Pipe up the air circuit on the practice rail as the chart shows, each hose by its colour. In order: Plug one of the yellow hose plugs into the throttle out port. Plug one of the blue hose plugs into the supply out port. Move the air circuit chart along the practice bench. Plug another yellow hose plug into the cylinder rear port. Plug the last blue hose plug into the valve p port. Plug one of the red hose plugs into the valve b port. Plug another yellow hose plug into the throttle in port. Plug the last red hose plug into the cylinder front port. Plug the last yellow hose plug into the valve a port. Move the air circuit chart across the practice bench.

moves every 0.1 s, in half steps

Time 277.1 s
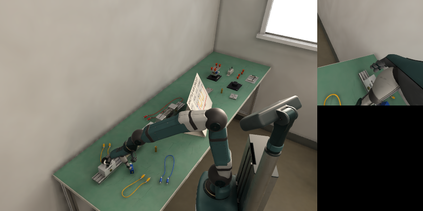C536 R450753459500600499402500518096t515488623i521606624m504606625e558663444

hold
R500496500
R500486500e500488500
R500474500e500472500
R500462500e500460500
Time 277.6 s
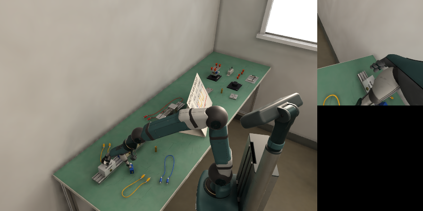C536 R450749459500600499402500518096t515488623i521606624m504606625e558660444

R500454500e502458501
R500448500e504458500
R500452500e503458499
R500458500e500458500
R500460500e500458500
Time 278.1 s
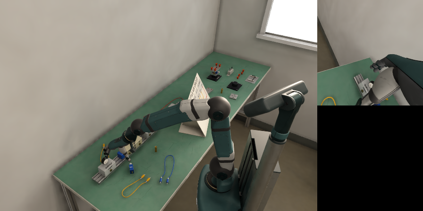C536 R450736459500600499402500518096t515488623i521606624m504606625e559649444

R500460500e500458500
R502458501e500458500
R500458500e500458500
R500460500e500458500
R500460500e500458500
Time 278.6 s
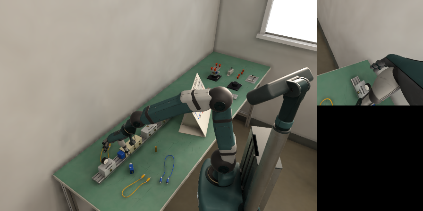C536 R450725459500600499402500518096t515488623i521606624m504606625e559637444

R500458500e500458500
R500458500e500458500
R500460500e500458500
R500464500e497458501
R500472500e494460501
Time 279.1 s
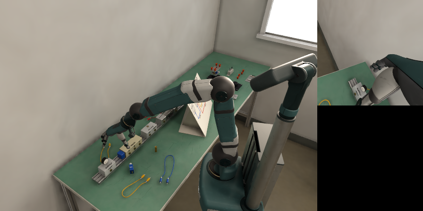C536 R450714459500600499402500518096t515488623i521606624m504606625e559626444

R500484500e496476500
hold
hold
hold
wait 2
Rm500499500
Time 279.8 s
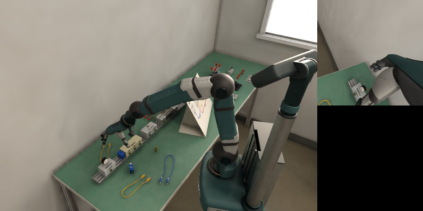C536 R450713459500600499402500518096t515488623i521606624m504606625e558623444

Ri498500500m500485500
Ri496500500m500453485
Ri495500500m501445465
Rm502460454
Ri498500500m502483465
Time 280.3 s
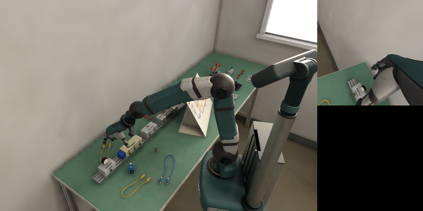C536 R450713459500600499402500518072t515488623i516604624m505546585e558623444

hold
hold
hold
R521506511498506496500t500511501i500489501
R546512525495512492500
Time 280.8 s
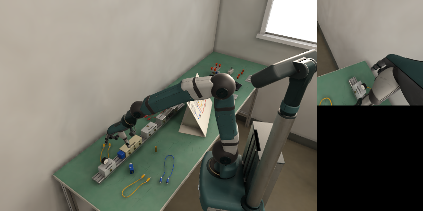C536 R453714460502600498402502521062t515494624i516598625m506543575e559623444

R568518534493518488500t500513500i500487499
R580522542491522485500t500510496i499487489
R585524545489526484500t500512489i500485483
R587526546491528485500t501512483i501489485
R588526549491528485500t501510487i502491493
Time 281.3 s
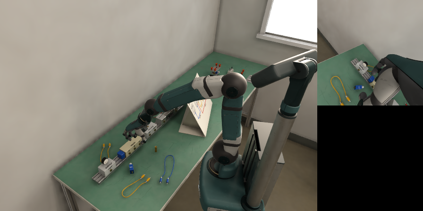C536 R475720470512598487411516542031t517514611i516576608m506543575e569622444

R589524550489530484500t501512492i502490498
R589526550489534484500t500510497i500495500
R591526551488534485500t500504499i500495500
R591526551488536485500i500497500
R593524552488538485500t500499500
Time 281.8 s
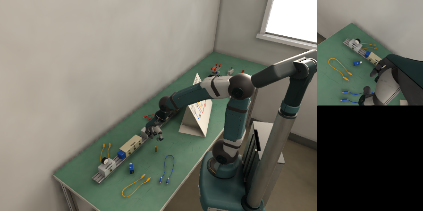C536 R499727481518594472431533565017t517523606i517567608m506543575e576621441

R593524552488540485500t500503500
R594526553487542487500t501504500
R594526553489544488500t500500499i500499500
R593526552488544490500t500502499i500496499m500500498
R581522544489538491500t500501500i500499500m500500499
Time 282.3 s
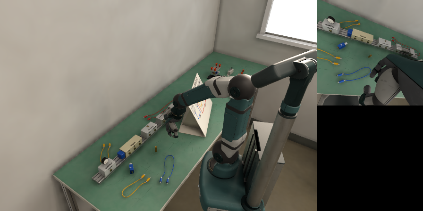C536 R522733492513588454465547581013t517526606i518565607m506543574e576621440

R564516534491530492500t500504500i500497499m500500498
R536508521495516497500t501501501i500502501m500500501
R517502511
Rt500499500
R503500502500500500500i500501500
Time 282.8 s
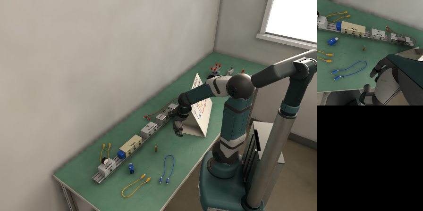C536 R528735495510586451474550583012t518527606i518566608m506543574e575621441

R499502502498498499500
R493506500498486496500
R484512495496474495500
R475520491495462492500
R471524489494452491500
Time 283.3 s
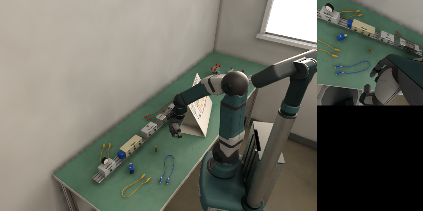C536 R525738494525584452459555573013t517527606i518567608m506543574e571622446

R467526488494448491500
R468526487494448491500
R468526487493448493500
R468526487493448493500
R471526486491448492500
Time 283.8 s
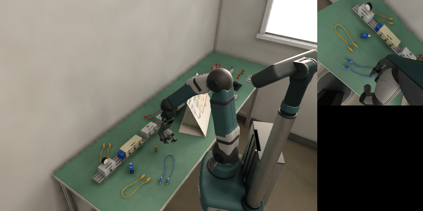C536 R517745491553578465435563542013t517527606i518567608m506543574e559624456

R471526486491448492500
R471526486490448494500
R473526487490448494500
R473526487490450494500
R474526486490450494500
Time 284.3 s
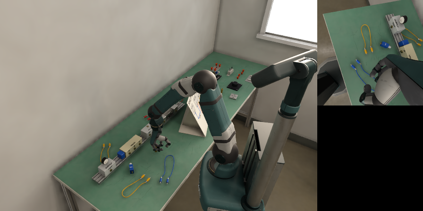C536 R511751488568572486428569505013t517527606i518567608m506543574e546629462

R474528486489450495500
R474528488487450494500
R474526488487448494500
R473526487487450494500
R474526486485450493500
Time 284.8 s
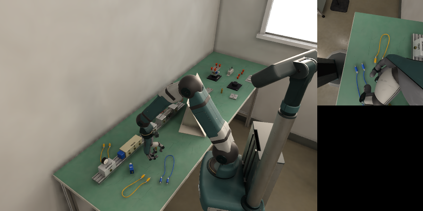C536 R502759485573567515442571460013t517527606i518567608m506543574e533636464

R475528487484450495500
R475528487484450495500
R475528487483450494500
R474528486483450494500
R473528487482450495500
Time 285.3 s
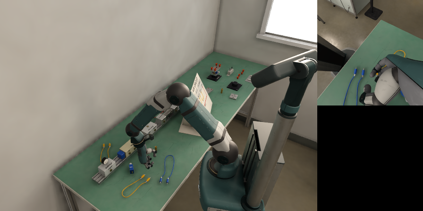C536 R495766481564568537473564428013t517527606i518567608m506543574e521645464

R474526488480452494500
R474526488478452493500
R473528487478452493500
R473530487477452495500
R473530487475454494500
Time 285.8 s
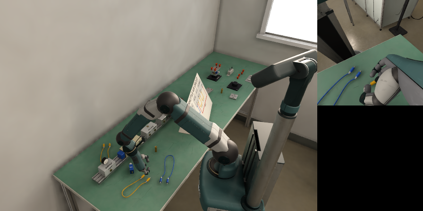C536 R487774478548574548513548413013t517527606i518567608m506543574e510655462

R473528487474454493500
R473528487474454493500
R471530486473456494500
R470530488471456493500
R469530490469458492500
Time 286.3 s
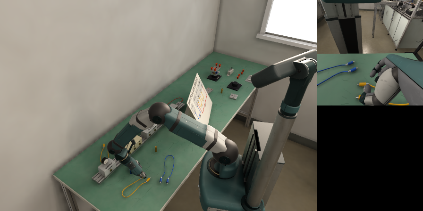C536 R479781475535582545549525416013t517527606i518567608m506543574e502667460

R469530490469458492500
R470528488468460494500
R474524488473466494500
R479520492479474496500
R489512495487486499500
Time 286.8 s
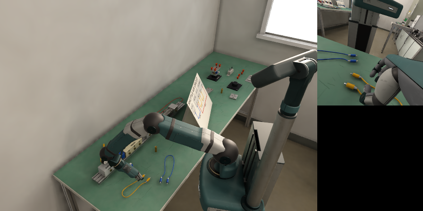C536 R471789472527591531576500435013t517527606i518567608m506543574e496680459

hold
R500500500500500500500
hold
hold
R512518515500504500500
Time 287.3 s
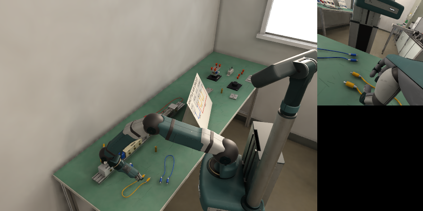C536 R471790472526591531576500435013t517527606i518567608m506543574e495681459

R524536529500510500500
R525544535500510500500
R521542530500508500500
R513536518502506501500
R507530507
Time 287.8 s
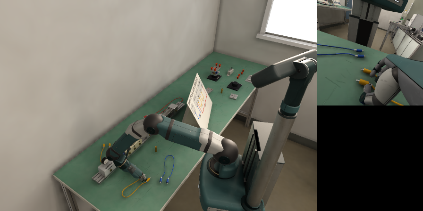C536 R477800479529591529571500429013t517527606i518567608m506543574e495687465

R502526501
R501522498
R498512499
R500504500
hold
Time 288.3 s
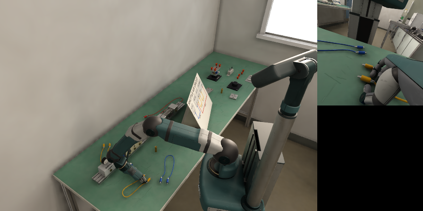C536 R477804479529591529571500429013t517527606i518567608m506543574e495690466

Rt500505500i500495500
hold
R500502500500500500500i500495500
Ri500495500
Ri500495500
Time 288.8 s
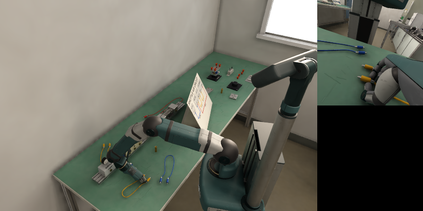C536 R477804479529591529571500429005t517532606i518560608m506543574e495690466

Rt500502500i500495500
Rt500503500i500495500
Rt500504500i500495500
Rt500500499i500498499
Rt501503498i501496497m500500498
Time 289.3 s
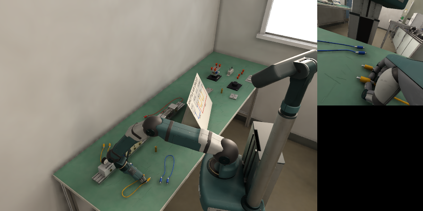C536 R477804479529591529571500429002t517533606i518557608m506543574e495690466

Rt501506497i501494496m500500497
Rt501506497m500500497
Rt500505498i501495498m500500497
Rt500504499i501496499m500500497
Rt500502499i500497499m500500497
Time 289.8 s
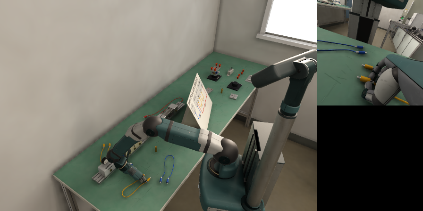C536 R477804479529591529571500429001t518534606i519556608m507543569e495690466

R500500500t500503498m500500497
Rt500504498i501496498m500500497
R500498500t500502499i501497499m500500497
R500484500m500501498
R502464501
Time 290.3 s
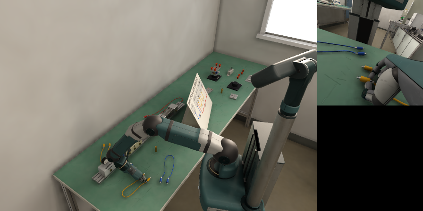C536 R477802479529591529571500429001t518534606i519557608m507544565e495689465

R507442504504506500500
R518430509512516500500
R530434517522530500500t500503498i500496498
R540444523528540501500t500504498
R545450526531544501500i501495497m500501499
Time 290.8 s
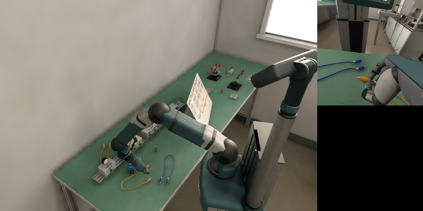C536 R484785483535586537552515416001t518534606i518557608m507544565e501672467

R545452526529546499500t500505497i501494497
R543454525529546499500t501506497m500501498
R542454524529548499500t501507497i501493497m500500499
R540454526527548498500
R539456528525548497500
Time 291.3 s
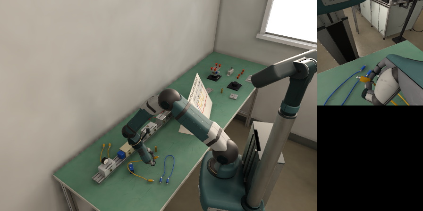C536 R496772491553576538512538408001t518534606i519556608m507545563e512657471

R538458529524548499500t501508496
R538458529523550498500
R536460530521550497500
R534462531521550497500
R533462533521550497500t500506497i501494497
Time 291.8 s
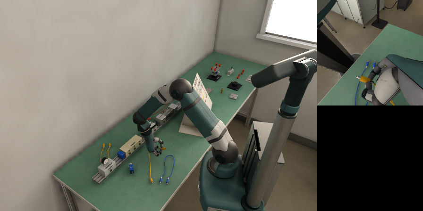C536 R507761499570567524472557422001t518534606i519556608m507545563e524647476

R533462533519550496500t500504498i501496498
R532462535519552496500t500503498
R531464537518552497500i501497498m500500501
R530464538517550496500
R529464540517550496500m500499502
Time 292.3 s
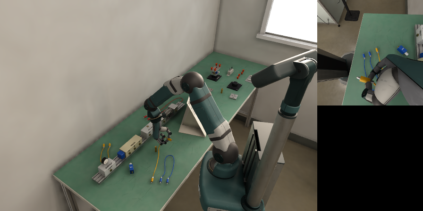C536 R517751508578563499444569454002t518534606i519557608m507545564e536640479

R530464543517552496500
R530466543515552495500
R530466543515552495500
R529466544515552495500
R529466547515552495500
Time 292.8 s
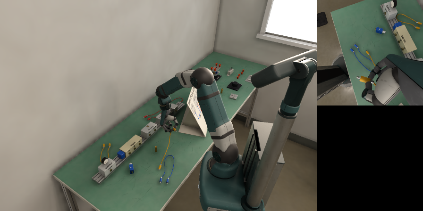C536 R526742520572562470434575496001t518534606i519557608m507544565e547636481

R528466549513552494500
R528468549513552494500
R528470549515552495500
R528472546514552497500t501504498
R528474546515552498500i500496499
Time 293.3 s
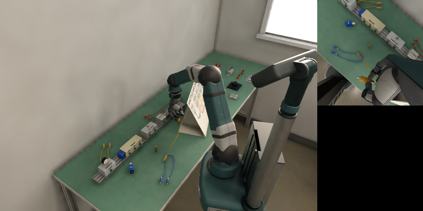C536 R534734532553565446445575537001t518534606i519557608m507544565e555634483

R526482545515552498500
R525486542517550499500
R522492540519550500500
R520500536521550501500
R518508535521550504500
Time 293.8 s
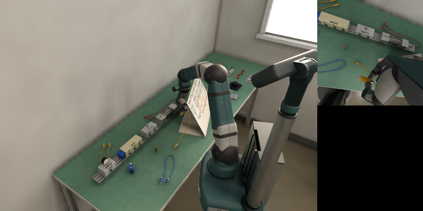C536 R539732542528574438468568567001t518534606i518557609m507544565e562633482

R515514533523548505500i501495497m500501499
R512526526526548507500t500505498i501494497
R508536521527546510500t500506497m500501498
R504548517530544512500t500507497i501493497
R501560513531542515500t501508496i502493496
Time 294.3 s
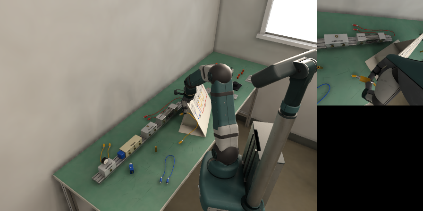C536 R540742550493589455502546589001t517534606i519556608m507545563e565631479

R497568508531542518500
R496572502532542520500i501493496
R497576493531540522500
R500578481527540524500
R507572455518538523500
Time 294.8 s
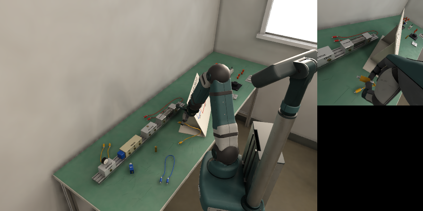C536 R538762550463592487530526592001t518534606i519556608m507545563e564632482

R514564430506534520500
R518556412492532516500t501506497i501494497
R517552411481532511500t501504498i501496498
R501552446470534509500i500497499
R480554490466536509500m500499501
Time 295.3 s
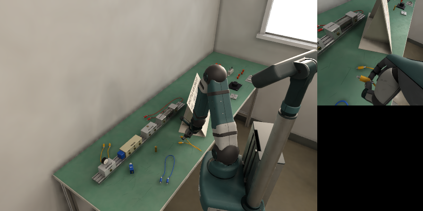C536 R540776532448584489553543573002t518534606i518556608m507545563e562636488

R461550539471530505500i501496498
R450546570476524501500t500505497i501495497
R451548578483518501500t500506497i501494497
R454550568488512500500i501494497m500501499
R466548545t500507497i501493497
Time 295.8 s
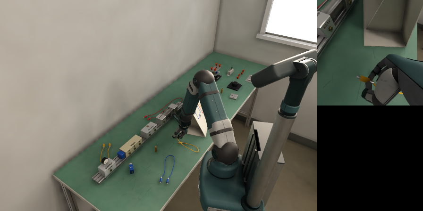C536 R528789547444581484563555554001t518534606i519556608m507545564e554650502

R478540527498500499500t501508496
R491522511
Rt501507497i501494497
R500500500t500504498i501496498
Ri501497498m500500501
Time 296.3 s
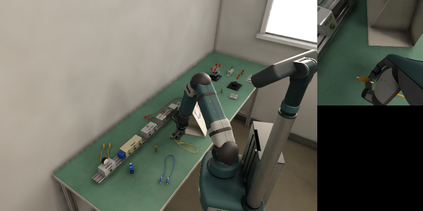C536 R525794550444581483563556554002t518534606i519556608m507545563e551656506

R496500502i501496498
R475502517498498499500
R452504534496498500500t501505498
R440504542494498498500t501505497i501495497m500500499
R437502543494496498500t501506497i501494497
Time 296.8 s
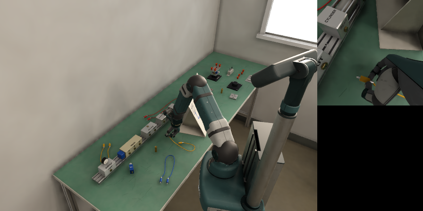C536 R515795557445581479563557553002t518534606i519556608m507545563e547660508

R440502542494496498500t500508496i501493496
R444504540494498498500i501492496
R453502532t501510495i502491495
R464500522
R480502513
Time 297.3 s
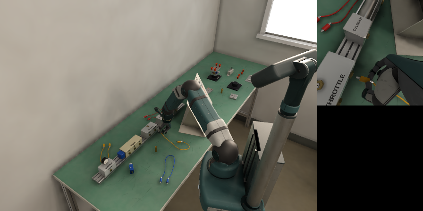C536 R503796566446580475563558552001t518534606i521555608m507545563e541669510

R488504507t501511494i500491495
R492504505t501508496i499494497
R496504502t501505497i500496498
R499500502
R499492502
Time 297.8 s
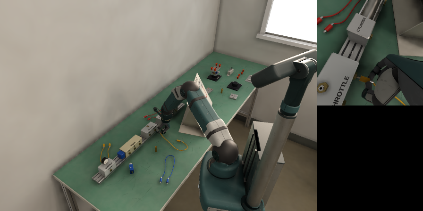C536 R502796567446580475563558552001t518534606i519556608m507545563e540671511

R498488503
R496490502
R496498502
R496506502t501506497
R496508502t501507497i501493497
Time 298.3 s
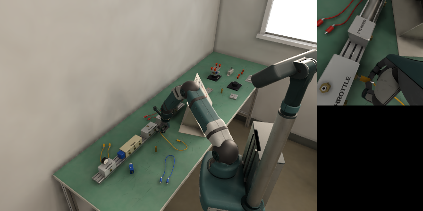C536 R501795567445580475563558552001t518534606i519556608m507545563e540670510

R496506502t501508496
R495502504t501509496i501492496
R495498504t502510495i501491495
R495498504i501490495
hold
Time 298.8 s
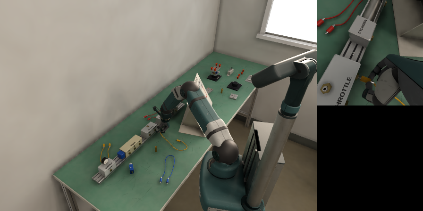C536 R501795568445580476563558552001t517535606i519556608m507545563e540671511

hold
R491498506t503513493i502489494
R486498507t504519488i504483489m500500501
R485498509500498500500t504520487i504482487
R485498512t505521487i504481487m499500500
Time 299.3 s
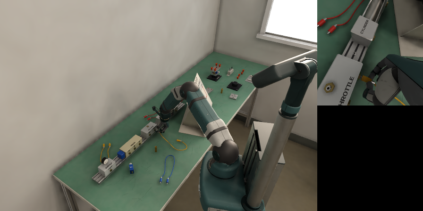C536 R500795568446580475563559552000t516536605i519556607m507545563e539671511

Rt505520488i504481488m500500499
hold
hold
R485498512
R481498514500498500500
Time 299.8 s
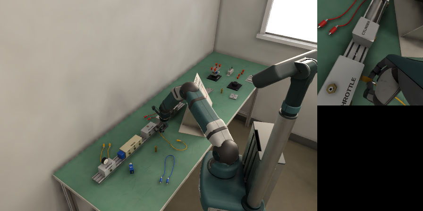C536 R499795569446580475562559552000t515536605i519556608m507545563e539672511

R482500513t505519488i504480487
R484498514
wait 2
R486498510
hold
R487498509t506514492i503484490
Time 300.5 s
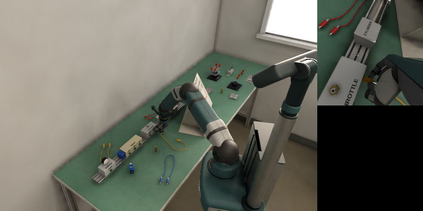C536 R498795569446580475563559551000t513537605i519556608m507545563e538673511

R495498504t502505498i501494497
R503500499t500499500i500501500
R504500498t500496501i500503500
Rt500494501i500504500
R501500498t502491501i499508499m500499505
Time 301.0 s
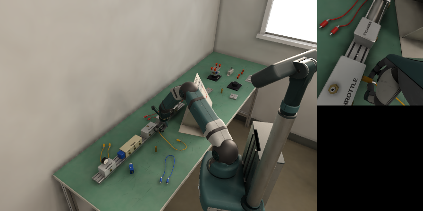C536 R498795569446580475562558552005t512533606i519560608m507545563e539672511

Rt504496500m500498507
Ri499503500m500499508
R502500501t503501500m500500506
R503500499m500500504
Rm500500503
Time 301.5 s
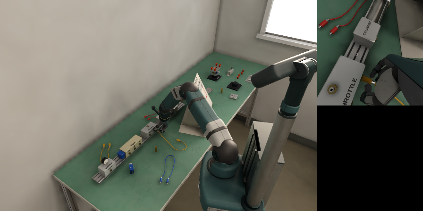C536 R499795569446580474562558552011t517529606i517566608m507544572e539672511

R503498499
R504494500
R510484504
R513472506
R520460506498500499500
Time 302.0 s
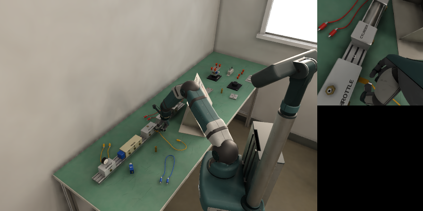C536 R501792570446580475562558552010t517529606i517566608m507543574e540669510

R523454498497502498500
R518464464489510495500
R511480424481520493500t500499500
R504494401478524490500
R501502394475522487500
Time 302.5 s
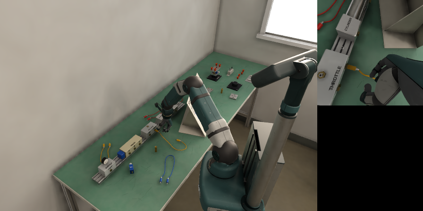C536 R505784556447580472571560537011t517529606i517566608m507543574e542659504

R500506393476522485500
R500508393479522482500
R501506391480520480500
R501506391481516478500
R500504393482514477500
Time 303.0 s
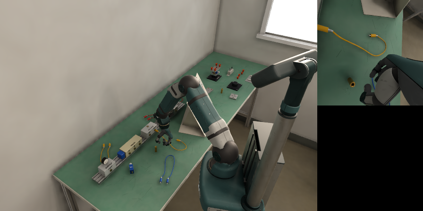C536 R505786527454582467585552511011t517528606i517566608m507543574e535654496

R500504393484514473500
R498506392487510473500
R500506393489508472500
R500506393492504469500
R500504393494502468500t500499500i500501499
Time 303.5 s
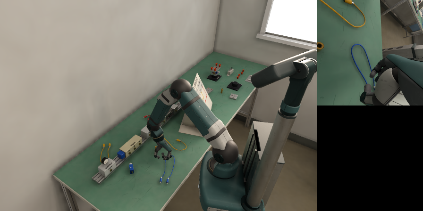C536 R505787497473588462596529499011t517528606i517566608m507543574e524654486

R497506394498498466500
R497506396502494468500i500501500
R499504412504492472500
R500504433502492478500
R501504465501496487500
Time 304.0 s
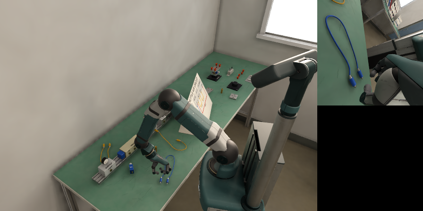C536 R505788473497593463600504502012t517528606i517567608m507543574e511658471

hold
hold
hold
R500500500
hold
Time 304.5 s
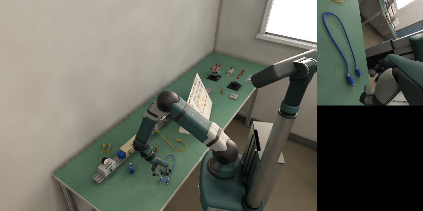C536 R505789471501593463600500504013t517528606i517567608m507543574e510659470

R500516507500502500500
R499542521500506500500
R498556525500508500500
R500552519500506500500
R500542507
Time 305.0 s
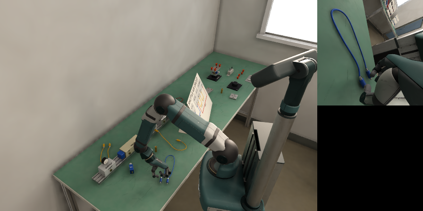C536 R505799475500593463600499499013t517528606i517567608m507543574e507667475

R499534502
R500522500
R500514500t500505501i500496501
R502512501501500503500t500505500i500497501
Ri500497501
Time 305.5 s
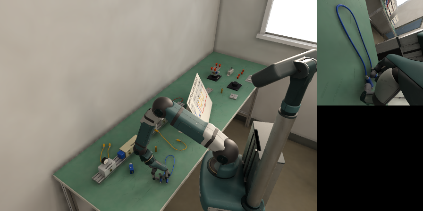C536 R504803475501593463600498499007t517531607i518563607m507543574e505671476

Ri500497501
Rt500501500i500496501
R502502504t500502500i500496501
Rt500503500i500496501
Rt500503500i500496501
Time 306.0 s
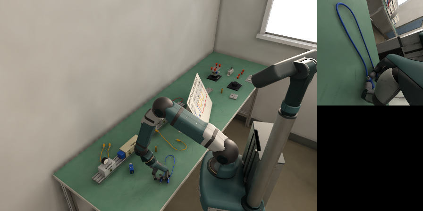C536 R505804475500593463600499499002t517534606i518559607m507543574e505671476

Rt500499500i500499500
Rt501502498i501497498m500500498
Rt501505497i501495497m500500497
Rt501506497i501494497m500500497
Ri501494498m500500497
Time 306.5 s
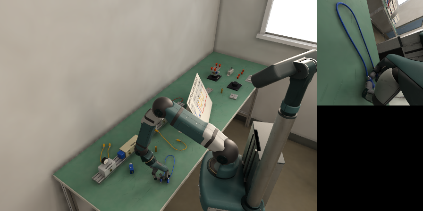C536 R505804475500593463600500499001t517535605i519558606m507544572e505671476

Rm500500497
Rt501506498m500500497
Rm500500497
Rm500500497
hold
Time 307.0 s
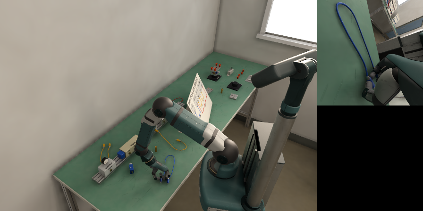C536 R505804475500593463600500499001t517535606i518558607m507544567e505671476

R499498502i501493497m500500497
R499484502
R497468501499498502500t501505498i501494498m500501498
R495450497493490507500t500503499i500497499
R492442495487480513500t500502499
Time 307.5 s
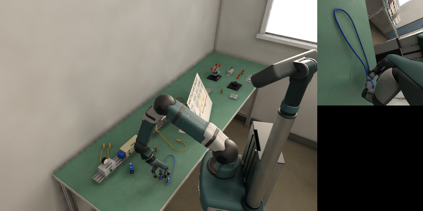C536 R504797475499592462600502502001t518535606i518557608m507544563e508666475

R485450493483470520500m500500501
R482466491478462524500t501504498i501496498
R481476488478458524500m499500500
R480482490478458524500t501505497i501495497
R480484490479458525500t500503499i500497499
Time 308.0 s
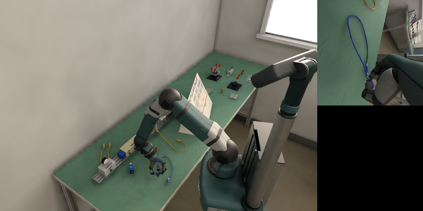C536 R499788472497583444591526533001t518535606i519557607m506545564e513656471

R480484490480456523500i500498499
R479482489482456521500
R480482490483456523500m501500501
R480484490483454523500
R480484490484454521500
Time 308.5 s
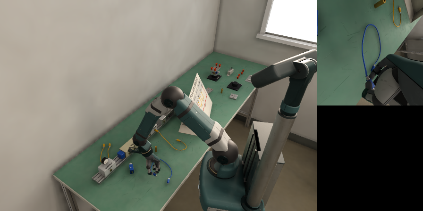C536 R495783468505573432566548557001t517535606i518558608m506545564e515651468

R479484489485454519500
R479484489485452519500
R480486490485452519500
R479486492488452519500
R478486490488452519500
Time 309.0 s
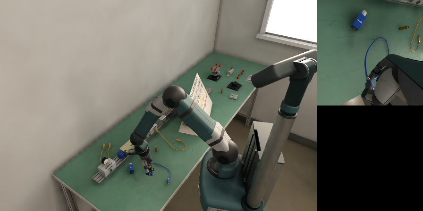C536 R489779465527566430522567571001t517535606i518558608m507545564e517648464

R477488492489452517500
R478490493489452517500
R478492493490450515500
R477492492492450516500
R478492490492450516500
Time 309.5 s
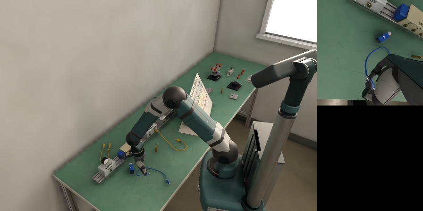C536 R483776462547566441478573565001t517535606i518558608m507545564e517647461

R479494492493450515500
R480496494493450515500
R477498495496450514500
R477498495496450514500
R478498493496450514500
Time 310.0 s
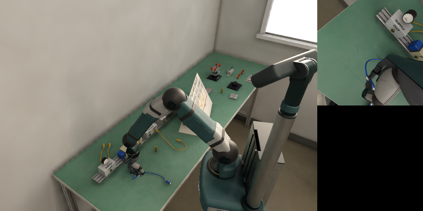C536 R478775461561571464443571541001t517535606i518558608m507545564e516647457

R480500494497450512500
R479502496499448513500
R479504496499448513500
R479504496501450513500
R479506496501450513500i501496498
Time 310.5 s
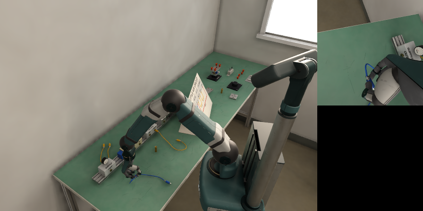C536 R473776461563577491424564511001t517535606i518558608m507545564e515647454

R478508498501448513500t501504498m500500499
R477510499504448512500t501503498
R478512500504448512500t500504498
R481514500504450512500t500505498i500495498
R481514500506450513500i501495497
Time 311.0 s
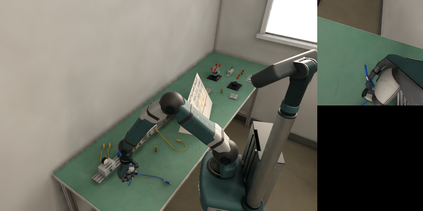C536 R466779462551583521421555474001t517535606i519557607m507545564e513648452

R480514502507448512500t501506497i501494497m500501499
R480514502509448513500t501507497
R478516500509448513500i501493497
R479518503510450511500
R478522505511450512500
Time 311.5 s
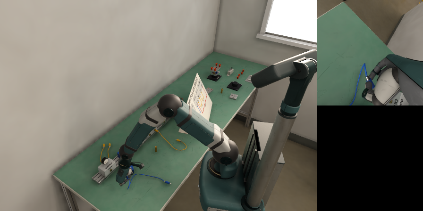C536 R459783463522585549438551440002t517535606i518557608m507546563e511650451

R475530505513450513500
R473536509514452511500
R475540510510468506500
R481538511505484503500
R488524507
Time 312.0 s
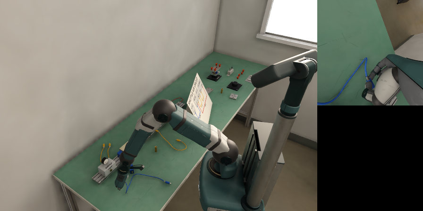C536 R452793466497580560457553427002t517535606i518557608m507546563e506658451

hold
Rt501504498i501496498
Rt501503499i501497498m500499501
R497500505t501504498i501496498
R481502526500504496500
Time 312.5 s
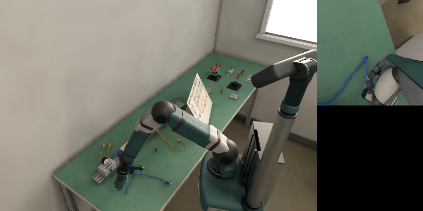C536 R451794467496580560457553427001t518534606i519557608m507545563e505659451

R465504547499508490500t500505498
R456504557498510489500m500500499
R456502555498510489500t501506497i501494497
R463500543t501507497i501493496
R472502529499502497500t501508496i501492495
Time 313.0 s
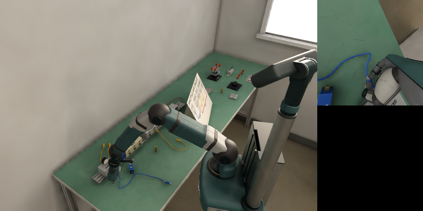C536 R441795479508580559457556429001t517534606i519557608m507545563e501667458

R482502517t501509496
R489504510t501506497i501494497m500501500
R492504505t501505498i501495498
R496504502i501496498
R498498503t500505498
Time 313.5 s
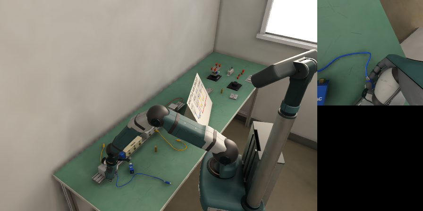C536 R438796482508580559457556429002t518534606i519557608m507545563e500670459

R498492503
R499490502
R499492502500500500500
R499498502
R498504503
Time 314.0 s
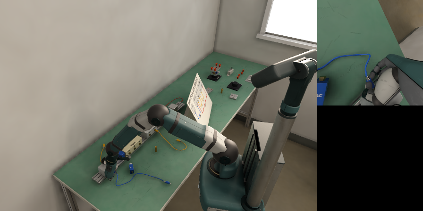C536 R438794483508580559457556429002t517535606i519557608m507545563e500670460

R497508501
R497506501
R496502502
R495498504i501495497
Rt500506498i501494497
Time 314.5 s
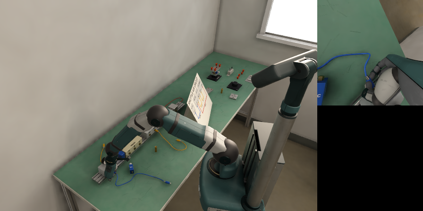C536 R437795483508580559457556429002t518535606i519557608m507545563e500671460

Rt500507497i501493496
Rt500508496i501492495
Rt501509496i502491495
R498500503t501512494i502489493
R494500506t502518489i504483488m500499501
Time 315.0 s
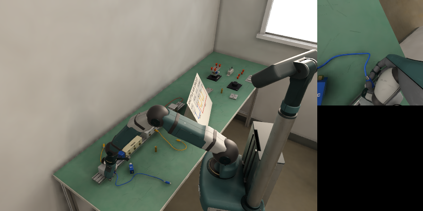C536 R437795483508580559457556429001t518535606i519557608m507545563e500671460

R489498510500502500500t502520488i504481487
R488498511
R488498511t501520488m500500499
Ri504481486
R488496507
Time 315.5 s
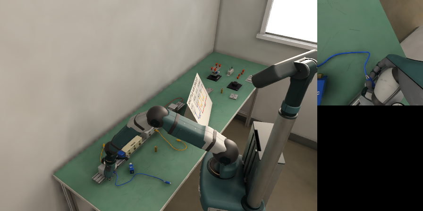C536 R436795484509580559457557430000t519536606i519557608m507545563e499672460

hold
hold
R487494509
R482492513
R481492514
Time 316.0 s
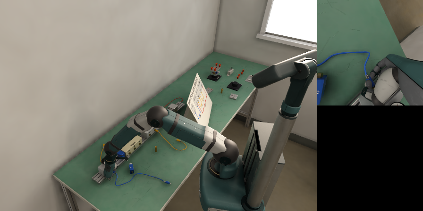C536 R435795484509580559457557430000t519537606i519558608m507545562e499672461

R482494513499502502500
R485492509
R485492509501502503500
hold
hold
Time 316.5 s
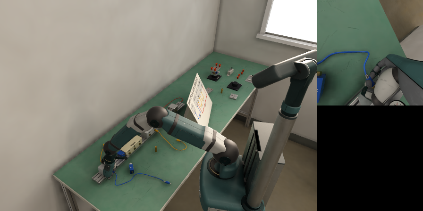C536 R435795485510580559457557430000t520537606i519558608m507545562e499673461

R493496503t500510494i502489494
R501498498t500499500i500499500
R504500498t500498500i499502500
R504502498t500496500i499504500
Rt500493500i499507499m500499503
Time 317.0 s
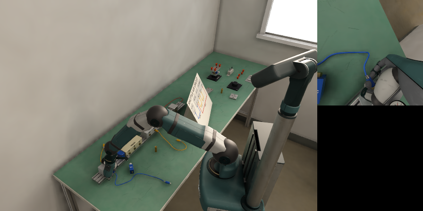C536 R436795485509580559456556430004t520534606i519561608m507545563e499672461

Rt498492501i498506499m500499506
Rt498496501i499503500
Rm499500506
Rm499500506
R503498499
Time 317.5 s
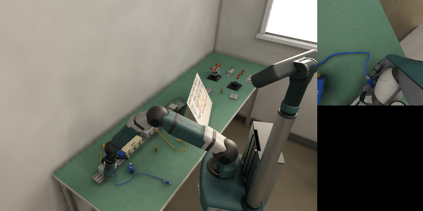C536 R436795485509580559456556430011t518529607i518566608m506543572e499672461

R502496497m500500503
R502494494500500500500
R499484490
R497472486
R497458482498502499500
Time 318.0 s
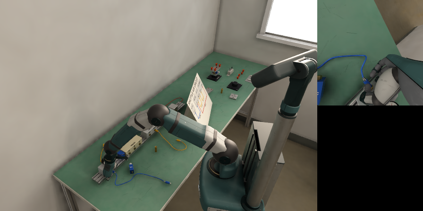C536 R436790482509581559456556430011t518528607i518566608m506543574e500669459

R502448482498506499500
R523438501497514498500
R547432523497526498500t499499500i499501500
R563434543495534497500
R569438551493538496500t499498500i499502500
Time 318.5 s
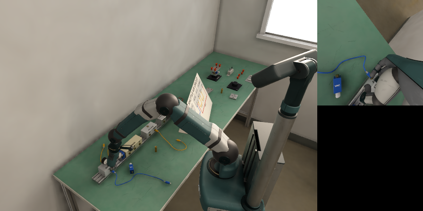C536 R446774486522582553443554439012t517528607i517566608m506543574e509655460

R573440553494540494500t500498500
R573440556494542494500t500498500i500502500
R573440556495542497500
R573440556495542497500t500498500i500502500
R575438557494544494500
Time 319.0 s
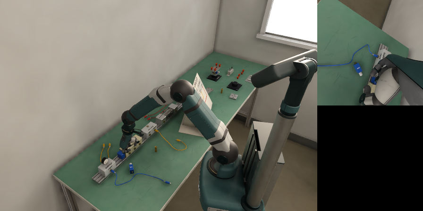C536 R465759498540583538426554459016t517525607i517569608m506543574e524642465

R574438559494544494500t500498500
R574440559495544497500
R575440557495546497500t500498500i500501500
R575440557495548497500
R574438559495548497500t500498500i500502500
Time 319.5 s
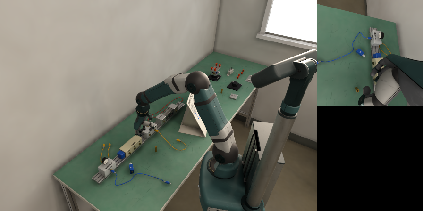C536 R487741513554583511417555494019t517523607i517571608m506543574e540633468

R576438560493548496500
R577440558493548496500t499498500i499502500
R577440558495548497500
R578440559495548497500i500502500
R578438559495550497500t500499500
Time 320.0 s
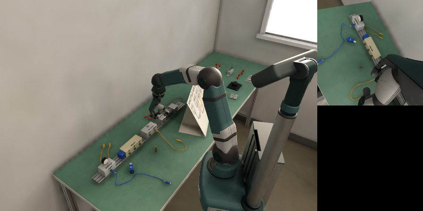C536 R508725527555581482424558528023t516521607i517573608m506543574e552629469

R575440557495548497500t500499500
R566450549497542498500
R552462538497532498500
R527478522498516499500
R507492507498504499500
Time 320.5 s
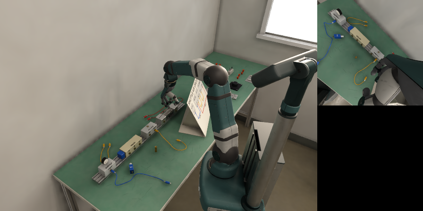C536 R521715536548580465435560547024t516520607i517574608m506543574e558628470

hold
R500500500500500500500
hold
R500490500e500490500
R500474500e499474502
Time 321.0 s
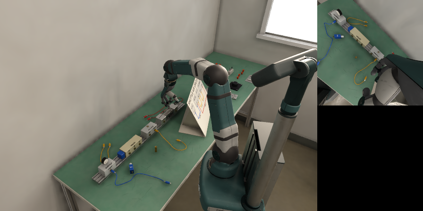C536 R521714536549580465435560547024t516520607i517574608m506543574e558627470

R500460500e500460500
R500454500e500456500
R500456500e500458500
R500466500e499460502
R500482500e499476502
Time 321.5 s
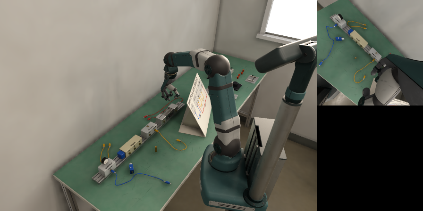C536 R521702536549580465435560547024t516520607i517574608m506543574e558616470

hold
hold
hold
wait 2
B500500503
R500500500 B500500509
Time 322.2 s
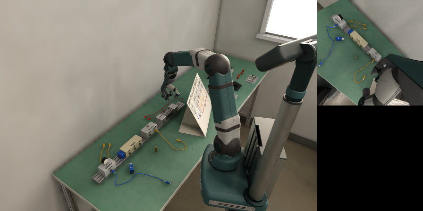C536 R521702536549580465435560547024t516520607i517574608m506543574e558615470

B500500518
B500500526
R498500499 B500500533
B500500541
B500500548
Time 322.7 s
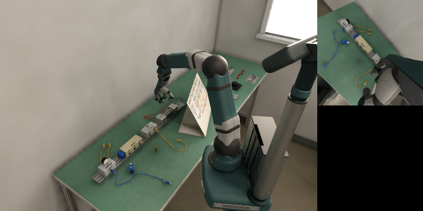C536 R513702530552580469432560541024t516520607i517574608m506543574e555615467

B500500554
B500500559
R499500499 B500500565
B500500570
B500500574
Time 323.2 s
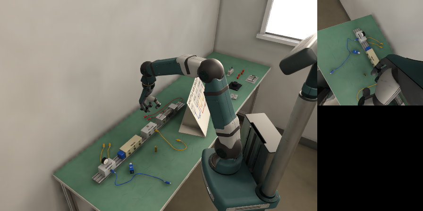C536 R493702508558580483424560523024t516520607i517574608m506543574e550616458

B500500578
B500500581
B500500582
B500500583
B500500584
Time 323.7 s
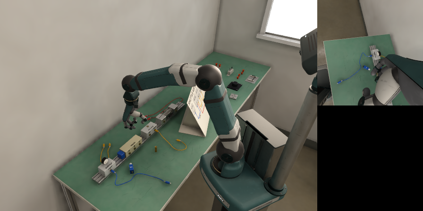C536 R478702479560580499420560502024t516520607i517574608m506543574e546616446

B500500584
B500500583
B500500581
B500500577
B500500574
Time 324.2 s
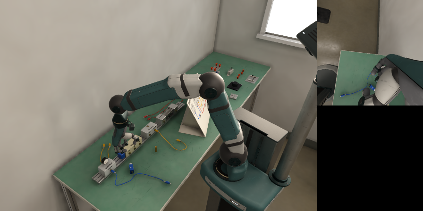C536 R471702440557580519424560475024t516520607i517574608m506543574e546616432

B500500571
B500500566
B500500560
B500500554
B500500548
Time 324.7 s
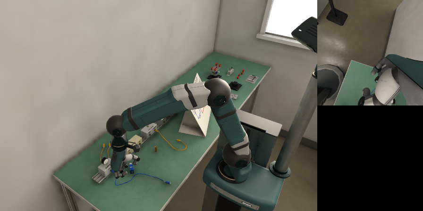C536 R474702411551580532432560458024t516520607i517574608m506543574e548616422

B500500541
R500500502 B500500534
B500500527
B500500519
B500500511
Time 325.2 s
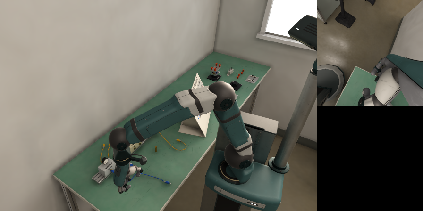C536 R478702398547580538438560450024t516520607i517574608m506543574e551616417

R499500502 B498500503
B491500500
B479500499
B465500499
B454500499
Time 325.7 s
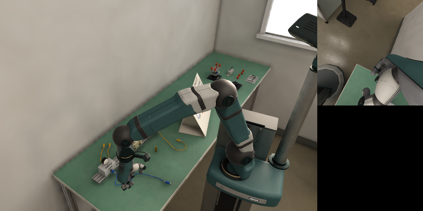C536 R481702404547580538438560450024t516520607i517574608m506543574e555616424

B446500499
B440500499
B436500499
B436500500
B438500500
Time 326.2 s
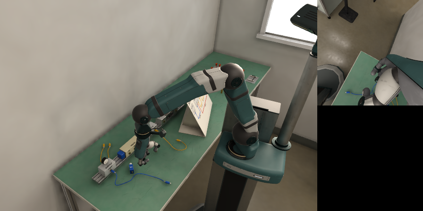C536 R496702434547580538438560450024t516520607i517574608m506543574e568616453

B443500500
B451500499
B461500499
B472500500
B485500500
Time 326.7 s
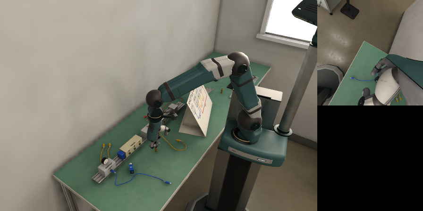C536 R506702457547580538438560450024t516520607i517574608m506543574e579615475

B495500498
B500500492
B501500483
B501500474
B500500465
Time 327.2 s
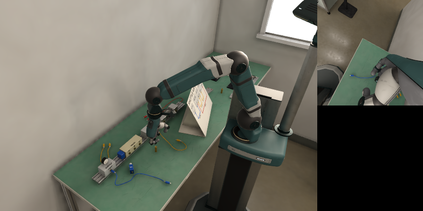C536 R505702462548580536436560453024t516520607i517574608m506543574e578616478

R499500502 B500500457
B500500449
B500500442
B500500436
B500500431
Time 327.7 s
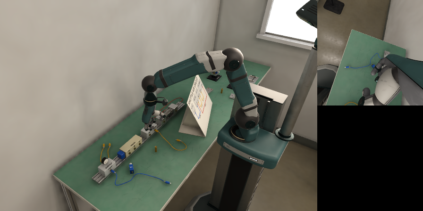C536 R500702486554580525428560466024t516520607i517574608m506543574e575615486

R500500502 B500500426
B500500422
B500500419
B500500418
R500500500500502500500 B500500417
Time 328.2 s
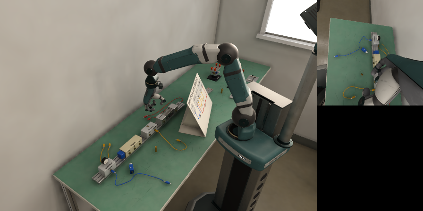C536 R501702521560580509421560489024t516520607i517574608m506543574e574616499

B500500418
B500500418
B500500421
B500500425
B500500429
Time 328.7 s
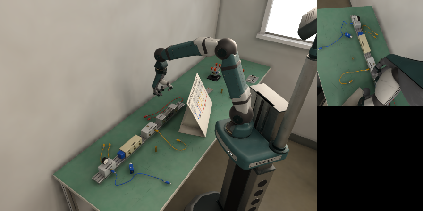C536 R513702554559580490421560513024t516520607i517574608m506543574e576616513

B500500434
B500500441
B500500447
R499498498 B500500455
B500500462
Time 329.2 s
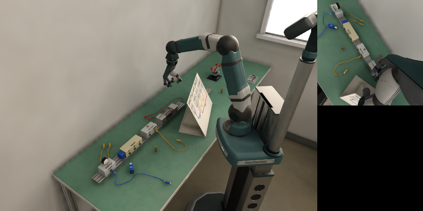C536 R528702575556580478426560530024t516520607i517574608m506543574e580616521

R499500499500498500500 B500500471
B500500480
B500500489
R499500499
hold
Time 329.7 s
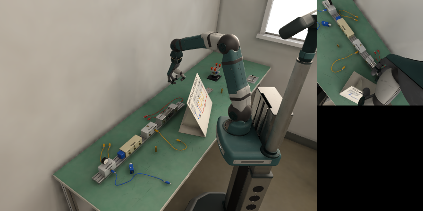C536 R533702581554580474428560534024t516520607i517574608m506543574e581616524

hold
hold
R512506519500498500500
R525512540
R538518558500496500500
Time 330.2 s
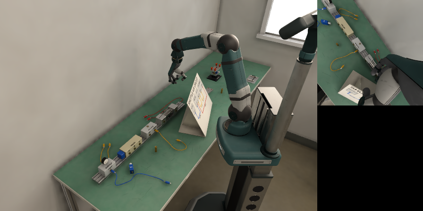C536 R535703585555580475428560533024t516520607i517574608m506543574e581616526

R544520570500494500500
R547522575500492500500
R547522575500492500500
R549522574500492500500
R549522574501492501500
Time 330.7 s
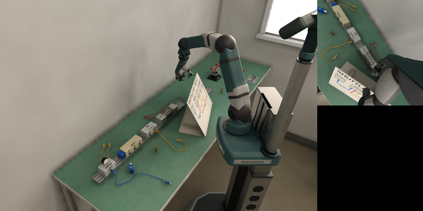C536 R548709605556580478426561528024t516520607i517574608m506543574e582622538

R547522575501490501500
R547520572500490500500
R538518561500492500500
R530514547501492501500
R518508525
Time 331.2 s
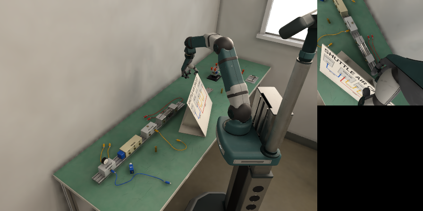C536 R559714622558580483424560523024t516520607i517574608m506543574e583629549

hold
R500498500500500500500
R499498499
hold
hold
Rt500498504i499504505m500500504
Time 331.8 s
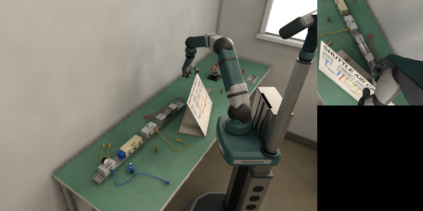C536 R560715623558580483423560522024t516520607i517574608m506543574e583629550

Rt502490513i500513514m499501521
Rt500479517i502524516m498529544
Rt499473511i504525509m498555544
Rt500480503i505515501m499552526
Rt499489499i503506499m500536506
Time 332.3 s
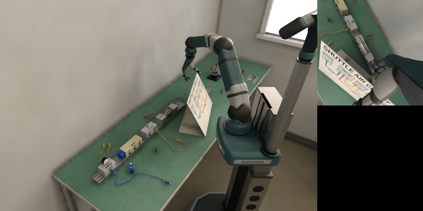C536 R560715623558580483423560522089t517492624i520604625m504590626e583629550

Rt499495499m500517500
hold
hold
R489542512t500511501i500495501m500494499
R481582520t500517501i500488501m500488499
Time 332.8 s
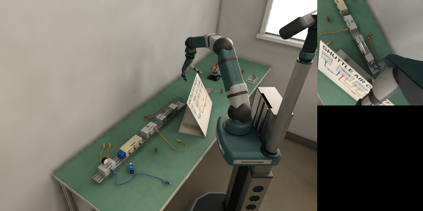C536 R559718624558580483423560522096t516490624i521604625m504605625e582631552

R486590517t499515501i500486501m500488500
R503576508t499513500i500488500m500487500
R520560497t500513500i500489500m500487500
R527550492t500513500i500489500m500488500
R525548494t500512500i500489500m500488500
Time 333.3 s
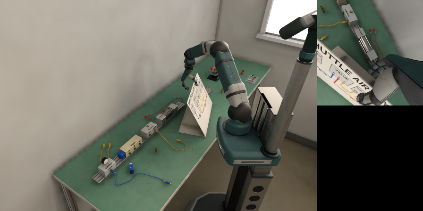C536 R561737626558580483423560522055t515514624i521583626m504584625e581637558

R524544492t500510500i500488500m500488500
R515526495t500509500i500488500m500488500
R506508497t500499500i500498500m500499500
Rt501506499i500495499m500498500
Rt500503500i500494500m500495500
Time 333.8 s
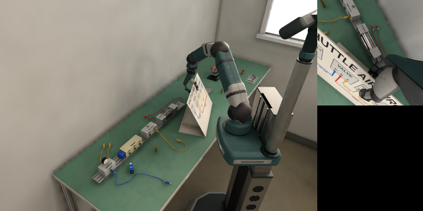C536 R564743625558580483423560522033t515523624i521571625m504573625e582638559

Ri500495500m500495500
Rt500503500i500496500m500495500
Rt500504500i500495500m500495500
Rt500504500i500495500m500495500
Rt500504500i500495500m500495500
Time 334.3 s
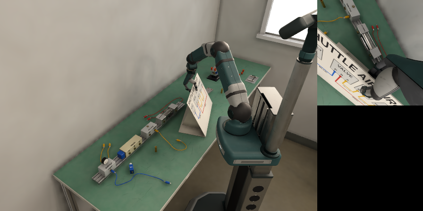C536 R564743625558580483423560522018t515530624i521562626m504563625e582638559

Rt500504500i500495500m500495500
Rt500504500i500495500m500495500
Rt500504500i500494500m500495500
Rt500504500i500494500m500495500
Rt500504500i500494500m500495500
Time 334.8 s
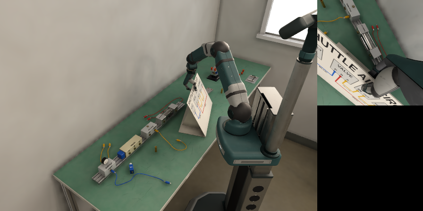C536 R564743625558580483423560522005t516536624i521555626m504556625e582638559

Rt499505500i500499499m500495500
Rt499505500i500500499m500496500
Rt500506498i500493498m500498499
Rt501512495i499488496m500496497
Rt502518492i499485494m501494496
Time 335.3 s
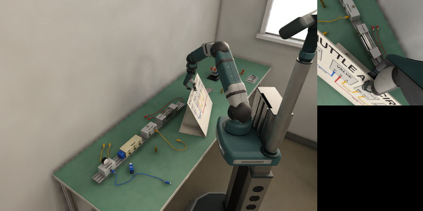C536 R564743625558580483423560522000t515538625i521552626m504553626e582638559

hold
Rt502519493i498486495
hold
R500496500
R500480500500498500500
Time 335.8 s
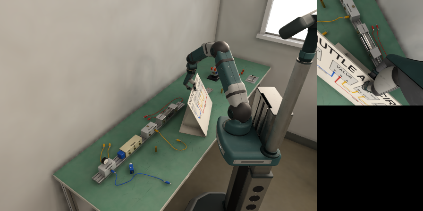C536 R564743625558580483423560522000t515538624i520551626m505552625e582638559

R503460503500496500500
R516444504500490500500
R528436505500480500500
R541454509500472500500
R548478513500468500500
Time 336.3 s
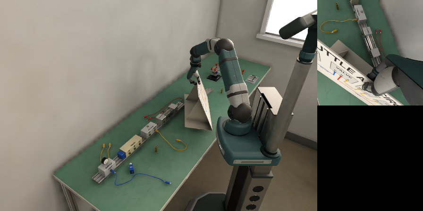C536 R571731627560580494421560509000t515538625i520550626m505552625e586633555

R551492513499466499500
R551494513499464499500t504520492
R553494511500464500500
R553494511500466500500
R554494513500466500500
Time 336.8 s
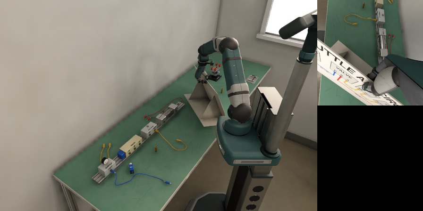C536 R586729631559580513422560483000t515538624i520550626m505552625e591631555

R553494514500466500500
R554494513500466500500
R555494511500464500500
R555494511500464500500
R554494513500466500500
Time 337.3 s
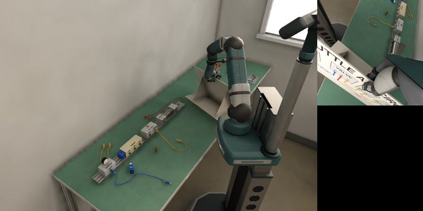C536 R600728635551580532432560458000t515538624i520550626m505552625e598630554

R556494514500466500500
R556496514500466500500
R557502513500466500500
R554508513500468500500
R538520509500478500500
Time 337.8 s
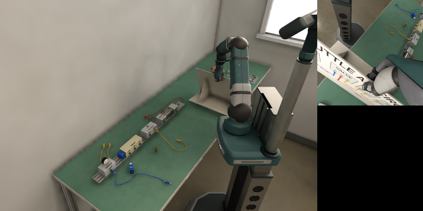C536 R615729639539580545448560439000t515538624i520550626m505552625e604631556

R518530504501488499500
R503534497
R494530494
R494528494500500500500
R496526496
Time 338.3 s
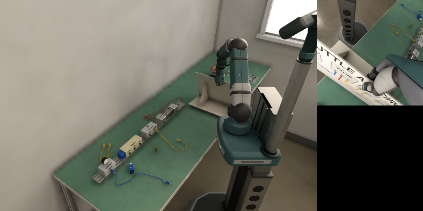C536 R615738639538580546450560437000t515538624i520551626m505552625e605634558

R491524489
R485518481
R482514475
R482514475
R484512479
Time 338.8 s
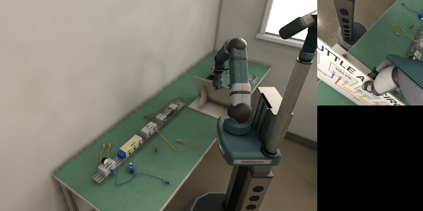C536 R611743634538580547450560438000t515538624i520551626m505552625e603633558

R487508485
R493504490
R497504494500500500500t505521492i500489496m499496499
hold
R499504499
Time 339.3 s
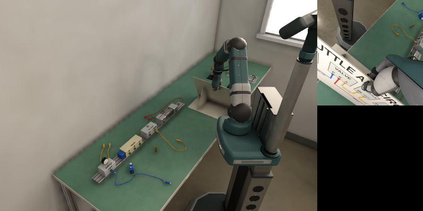C536 R610744633538580547450560438000t516537625i522549625m504551625e602632557

Rt503516494i498493497m500498499
Rt501506498i499498499m500499499
Rt500499500i500501501m500501500
Rt500498500i500504501m500504500
R501502499t500497499i500506501m500506500
Rt500487499i499515500m500514500
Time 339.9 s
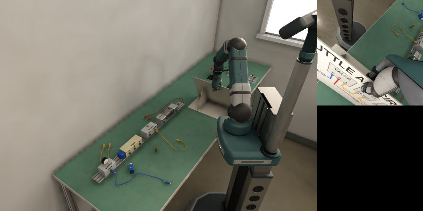C536 R610744632538580547450560438005t516533625i522552626m504554625e602632557

Rt500486499i500518500m500514501
Rt500492500i500513500
Rt500501500i500506500
hold
R500496500t500502500i500501500m501502500
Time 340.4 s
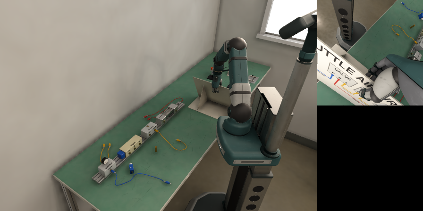C536 R610744632538580547450560438029t516524624i521568626m504568626e602632557

R494480492
R487464482t500499500i500502500m500502500
R482454478
R484452479t500497500i500503500m500503500
R487448485
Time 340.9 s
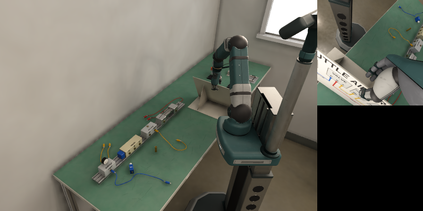C536 R607735628538580547450560438033t516523624i521571626m504571626e601626550

R490442490t500496500i500504500m500503500
R501430501m500502500
R510428512
R510454512
R503484506
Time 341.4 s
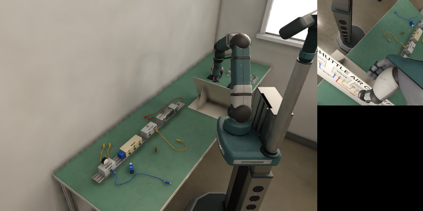C536 R607719629538580547450560438040t515519624i521575626m504574626e602622544

R500498500
hold
hold
Rt500497501i499504501m500496498
Rt499487502i497515502m500482487
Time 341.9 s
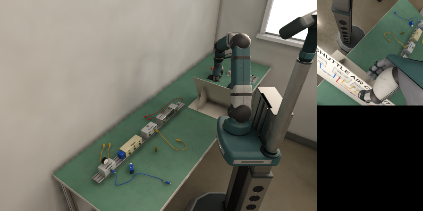C536 R607719629538580547450560438041t515518625i521576626m504573625e602622544

Rt500477500i496523500m501473469
Rt500474498i495524497m502478460
Rt500481497i496516496m502489468
Rm501497484
Rm500498493
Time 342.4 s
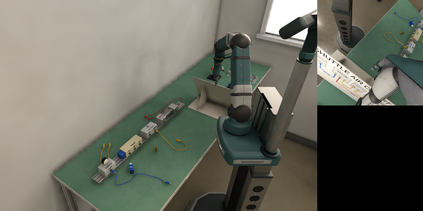C536 R607719629538580547450560438071t515489623i515605624m506544579e602622544

Rm500499495
R497502500500502500500t500504501i500496501m500500496
R489512500506512500500
R477526501510524501500t500509501i500491501
R465536500514536502500t500512500i500492501
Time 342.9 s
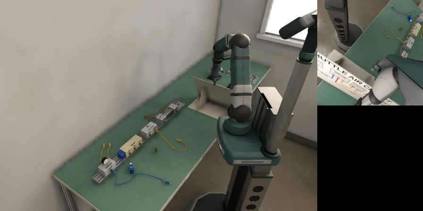C536 R605721629542578546444562445063t515493624i515600625m506544574e601622544

R458544498519544507500t500511499i500490499
R455546496520548508500t500510493i500488490
R453546494519548512500t500512486i500488486
R452546493517548514500t501510484i501489485
R452546490517548517500t501510488i501490491
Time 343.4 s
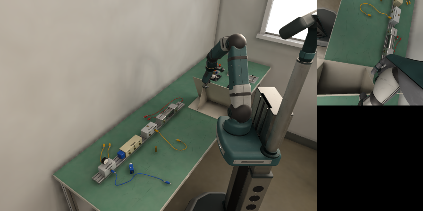C536 R594734628554575537423562485033t516514612i515580611m506544574e596623545

R451546484516546518500t501509495i501494498
R451544482516544521500t500503498i500500499m500500499
R451544479515544522500t501504499i501495499m500499500
R450546474515544525500t500502500i501494499m500500501
R450546469513544527500t500502500m500500501
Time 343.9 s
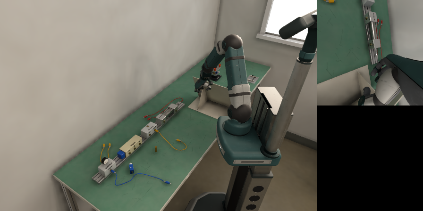C536 R583745623554580526416548524021t517521606i517572608m506543574e592624546

R449544463514542529500t500502500
R449542458512540531500t501503500i500499500
R452542455511540532500t500499500i500499500
R453544450509538534500t500502499i500496499m500500498
R456546447508538535500t500500499i500499500m500500499
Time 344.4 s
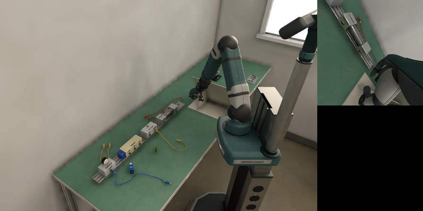C536 R569758611536592517425518563017t517524606i517567607m506543574e587626547

R457544440505536538500t500504499i500497499m500500498
R460544437505534541500t500501501i500502501m500500501
R463544435505532541500
R467546430503530541500
R470548427500530544500
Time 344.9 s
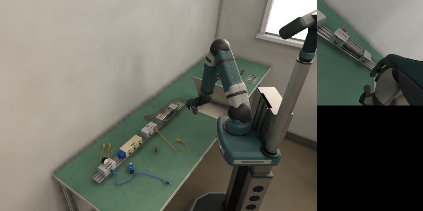C536 R558771594505599514447490584015t517526607i517568608m506543574e579634553

R474546426500528547500
R478546424498526545500
R482548423497524547500
R484550418494522550500
R485550417491520550500
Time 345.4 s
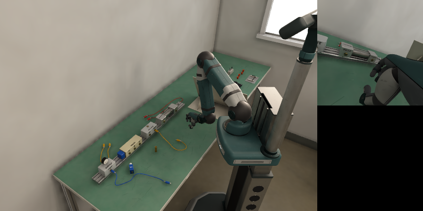C536 R552782576471594515474477594015t517526607i517568608m506543574e564658565

R488548420490516548500
R493536441494510536500
R496518472
hold
hold
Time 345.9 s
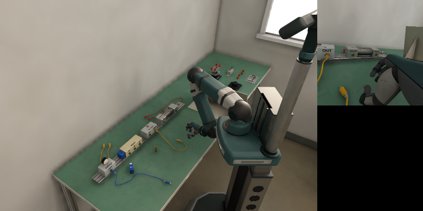C536 R549790562446583515491477597015t517526607i517568608m506543574e555681567

R500500500500500500500
R496502499497500500500
R476514491487496499500
R454528481477492498500
R446534476473492496500
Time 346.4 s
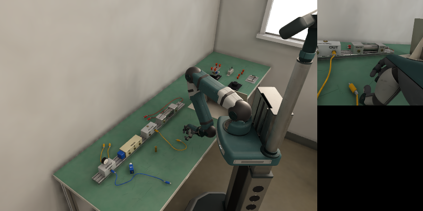C536 R542794559446584503487488598015t517526607i517568608m506543574e551679564

R450534477474492495500
R464534485481494493500
R480532492490498496500
R491530495
R499526499499500499500
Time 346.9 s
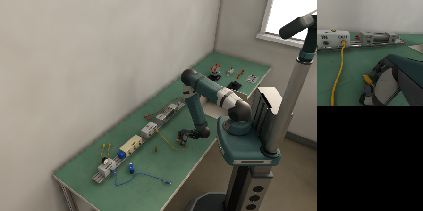C536 R536803555448585492484500599015t517526607i517568608m506543574e545679559

R500516500
R500504500500500500500
hold
Rt500505500i500495500
hold
Ri500495500
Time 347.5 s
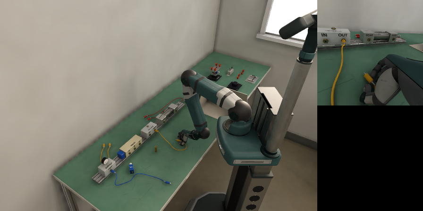C536 R536804555448585491484500599012t517528606i517566608m506543574e544681559

Rt500502500i500495500
Ri501495500
Rt500502500i501495500
Rt500503500i501495500
Rt500504500i500495500
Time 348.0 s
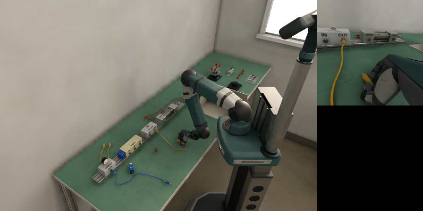C536 R536804555448585491484500599004t518532607i519559608m506543574e544681559

R500502500t500500499i500499499
Rt500502498i500497497m500500498
Rt500505497i501494496m500500497
Rm500500497
Rt500504499i501495499m500500497
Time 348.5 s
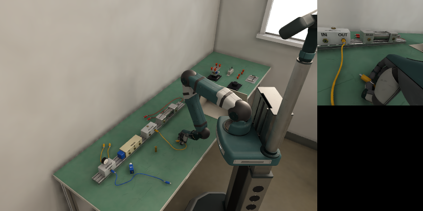C536 R536804555448585491484500599001t518534605i519557607m506543572e544681559

Rt500501500i500497500m500500497
Ri500497499m500500497
Rt501502499i501496498m500500497
Rt501503498m500500497
R500498500t501504498i501495497m500500497
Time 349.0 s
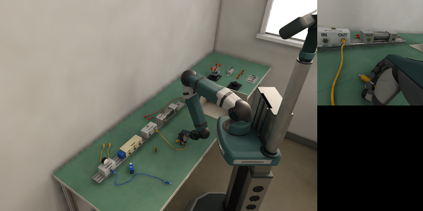C536 R536804555448585491484500599001t518534606i519557608m506544567e544681559

R500486500t500505498i501494497m500500497
R499470501t500502499i501496498
R502454507494506500500t500501499i500497498m500501498
R505446515487514502500m500501500
R508454527479524502500
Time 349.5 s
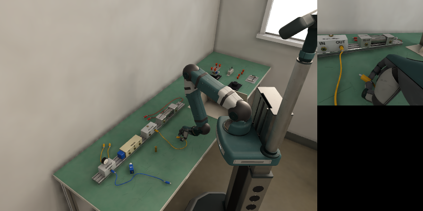C536 R536795557448585490489504599001t518534606i518557608m506544563e547669558

R509468534472532504500m500500501
R511480538469536504500m500500501
R512486539470538502500t500502499i501496498
R514488541470538502500t500503499i501495498m500500499
R511492541472538501500i501494497
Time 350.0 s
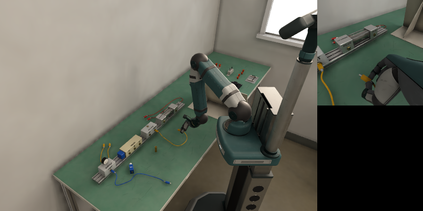C536 R539789566441579487521531593001t518534606i519557608m506544564e557654558

R508502544472538501500t500504498
R504510545473536499500t501505497i501494496m500501499
R498522537482524499500
R494528524493510499500t501506497i501492496
R495522511t501505499i502493497
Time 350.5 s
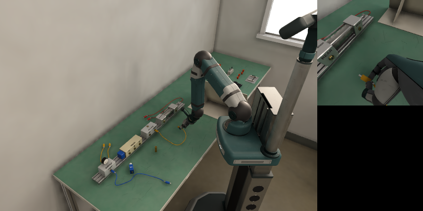C536 R538793575437576487542548577001t518535605i518557608m506545563e560652559

R499508504500500500500t501503500i501495498
Rt501502500i501496498m500499501
hold
Rm500499502
R497500503t500504498
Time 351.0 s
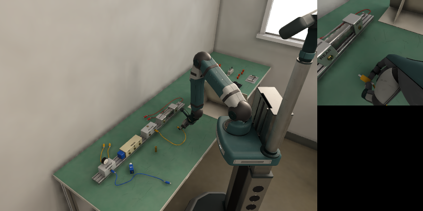C536 R538794576437576487542548577001t518534607i519556608m506544564e560654560

R479500516i501495497m500501500
R458502529497498500500m500501499
R447504538496498499500t501504498
R447502538m500500499
R451502537497500500500
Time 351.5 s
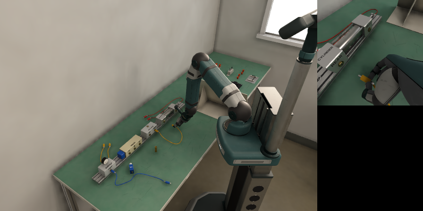C536 R528795583437576485541550576002t517534606i519556608m506545564e558654559

R456502535497500500500t501505498
R463500528t501504498
R472500521
R483502512
R490504507
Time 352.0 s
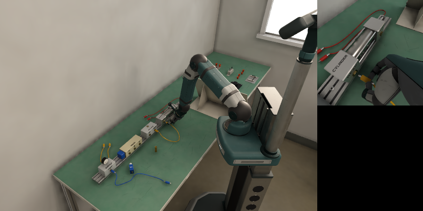C536 R519795590437576483541551576001t517534606i519556608m506545563e555657558

R494504506
R497504503
R499498501
R497492500
R497490500
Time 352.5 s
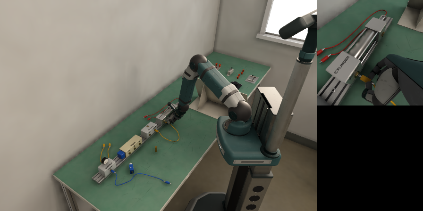C536 R518795591437576483541551576001t517534606i519556608m506545563e555657558

R499492501500500500500
R497498503
R497504503t501504499
R496508502i501493496
R496506502t502506498i501492496
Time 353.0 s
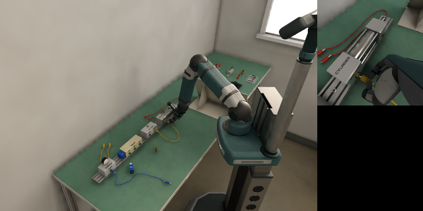C536 R518795591437576483541551576001t517534606i519556608m506545563e555657558

R494500503t502507497i501492495
R493496504t502508496i501491495
Rt502509496
Rt502510496i502490494
hold
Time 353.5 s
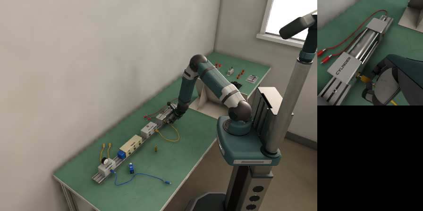C536 R517795591437576483541551575001t517535606i518556608m506545563e555657558

hold
R490498505t503515492i503485490
R485496507t504519488i505481486
R482496508
R483498509t504519489
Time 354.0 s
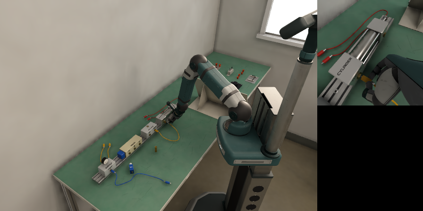C536 R516795592437576483541552575000t517535605i518557608m506545563e555657558

R485498507i505480485
R486496506501498501500
R487496507t504519489i505480486
hold
hold
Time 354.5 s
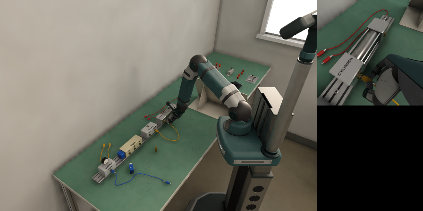C536 R516795592437576483541552575000t517536605i518557609m506545563e555657558

R482494508
R478492509501496501500
R476494511
R479494510
hold
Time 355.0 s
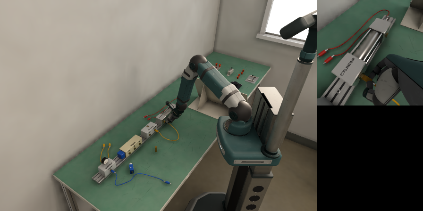C536 R515795592437576482541552575000t517537605i518558609m506545563e554657558

hold
R490496505t503514492i504483489
R499500499503498500500t501505498i501494497
R503500497t500499500i500501500
Rt500497500i500503500
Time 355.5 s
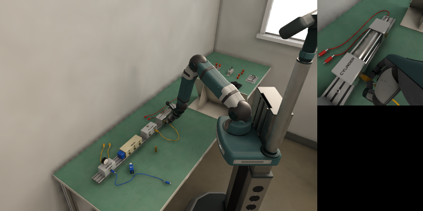C536 R515795592437576483540551576001t517536605i518560610m506545563e554657558

Rt499494500i499504500
Rt500492500i499507498m500499505
Rt500495501i499507498m500498507
R503500500t501498501i500503499m500498508
Ri500499500m500500506
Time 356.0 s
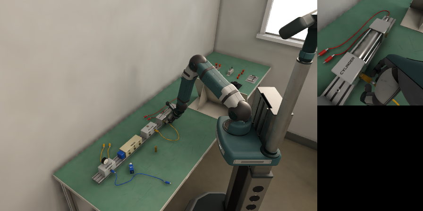C536 R515795592437576482540551576011t517529606i517567608m506543571e554657558

hold
Rm500501502
R501500499
R503498497
R506494500
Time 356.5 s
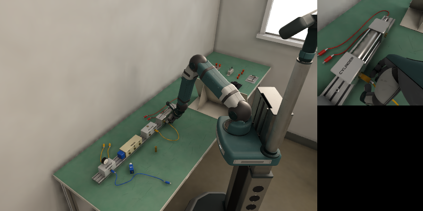C536 R516795591437576482540551576010t517529606i517565608m506544574e555657558

R511484503
R516472504501500499500
R521460504500500497500
R525454494497500497500
R519466457487502493500
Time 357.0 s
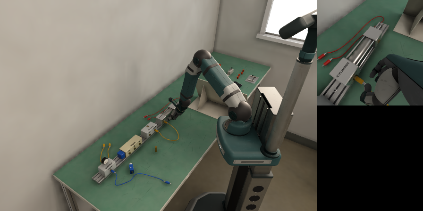C536 R521787592439577482541550576010t517529606i517565608m506544574e559649556

R506482421479506491500t500499500
R497494401474506487500
R494500393473506485500i500501500
R491504390474506484500
R491504390477504481500
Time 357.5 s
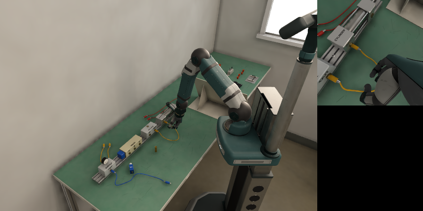C536 R521785563447578467553561559012t517528606i517566608m506544574e554642545

R490504389477500478500
R490504389480500475500t500499500
R491504390482498475500
R491504390487496473500
R493504391488494472500
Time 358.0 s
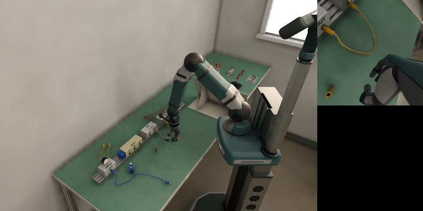C536 R519786533466582454566556551012t517528606i517566608m506544574e544641530

R491504393492492471500
R491504393495490470500
R493504394499488469500t500499500i500501500
R492504396502486469500
R490504397505486469500
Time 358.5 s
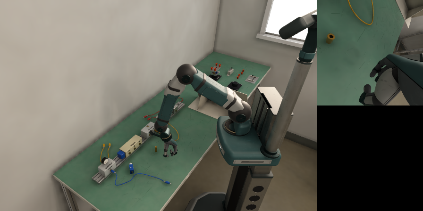C536 R518787502495587452574536557014t517527606i517567608m506544574e533646508

R490504394509484470500
R489504393512484470500
R489504393516484471500
R492504396519486474500
R492504410518488478500
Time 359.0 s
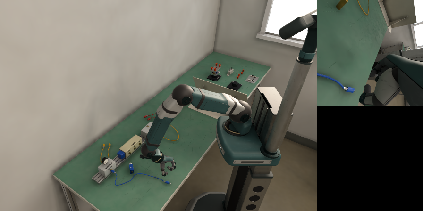C536 R517788473524591467571507570014t517527606i517567608m506544574e528657481

R493504432514490485500
R495502465507494493500
hold
hold
hold
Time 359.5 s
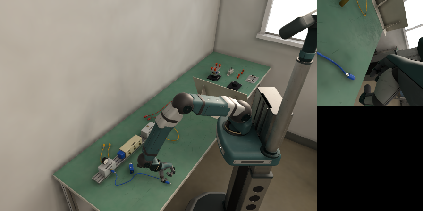C536 R516788467530591472568500573014t517527606i517567608m506544574e528663473

hold
hold
R492530509500504500500
R485558516500506500500
R486562515500506500500
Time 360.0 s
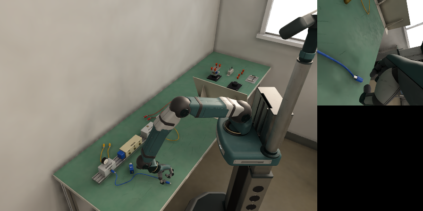C536 R514796469529591471570500571014t517527606i517567608m506544574e525669474

R492548509
R497536503
R500528500
R500518500
hold
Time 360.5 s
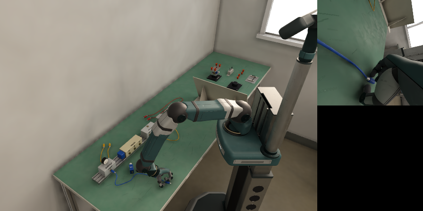C536 R513804470529591471571500570014t517527606i517567607m506544574e523677475

hold
Rt500505500i500495500
hold
hold
Ri500495500
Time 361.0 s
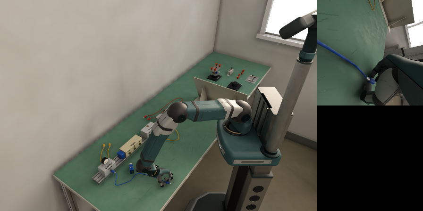C536 R513804470529591471571500570007t517531606i518564607m506544574e523677475

Rt500501500
Rt500502500i500496500
Rt500503500i500496500
Rt500503500i500496500
Rt500499500i500500501
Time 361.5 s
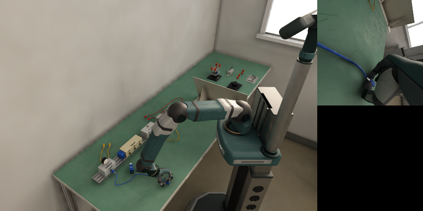C536 R513803470528591471571500570003t517534607i518560608m506544574e523677475

Rt501501499i501498499m500500499
Rt501504498i501496498m500500497
Rt501506497i501494497
Rm500500497
Rt500505498i501494498m500500497
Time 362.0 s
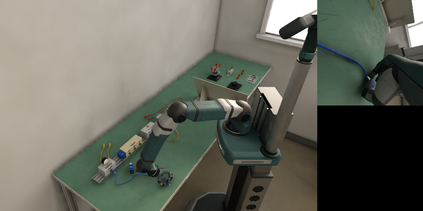C536 R513804470528591471571500570001t518536605i518559607m507544570e523677475

Rm500500497
Rm500500497
Ri501493497m500500497
Rt500505498m500500497
hold
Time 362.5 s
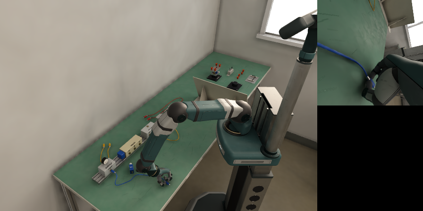C536 R513804470528591471571500570001t518536605i518559607m507544565e523677475

Rm500500497
hold
hold
R500484500
R499466501497498500500
R497450506487490502500t500503499i501495497m500501500
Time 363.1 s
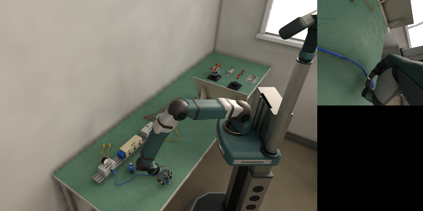C536 R513800470528591471571501571000t518536605i518558608m507544563e524674475

R492446512477482503500t500502500i501496498
R489456517469474506500t500503499i501495497
R488470519462468508500i501494497
R486480517463464509500t500505498
R486484517465462511500i502493496
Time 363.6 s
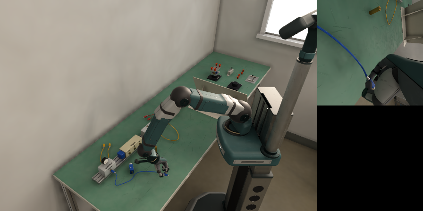C536 R510789474533581451547530583001t518535606i518558608m507545563e526661482

R485486516466460512500i501494497
R485488516468460514500t499502499i500496498
R485488516471458514500i500497498
R485486516472456515500t500501499m500500501
R486488515475456515500t500502499i501496498
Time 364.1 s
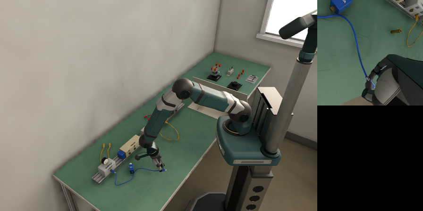C536 R507785478545571445508558581002t518535606i518558608m507545563e528654489

R485490513476456516500
R483492512479454516500t500503499i501496498
R483492512481454517500t500504498
R485492510483452517500t500505498i501495497m500500499
R485492510485452516500i501494496
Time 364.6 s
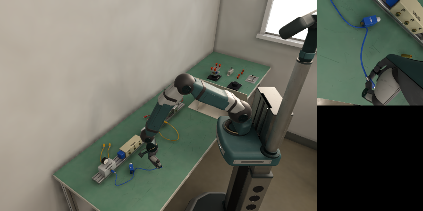C536 R503783481557569455466570563001t518535606i519558608m507545563e530650492

R482492510488452516500t500506498
R482494510489452517500
R483496509491450516500i501493496
R485498507492450517500
R485498507495450517500
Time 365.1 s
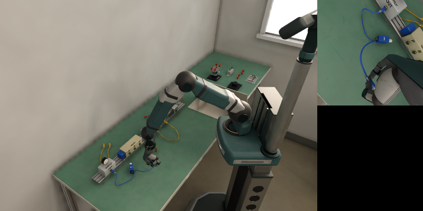C536 R498782485562575476432566533001t518535606i518558607m507545563e532648494

R485498507496450516500
R483498509498450517500
R485500507498450517500
R485502507500450517500
R485502507502448516500
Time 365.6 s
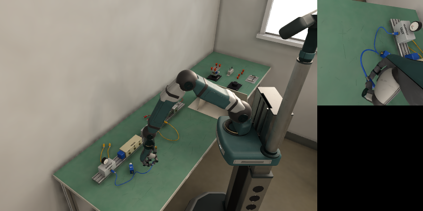C536 R494782488554584503416554495001t518535606i518558607m507545563e533646494

R483502506503450517500
R485504505505450518500
R486506506506450517500
R486506506507450515500
R485506507509450517500
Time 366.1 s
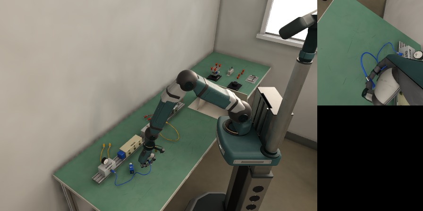C536 R489784491533590530420543458001t518535606i518558607m507545563e533646493

R486508509510452518500
R485510510513452518500t500505498
R483514512513452518500t500504499i501494497
R481520512516452518500
R481526515516456518500
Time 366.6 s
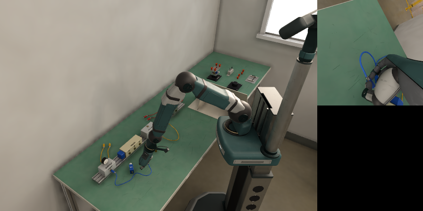C536 R482788494500587549439539431001t518535606i518558608m507545563e532648493

R481532515513468512500i501495497
R482536513507484507500i501494496
R489524509503494503500i501495497
Rt500503499
Rt500502500i501497498
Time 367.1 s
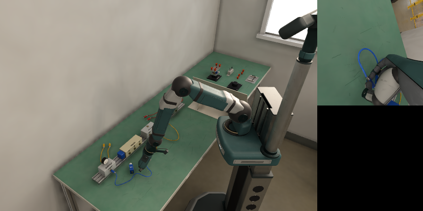C536 R479794497490584553446540426001t518535606i518557607m507545563e528654494

Rm500500501
Rm500500502
Rt500503499
R497498503t500504498i501496498
R481498523500504494500
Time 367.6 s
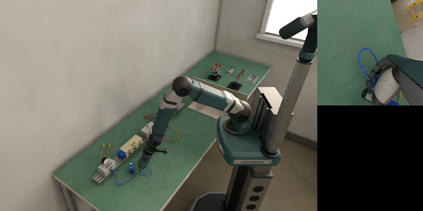C536 R479793497490584553445540426002t518534607i519558607m507545565e528654494

R463496545501508487500m500500499
R455494556501510484500t500504498i500495497
R455496556500510483500t500505498i500494497m500500498
R458498551501510484500t500506497i501493496
R460502545501508487500t500507497
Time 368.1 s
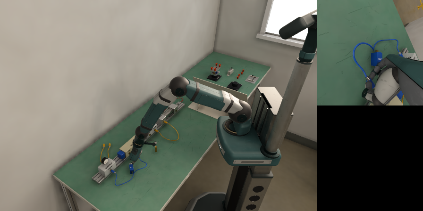C536 R468793511508584553445548432001t518535606i519557608m507545563e525659502

R467508532500504492500t501508497i502492495
R475512518500502497500t501509496i502491494
R483510509i502490494
R490506505t501507497i501491495
R494506503t500504499i499494497
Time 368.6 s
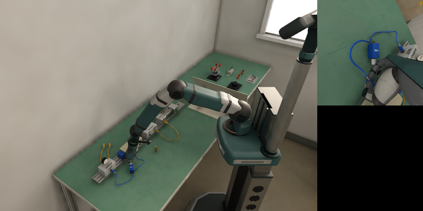C536 R463795515511584553446550432000t518536606i521557608m507545563e523665504

R497504503t500503499i499495497
R497498503
R497492503
R499490504
R500492503
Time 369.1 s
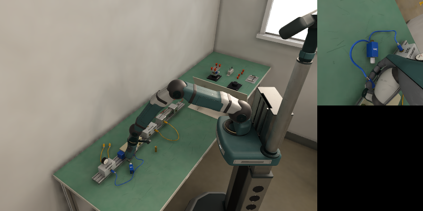C536 R462794516510584553446550432001t518535606i519557608m507545563e523665505

R499498501
R497506500
R497508500
R496506502500500500500
R496500504
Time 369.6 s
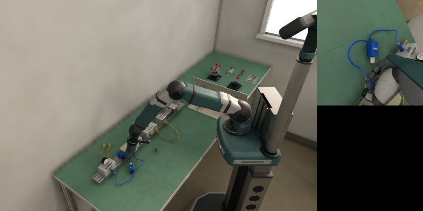C536 R461795516511584553446550432001t518535606i519557608m507545563e523666505

R496496504
Rt500505498
Rt500506498i501493496
Rt500507497i501492495
Rt500508497
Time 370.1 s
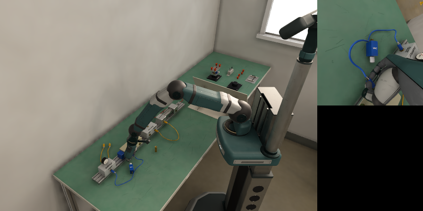C536 R461795516511584554446550432001t518535606i518557608m507545563e523666505

Rt501509496i502491494
Ri502490494
hold
R497498503t501511495i503488493
R493498507500502500500t502518490i504483488m500500501
R492498512t502519488i504481486
R489496512t502519488
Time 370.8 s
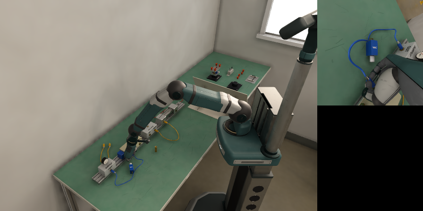C536 R461795517511584553446550433000t518536606i519557607m507545563e523667505

R486496512m500500499
hold
Rt501519489
hold
R490496507
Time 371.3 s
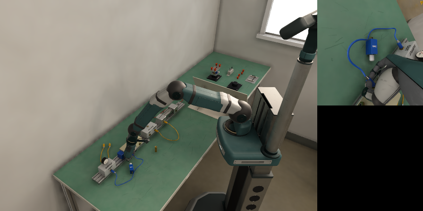C536 R461795517511584554446550433000t519537606i519558608m507545562e523667506

hold
R486496509
R481496512499504501500
R479494513t502519487i503481487
R483496512
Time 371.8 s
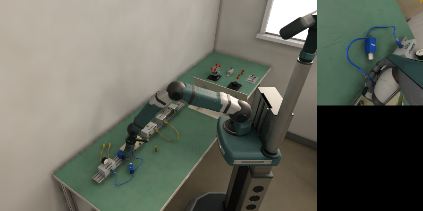C536 R460795518512584553445551433000t519537605i519558608m507545562e522668506

hold
hold
R493496504t500514492i502484490
R501498499t500505497i501494497
R503500497t500499500i500501500
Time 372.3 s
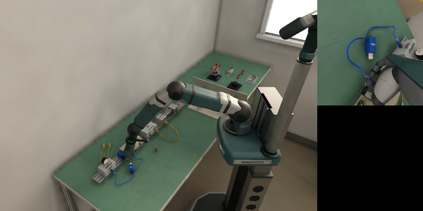C536 R460795518512584553445550433000t520538605i520558608m507545562e522667506

Rt500496501i499503500
R501502499t500495501i499504500
Rt499492501i499506500m500499505
R501500499t499494501i499505499m500499506
Rt499497500i499502499m500501507
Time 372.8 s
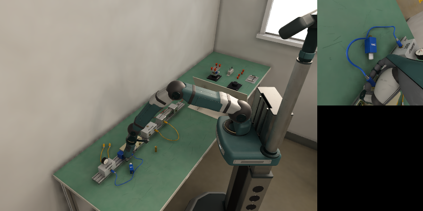C536 R460795518512584553444550434010t519529606i518565608m507544566e522667506

Rt499499500m500500506
Rt499500500m500500505
Rm500499504
R501500499
R503498497
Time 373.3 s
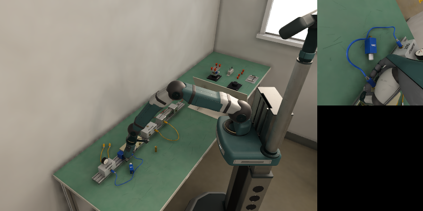C536 R460795518512584553444550434011t518529606i518566607m507543574e522667506

R501492496
R498482490
R495472487
R495460485
R502450483499504501500t499498500i499501500
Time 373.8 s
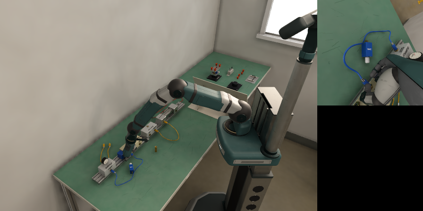C536 R460789515512584553444549433011t518529606i518566607m507543574e524663504

R531448496497514503500
R563458515496524504500i500502500
R586474534493536507500t500499500i500501500
R596488544492544509500
R597496545490548510500
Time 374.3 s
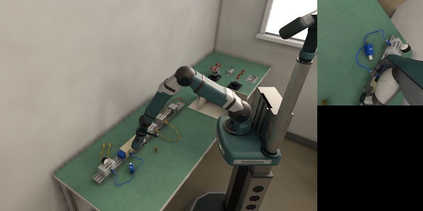C536 R477780519519588544426542448014t517527606i517567608m507543574e533647508

R599498547490550513500
R598498548490552513500
R593498550490550510500
R582498553490550510500
R572500557492550512500
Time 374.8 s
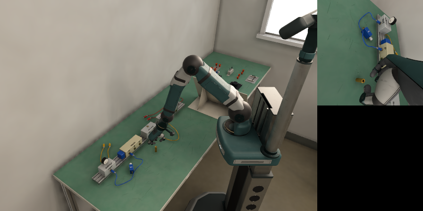C536 R502780531525594525405529486014t517527606i517567608m507543574e542638517

R562500562490552513500
R551500565490552513500
R539500573493550513500
R528500578493550513500
R516500584492550514500
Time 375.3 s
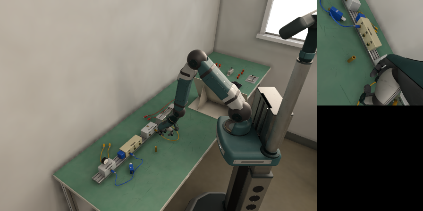C536 R513780545521597508405518526014t517527606i517567608m507543574e548637529

R504498592493550516500
R490500601493548516500
R476500607495546517500
R467500607495542517500
R466500606495538517500
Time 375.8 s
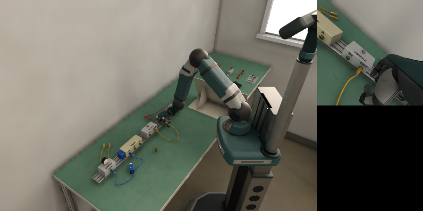C536 R510780570506600494424508564014t517527606i517567608m507543574e552642542

R463500606495536517500
R462502604496536518500
R463506603496534518500
R463512603496532518500
R462520599496530518500
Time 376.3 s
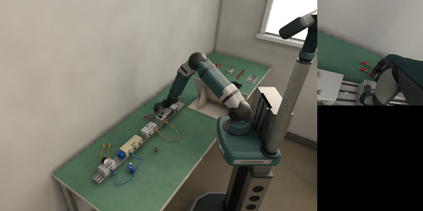C536 R498781600485598489451502587014t517527606i517567608m507543574e552652552

R463530594496526516500
R469538576497518511500
R480538553500512508500
R491524527500506506500
hold
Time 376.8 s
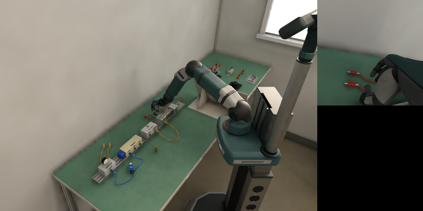C536 R491789617474596490466501594014t517527606i517567608m507543574e550667559

R500500500501500501500
hold
R496504499
R480526492500496500500
R464548485500492500500
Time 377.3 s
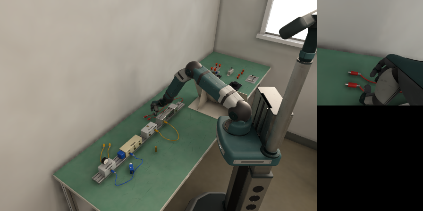C536 R489792617473596490465500594014t517527606i517567608m507543574e549669559

R466554487
R479548491500496500500
R491538495
R497528497
R499516499
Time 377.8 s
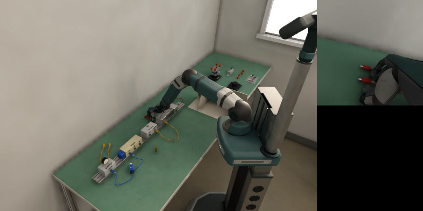C536 R484803615474596489462501592014t517527606i517567608m507543574e545680560

R500506500
hold
Rt500505500i500495500
hold
Ri501495500
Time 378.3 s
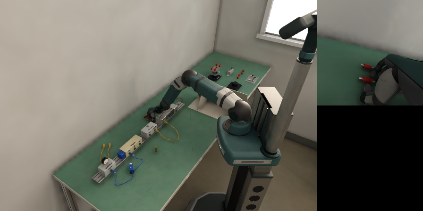C536 R484804615474596489462500592009t517530606i518564608m507543574e545681560

Ri501495500
Ri500495500
Rt500502500i500495500
Rt500503500i500495500
Rt500499500i500499500
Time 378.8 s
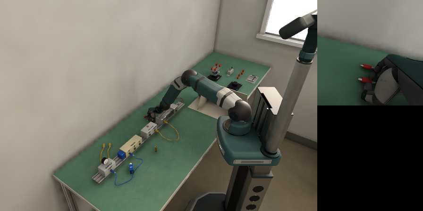C536 R484804615474596489462500592003t517532607i518558608m507543574e545681560

Rt501502498i501498498m500500499
Rt501505497i501495496m500500497
Rt501507497i501494496
Rt500505498m500500497
Rt500506498i501494498m500500497
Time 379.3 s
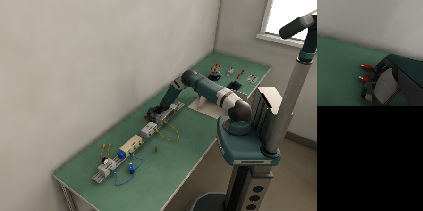C536 R484804615474596489462500592001t518534606i519557607m507544571e545681560

Rm500500497
Rt500506497i501493497m500500497
R500498500t500507497m500500497
R500490500
R500478500m500500497
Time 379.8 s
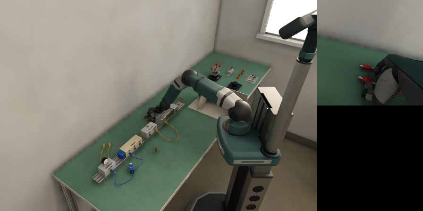C536 R484803615474596489462500592001t518534606i519556607m507544566e545680560

R500462500501500501500
R499448501500502503500
R499438501500504503500m500501498
R499434501500504506500
R497432500500504506500
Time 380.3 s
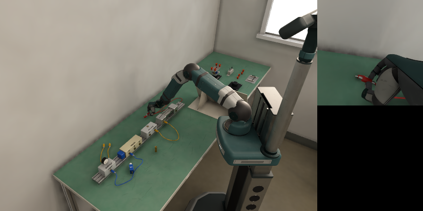C536 R484789615471595490464498593001t518534606i519556607m507544563e547669558

R496430502499504504500
R496422502499504504500
R499412501500504506500
R499396501500506506500
R496384502499506507500
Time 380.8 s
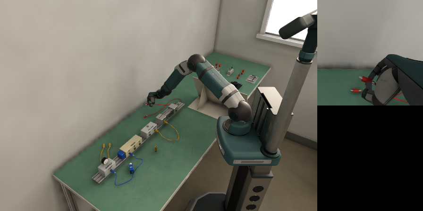C536 R483770615466594491468497595001t518534606i519556607m507545563e552652552

R494374503500506508500
R494368503500508511500
R494364503500508511500
R494362503499508510500
R494364503497508511500
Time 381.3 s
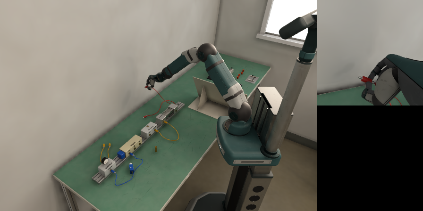C536 R482731617456589494475494597001t518534606i519556607m507545563e562633542

R494364503499508513500
R494366503500508511500
R494364503500508511500
R494364503497508511500
R494366503497508511500
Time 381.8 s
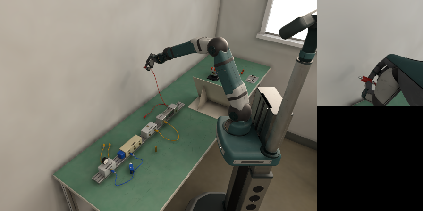C536 R480694618445584497484492598001t518534606i519556607m507545563e572622531

R494364503499506513500
R494364503500506511500
R496364504500506514500
R496366504502506516500
R497368503503506517500
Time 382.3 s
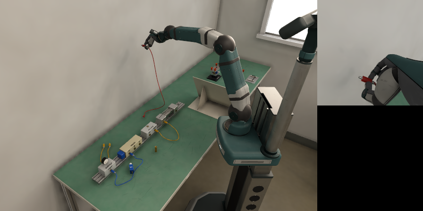C536 R478657619436576501491491599001t518534606i519556607m507545563e578617525

R496364502508506521500
R497366500512506525500
R499370499513504527500
R500372500514504529500
R499374501515504531500
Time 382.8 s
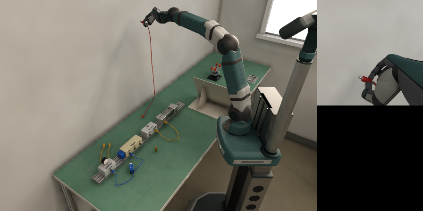C536 R477620619420559512499480598001t518534606i519556607m507545563e581615522

R504374501515504531500
R513376501515504531500
R533390501511506527500
R552408500505508521500
R566426500502510518500
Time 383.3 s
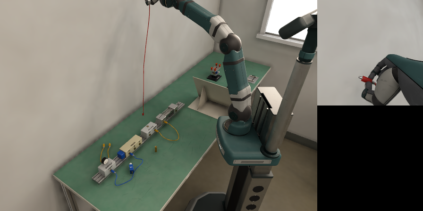C536 R483589620410537521511471595001t518534606i519556607m507545563e583614520

R569436500500510517500
R569442500502510516500
R569446500502510516500
R575444499502510516500
R581446499500512514500
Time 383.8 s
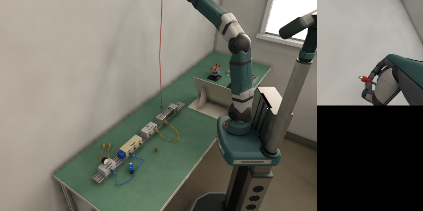C536 R502572620407522531524472593001t518534606i519556607m507545563e592611514

R600458499493516510500
R619474500485520505500
R633490499476522499500
R636504496469524495500
R626518492462524494500
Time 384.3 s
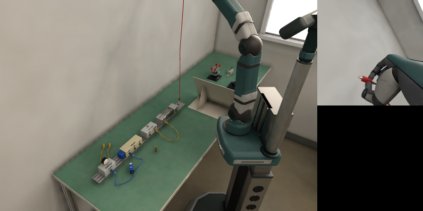C536 R533567619413525543542488590001t518534606i519556607m507545563e600609504

R611528484459524494500
R587540475457518493500
R567548467456514494500
R554552463456514494500
R549554463456512494500
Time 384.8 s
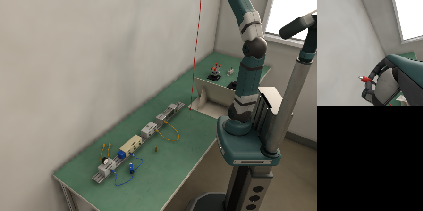C536 R555578611422545544556519581001t518534606i519556607m507545563e603609499

R546554463456512494500
R543556461456512494500
R534562455456512494500
R523570447456508494500
R497582436457502493500
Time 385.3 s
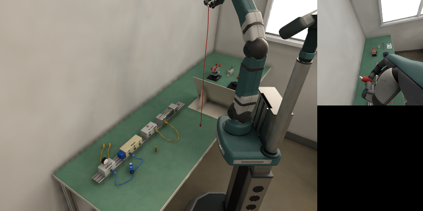C536 R564595599428562531565545561001t518534606i519556607m507545563e604609496

R473592427459494491500
R457596423459488488500
R450596422460486487500t500508496i501494498
R446596421461484485500
R444596419464484485500
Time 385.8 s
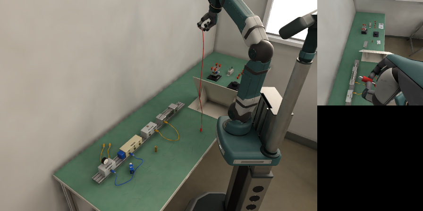C536 R554620577433574500565559548001t517534606i518557608m507545563e607609490

R444596417468482484500
R444594417473480485500
R444596414480478486500
R444596414487478490500
R445594412491476492500
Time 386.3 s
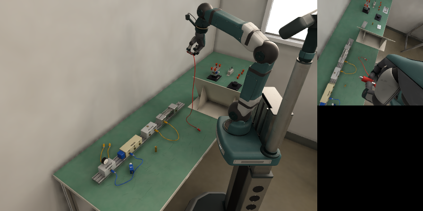C536 R541646555444578474564561546001t517535606i518557608m507545563e612610488

R447594411493476493500
R448594412493476493500
R448594412494474492500
R448594412496474493500
R451590418498476496500
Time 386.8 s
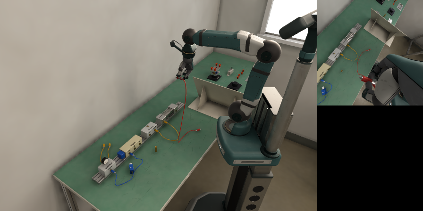C536 R529669533456580459557560555001t517535606i518557608m507545563e615610492

R469556448499484499500
R490520482
hold
Rt501507496i502492496
hold
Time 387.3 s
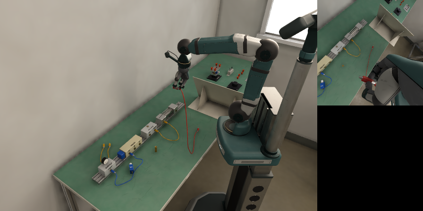C536 R524679524461580455553560560001t517535606i519557608m507545563e613609494

R499500499
hold
R498504496
R481536471501492501500
R462576439500484503500
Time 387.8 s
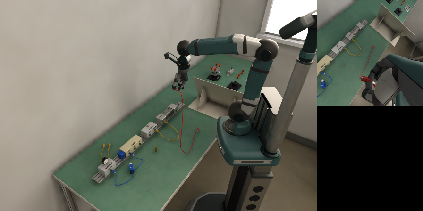C536 R522682522461580454551560561001t518534606i520556608m507545563e613609495

R453598422502480504500
R453602419502480507500
R454600421500482508500
R454600421500486508500
R451604426500488508500
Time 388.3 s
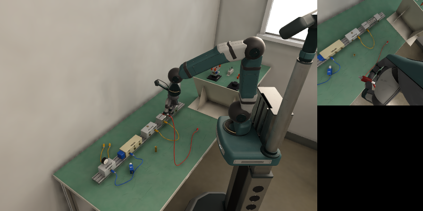C536 R509708501466579448537562569001t518534606i520556608m507545563e598609499

R452606435499492510500
R454606456499500507500
R457604481497508506500
R458602501497512506500
R458600510499514504500
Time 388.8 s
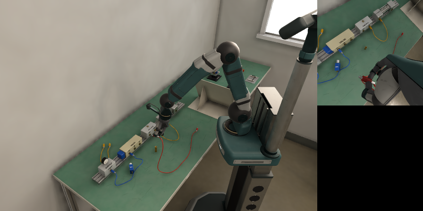C536 R497737491461576448535564568001t518534606i520556608m507545563e572615498

R458598515499516504500
R459598517499516504500
R458600518499516504500
R458602521499516504500
R461596529499518501500
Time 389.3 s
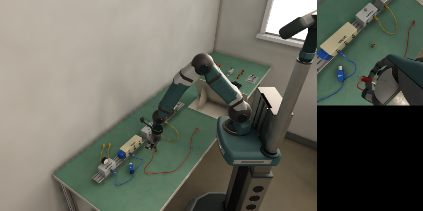C536 R485763496453575453542566562001t518534606i520556608m507545563e547630499

R466584539499518501500
R473566546499518501500
R480552550499518499500
R482546551499518499500
R483544550499516499500
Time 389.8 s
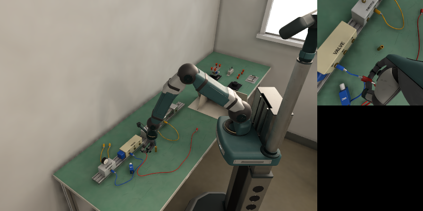C536 R478781507446575461553566554001t518534606i520556608m507545563e534645505

R483542547500516500500
R484542543500514500500
R485538533500510500500
R488532522500506500500
R493518510
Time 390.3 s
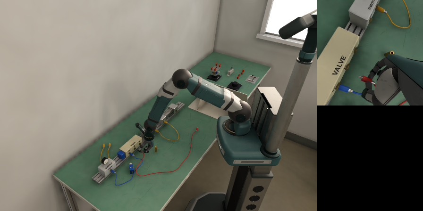C536 R474791517443575466558566548001t518534606i520556608m507545563e528655511

hold
R501500501
hold
R499502501i501492495
R493506510500496494500t501509495i501490494
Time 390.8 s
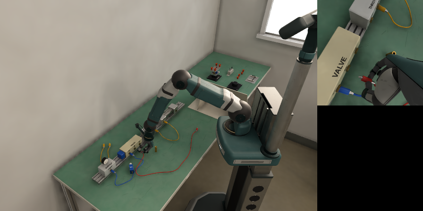C536 R473792518443575467558566548001t518534606i520556608m507545563e528656511

R486510523498492487500
R485510527498494487500t501510495
R486510520
R489508512
R493506507
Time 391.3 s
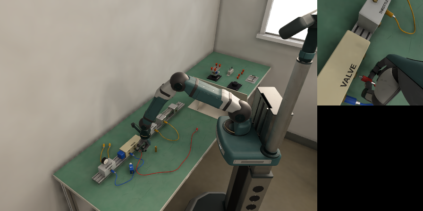C536 R470795523450578464561562549001t518534606i519556608m507545563e526661515

R496506504
R494504503
R496498502
R497492503500498500500
R500490503
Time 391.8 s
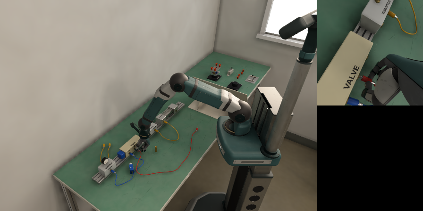C536 R469795524450579464561562550001t518534606i519556608m507545563e526661515

R499490501
R497496503
R496504502t501508496i501492496
R496508502t501509496i501491496
R496506502t501510495i501490495
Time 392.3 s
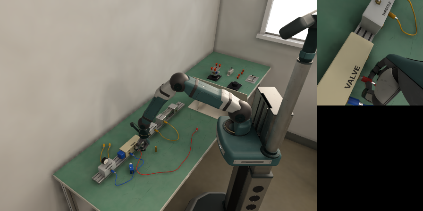C536 R469795524450579463561562550001t518534606i519556608m507545563e526662515

R496502504i501490494
R494498506
hold
hold
hold
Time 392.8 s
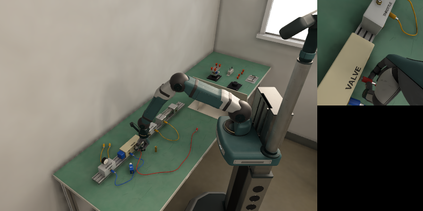C536 R469795524450579463561562550001t517534606i519556608m507545563e526662516

R490498505t503513493i502488493
R485496507500502500500t504519489i504483488
R483498509t505520487i504481486
R483498509t505520487i502480486
hold
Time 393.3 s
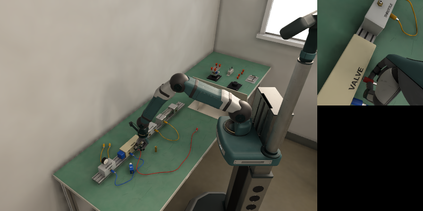C536 R467795525450579464561562549000t515536606i519556608m507545563e526662516

Ri504481487
hold
hold
R485502510
R481502512
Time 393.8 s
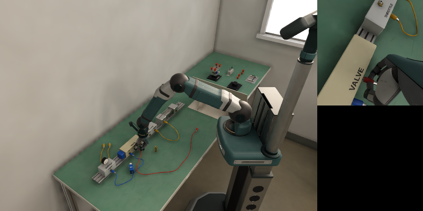C536 R467795525450579464561562549000t514536606i519556608m507545563e526663516

R479502513
R476500513
hold
hold
R486498509
hold
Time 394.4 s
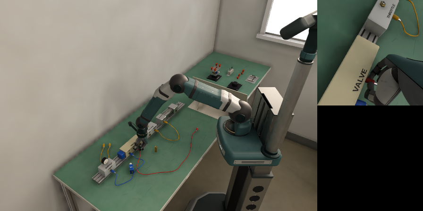C536 R466795526450579464561562549000t513536605i519556608m507545563e525664516

R487498507t505515492i503484490
R494498503t502505497i501494497
R501500499t500499500i500501500
R503500497500500500500t501497500i500503500
R501500496t500495500i499505500
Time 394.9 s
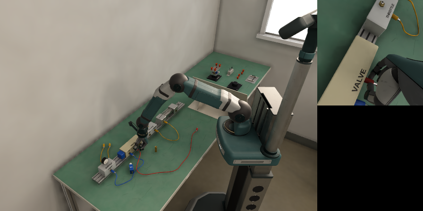C536 R466795526449578464561562549003t513534606i519559608m507545563e526663516

Rt502491500i499509499m500499505
Rt503495501i499508499m500498507
Rt504498501i500504500m499499508
Ri499500500m499500506
Ri500499500m500501504
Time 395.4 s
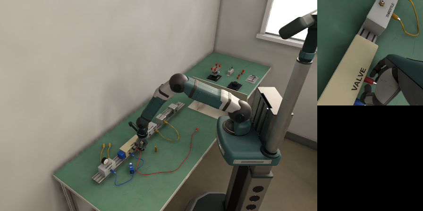C536 R466795525449578464561562549012t517528607i517566608m506543572e526663516

R501500499t501501500i500499500
R503498500
R506494503m500500501
R510484507
R513474510
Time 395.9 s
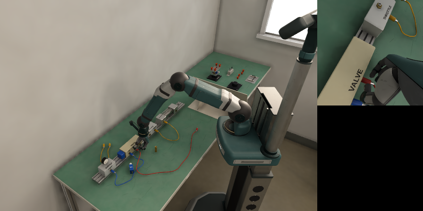C536 R468793526449578464561562549010t518529606i518565608m506544574e526661516

R517462517501496501500
R523456519501490501500
R525456518503474506500
R522466512507458510500t500499500
R516478509509450511500
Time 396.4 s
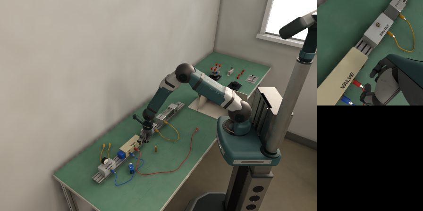C536 R474782530454577456544563564011t518529607i518565608m506543574e533650519

R512486508510448510500
R506490506512448511500
R503492506513450510500
R497492506513450510500
R492494506514452508500
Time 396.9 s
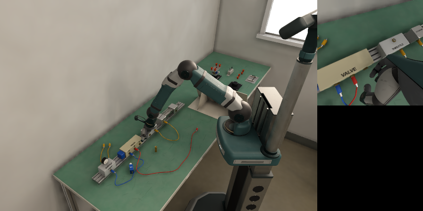C536 R475780531471580447503556582011t517528607i518565608m506543574e535647520

R486496506516452509500
R482498508517450508500
R476498508517450508500
R472498509520452508500
R466498509520452508500
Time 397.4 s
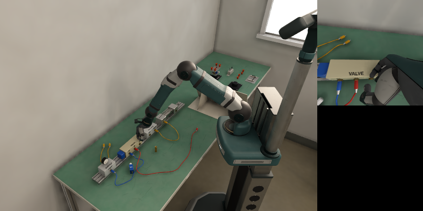C536 R470780534489587452460541582011t517528607i518565608m506543574e535648521

R463500509521452507500
R459500511521454506500
R456498511523454505500
R454500511524454506500
R447500513524454506500
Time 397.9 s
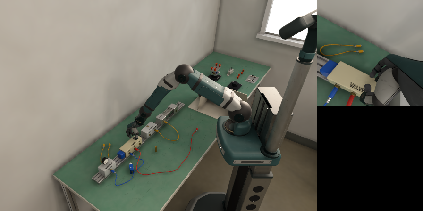C536 R458780538503595470426522563011t517528607i518565608m506543574e532653521

R442504514526454505500
R438508516527454506500
R435512516527456506500
R433514516528456505500
R431518517528456505500
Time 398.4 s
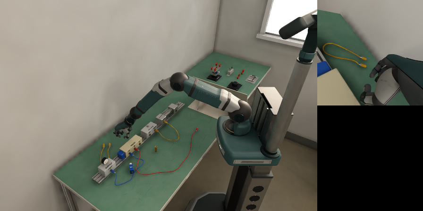C536 R441783543507600497405507530011t517528607i518565608m506543574e527664522

R428520517530458506500
R424522519530458506500
R426522520531460505500
R435520516528466505500
R451516511521474504500
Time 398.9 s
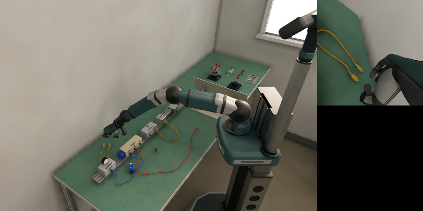C536 R422788549500597525400501495011t517528607i518565608m506543574e522685521

R472508506513486504500
hold
hold
R500500500500500500500
hold
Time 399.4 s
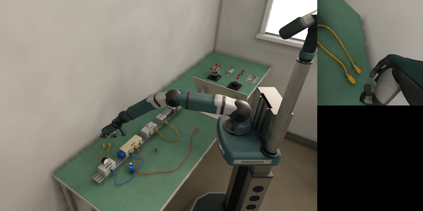C536 R420789550498596528400500491011t517528607i518565608m506543574e521690521

hold
R505526483500498500500
R508552466500496500500
R508558469500496500500
R504546482
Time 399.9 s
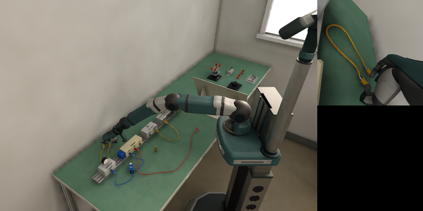C536 R421799545497596528401500489011t517528607i518565608m506543574e520694519

R503538491500498500500
R500530497
R499518499
hold
hold
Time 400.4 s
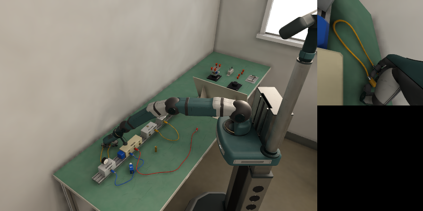C536 R421804544497596528401500488011t517528607i518565608m506543574e521701519

Rt500505500i500495500
hold
Ri501495500
Rt500502500i501495500
Rt500502500i501495500
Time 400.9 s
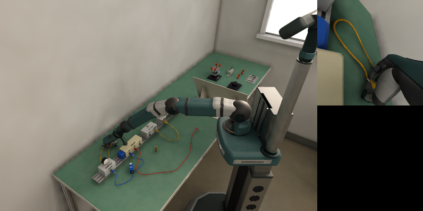C536 R421804544497596528401500488003t517533607i519559608m506543574e521701519

Rt500502500i500495500
Rt500499499i500499500
Rt500502498i500498498m500500499
Rt501505497i501495497m500500497
Rt501506497
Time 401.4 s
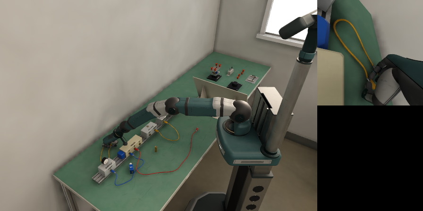C536 R421804544497596528401500488001t518534606i519557607m506544573e521701519

Rt501506497i501493497m500500497
Rt500505499i501494498m500500497
Rt500502500i501496499m500500497
Ri501497499m500500497
Rm500500497
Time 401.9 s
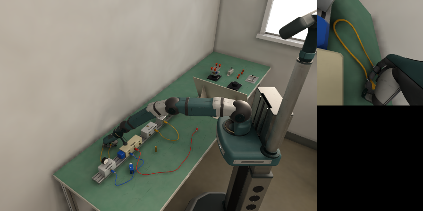C536 R421804544497596528401500488001t518534606i519557608m507544568e521701519

Ri500496498m500500497
Rt500504498m500500497
R500498500t500505497i501495497
R500486500t500506497i501494497m500501498
R500472500t500503499i501496498
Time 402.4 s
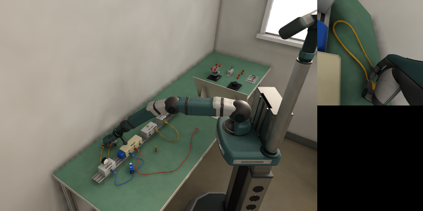C536 R421802544497596528401500488001t518534606i518557608m507544564e520699519

R500464500t500502499i501497498
R500466500m500500501
R500480500t500502499
hold
R499498501
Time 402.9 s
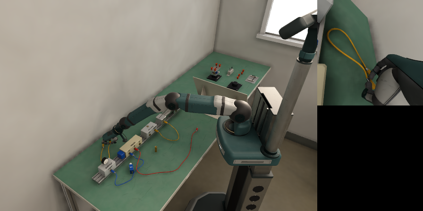C536 R421796544497596528401500488001t518534606i519557608m507545564e520693519

hold
hold
R500492500
R500482500
R500470500
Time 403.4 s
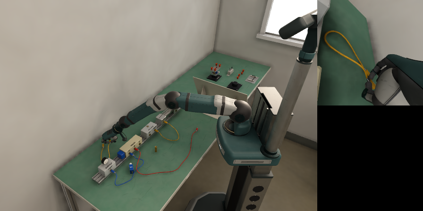C536 R421794544497596528401500488001t518534606i519557608m507545564e520691519

R500462500
R496450499501498501500
R493440499503496500500
R492430500504496501500
R493422499504496501500
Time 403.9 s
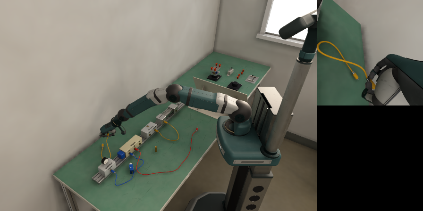C536 R419778544495595530401499486001t518534606i519557608m507545564e521680518

R490410499504494501500
R487400499506494500500
R487396499506494500500
R484392499507492501500
R484390499507492501500
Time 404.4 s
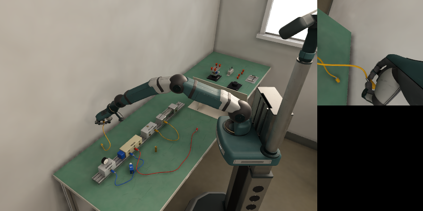C536 R416754544492593535402499480001t518534606i519557608m507545564e525664517

R484390499507492501500
R486388498507492504500
R487390496507492504500
R490390499507492504500
R492390500507492504500
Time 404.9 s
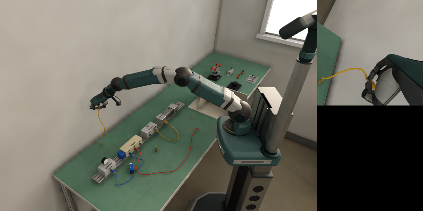C536 R412724543486590540404498472001t518534606i519557608m507545564e530653515

R494390500509494505500
R500390500509494505500
R516400504507494504500
R533412509507496501500
R544426514507496501500
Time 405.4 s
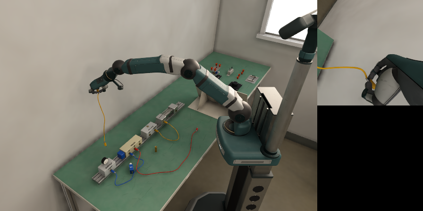C536 R416694545480586546406496466001t518534606i519557608m507545564e537642513

R553438517507498498500
R560446518506498497500t500501500i500496498m500500501
R567452522506500494500t500502500
R583464526504502493500i501495497m500500499
R596478530504502490500t501504498
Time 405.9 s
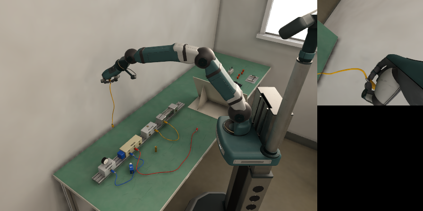C536 R435681550483584551406501466002t518534607i519556607m507545564e553627512

R603492534504504487500t501505498i501494497
R606500534502504486500t501506497
R607504535502506486500i501493496
R604504535500506486500t500506497m500501499
R606504537500508486500t500507497
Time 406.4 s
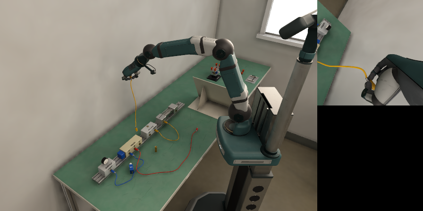C536 R464681558494584553405513470001t518534606i519556607m507545563e572616510

R606504537500508486500
R606504537500508486500
R606504537500508486500
R606504537500510486500
R607504538498512484500
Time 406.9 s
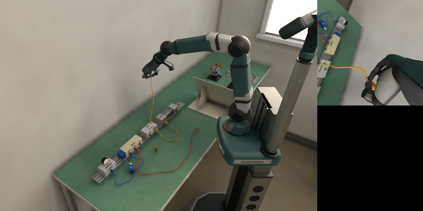C536 R492683567508584553406523477002t518534606i519556607m507545563e588610506

R606504540497512486500
R607504541497514486500
R607504541497514486500
R609504540497514486500
R609504540495516487500
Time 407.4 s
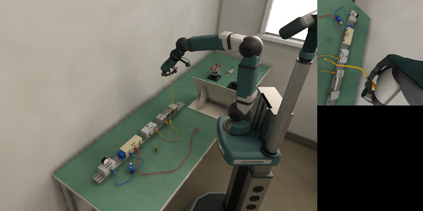C536 R521684575524584549407534488002t518534606i519556607m507546563e599609501

R607506538495518487500
R603518531495514487500
R593530522495510487500
R571540509494506489500
R554544499495502490500
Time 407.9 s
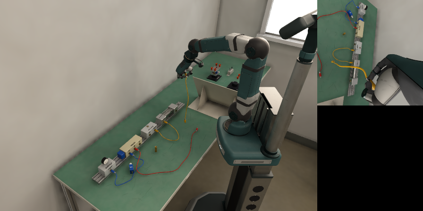C536 R544691579536583542410542494002t518534606i519556607m507546563e604609497

R544550492495498490500
R536554485495496490500t499504499i501494497
R522568471497490492500t500502500i501496498
R503582459498482493500m500499501
R484588449498476493500t500503499m500499502
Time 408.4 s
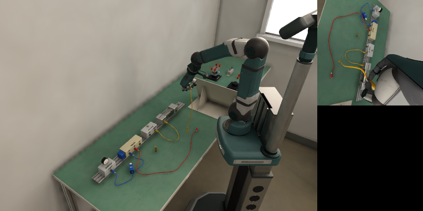C536 R550707573538582543413548486002t518534607i519556608m507545563e604609497

R470590444497472494500t500504498i501495497
R463592443498470496500t500505498m499500500
R459590445498470496500i501494497m500500499
R456590445498472496500t500506497i501493496
R455592446500472497500t500507497
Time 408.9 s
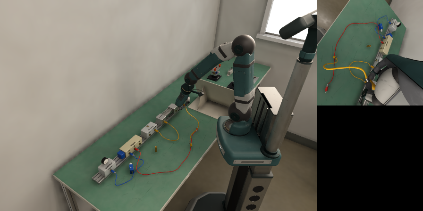C536 R540734558529581552424552461001t518534606i519556608m506544563e593610507

R451592450500472497500i501492495
R447590458500472497500m500501499
R441592466498474496500
R441584475500476497500
R460552484501486499500
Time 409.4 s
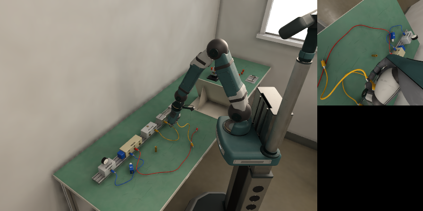C536 R526757551520580557437555445002t518534606i519556608m507545563e568619519

R483516489500494500500
R496500493t500506498i501493496
Rt500503499i501495497
Ri501496498m500499501
Rm500499502
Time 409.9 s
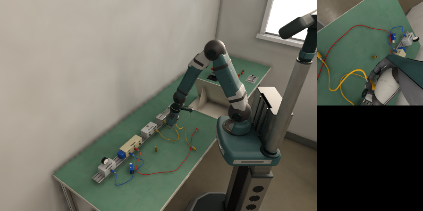C536 R525758550519580557438555444002t517534607i519556608m507545563e565620519

hold
R497498500
R497500500
hold
hold
hold
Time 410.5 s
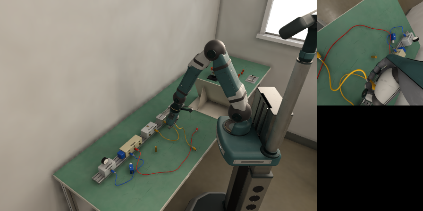C536 R525758550519580557438555444002t517534607i519556608m507544564e565620519

hold
R474536498501492499500
R449570496500484497500
R436586500500484494500m500500501
R438582505500486497500t501504499i501495497m500501500
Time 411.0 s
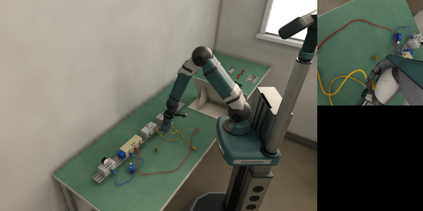C536 R515772550516579559445557438002t517534607i519556608m507544565e553630523

R446572507500488497500t501505498i501494496m500500499
R451562508500490497500t501506498
R455552510501492499500t500507497i501493496m500500499
R461544510500494500500m500500499
R471534508500496500500
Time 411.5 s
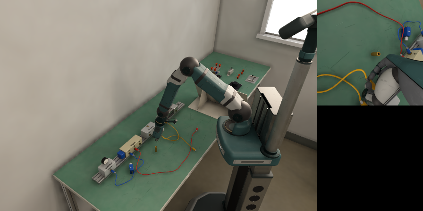C536 R503787553513579560451558435001t517534607i519556608m507545563e539646528

R479530508i502492495
R486524506t501506498i502493496
R492516503t501503499i501495497
R496508502t500503499i500496497
Rm500500501
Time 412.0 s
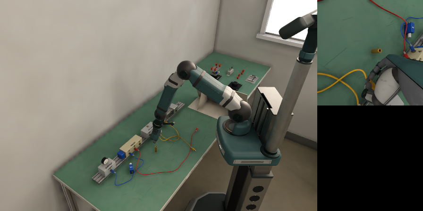C536 R500792555513579560452558434002t518534607i519556608m507545563e536652529

hold
Rm500500502
hold
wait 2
R503498500
hold
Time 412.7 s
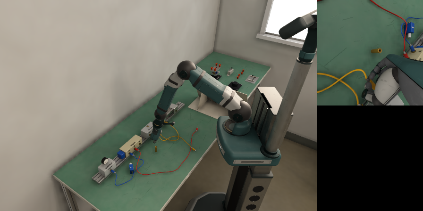C536 R500792555513579560452558434002t517534607i519556608m507545565e536652529

hold
hold
R485508505496504493500t501504498i501495497
R471516508494510489500t501505498m500500499
R469518509494508492500m500500498
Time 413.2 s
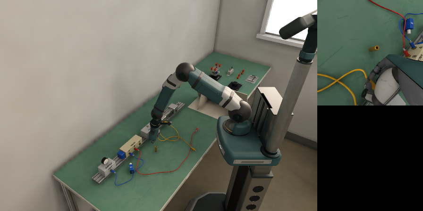C536 R496794556519580557452558435002t518534607i519556608m507545565e534655530

R476514508t500506498i501494497
R486508506t500505498
R492506503500500500500t500504498i501495497
R494506503
R494504503
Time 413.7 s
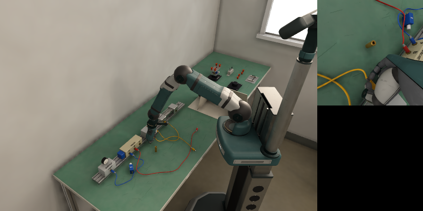C536 R493796557520580557452558435002t518534607i519556608m507545563e532659530

R497498503
R499492501
R499488501
R499490501
R499498501
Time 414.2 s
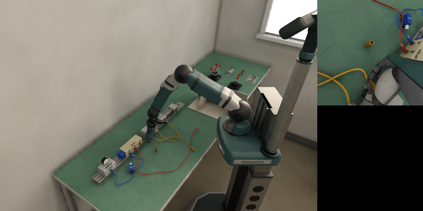C536 R493794557520580557452558435002t518534607i519556608m507545563e533658530

R497506503
R496508502
R496506502t500505498
R494502503t500506498i501493497
R496496504t500505498i501494497
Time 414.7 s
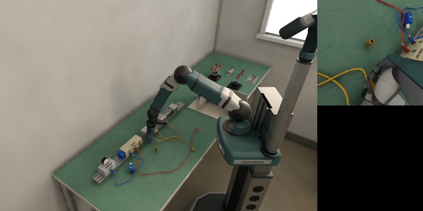C536 R492796558520580557452558435001t518534607i519556608m507545563e532660531

R496496504t499506498
Rt500507497i502493495
Rt500508497i502492495
Rt500509496i502491494
Rt500512494i502488492
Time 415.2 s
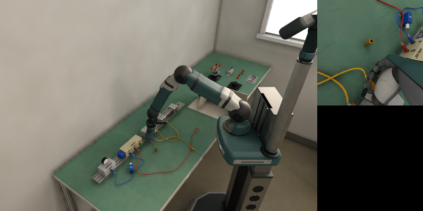C536 R492795558520580557452558435001t518534606i520556608m507545563e532659531

R493498504t501518490i503483488
R489496509500502500500t502520489i504481486
R486496512t502520489
R486496512i505480485
hold
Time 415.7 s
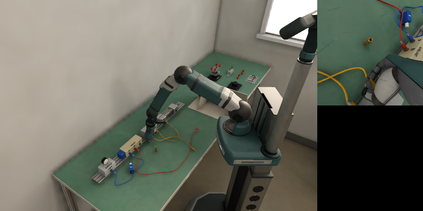C536 R492795559521580556452559435000t519536606i519556608m507545563e532660531

hold
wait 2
R485494510
R481492515
R479494516t501519487i504480486
R482496513
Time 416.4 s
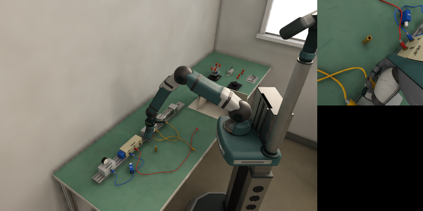C536 R491795560521580556452559435000t519536606i519557608m507545563e532661532

hold
R482494510
hold
hold
R493496504t500510495i501489494
R501498499t499500500i500499500
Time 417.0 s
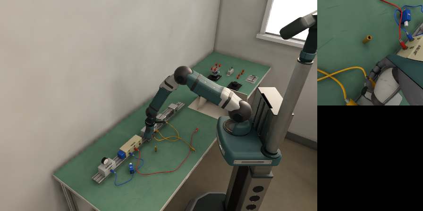C536 R491795560521580556452559435000t520537606i519557608m507545563e532661532

R501500499t500498500i500502500
R501500499t501496500i501504499
R501500499t500493501i500508499m500499503
R503500497t499492501i499508499m500500506
R501498496t498497500i499504500m500499507
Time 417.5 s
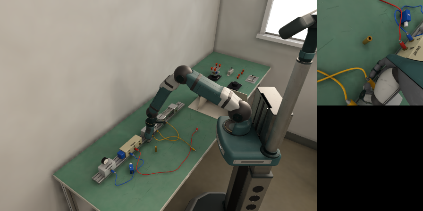C536 R491795559521580556451558435011t519529607i519565608m507544566e532660531

R500494494i499500500m500500506
R498484490m500500505
R495474487
R492464482
R499456477
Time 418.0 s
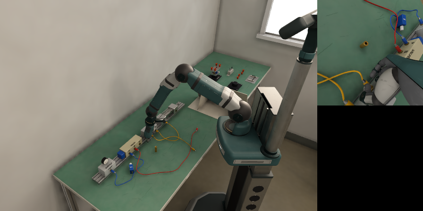C536 R490790556520580556451558435011t518529606i518565608m507544573e533655529

R528456477500496500500m500500501
R560460480501492501500t500499500
R584470484503490500500
R597478487503488500500i500501500
R600482490503488500500
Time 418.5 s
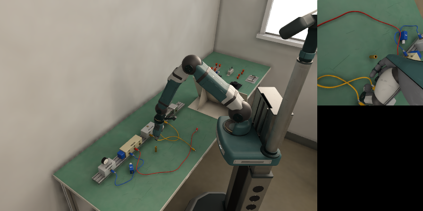C536 R506780551515579559456559432011t518528606i518565608m507544574e542641526

R603484490503488500500
R603484490503490500500
R599482492504492498500
R583484494501494499500
R565490495501496499500
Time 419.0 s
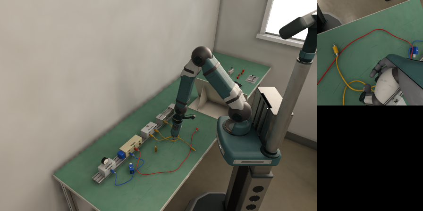C536 R532775548510577563462561431012t518528606i518566608m507544574e553631526

R538496498
hold
hold
R500500503
hold
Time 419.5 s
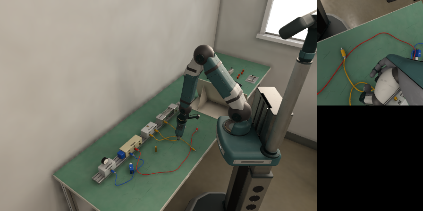C536 R537775548509577563462562431012t518528606i518566608m507544574e555630527

hold
R507502510502512504500
R516506521502526510500
R525510532502538513500
R531512537502546516500
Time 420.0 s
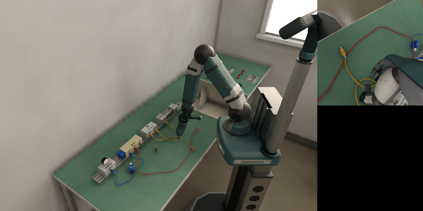C536 R540776552516577562448560439012t518528606i518566608m507544574e556631530

R534514540505550518500
R534512540503548520500
R534512540503548520500
R535512542503548520500t499499500
R537512543503548520500
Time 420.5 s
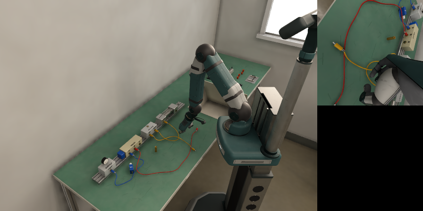C536 R548779561528579555419550469012t518528606i518566608m507544574e560635541

R537512543503548520500i500501500
R538512541505548521500
R538512541505548521500
R538512541505548521500
R538512544506548522500
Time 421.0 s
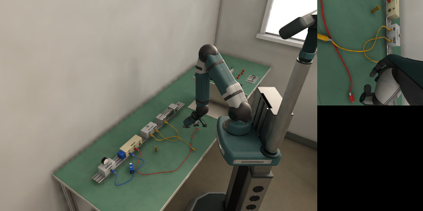C536 R558783571535584542406533511013t517527606i518567608m507544574e566640553

R539512543508546524500
R539512543508546524500
R539512543506546525500
R541514541506544525500
R536512534508536521500
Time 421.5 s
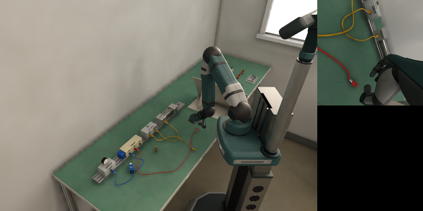C536 R569787583530590532417508556013t517527606i518567608m507544574e574648564

R529508528506528517500
R516504515505516510500
R506502506
hold
hold
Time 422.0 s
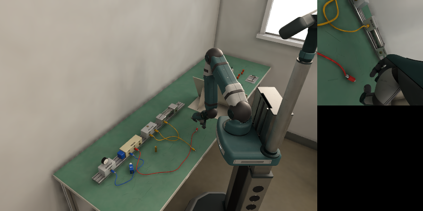C536 R573788587527591531425500566013t517527606i518567608m507544574e578652568

R493528490500496500500
R487556482500494500500
R488560483499494499500
R491548492
R496538496
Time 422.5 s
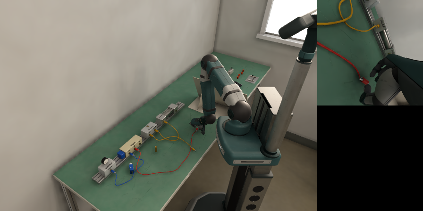C536 R571800584526591531423500564013t517527606i518567608m507544574e573664572

R498530496
R499516499
hold
hold
Rt500505500i500495500
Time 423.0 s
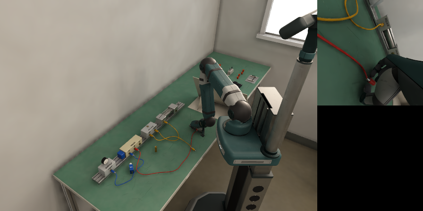C536 R570803584526591531423500564013t517527606i518567608m507544574e572669574

hold
Rt501504500
Ri501495500
Rt500501500
Rt500502500i501495500
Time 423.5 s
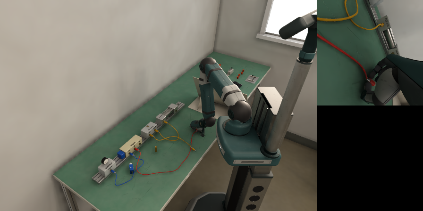C536 R570803584526591531423500563005t518532606i518561608m507544574e572669574

Rt500503500i500495500
Rt500499500i499500500
Rt500501499i500498499m500500499
Rt501504497i501496497m500500497
Rt501506497i501494497
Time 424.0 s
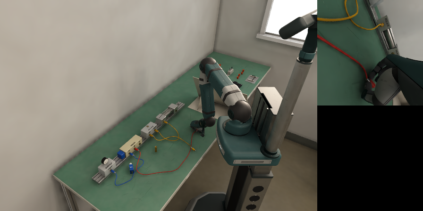C536 R570803584526591531423500563002t518534606i518558607m507544573e572669574

Rt501504498i501496498m500500497
Rt500502500i501497499m500500497
Rm500500497
Ri500497499m500500497
Rm500500497
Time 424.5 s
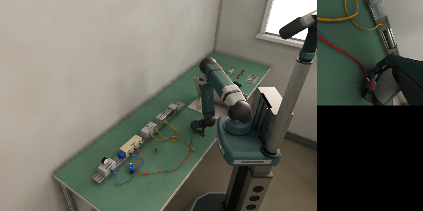C536 R570803584526591531423500563002t518534606i519558608m507544568e572669574

Rm500500497
R500492500
R500476500
R502460504501496496500
R503448511502486486500
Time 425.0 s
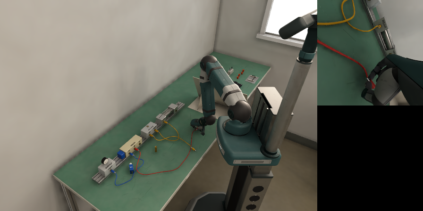C536 R570799584526591532422501563002t518534606i518558608m507544565e573663572

R505450518501476476500
R506464525502468469500
R508480529502462466500
R508488529500460465500t499503499i501495498
R508488529500460465500i501496498
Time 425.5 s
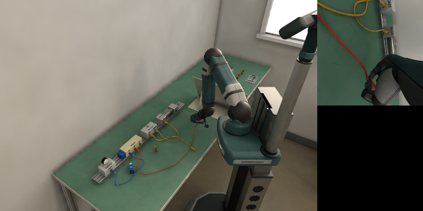C536 R572790590538582542411521540001t518534606i518558608m507544565e576650566

R509490528501460467500i501496498
R509490528501460467500m500501499
R511492527498458468500
R508492527499458469500
R508492524498458470500
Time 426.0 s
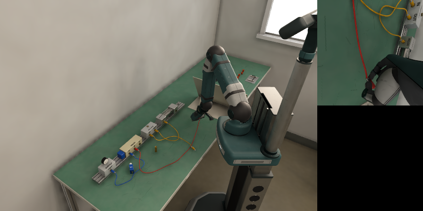C536 R575787598543570558413549505002t518534606i519557608m507545564e579646564

R508492521498456470500i501495497
R506494517498456473500i501496498
R502496513496456475500
R497498506496454475500
R492506503497452477500m500500501
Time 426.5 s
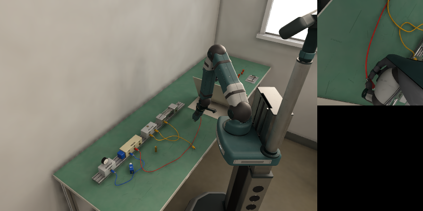C536 R575785603530561573436570468002t518534606i519557608m507545564e580645564

R484518502498454479500t500502500
R480530503498462484500
R482538508498478490500
R486532509498490496500
hold
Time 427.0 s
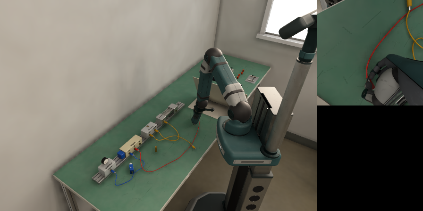C536 R570793605516559579457576451002t518534607i519557608m507545565e576651567

hold
hold
R499500499
hold
R499500499
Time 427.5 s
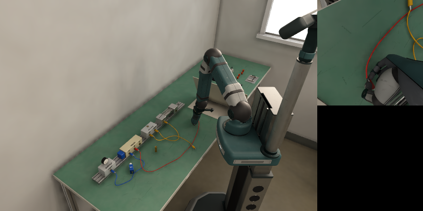C536 R570793605515560579457576451002t518534607i519557608m507545565e576652567

hold
hold
R499500501
hold
hold
R486500509500500500500t500504498
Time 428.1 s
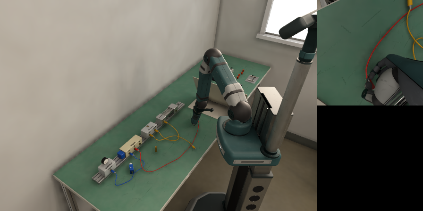C536 R569793605515560579457576451002t518534607i519557608m507545565e576652567

R471502519499498501500i500496497m500500499
R458502529497498500500t500505498i500495497m500500498
R450502535497498500500
R446502537496498502500
R444502538
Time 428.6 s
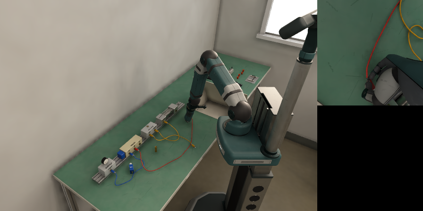C536 R557794614514562577457574448002t518534606i518557608m507545563e571654566

R443502537499498501500
R444502535497498500500
R449500534497500500500
R456500529499500501500
R468500519499500501500m500500499
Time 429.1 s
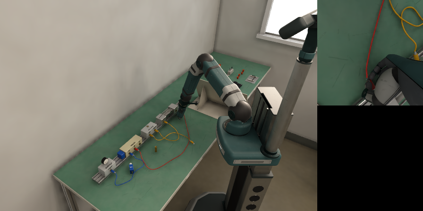C536 R544794623513564576457573446002t518534606i518557608m507545563e566659567

R481500512
R489502506
R493504504
R494504503
R494504503
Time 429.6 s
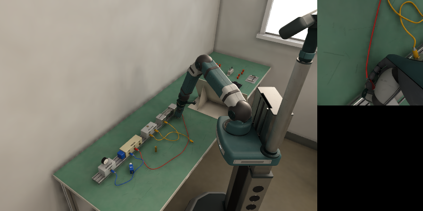C536 R542795625513564576457572446002t518534606i518557608m507545563e564661567

R496498502
R499492501
R499490501
R499492501
R497498500
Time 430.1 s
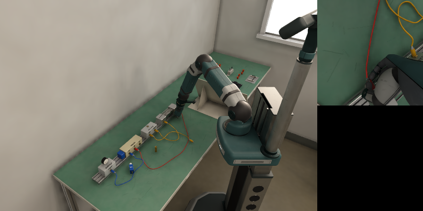C536 R541794625512564576457572446002t518534606i518557608m507545563e564660566

R497506500
R499508501
R497506503
R496500504
R494496503
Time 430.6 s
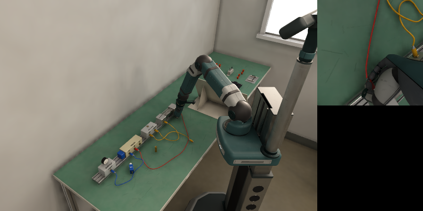C536 R541795625512564576457572446002t518534606i518557608m507545563e564662567

Rt500506498i501494497
Rt500507497i501493496
Rt500508497i501492495
Rt500508496i502491494
R497498503t501512495i503488493m500500501
R495496509t502518490i504483488
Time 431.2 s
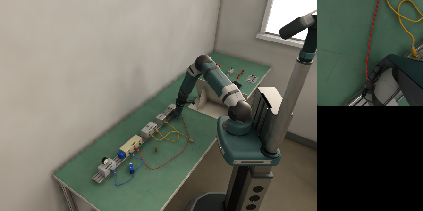C536 R540795625512564576457572446001t518534606i518557608m507545563e564661567

R490494513t502521488i504481486
R489494514i505480486
R488496513m500500499
R489496512
hold
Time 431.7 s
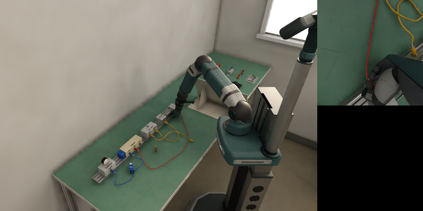C536 R540794626513565575457572445001t518535607i519557608m507545563e564662567

hold
hold
R488494516
R485492519
R484492520501498501500t501520487i504480486
R484492520
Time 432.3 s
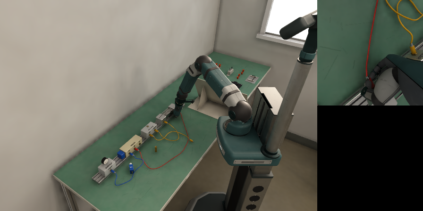C536 R539794627512565575458572445000t520536606i519558609m507545562e563662567

R486494517501500501500
hold
hold
hold
R494496503t499510494i501488493
R499498499t499500500i500499500
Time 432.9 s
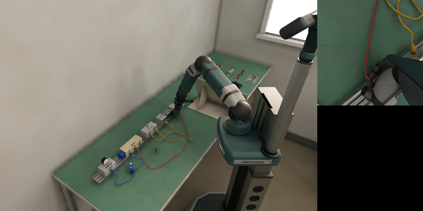C536 R539794628512564576458572445000t520537606i518558609m507545562e563663567

R500498497t501498500i501502500
Rt501496502i501504500
R503500500t499493500i500508499m500499503
Rt498492500i499506499m500499507
R503498497t498496500i499503499m500499508
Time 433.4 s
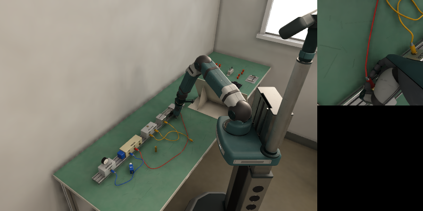C536 R539794627512564576457572446010t520529606i519565609m507544566e563662567

R501494493t498500500i499500499m499500506
R498488487m499500505
R498478482
R496468472499502501500m500500502
R496460460497504503500
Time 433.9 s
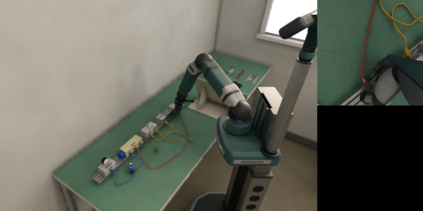C536 R538790623512564576457572446010t518529606i518566608m506543573e563657564

R507460443494514503500
R521466429490524505500t500499500
R530472419486534506500
R537476414485540505500
R540478411485542505500t500499500
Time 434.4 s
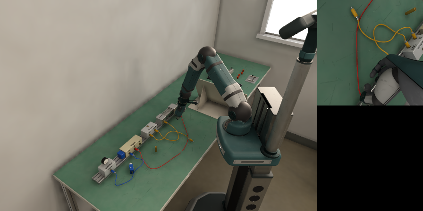C536 R545781603526572565441565452011t518529606i518566608m506543574e565643555

R542478413485542505500i500501500
R542480413486542503500
R540480414484542502500
R533482427487536502500
R527488446492528500500
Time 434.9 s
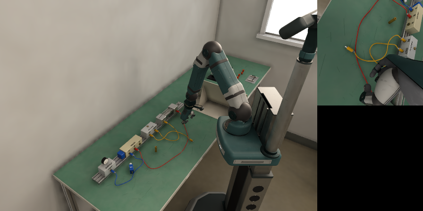C536 R556776580543579543424558470012t518528606i518566608m506543574e569633547

R516494468494516500500
hold
hold
hold
hold
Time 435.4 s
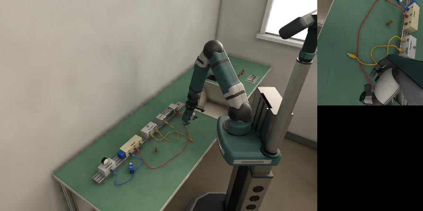C536 R558775575546580538422557474012t518528606i518567608m506543574e570631545

hold
hold
R501500501
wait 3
R498506493496488496500
R495514485493474490500
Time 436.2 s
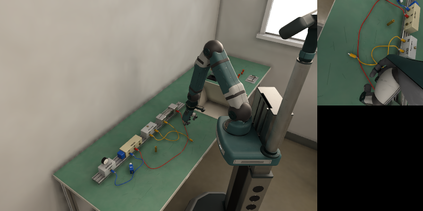C536 R558775575546580538422557473012t518528606i518567608m506543574e569632546

R494522478488462486500
R492526473485454483500
R494528472484452485500
R494528472483452486500
R494528472483450486500
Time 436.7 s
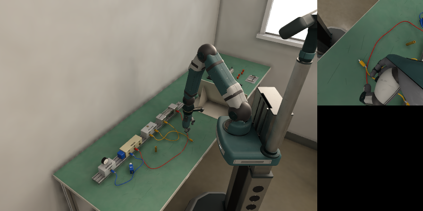C536 R556782569539580545451560437012t518528606i518567608m506543574e562638547

R494528472481450488500
R494528475478450488500
R494526475478452488500
R494526475479452491500
R496528475477452492500
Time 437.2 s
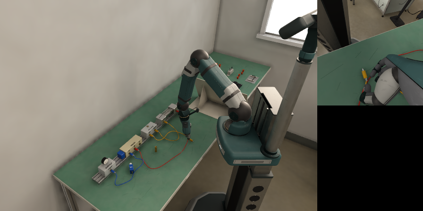C536 R553790561526585545493548413012t518528606i518567608m506543574e553646548

R495532476476454491500
R494536480476456494500
R495538487483470495500
R499536499491488497500
R503528508
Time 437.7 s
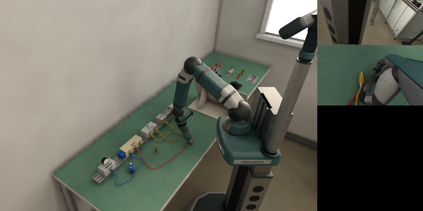C536 R552800557518591536524532408012t518528606i518567608m506543574e546657550

R509518514500504500500
R513508518500508500500
R515502519500510500500
R515500519501510501500
R515500519501510501500
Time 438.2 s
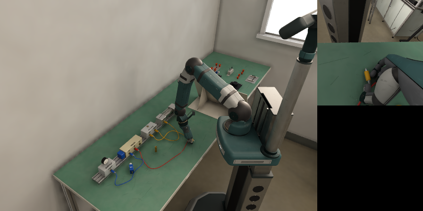C536 R555802561520592535517531407012t518528606i518567608m506543574e550660555

R515500519500508500500
R513500518500508500500
R513500518500508500500
R513498518500508500500i499499500
R510486512500506500500
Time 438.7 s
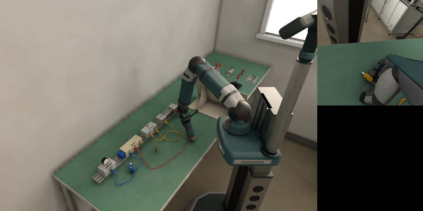C536 R559802567523592533510531406012t518528606i517567608m506543574e555660560

R504474504499504499500
R491466492493494496500
R477462484483482492500
R464464480474472487500
R457472476468468484500
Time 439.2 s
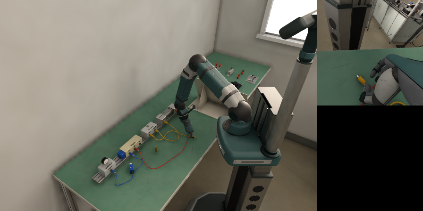C536 R556793564525594525522520404012t518528606i517566608m506543574e553656556

R460480478470470485500
R468486484476478488500
R484492491486488492500
hold
hold
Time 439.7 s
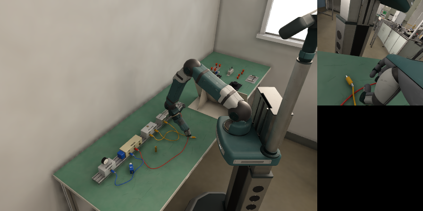C536 R549790560530594513539500408012t518528606i517566608m506543574e546661553

hold
R519516509500506500500t500499500i500501500
R539534517500514500500
R544540520500516500500
R539540517500514500500
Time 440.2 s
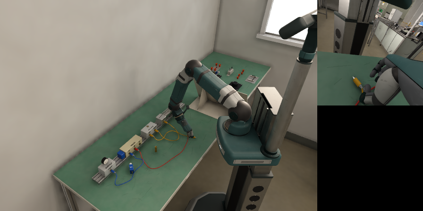C536 R556796563531595510531500405013t518527606i517567608m506543574e550665558

R524534509500508500500
R510530504501504501500
R500528500
R499524499
hold
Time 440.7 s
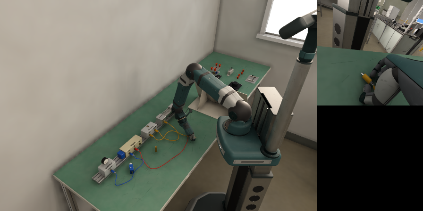C536 R559804564531595509527500404013t518527606i517567608m506543574e551672562

R500504500500500500500
Rt500505500i501495500
hold
Ri501495500
Ri500495500
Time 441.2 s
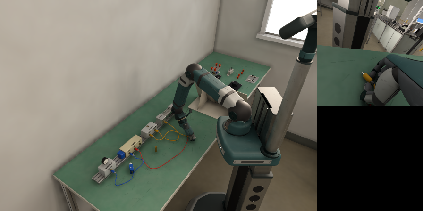C536 R559804564531595509527500404007t518531606i518562608m506543574e551673562

R501500499i500495500
Rt499502500i500495500
Rt500503500i500497500
Rt500500499i500498499
Rt501503498i501496497m500500498
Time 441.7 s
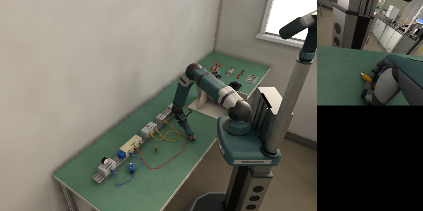C536 R559804564531595509527500404003t518533607i518558608m506543574e551672562

Rt501505497i502494496m500500497
Ri501495498m500500497
Rt500503499i500497499m500500497
Rt500502500m500500497
Rm500500497
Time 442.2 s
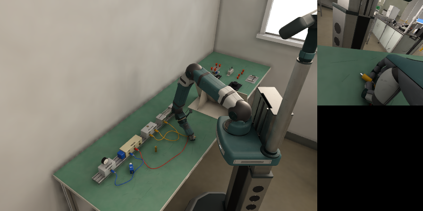C536 R559804564531595509527500404002t518534606i518557608m506543569e551673562

Rm500500497
Rt500502499
hold
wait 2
R500482500
R499464499501500499500
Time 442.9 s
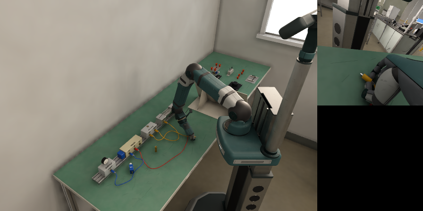C536 R559804564531595509527500404002t518534606i518557608m506543566e551671562

R495448485508506494500
R489440468518512490500m500501499
R480452448529518484500
R477470431536526482500t501503498i501496498m500501498
R477482426541530483500t501504498i501495498
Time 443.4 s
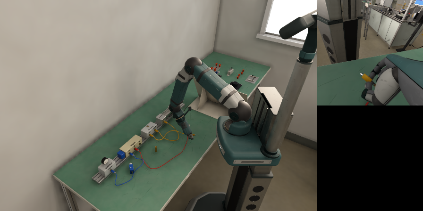C536 R556790554543587523515518403002t518534606i518557608m506545565e547657550

R477484426542532485500m500500498
R478484427541534489500t501505497i501494497
R477484428541536492500t500506497i501493497
R474486429540536496500
R471488429538538500500t500507498i501492497
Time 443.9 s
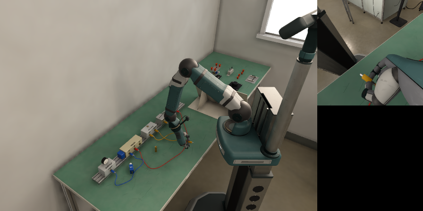C536 R549785533561570537489554417001t517534606i518557608m506544563e538649530

R468490429538540503500t501506497
R467490430536542506500
R463492432533544509500
R460496435529546511500
R459498439526548511500
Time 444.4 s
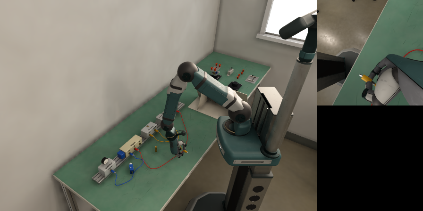C536 R540783513572562532459575448001t517535606i518557609m506544563e535644510

R456498442523550514500
R456498453520550514500
R457498464516552512500
R456498477513552512500
R456498483513554512500
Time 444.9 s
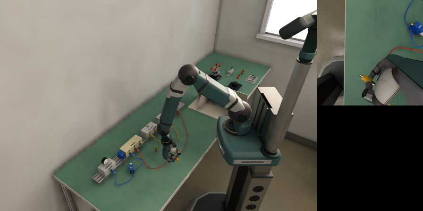C536 R528782499575566508435575488001t517535606i518557609m506544563e535642501

R457498490510554512500
R457498495509552511500
R458498504507554510500
R458498507506554511500
R458498512506554511500
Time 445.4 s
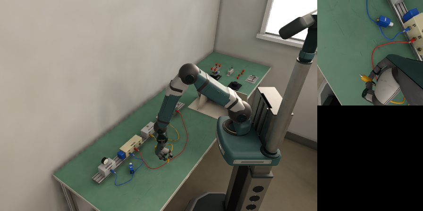C536 R516782497564573478432568528001t517535605i518557609m506544563e536642502

R458498515505554510500
R457498520505554510500
R458498524503554511500
R460498525502552510500t502506498i502492495
R461496527502554510500
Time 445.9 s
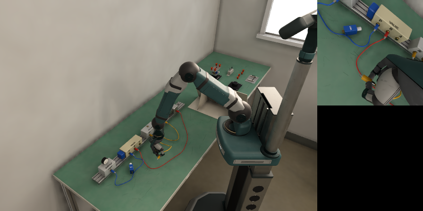C536 R503782502539579454450561561001t517535606i518557609m506544563e536642506

R463498528500554511500
R464500529500554511500
R465500531499554510500
R470500532499554510500
R474500533497554511500
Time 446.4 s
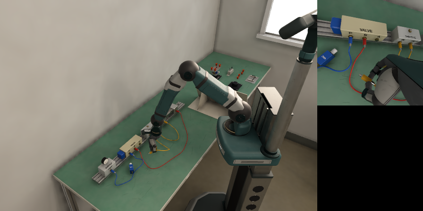C536 R492782509505581442481558579001t518534606i519556608m506544563e536643511

R477502533497554511500
R481504534497552511500
R487504537496552513500
R491506541495554511500
R493510543495554511500
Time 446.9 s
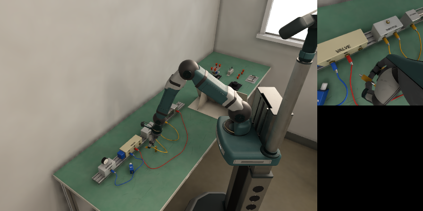C536 R486782519467578446515560578001t518534606i519556608m506544563e536644515

R491520544493554513500
R487528543495550511500
R483534536496534507500
R485536524497518503500
R490524513499508501500
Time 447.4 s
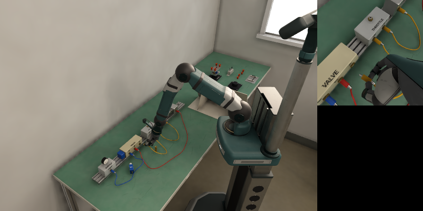C536 R482790529444572459537566566001t518534606i519556608m506544563e533651520

R497508506
hold
hold
R493510507499504499500t502507497i501491494
R486522515497510494500t502508496i501490493m500501500
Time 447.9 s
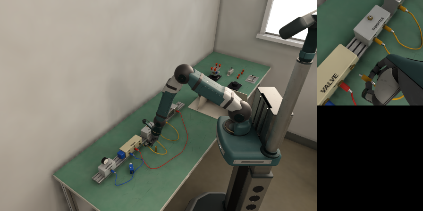C536 R481791530443572460538566565001t518534606i519556608m506544563e532653521

R485522516t502509496
R486516512
R492510506
R493506504
R494504503500502500500
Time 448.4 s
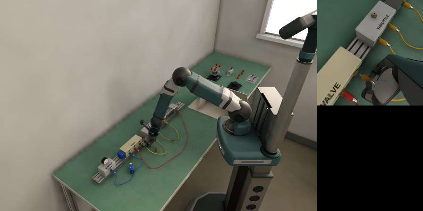C536 R477796533443572461542566562001t518534606i519556607m506545563e530658522

R496504504
R497498503
R499492501
R499490501
R499492501
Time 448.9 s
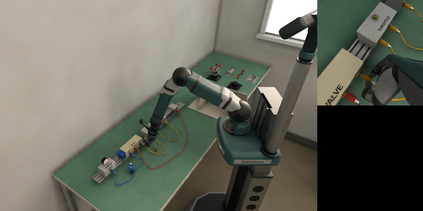C536 R477795534443572462542566562001t518534606i519556607m506545563e530657522

R499498501
R499504501
R496508502
R496506502
R494502503
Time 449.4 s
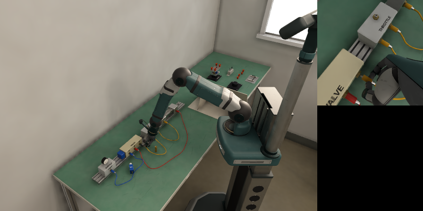C536 R476796534443572462542566562001t517535606i519556607m506545563e530658522

R496498504
hold
R496498502
hold
hold
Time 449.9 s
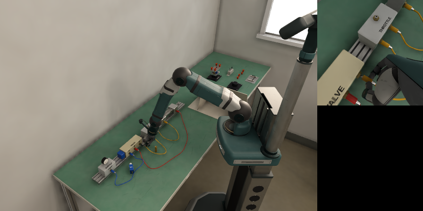C536 R476795534443572462542566562001t517535606i519556607m506545563e530658523

R490500505t503511495i502489494
R486498506t504518491i504484489
R483498506t504519489i503482487
R482498508500500500500t505519490i503481487
hold
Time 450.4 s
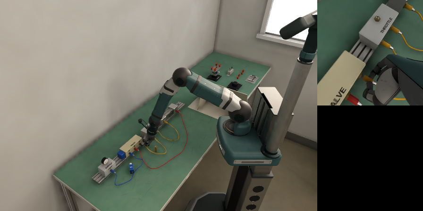C536 R475795535443573462543566562000t516536605i519556607m506545563e530659523

hold
R480496506
R476494508
R475494509t504519489i504481488
R473494511
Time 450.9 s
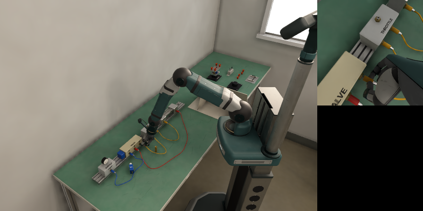C536 R475795535443573462543566561000t515536605i519556607m506545563e530659523

hold
hold
R476496508
hold
hold
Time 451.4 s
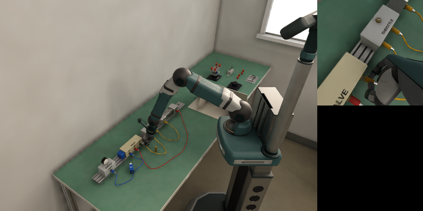C536 R474795536443573462544566561000t512537605i519557608m506545563e530659523

R475494506
R470494505
R469494506
R468494508
hold
hold
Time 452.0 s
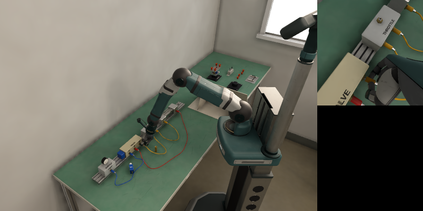C536 R474795536443573462544566561000t512537604i518557608m506545563e529659523

hold
R487496502t508515492i504482489
R499500499t506511495i503486493
R499500499t501504498i501495498
R499498499t498499499i500501500
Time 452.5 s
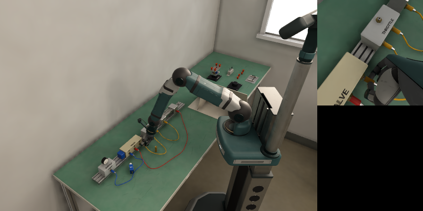C536 R474795536443573462543566561000t513537605i518557608m506545563e530659523

R497498500t499497501i500503500
R497500500t499495501i499504499
Rt502493501i499506499m500499505
Rt504496500m500498507
R501500501t505499501i500502500m500498508
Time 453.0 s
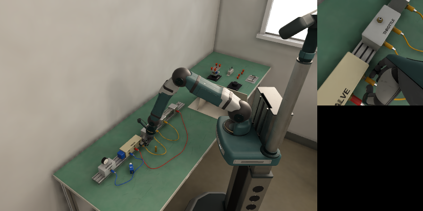C536 R474795535443573462543566562010t514529606i518564608m506544567e530659523

Rm500500506
Rm500500504
Rt501500500
R501498499
R503498497
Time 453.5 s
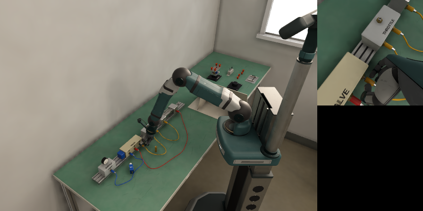C536 R474795536443573462543566562009t517530607i518564608m506543574e530658523

R507500496500506506500
R511502491500512511500
R514502488500514514500
R512500490499514516500
R507500493
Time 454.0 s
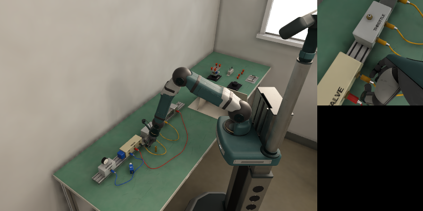C536 R476795534434568467542569558009t517530607i518564608m506543574e530657522

R503500497500502503500
R500500500
Rt500505500i500495500
hold
Ri500495500
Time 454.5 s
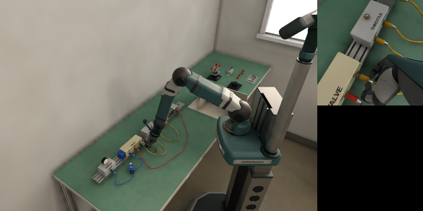C536 R476795533432566469541571558004t517533607i518561608m506543574e530657522

Ri501495500
Ri501495500
Rt500502500i500500499
Rt500503500
Rt500500499i500497499
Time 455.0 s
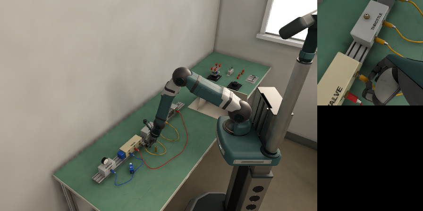C536 R476795533432566469541571558000t517536607i518558608m506543574e530657522

Rt501504497i501492497m500500498
Rt502506496i502490496m500500497
Rt501507496m500500497
R497502503t501508495m500500497
R496502504t501510495i502490495m500500497
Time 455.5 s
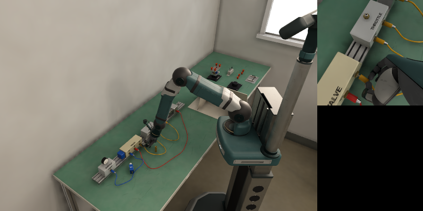C536 R477795533432566469542570558000t517534607i519556608m506543570e530657522

Rt502511494i502489494m500500497
Rt502512493m500500497
Ri499489493m500500497
Rt502509496i498493497m500500497
Rt501507497m500500497
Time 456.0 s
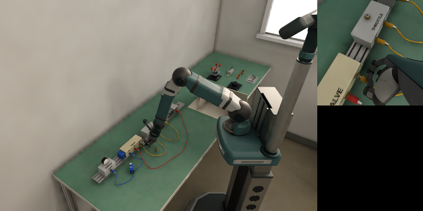C536 R476795534432566469541570558000t518540604i522550605m506543565e530658522

Rt500500503i497501503m500500509
Rt501502502
Rt500488501i497515501
Ri498516500
Rt500489500i498512500
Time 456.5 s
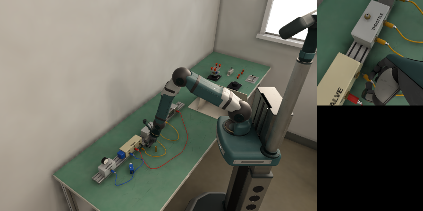C536 R476795534432566469541570558006t517532606i518562608m506543574e530658522

hold
hold
hold
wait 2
R507490504
R516480507
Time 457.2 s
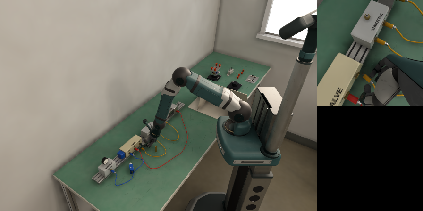C536 R477794534432566469542570558013t517527606i517566608m506543574e530657522

R521470509501498501500
R526464511504494501500
R527458509509482503500
R523456505516470504500
R517462500517462505500
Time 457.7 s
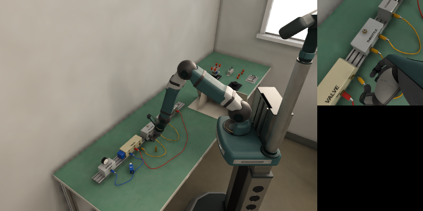C536 R483784536435567465532567567013t517527607i517566608m506543574e536647523

R511468494520460505500
R507472493521460506500
R505474491521462506500
R504480493518468504500
R503486494514474502500
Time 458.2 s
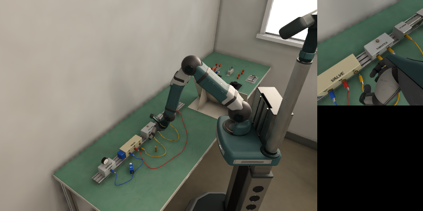C536 R486777534445572457502553585013t517527607i517566608m506543574e541641522

R501492496507486501500
R500496497503496500500
hold
R500500500
hold
Rt500498504i499504506
Rt500488514i497516515
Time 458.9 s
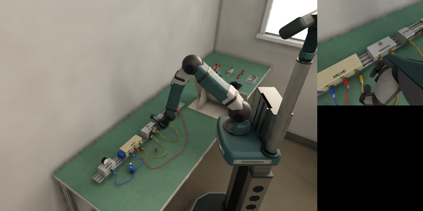C536 R486776534448573456496550587014t517526607i517567610m506543574e541641522

Rt500474517i498530516
Rt499467512i500532508
Rt499474503
Rt498486499i501508498
hold
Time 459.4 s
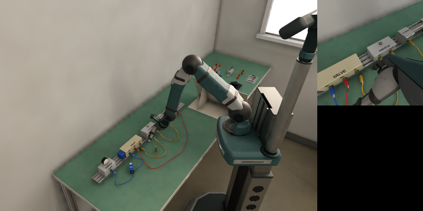C536 R486776534448573456496550587069t516489624i515604624m506543574e541641522

Rt499498499
R500500500500498500500t499505501i499494501
R499500499506490500500t500514501i500489500
R499500499511480500500t500516501
R496498499518468501500t500512500i500495498
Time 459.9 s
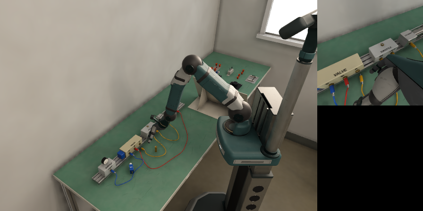C536 R486776534451575455490546588051t516501625i515590626m506543574e541641522

R494498497523462499500t500511500i500492499
R494498497524460498500t500513500i500487500
R496498496524460498500t500512500i500487500
R496498496525460499500t500510500i500488500
R494500494525460499500t500509500i500488500
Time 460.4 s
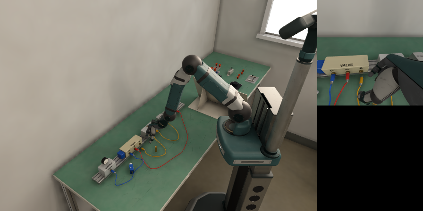C536 R486776533469586459457526587026t515518625i515575625m506543574e541641522

R494500494527460498500t500508500i500496500
R494500494527460498500t500504500i500495500
R494500494527460498500t500504500
R494502494527462498500t500501500i500498500
R493502493527462498500t500506499i500494499m500500499
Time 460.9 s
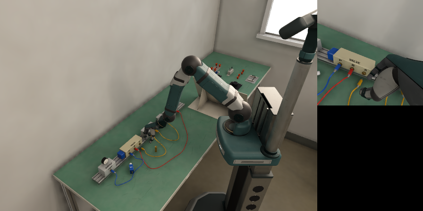C536 R485777533484595473428508569014t515526625i515567625m506543574e540641521

R493504493527462498500t500503499i500498499m499500500
R494504494528462499500t500507498i500494498m500500499
R494504494528462499500t500499501i500502501m500500501
R494504494530462498500t500498501
R494506494530464498500
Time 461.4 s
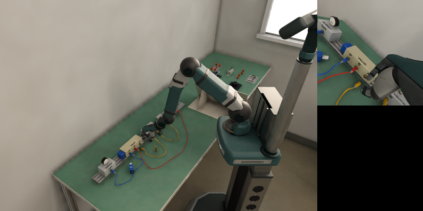C536 R483778532492600495408494539010t515529624i516565625m506543574e538643519

R494506494530464498500t500499500
R494506494530464498500
R494508494530464498500
R494510494530464498500
R494510494531464499500
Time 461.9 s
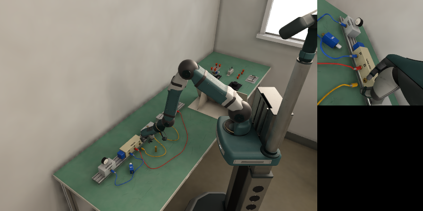C536 R482780532492597521401491504012t515528624i516566626m506543574e536645518

R494510494531464499500
R494512494532466498500
R493514496531466499500
R494512497528472499500
R497508497521478498500
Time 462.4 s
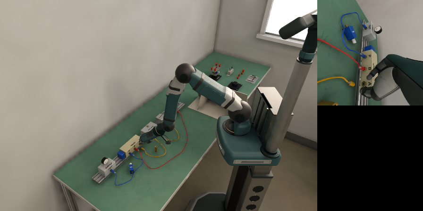C536 R480783532483588544404496471012t515528624i516566626m506543574e533649516

R499504499511488500500
hold
hold
hold
R500510503506496503500
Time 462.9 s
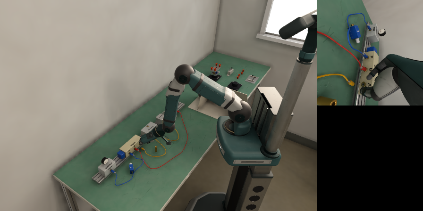C536 R479783532480585548406497466012t515528624i516566626m506543574e532650516

R502520504513490504500
R503530508519486507500
R503534511521486509500
R502538510520488508500
R499538507517490505500
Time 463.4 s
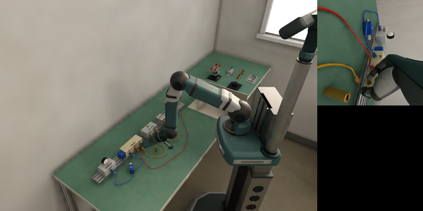C536 R479792535469575559411499455012t515528624i516566626m506543574e527661518

R497534503510494504500
R496526499
R494522497
R493520499500498500500
R494518497
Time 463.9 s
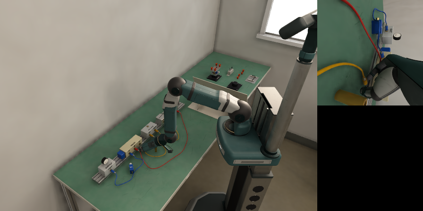C536 R478798535467572561412499453012t515528624i516566626m506543574e524669518

R496514499t500505500i500494500
R497508497
Rt500505500i500494500
R499500499t500505500i500493500
Rt500505500i501493500
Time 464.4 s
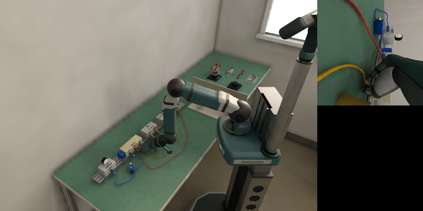C536 R477800534467572560412499452003t515533625i515559627m506543574e523671518

Rt500501500i500497499
Rt500505498i501493497m500500499
Rt501510496i502489495m500500497
Rt501508497i501492497
Rt501506498i501495498m500500497
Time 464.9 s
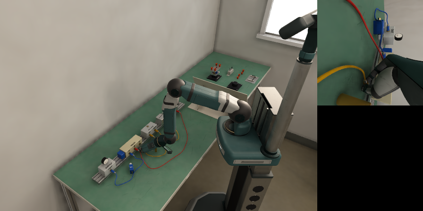C536 R477800534467572560412499452000t515534624i516556625m506543572e523671518

Ri501495499m500500497
Rm500500497
Rm500500497
hold
Rm500500497
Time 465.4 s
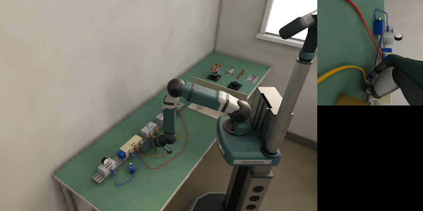C536 R477800534467572560412499452000t515535624i516556626m506544568e523671518

hold
hold
hold
hold
hold
hold
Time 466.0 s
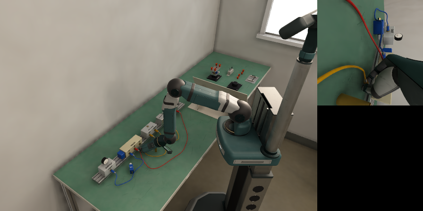C536 R477800534467572560412499452000t516536623i516556626m506544566e523671518

hold
hold
hold
hold
hold
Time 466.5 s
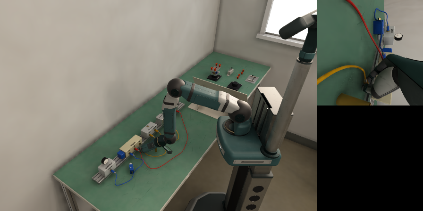C536 R477800534467572560412499452000t516536623i516556626m506544566e523671518

hold
hold
hold
hold
hold
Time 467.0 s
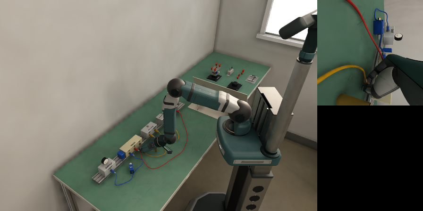C536 R477800534467572560412499452000t516536623i516556626m506544566e523671518

R499498501
R501490501
R503478503
R506466503
R507460501500500497500
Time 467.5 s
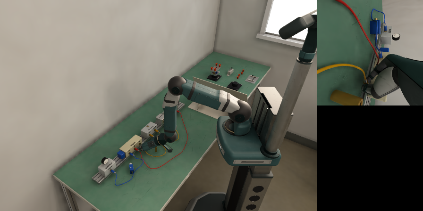C536 R478795535467572560412499453000t516535624i516557626m506544566e525667518

R511460488503494489500
R518464475506486479500
R523476464508480469500i501493498m500501499
R523490458508478466500t501507498i501491497
R520496461509474467500t501509498i501490496m500501498
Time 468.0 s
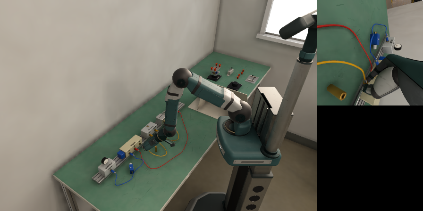C536 R483788528474575560421519442001t516534624i516557626m506545565e530653512

R519498466512472470500t501510497i502489496
R516500471513470471500t501512497i502488496m500500498
R516502474515468473500t501513496i502487495
R515502478515466476500
R515504481514466477500
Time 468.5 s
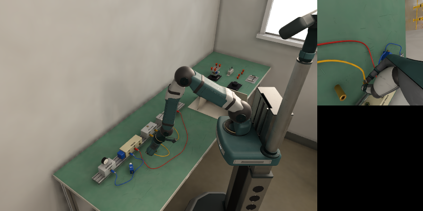C536 R488788520475574563449545427001t516535624i516556626m506545563e532648507

R515504481514466477500t501511497i502489496
R515504484512464478500t500507498i501493498
R515504484512464478500t500505498i501494498m500500501
R515504487511464480500
R514502488509464481500m500500502
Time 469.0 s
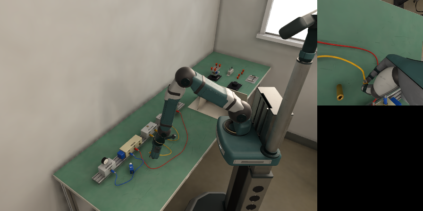C536 R491789516468572562485561422002t516534624i516557626m507545564e532648504

R514504488509462481500t500506499
R514504488509462481500
R515504490508462480500
R514504491507462481500
R514504491507462481500
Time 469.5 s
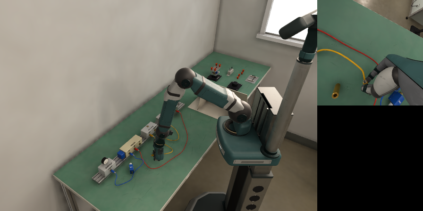C536 R495790513460573555524566429002t516534624i516557626m507545565e532648502

R514504491504460482500
R512506490504460482500
R512510490502462480500
R510514490501464482500
R503520489500468483500
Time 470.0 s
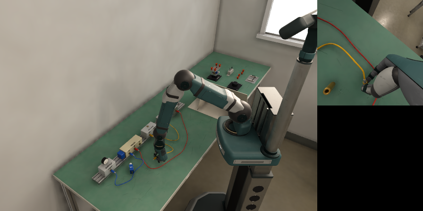C536 R498793509455580541559560446002t516534624i516557626m507545565e530650500

R500524489500474486500
R497522492500484492500
R496516496498492496500
R499510499
R499504499500500500500
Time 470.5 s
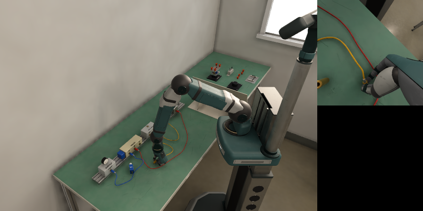C536 R498798507456583534570555455002t516534624i516557626m507545565e527655499

hold
Rt499507498
Rt499505499i501496499
Rt500502500i500499500
Rt500499500i500501500
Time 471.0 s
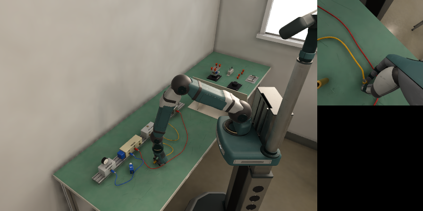C536 R498798507456583534570555454002t516534625i516557626m507545565e527655499

R500500500t500496500i499503500
Rt500494500i499504500
Rt499494500i499508500m500498503
Rt499497500i499506500m500499504
Rm500500503
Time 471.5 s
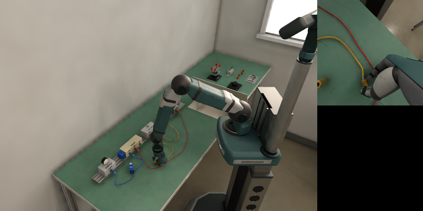C536 R497798507456583534570555454010t515527625i515562625m507543568e527655499

Rt500501500i500505500m500500502
Ri500505500m500500502
Ri500506500m500500502
R500500500i499505501m500500502
R500498500t500499500i499506501m500500502
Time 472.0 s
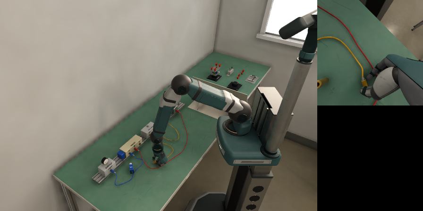C536 R497798507456583534570555454011t515528625i516565625m507544571e527655499

R503494500i499506501m500500502
R506488497t500496500i499509501m499500502
R510480493i499508501
R512472490500506503500t500494500i500505500m500500502
R514466491502524507500t500493500i500503500m500500501
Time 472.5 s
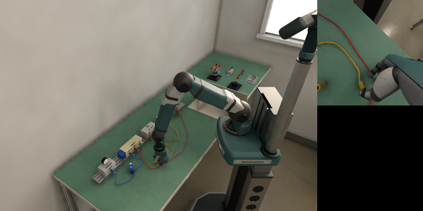C536 R499794506456583535569556453020t515524625i515574626m506544574e530651498

R513460495502540513500i500501500
R508464500500548514500t500493500i500504500
R503470506499552516500i500503500
R499474507498552514500t500493500i500506500
R499478507496550513500t500496500i500503500
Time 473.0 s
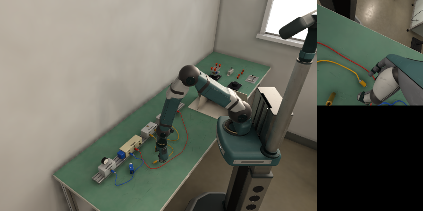C536 R501784507467577554531563429034t515513625i515580626m506544574e536642498

R499482507496544513500t500495500i500505500
R500486506496534510500
R500490503497518506500
hold
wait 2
Rt500499500i500501500
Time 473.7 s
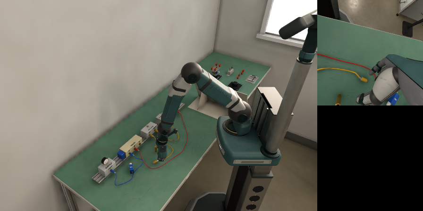C536 R502781508474577558511563423039t515510625i515584626m506544574e538639499

Rt500494500i500507500
Rt500487500i500514500
Rt500482499i500517499
Rt500484498i500514498
hold
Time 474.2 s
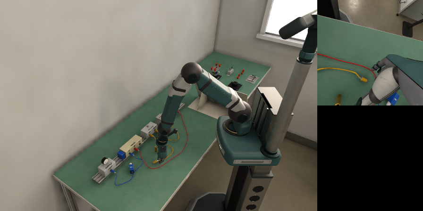C536 R502781508474577558512563423069t515490624i515604624m506544574e538639499

hold
hold
hold
R500502500497514503500t500502501i500496501
R499504501496528507500t500506502i500492502m500500498
R497506503493538510500t500504501i500498500m501500500
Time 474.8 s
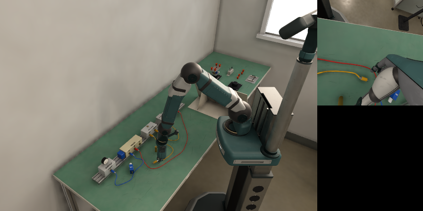C536 R502782508478577560502562421065t515490624i515597626m506544574e538639499

R499506504492546512500t500503501i500501500m500500501
R499506504489552512500t500506501i500499500m500500499
R499506504489552512500t500504500i500502499m499500500
R500506506488550513500i500501499
R500506506488550513500t500502499i500500499m500500501
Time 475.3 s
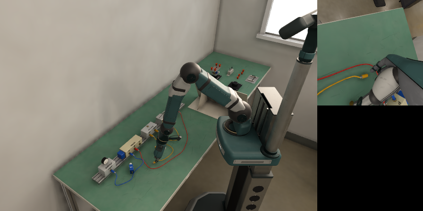C536 R502784510498582557455551426058t515497625i515596626m506544574e537640501

R499504507486550515500t500503499i500498499
R499504507486550515500t500504500i500497500
R499504507485548513500t500505500i500496500
R499506507485548513500i500498500
R500506508482550513500t500507501i500494501m500500498
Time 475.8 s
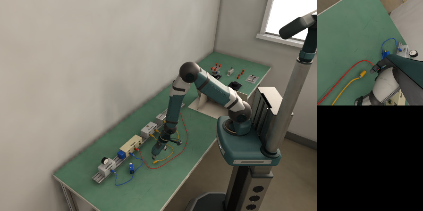C536 R502785511510589544423535447050t515503624i515591626m506544574e537641504

R502506507482548513500t500503498i500496496m500500501
R502504507481548515500t500504493m500500501
R502504510481548515500t500502492i500498492m500500501
R502506510481546515500t500501493i500497492
R503506508479546516500t500504491i500496492
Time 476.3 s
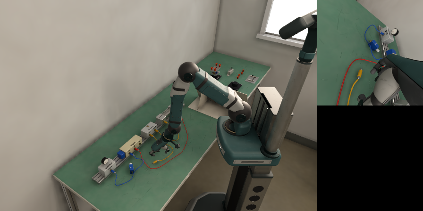C536 R503787512513597522403517482040t515509617i515584618m506544574e535643508

R503506508479546516500t500506491i500496492
R505506510478546515500t500503498i500499500
R505506510476546516500t500504499i501496499m500500498
R505506510475544518500t501504497i501496496m500500499
R506508511475544518500m500500501
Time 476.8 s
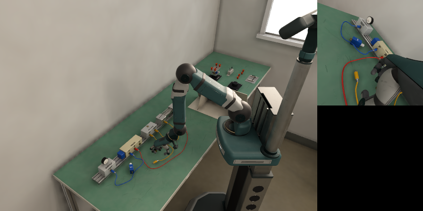C536 R504789513500600494404502527028t516517609i516577610m506544573e533647512

R506508511475544518500i500498497m500500501
R506508508474542519500t500505499i500498499
R506508508474542519500t500501499i500498499
R506510508474540519500t500503499i501496499m500500498
R506510508472538521500t501503500i501495500m501500500
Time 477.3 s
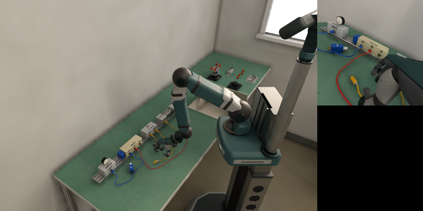C536 R504791515476593474422498562023t516521606i517573607m506544573e529655516

R506508508475534518500m500500501
R504506507481526512500t500502500i500495500m500500501
R503504503489514506500
Rt500503500
R501500501
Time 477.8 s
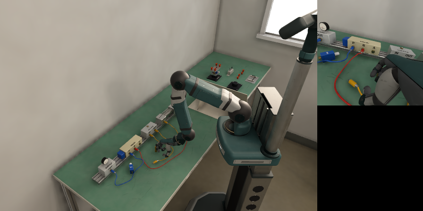C536 R504791515465587467433501574017t517524606i517567607m506544574e527660518

Rt500499500i500499500
Rt500501499i500496499m500500498
Rt500500499i500499500m500500499
R488510489500496500500t500504499i500497499m500500499
R470528471500490500500t501501501i500502501m500500501
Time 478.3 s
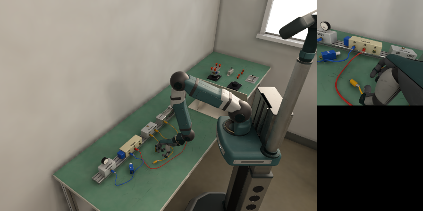C536 R503793514465588466431500572012t517527606i518565607m506544573e527661518

R461540466500488500500
R471544472500492500500
R484540485500494500500
R493534493
R497522497
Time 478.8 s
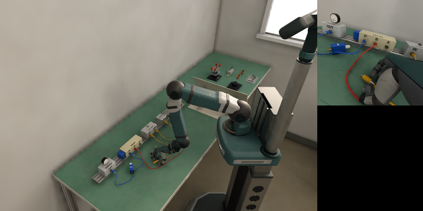C536 R497804509468588465427501568014t518526607i518567608m506544574e522671513

R500510500
Rt500501500
Rt500505500i500495500
hold
Ri501495500
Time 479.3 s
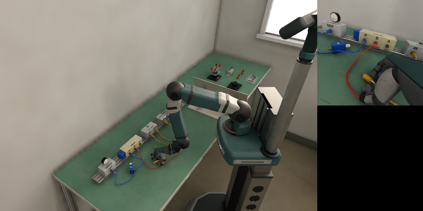C536 R497804509468588465427500568009t518529607i518563608m506544574e522672513

Ri501495500
Rt499503499i500495500
Rt499503499i500495500
Rt499504500i500495500
Rt500500499i500499499
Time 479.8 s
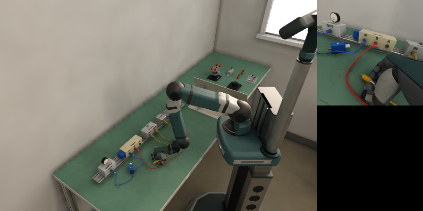C536 R497804509467588465427500568004t517532607i518558608m506544574e522672513

Rt501502499i501497498m500500499
Rt501505497i501495496m500500497
Rt500504498i501496498
Rt500502499m500500497
Rm500500497
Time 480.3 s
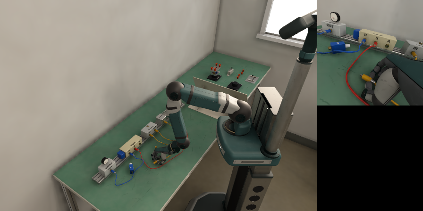C536 R497804509468588465427500568002t518534606i519557607m506544570e522673513

Ri500496499m500500497
Rm500500497
Ri500497499
Rt500501500i500499500m500500501
Rt500499500i500501500
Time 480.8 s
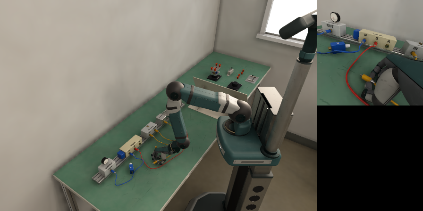C536 R497804509468588465427500568002t518534606i518557608m507544568e522673513

Rt500496500i500503499
Rt500496501i500503500
Rt500498500i500502500
Rt500499500
R501500501i500501500
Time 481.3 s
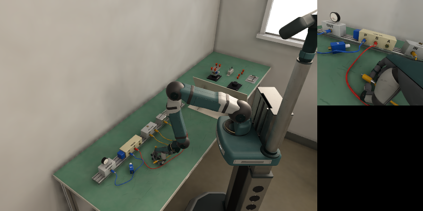C536 R497804509468588465427500568007t518530606i518561608m506544569e522673513

R503500503t499504500i500495500m500500506
R503500503t500505500
hold
Rt500500499i500499499
R500502500499500501500t500502498i501497498m500500498
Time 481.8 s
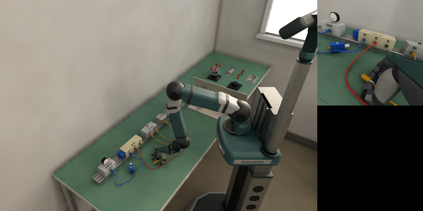C536 R498804509467588465427500568003t518533606i518557608m507544574e522673513

Rm500500497
R500500500500500500500t500502499m500500497
Ri500498499m500500497
R500500500m500500497
Rm500500497
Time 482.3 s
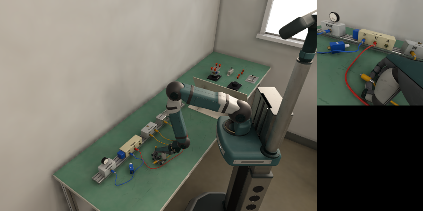C536 R498804509467588465427500568002t518534605i519557607m507544569e522673513

Rm500500497
R500498500t500502500i500496499m500500497
R500484500
R499468501
R496452504493508499500
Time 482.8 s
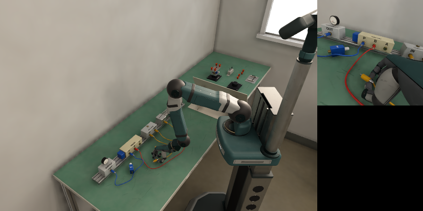C536 R498801509467588465427500568002t518534606i518557608m507544566e523669513

R490444507483518495500
R483452509474526492500
R476466511469532492500
R475476512467536491500
R476480513469538490500i501496498m500501499
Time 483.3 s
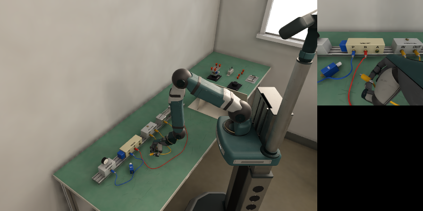C536 R492789511461579453450525583002t518534606i518557608m507544566e529655513

R478484515470538491500t501504498m500501498
R476486516470540491500i501495497
R478488518470542491500t501505497m500500498
R481490520473540491500t500504498
R481492523474542492500t500505498
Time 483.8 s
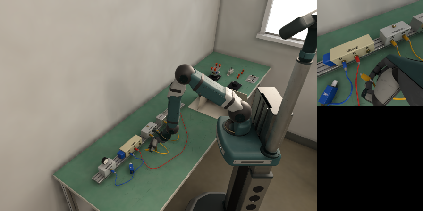C536 R486785516448569450486551585001t518534606i519556608m507545563e532649514

R482496525474542492500i501494497
R484500529477544492500t500506497
R485506533477544492500t501506497
R485510536479544493500t501507497i501493497
R488516536480544495500
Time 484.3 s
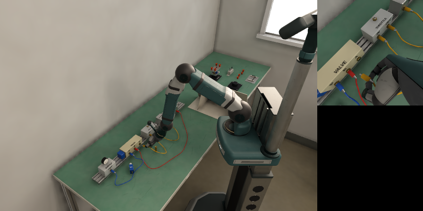C536 R481786524433563461523568570001t518535606i519556608m507545563e533649516

R492520531486536498500
R498524526490526499500
R499516516496514499500t501506498
Rt501503499i501496498
hold
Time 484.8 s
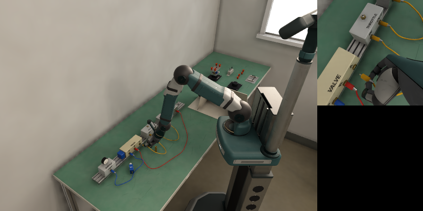C536 R480790528428561468534572561001t518534606i519556608m507545563e531653519

R501500501m500500501
R500500503501500501500t500504498
R496506510505498510500
R493510519509498517500i501495498
R493514519507500515500m500500499
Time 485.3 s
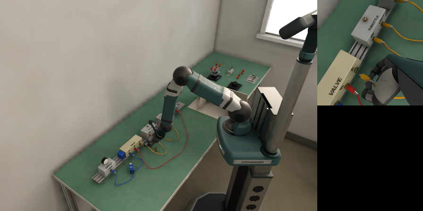C536 R479791531423557469528572564001t518534606i519556608m507545564e530655520

R493516516
R493512510502500504500
R494508506
R496504504
R497502503500500500500m500501500
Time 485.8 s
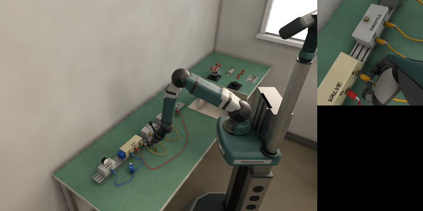C536 R477794533422555470526572565001t518534606i519556608m507545563e529659522

R497498503
R497494503
R499492501
R500492503
R499498501
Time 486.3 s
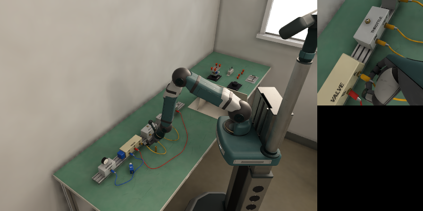C536 R477792534422555470526572565002t518534606i519556608m507545563e529658522

R497504500
R497508500
R496506502
R494504503t502505498i501494496
R492504503t502506498i501493496
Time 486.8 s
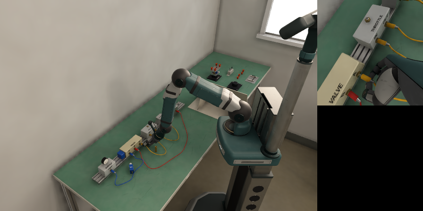C536 R476794534422555470526572565001t517534606i519556608m507545563e529660522

Rt503507497i501492496
Rt503508496i501492495
Rt503509496i501491495
Rt503510496
R493500502t503512495i502489494
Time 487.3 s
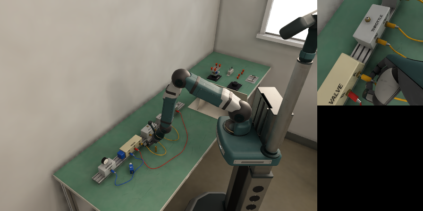C536 R476794534422555470526572565001t516535605i519555607m507545563e529660523

R489502503t505518490i504483489
R483502506t505520489i504482487
R479500508i502481487
R480498506i504482488
R479496505499500501500t506518491
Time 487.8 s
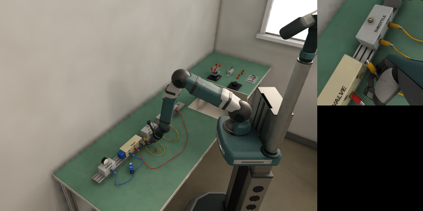C536 R473794535422555471526572565000t517541603i520550605m507545563e529661523

R493502499499500499500t503515492i503486491
Rt503516491i503485490
Rt504516490i504484489
Rt504517489i504483488
Rt504518488i504483487
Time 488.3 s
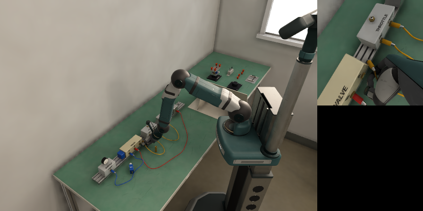C536 R473795535422555471526572564000t516541605i520549607m507545563e528661523

Rt504519488i504483487
hold
Ri504482486
hold
Ri504482485
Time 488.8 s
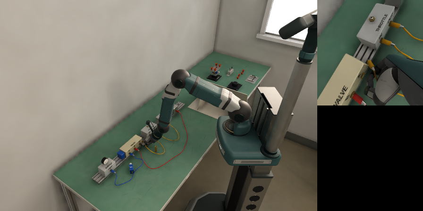C536 R473795535422555471526572564000t516541605i520549607m507545563e528661523

Rt504519487
hold
Rt504513492i503489491m500500498
Rt503509494i502492494m500501497
Ri502491494
Rt504515491i504486489m500500499
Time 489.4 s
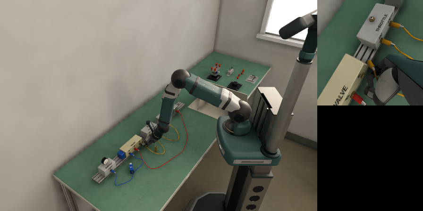C536 R473795535422555471526572564000t516541605i519550607m507546560e528661523

Rt504518488i504483486m500499501
R504490498t504515491i504485489m500499502
R508480494t503513493i503487491
R511476491500498500500t503511494i502489492
R511474488503496500500t503510495i502490493
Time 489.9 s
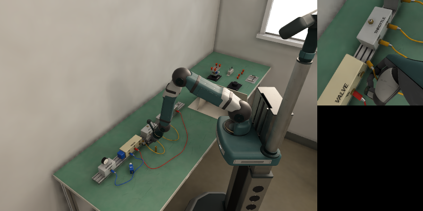C536 R475791534422555470526572565000t516541606i520550608m507545562e530657522

R514478483504490498500t503509495i502491493
R514478480507486498500t502508496i501491494
R514480477508484500500i501492494
R514482477508484500500i501492495
R509488484506488500500t502507496
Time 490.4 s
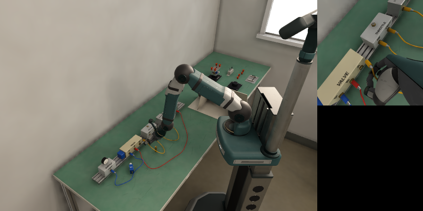C536 R479786529426557464518568571000t516541606i521550608m507545562e532651519

hold
hold
hold
Ri501493495
hold
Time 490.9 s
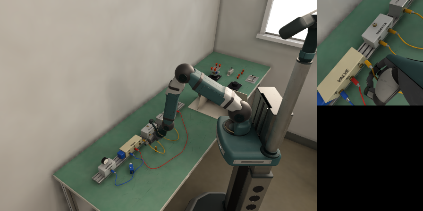C536 R479785528427558463516567572000t516541606i520550608m507545562e533651519

hold
Rt503507497
hold
hold
hold
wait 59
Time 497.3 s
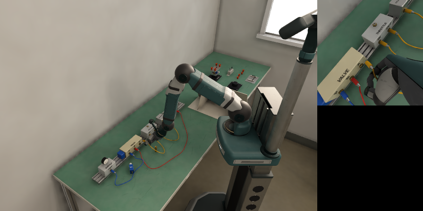C536 R479785528427558463516567572000t516541606i519550608m507545562e533651519

hold
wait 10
R504500493504490498500
R509498484511480500500
R514498477517470500500
R515498473520464499500
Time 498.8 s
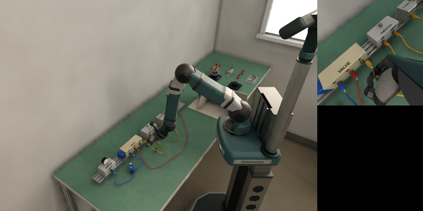C536 R481785524434562457504560580000t516541606i519550608m507545562e533650518

R515498473521462498500
R515500473523462499500
R516502474523462499500
R518502475523462499500
R518502478524462501500
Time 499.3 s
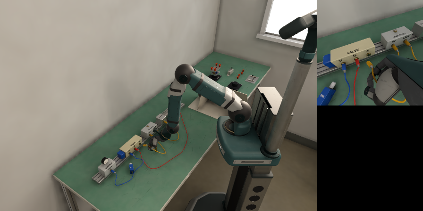C536 R486786518450572451477544587000t516541606i519550608m507545562e532650516

R518504481524462501500
R518506484524462501500
R519508485525464499500
R521508484525464499500
R519508485527464501500
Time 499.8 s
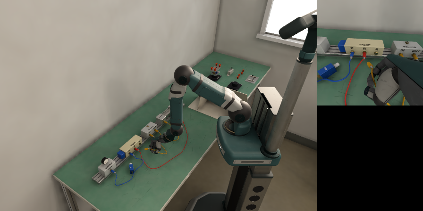C536 R492788513469584456444521580000t516541606i519550608m507545562e531651514

R519510488527464501500t502505498i501495496
R521510490527466501500t502504498i501495497
R521510490527466501500t502503499i501496498m500500501
R522510491527466501500m500499502
R518510492524472501500
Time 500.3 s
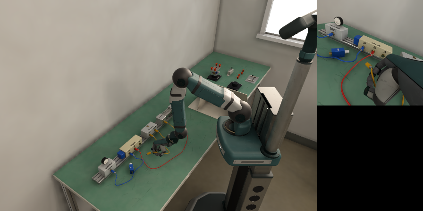C536 R498791512480593469422504563000t516540606i520550608m507545563e529654513

R513508495518478501500m500500502
R508504497
R504502498503496500500m500500501
hold
R499500499
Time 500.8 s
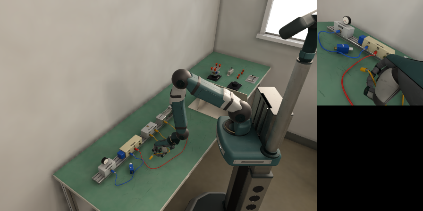C536 R500792511482595475416499555000t516540606i520550608m507545565e529655513

Ri501496497
Rt502505498i501495496m500500499
Ri501494496
Rt502506497i500494496m500500498
Rt501505498
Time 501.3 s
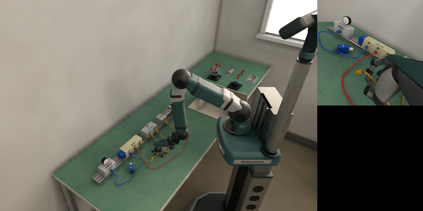C536 R500792511482595475416499555000t517541606i524549608m507545563e529655513

Rt501503499i496498498
Rm500500501
hold
Rt502504498i500495497
hold
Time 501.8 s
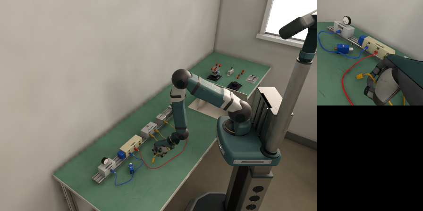C536 R500792511482595475416499555000t516541606i519551608m507545564e529655513

Rt502505498i501494496m500500499
Rt502505497i502493495
Rt502506497i502492495
Rt502507497
Ri502492495m500501500
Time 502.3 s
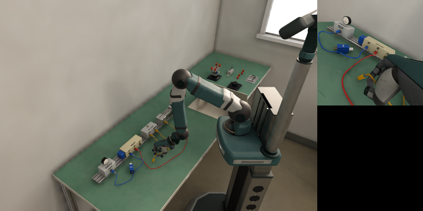C536 R500792511482595475416499555000t516541606i519550608m507545563e529655513

hold
R500508500
R500520500t502507496
R500526500499502501500
R502526504497504503500
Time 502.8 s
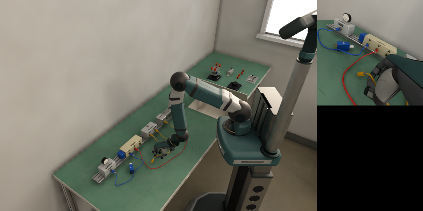C536 R500796511482595474417499555000t516541606i519550608m507545563e527659513

R506526508499506501500t502505498i501494496
R507526510499506501500t502503499i501496497
R506526511497506503500i501495497m500499501
R506524511497508503500t502504498
R506518508t502502498i501497497m500499501
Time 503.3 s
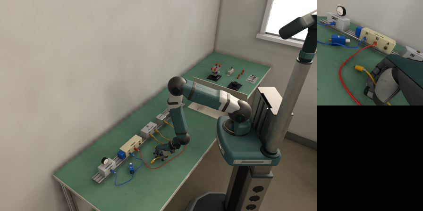C536 R502803514478594473420499560000t516541606i519550608m507544564e524667516

R504508504t501496500i499505499m499501503
Rt501489502i498513500m500498506
Rt501489500i498515500m500499508
Rt500491500
Rm499501505
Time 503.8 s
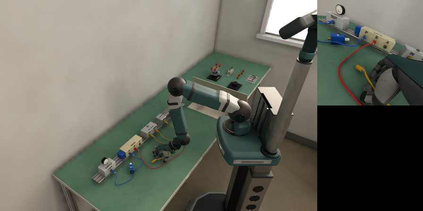C536 R502803514478594473420499560011t517529606i517566608m507543572e524669517

Ri500501500
hold
hold
hold
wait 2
R489500495497502500500
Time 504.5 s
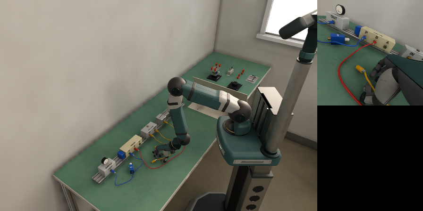C536 R502803514478594473420499561012t517528606i518566608m506544574e524669517

R478498488494502503500t500499500i500501500
R476498485494502503500
R477498484494500503500t500499500
R476498485494500503500
R477498486494502503500
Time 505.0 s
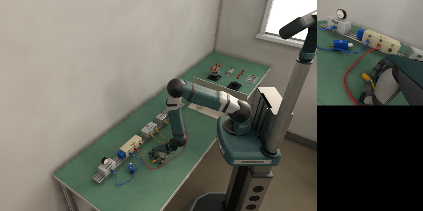C536 R495803510475592469421500562014t517527606i518567608m506544575e523668513

R486498492
hold
hold
R501500499t500505500i500495500
hold
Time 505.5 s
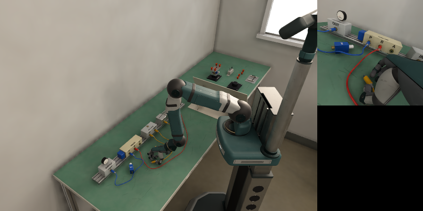C536 R494803509475591468422500562010t517529606i518565608m506544575e523668512

Ri500495500
Ri500495500
Rt500501500i501495500
Rt500502500i500500499
Rt500503500
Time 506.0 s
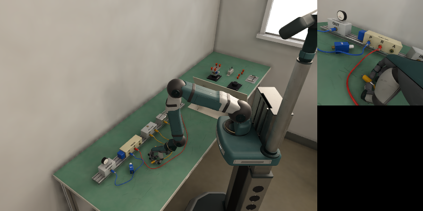C536 R494803509475591468422500562005t517533606i518561608m506544574e523668512

Rt500500499i500497499m500500499
Rt501503498i501493498m500500497
Rt501506497i502490497
Rt501506497m500500497
Rt501507497i501493497m501500497
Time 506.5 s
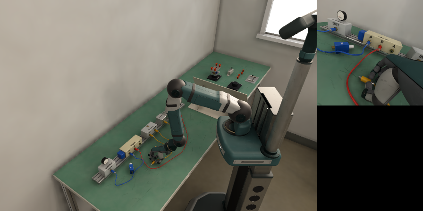C536 R494803509475591468422500562001t518534605i519557607m506544571e523668512

Rt501508497i501492496m501500497
R503502500m500500497
R507504498501498499500m500500497
R511506497506492497500m500500497
R511508497510486495500
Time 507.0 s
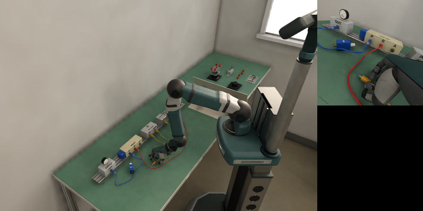C536 R495803509477593470419499559001t518534606i519557607m507544566e523669512

R507506498508490497500m500500497
hold
hold
Rt500506497i501494497m500501499
Rt500502499i500498499m500501500
Rt500499500i500501500m500500501
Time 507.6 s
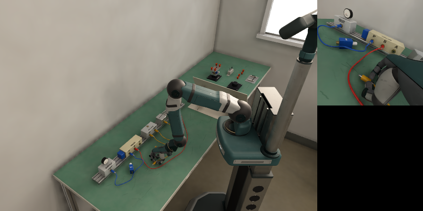C536 R496804509479594472417498556001t518535605i519557607m507545563e523669512

Rt500496502i500503500
Rt500494502i500505500
hold
hold
Rt500497499
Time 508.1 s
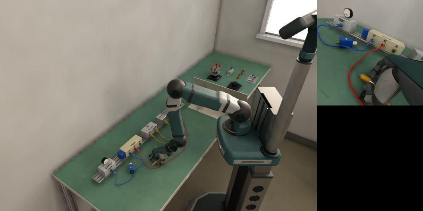C536 R496804509479594472417499556007t519531606i519562607m507544564e523669512

hold
hold
hold
Rt499502500i499502500m500499504
Rt499502501m500500506
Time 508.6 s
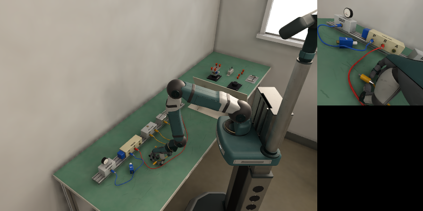C536 R496804509479594472417499556009t518529605i518563607m507544565e523669512

Rm500499507
Rm500500505
hold
hold
R503500497494506503500
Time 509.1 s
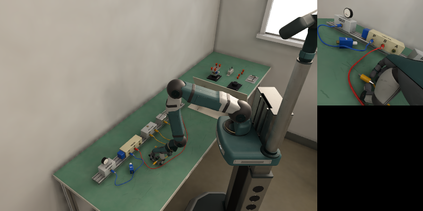C536 R496804509479594471417499556009t518530606i518564607m507543572e523669512

R504500493489512506500t500505500i501496500m500500502
Rt500505500
R501500499i500496500
Ri500496500
Ri500496500
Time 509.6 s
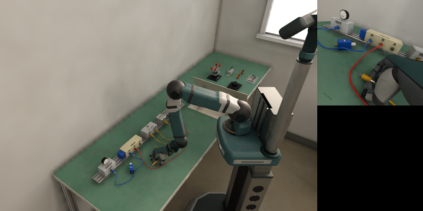C536 R497804508475591468421500561002t518535607i518560608m507543574e522670511

Rt500499499i500499499m500500499
Rt501502498i501497498m500500497
Rt501505497i501495497
Rm500500497
Rt500506498i501494498m500500497
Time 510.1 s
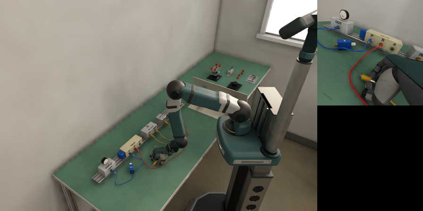C536 R497804508475591468421500561001t518535605i519558607m507543571e522670511

Rt500506498m500500497
Rm500500497
Rt501507497i501494497m500500497
Rt501505498i501495498
Rt500502499i500498499m500500501
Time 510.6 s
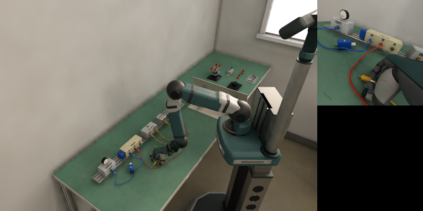C536 R497804508475591468421500561000t518535606i519557607m507543566e522670511

Rt500499500i500501500m500500502
Rt500496501i500503500
hold
hold
Rt500500499i499502500m500500502
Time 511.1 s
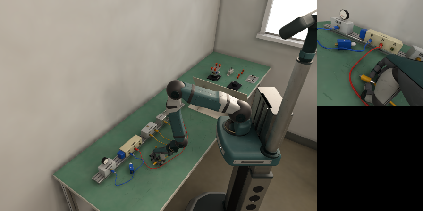C536 R497804508475591468421500561006t518531607i519560608m507543568e522670511

R500496500
R500494500t500505500i500495500m499500505
Ri500495500
Ri501495500
Rt500499499i500499499
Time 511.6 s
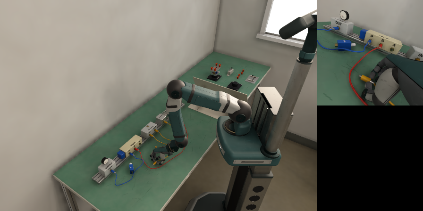C536 R497803508475591468421500561001t517534607i518558608m506543573e523669511

Rt501502497i501496497m500501499
Rt501506496i501494496m501500497
Rt501507497i501493497
Ri501493497m500500497
Rt500507498m500500497
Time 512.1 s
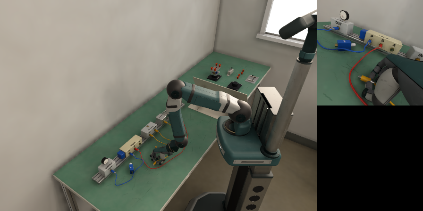C536 R497803508475591468421500561000t518535605i519557607m507543570e523669511

R500502500m500500497
R500506500i502493497m500500497
hold
Rt501507497m500500497
hold
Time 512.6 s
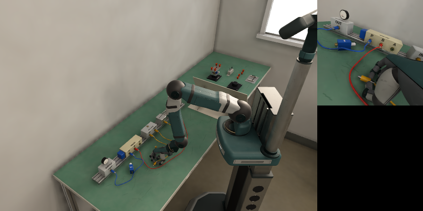C536 R496804508475591468421499561000t517535606i520557608m507543566e522670511

hold
R500484500i500493496m500501498
R500466500497502500500
R494450503490512499500
R490446507482520496500
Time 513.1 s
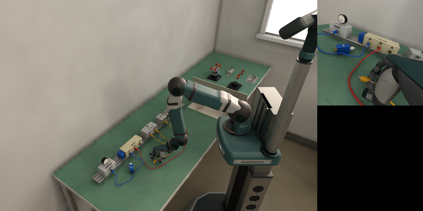C536 R496798508474590466423502564000t517535606i519557608m507544563e525663511

R485454513474530495500
R482468516470536494500
R479478516469540492500
R479482516469540492500
R482484516470542494500
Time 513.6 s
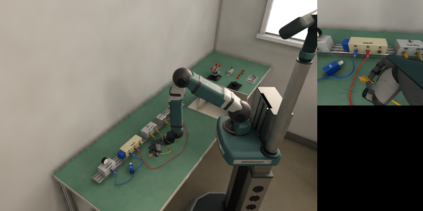C536 R491789511465581453448525582000t517535606i519557608m507544563e530652513

R483486517470542494500
R482488519470542494500
R484492520473542494500
R482494522473544494500
R484494523474544492500t502506497m500501500
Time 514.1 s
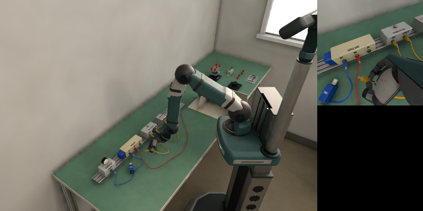C536 R486786515449570450485550585000t517535606i519557608m507544563e532649514

R485496524474544492500
R488500527476544491500
R489504529477546492500
R488508530479546491500
R488512533479546491500
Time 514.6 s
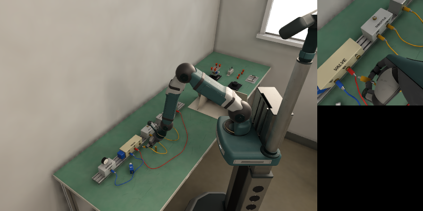C536 R481786522434564460523568570001t518535606i519557608m507545563e533649516

R491514533480546492500
R495520528486538495500
R498522523491526497500
R498516514496514499500
hold
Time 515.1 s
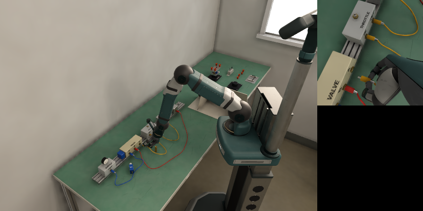C536 R480790529427563473544574551001t518535606i519557608m507545563e531653519

hold
hold
R495508509500504500500t502509496i501491495
R489516517499506499500
R489518517499506499500t502510496i502490495
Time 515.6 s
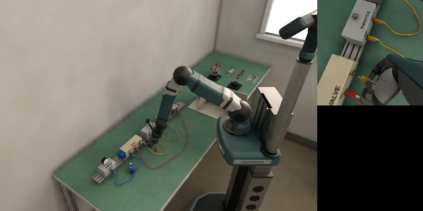C536 R478793532426563475546574549001t518535606i518557608m507545563e531655520

R493514513
R497512509500502500500
R496508504
R496506502
R499504501
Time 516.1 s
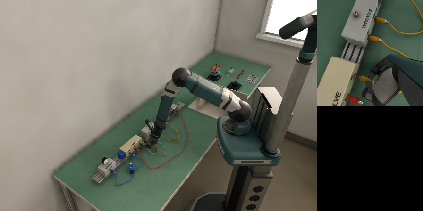C536 R477795533426563476547574548001t518535606i519557608m507545563e529658521

R499498501
R499494504
R499492504
R500492503
R499498501
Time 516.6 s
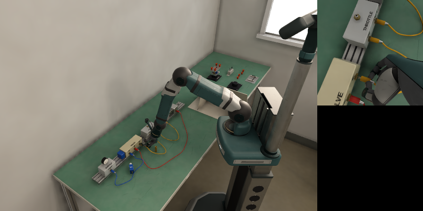C536 R477794534426563476547574548001t518535606i519557608m507545563e530657521

R497504500
R496506502
R496506502
R494502503
R493498504
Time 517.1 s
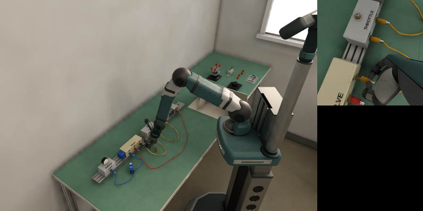C536 R476795534426563476547574548001t517535606i519556608m507545563e529658521

hold
hold
hold
R489500503t504515491i503485490
R485500505t505520487i504481486
R483500506
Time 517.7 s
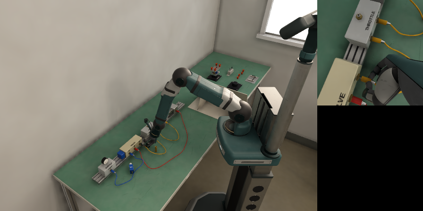C536 R475794534426563476547574548000t517535606i518556608m507545563e529658521

R485500507500502500500t505521487
R485500507t505520488
hold
hold
hold
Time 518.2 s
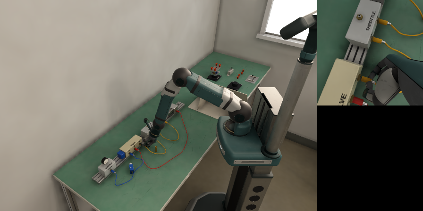C536 R475794535426563476548574548000t516536606i518557608m507545563e529658522

R480500506
R476502508
R473502511t504520487
R478500509
hold
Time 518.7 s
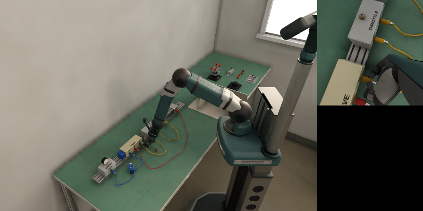C536 R473795535426563476548574548000t515536605i518557608m507545563e529659522

hold
R482498508
hold
R483498506t504515492i503484490
R492500503t501505497i501494497
R501500499t500499500i500501500
R503500497t500496501i499503500
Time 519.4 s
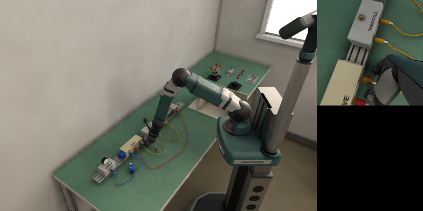C536 R474795536426563477547574548002t514535606i518558608m507545563e529658522

Rt500495501i499505500
R503500497t502492501i499508499m500499505
R503500497500500500500t502496500m500498507
R504498498t503499500i500503500m500498508
R506496500m500500506
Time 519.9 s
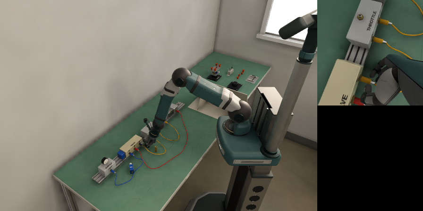C536 R474794535426563476547574548011t517528606i518566608m507543571e529658522

R513488504
R520478508m500500502
R529466511501498499500
R537458516504494498500t500499500i499501500m500500501
R549454530508480494500
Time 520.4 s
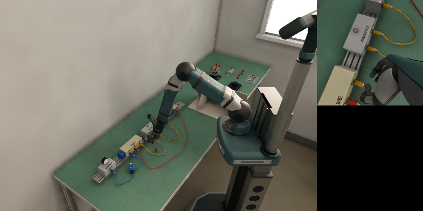C536 R482786538427564475546572551011t517529606i517566608m507543574e534651523

R559454542514468491500t500498500i500502500
R564458549517458488500t500498500
R566460552517454485500t500497500i500502500
R565462553517452485500
R565462553517452485500t500497500i500502500
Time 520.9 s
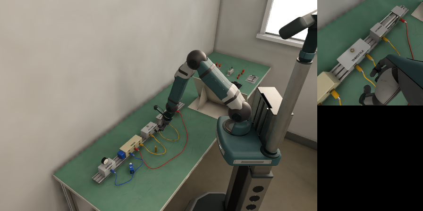C536 R500776551449576461527558577016t517525606i517568608m507544574e547638531

R565462553515450484500
R565462553512450484500t499498500i499502499
R565464551512450484500
R564464549511450486500t500498500i500502500
R555470544508458486500
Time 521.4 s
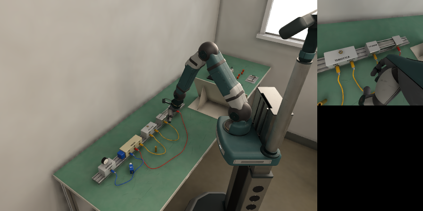C536 R519766564481587454496546588020t517522606i517571608m507544574e561629535

R543478533505468489500t500499500i500501500
R523486519503482494500
hold
R501500501
hold
R503498503500498500500
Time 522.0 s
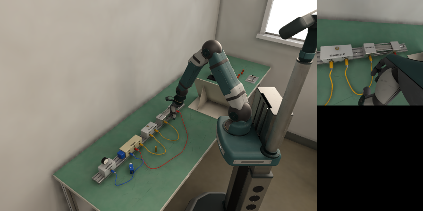C536 R523764567489588454488545588021t517522606i517572607m507544574e566627536

R516490512501486496500
R529482525504472493500
R545472537505462489500
R556466545505452486500
R559464548505448486500
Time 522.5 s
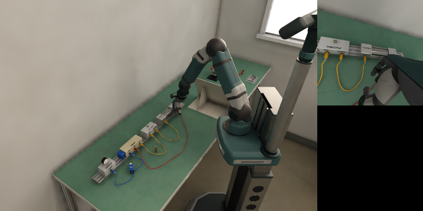C536 R533758574509590456468544584021t517522606i517572607m507544574e572625537

R559464548504448487500t500499500i500501500
R559466548502448486500
R561466546502446486500
R561466546501446487500
R562466545501446487500
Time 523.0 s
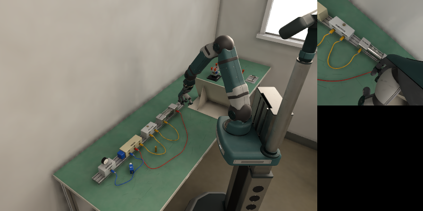C536 R550749587538588471437548561022t517521606i517573607m507544574e580622538

R562466545500446489500
R561466544500446489500
R562466545498446490500
R562466545498446490500t500499500i500501500
R563466544498446490500
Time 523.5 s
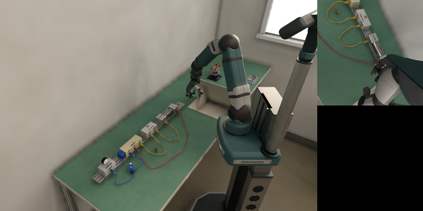C536 R567739600555583495420555524022t517521606i517573607m507544574e587621538

R563466544497446492500
R563466544497446492500
R566466543497446494500
R568466545497446494500
R568464545497446494500
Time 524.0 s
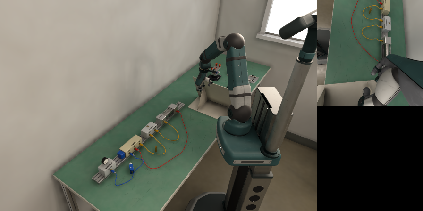C536 R585730613557580522422560482023t517520606i517574607m507544574e593620539

R568464545496446496500
R568466545496446496500t500499500
R568466545494446497500
R565466545494446497500
R556470540496454499500
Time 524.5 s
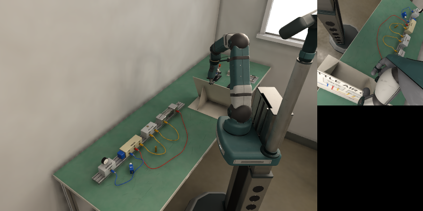C536 R602720625542579544444561444024t517520606i517574607m507544574e600621543

R543476530497466500500
R524486515500480500500
hold
R500500500
hold
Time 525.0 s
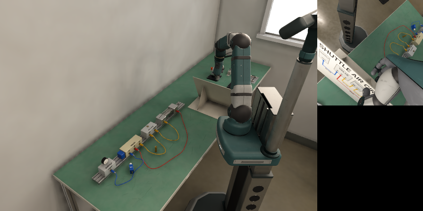C536 R608717630535580549454560435024t517520606i517574607m507544574e602622544

Ri500501500
Rt500498504i499504506m499500504
Rt501491513i500513515m499501521
Rt502480517i502524516m498522542
Rt499473512i504525509m498555544
Rt499478503i505515501m499553527
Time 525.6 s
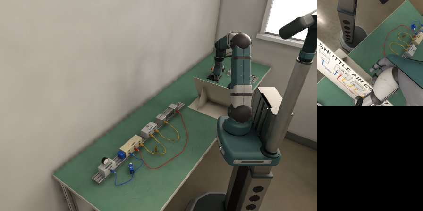C536 R608717630535580549454560435068t518499624i518600625m504566618e602622544

Rt497489499i503506499m500538508
Rt498496499m500518500
hold
hold
R491538492t500505501i500492501m500495499
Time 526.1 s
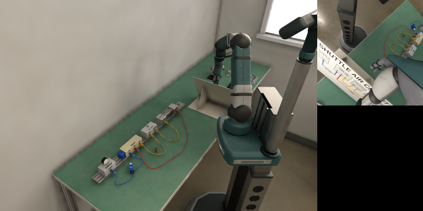C536 R608717630535580549454560435096t515488623i521606624m504606626e602622544

R487576485t500511501i500483501m500488499
R494580494t500515501i500485501m500488500
R503564508t500513500i500487500m500487500
R512552517t500512500i500487500m500487500
R515546519t500512500i500488500m500488500
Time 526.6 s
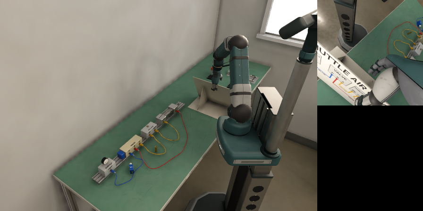C536 R608735630535580549454560435064t515506624i521583625m504588625e602627551

R515544519t500512500i500488500m500488500
R513542518t500511500i500488500m500488500
R509526511t500510500i500495500m500488500
Rt500509500i500495500m500495500
Rt500503500m500495500
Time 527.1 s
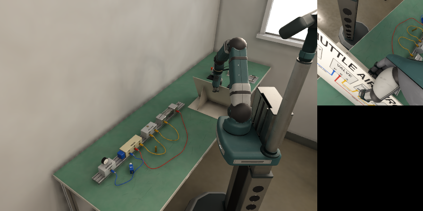C536 R610744634535580549454560435032t515523625i521569625m504570625e603632557

Rt500504500i500495500m500495500
Rt500504500i500495500
Rt500505500i500495500m500495500
Rt500505500i500495500m500495500
Rt500505500i500495500m500495500
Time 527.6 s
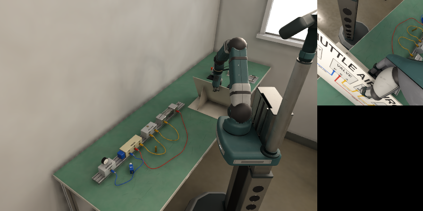C536 R610743634535580549454560435018t515529625i521562625m504563625e603632557

Rt500505500i500495500m500495500
Rt500505500i500495500m500495500
Rt500505500i500494500m500495500
Rt500505500i500494500m500495500
Rt500505500i500495500m500495500
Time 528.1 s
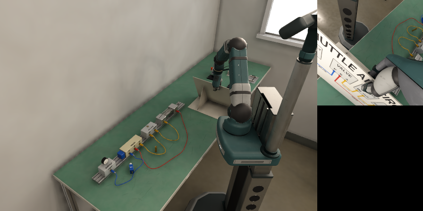C536 R610743633535580549454560435003t515536625i521554626m504555625e603632557

Rt500505500i500499499m500495500
Rt500504498i500495498m500499499
Rt501510496i499491496m500498498
Rt502518493i499489495m500496497
Rt502521492i499489495m500495498
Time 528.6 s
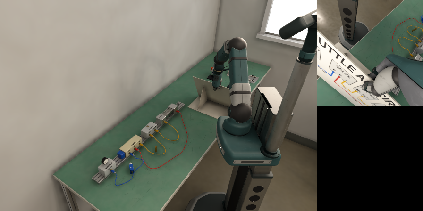C536 R610743634535580549454560435000t515537625i521550625m504551624e603632557

Ri499490495m501497498
hold
R500496500t502520492
R500478500
R500458500
R499438499
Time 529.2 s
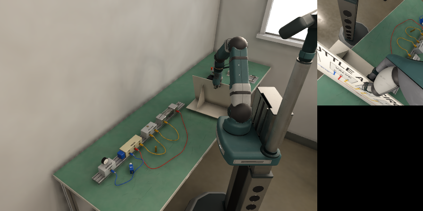C536 R610738634535580549454560435000t514537625i520550625m505552624e603631555

R496424499500504500500
R486426495500514500500
R473438491500524500500
R464460488500530500500
R461482485500534500500t504520492i500492496
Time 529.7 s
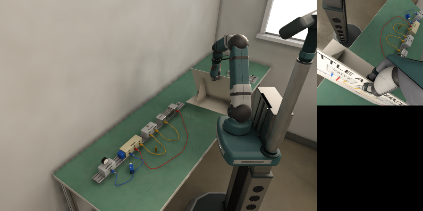C536 R605723632542580543444560443000t514537624i520549625m505552624e601625548

R461494485500536500500
R460494487500536500500
R461494485500536500500
R461494485500536500500
R463494487500536500500
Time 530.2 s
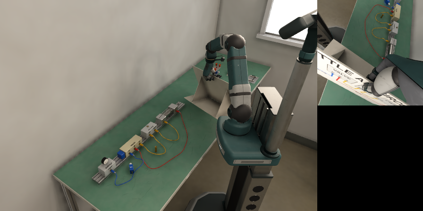C536 R594721627555580525427560467000t514537624i520549625m505552624e597625547

R463494487500536500500
R464494488500536500500
R464494488500536500500
R466494487500536500500t505520492
R463494487500536500500
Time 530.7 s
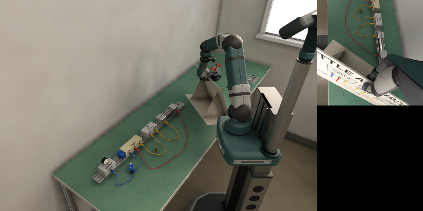C536 R585720623560580505420560493000t514537624i520549625m505552624e593625547

R464498488500536500500
R467508488500534500500
R474534489500528500500
R481554493500518500500
R491554497500508500500
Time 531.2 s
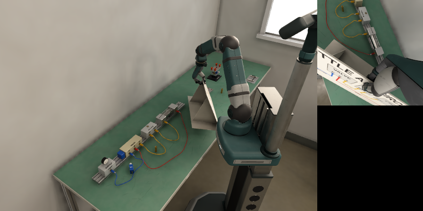C536 R578728620559580489421560513000t515537624i520549625m505552624e590627549

R499542499
R501522499
R499506499501500501500
R499500499
R500498500500500500500
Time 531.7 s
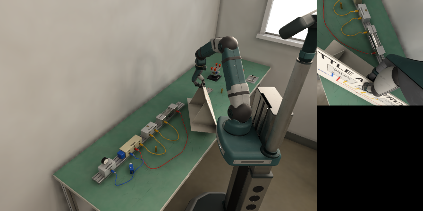C536 R578733620559580490421560514000t515537624i520549625m505552624e589628551

R499500501500502500500
R489514512500516500500
R481530520500528500500
R482534519500524500500t506521492i500493497m499496499
R489530512500512500500
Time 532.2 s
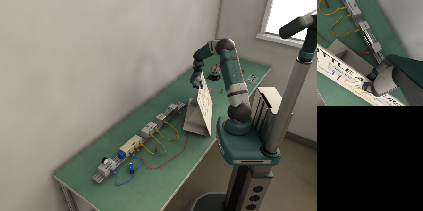C536 R575738623557580481424560525000t515537624i520549625m505552624e588633556

R489524503500504500500
R483520500
R476516505
R475514504
R484510502
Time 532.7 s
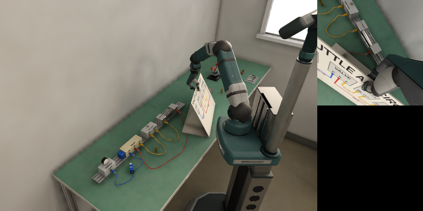C536 R569743624557580480425560526000t515537625i520549625m504551624e585637559

hold
Rt505521492m501499499
hold
Rt504516494i500495498
Rt501506498i500498499m500499500
Rt500499500i500501501m499501501
Rt500498500i500505502m499504501
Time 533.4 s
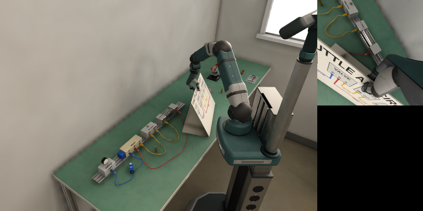C536 R569744624557580480425560526000t514534625i520548625m504551624e584637559

Rt501497499i500509502m499506500
Rt501488499i500521501m500515501
Rt501487499
Rt500492500i500511499m501510501
Rt500501500i501503499
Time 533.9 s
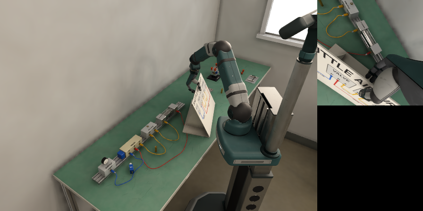C536 R569744624557580480425560526031t515521624i520568626m504567625e584637559

hold
R497496500t500502500i501502500m500502500
R486474498
R476452496t500498500i500503500m500503500
R470438494
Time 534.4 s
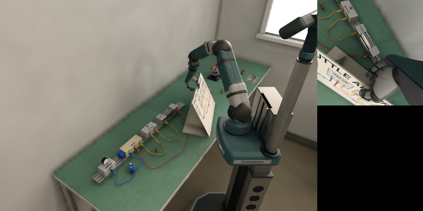C536 R565737624557580480425560526032t515523624i521571625m504570625e584635557

R473434494t500497500i500503500m500503500
R486420495
R498406496t500497500i500503500m500503500
R510396495
R515402495i500501500
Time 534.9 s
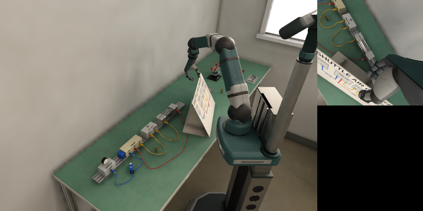C536 R564713622557580480425560527040t515520624i521574625m504574625e585628549

R513438498
R506478500
hold
R499502501
hold
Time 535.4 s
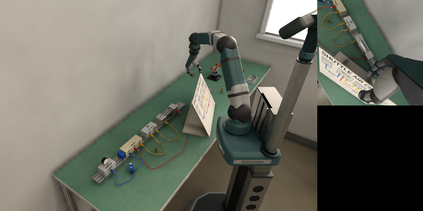C536 R565708622557580480425560526040t515519624i521574625m504574625e586626547

hold
hold
hold
hold
hold
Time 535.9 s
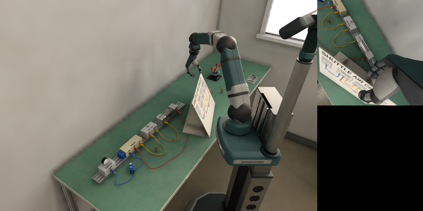C536 R565708622557580480425560526040t515519624i521574625m504574625e586626547

hold
hold
hold
hold
hold
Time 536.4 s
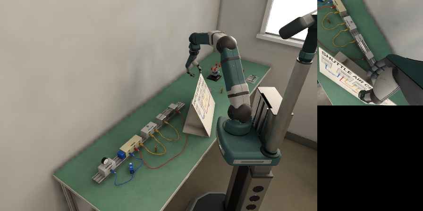C536 R565708622557580480425560526040t515519624i521574625m504574625e586626547

done
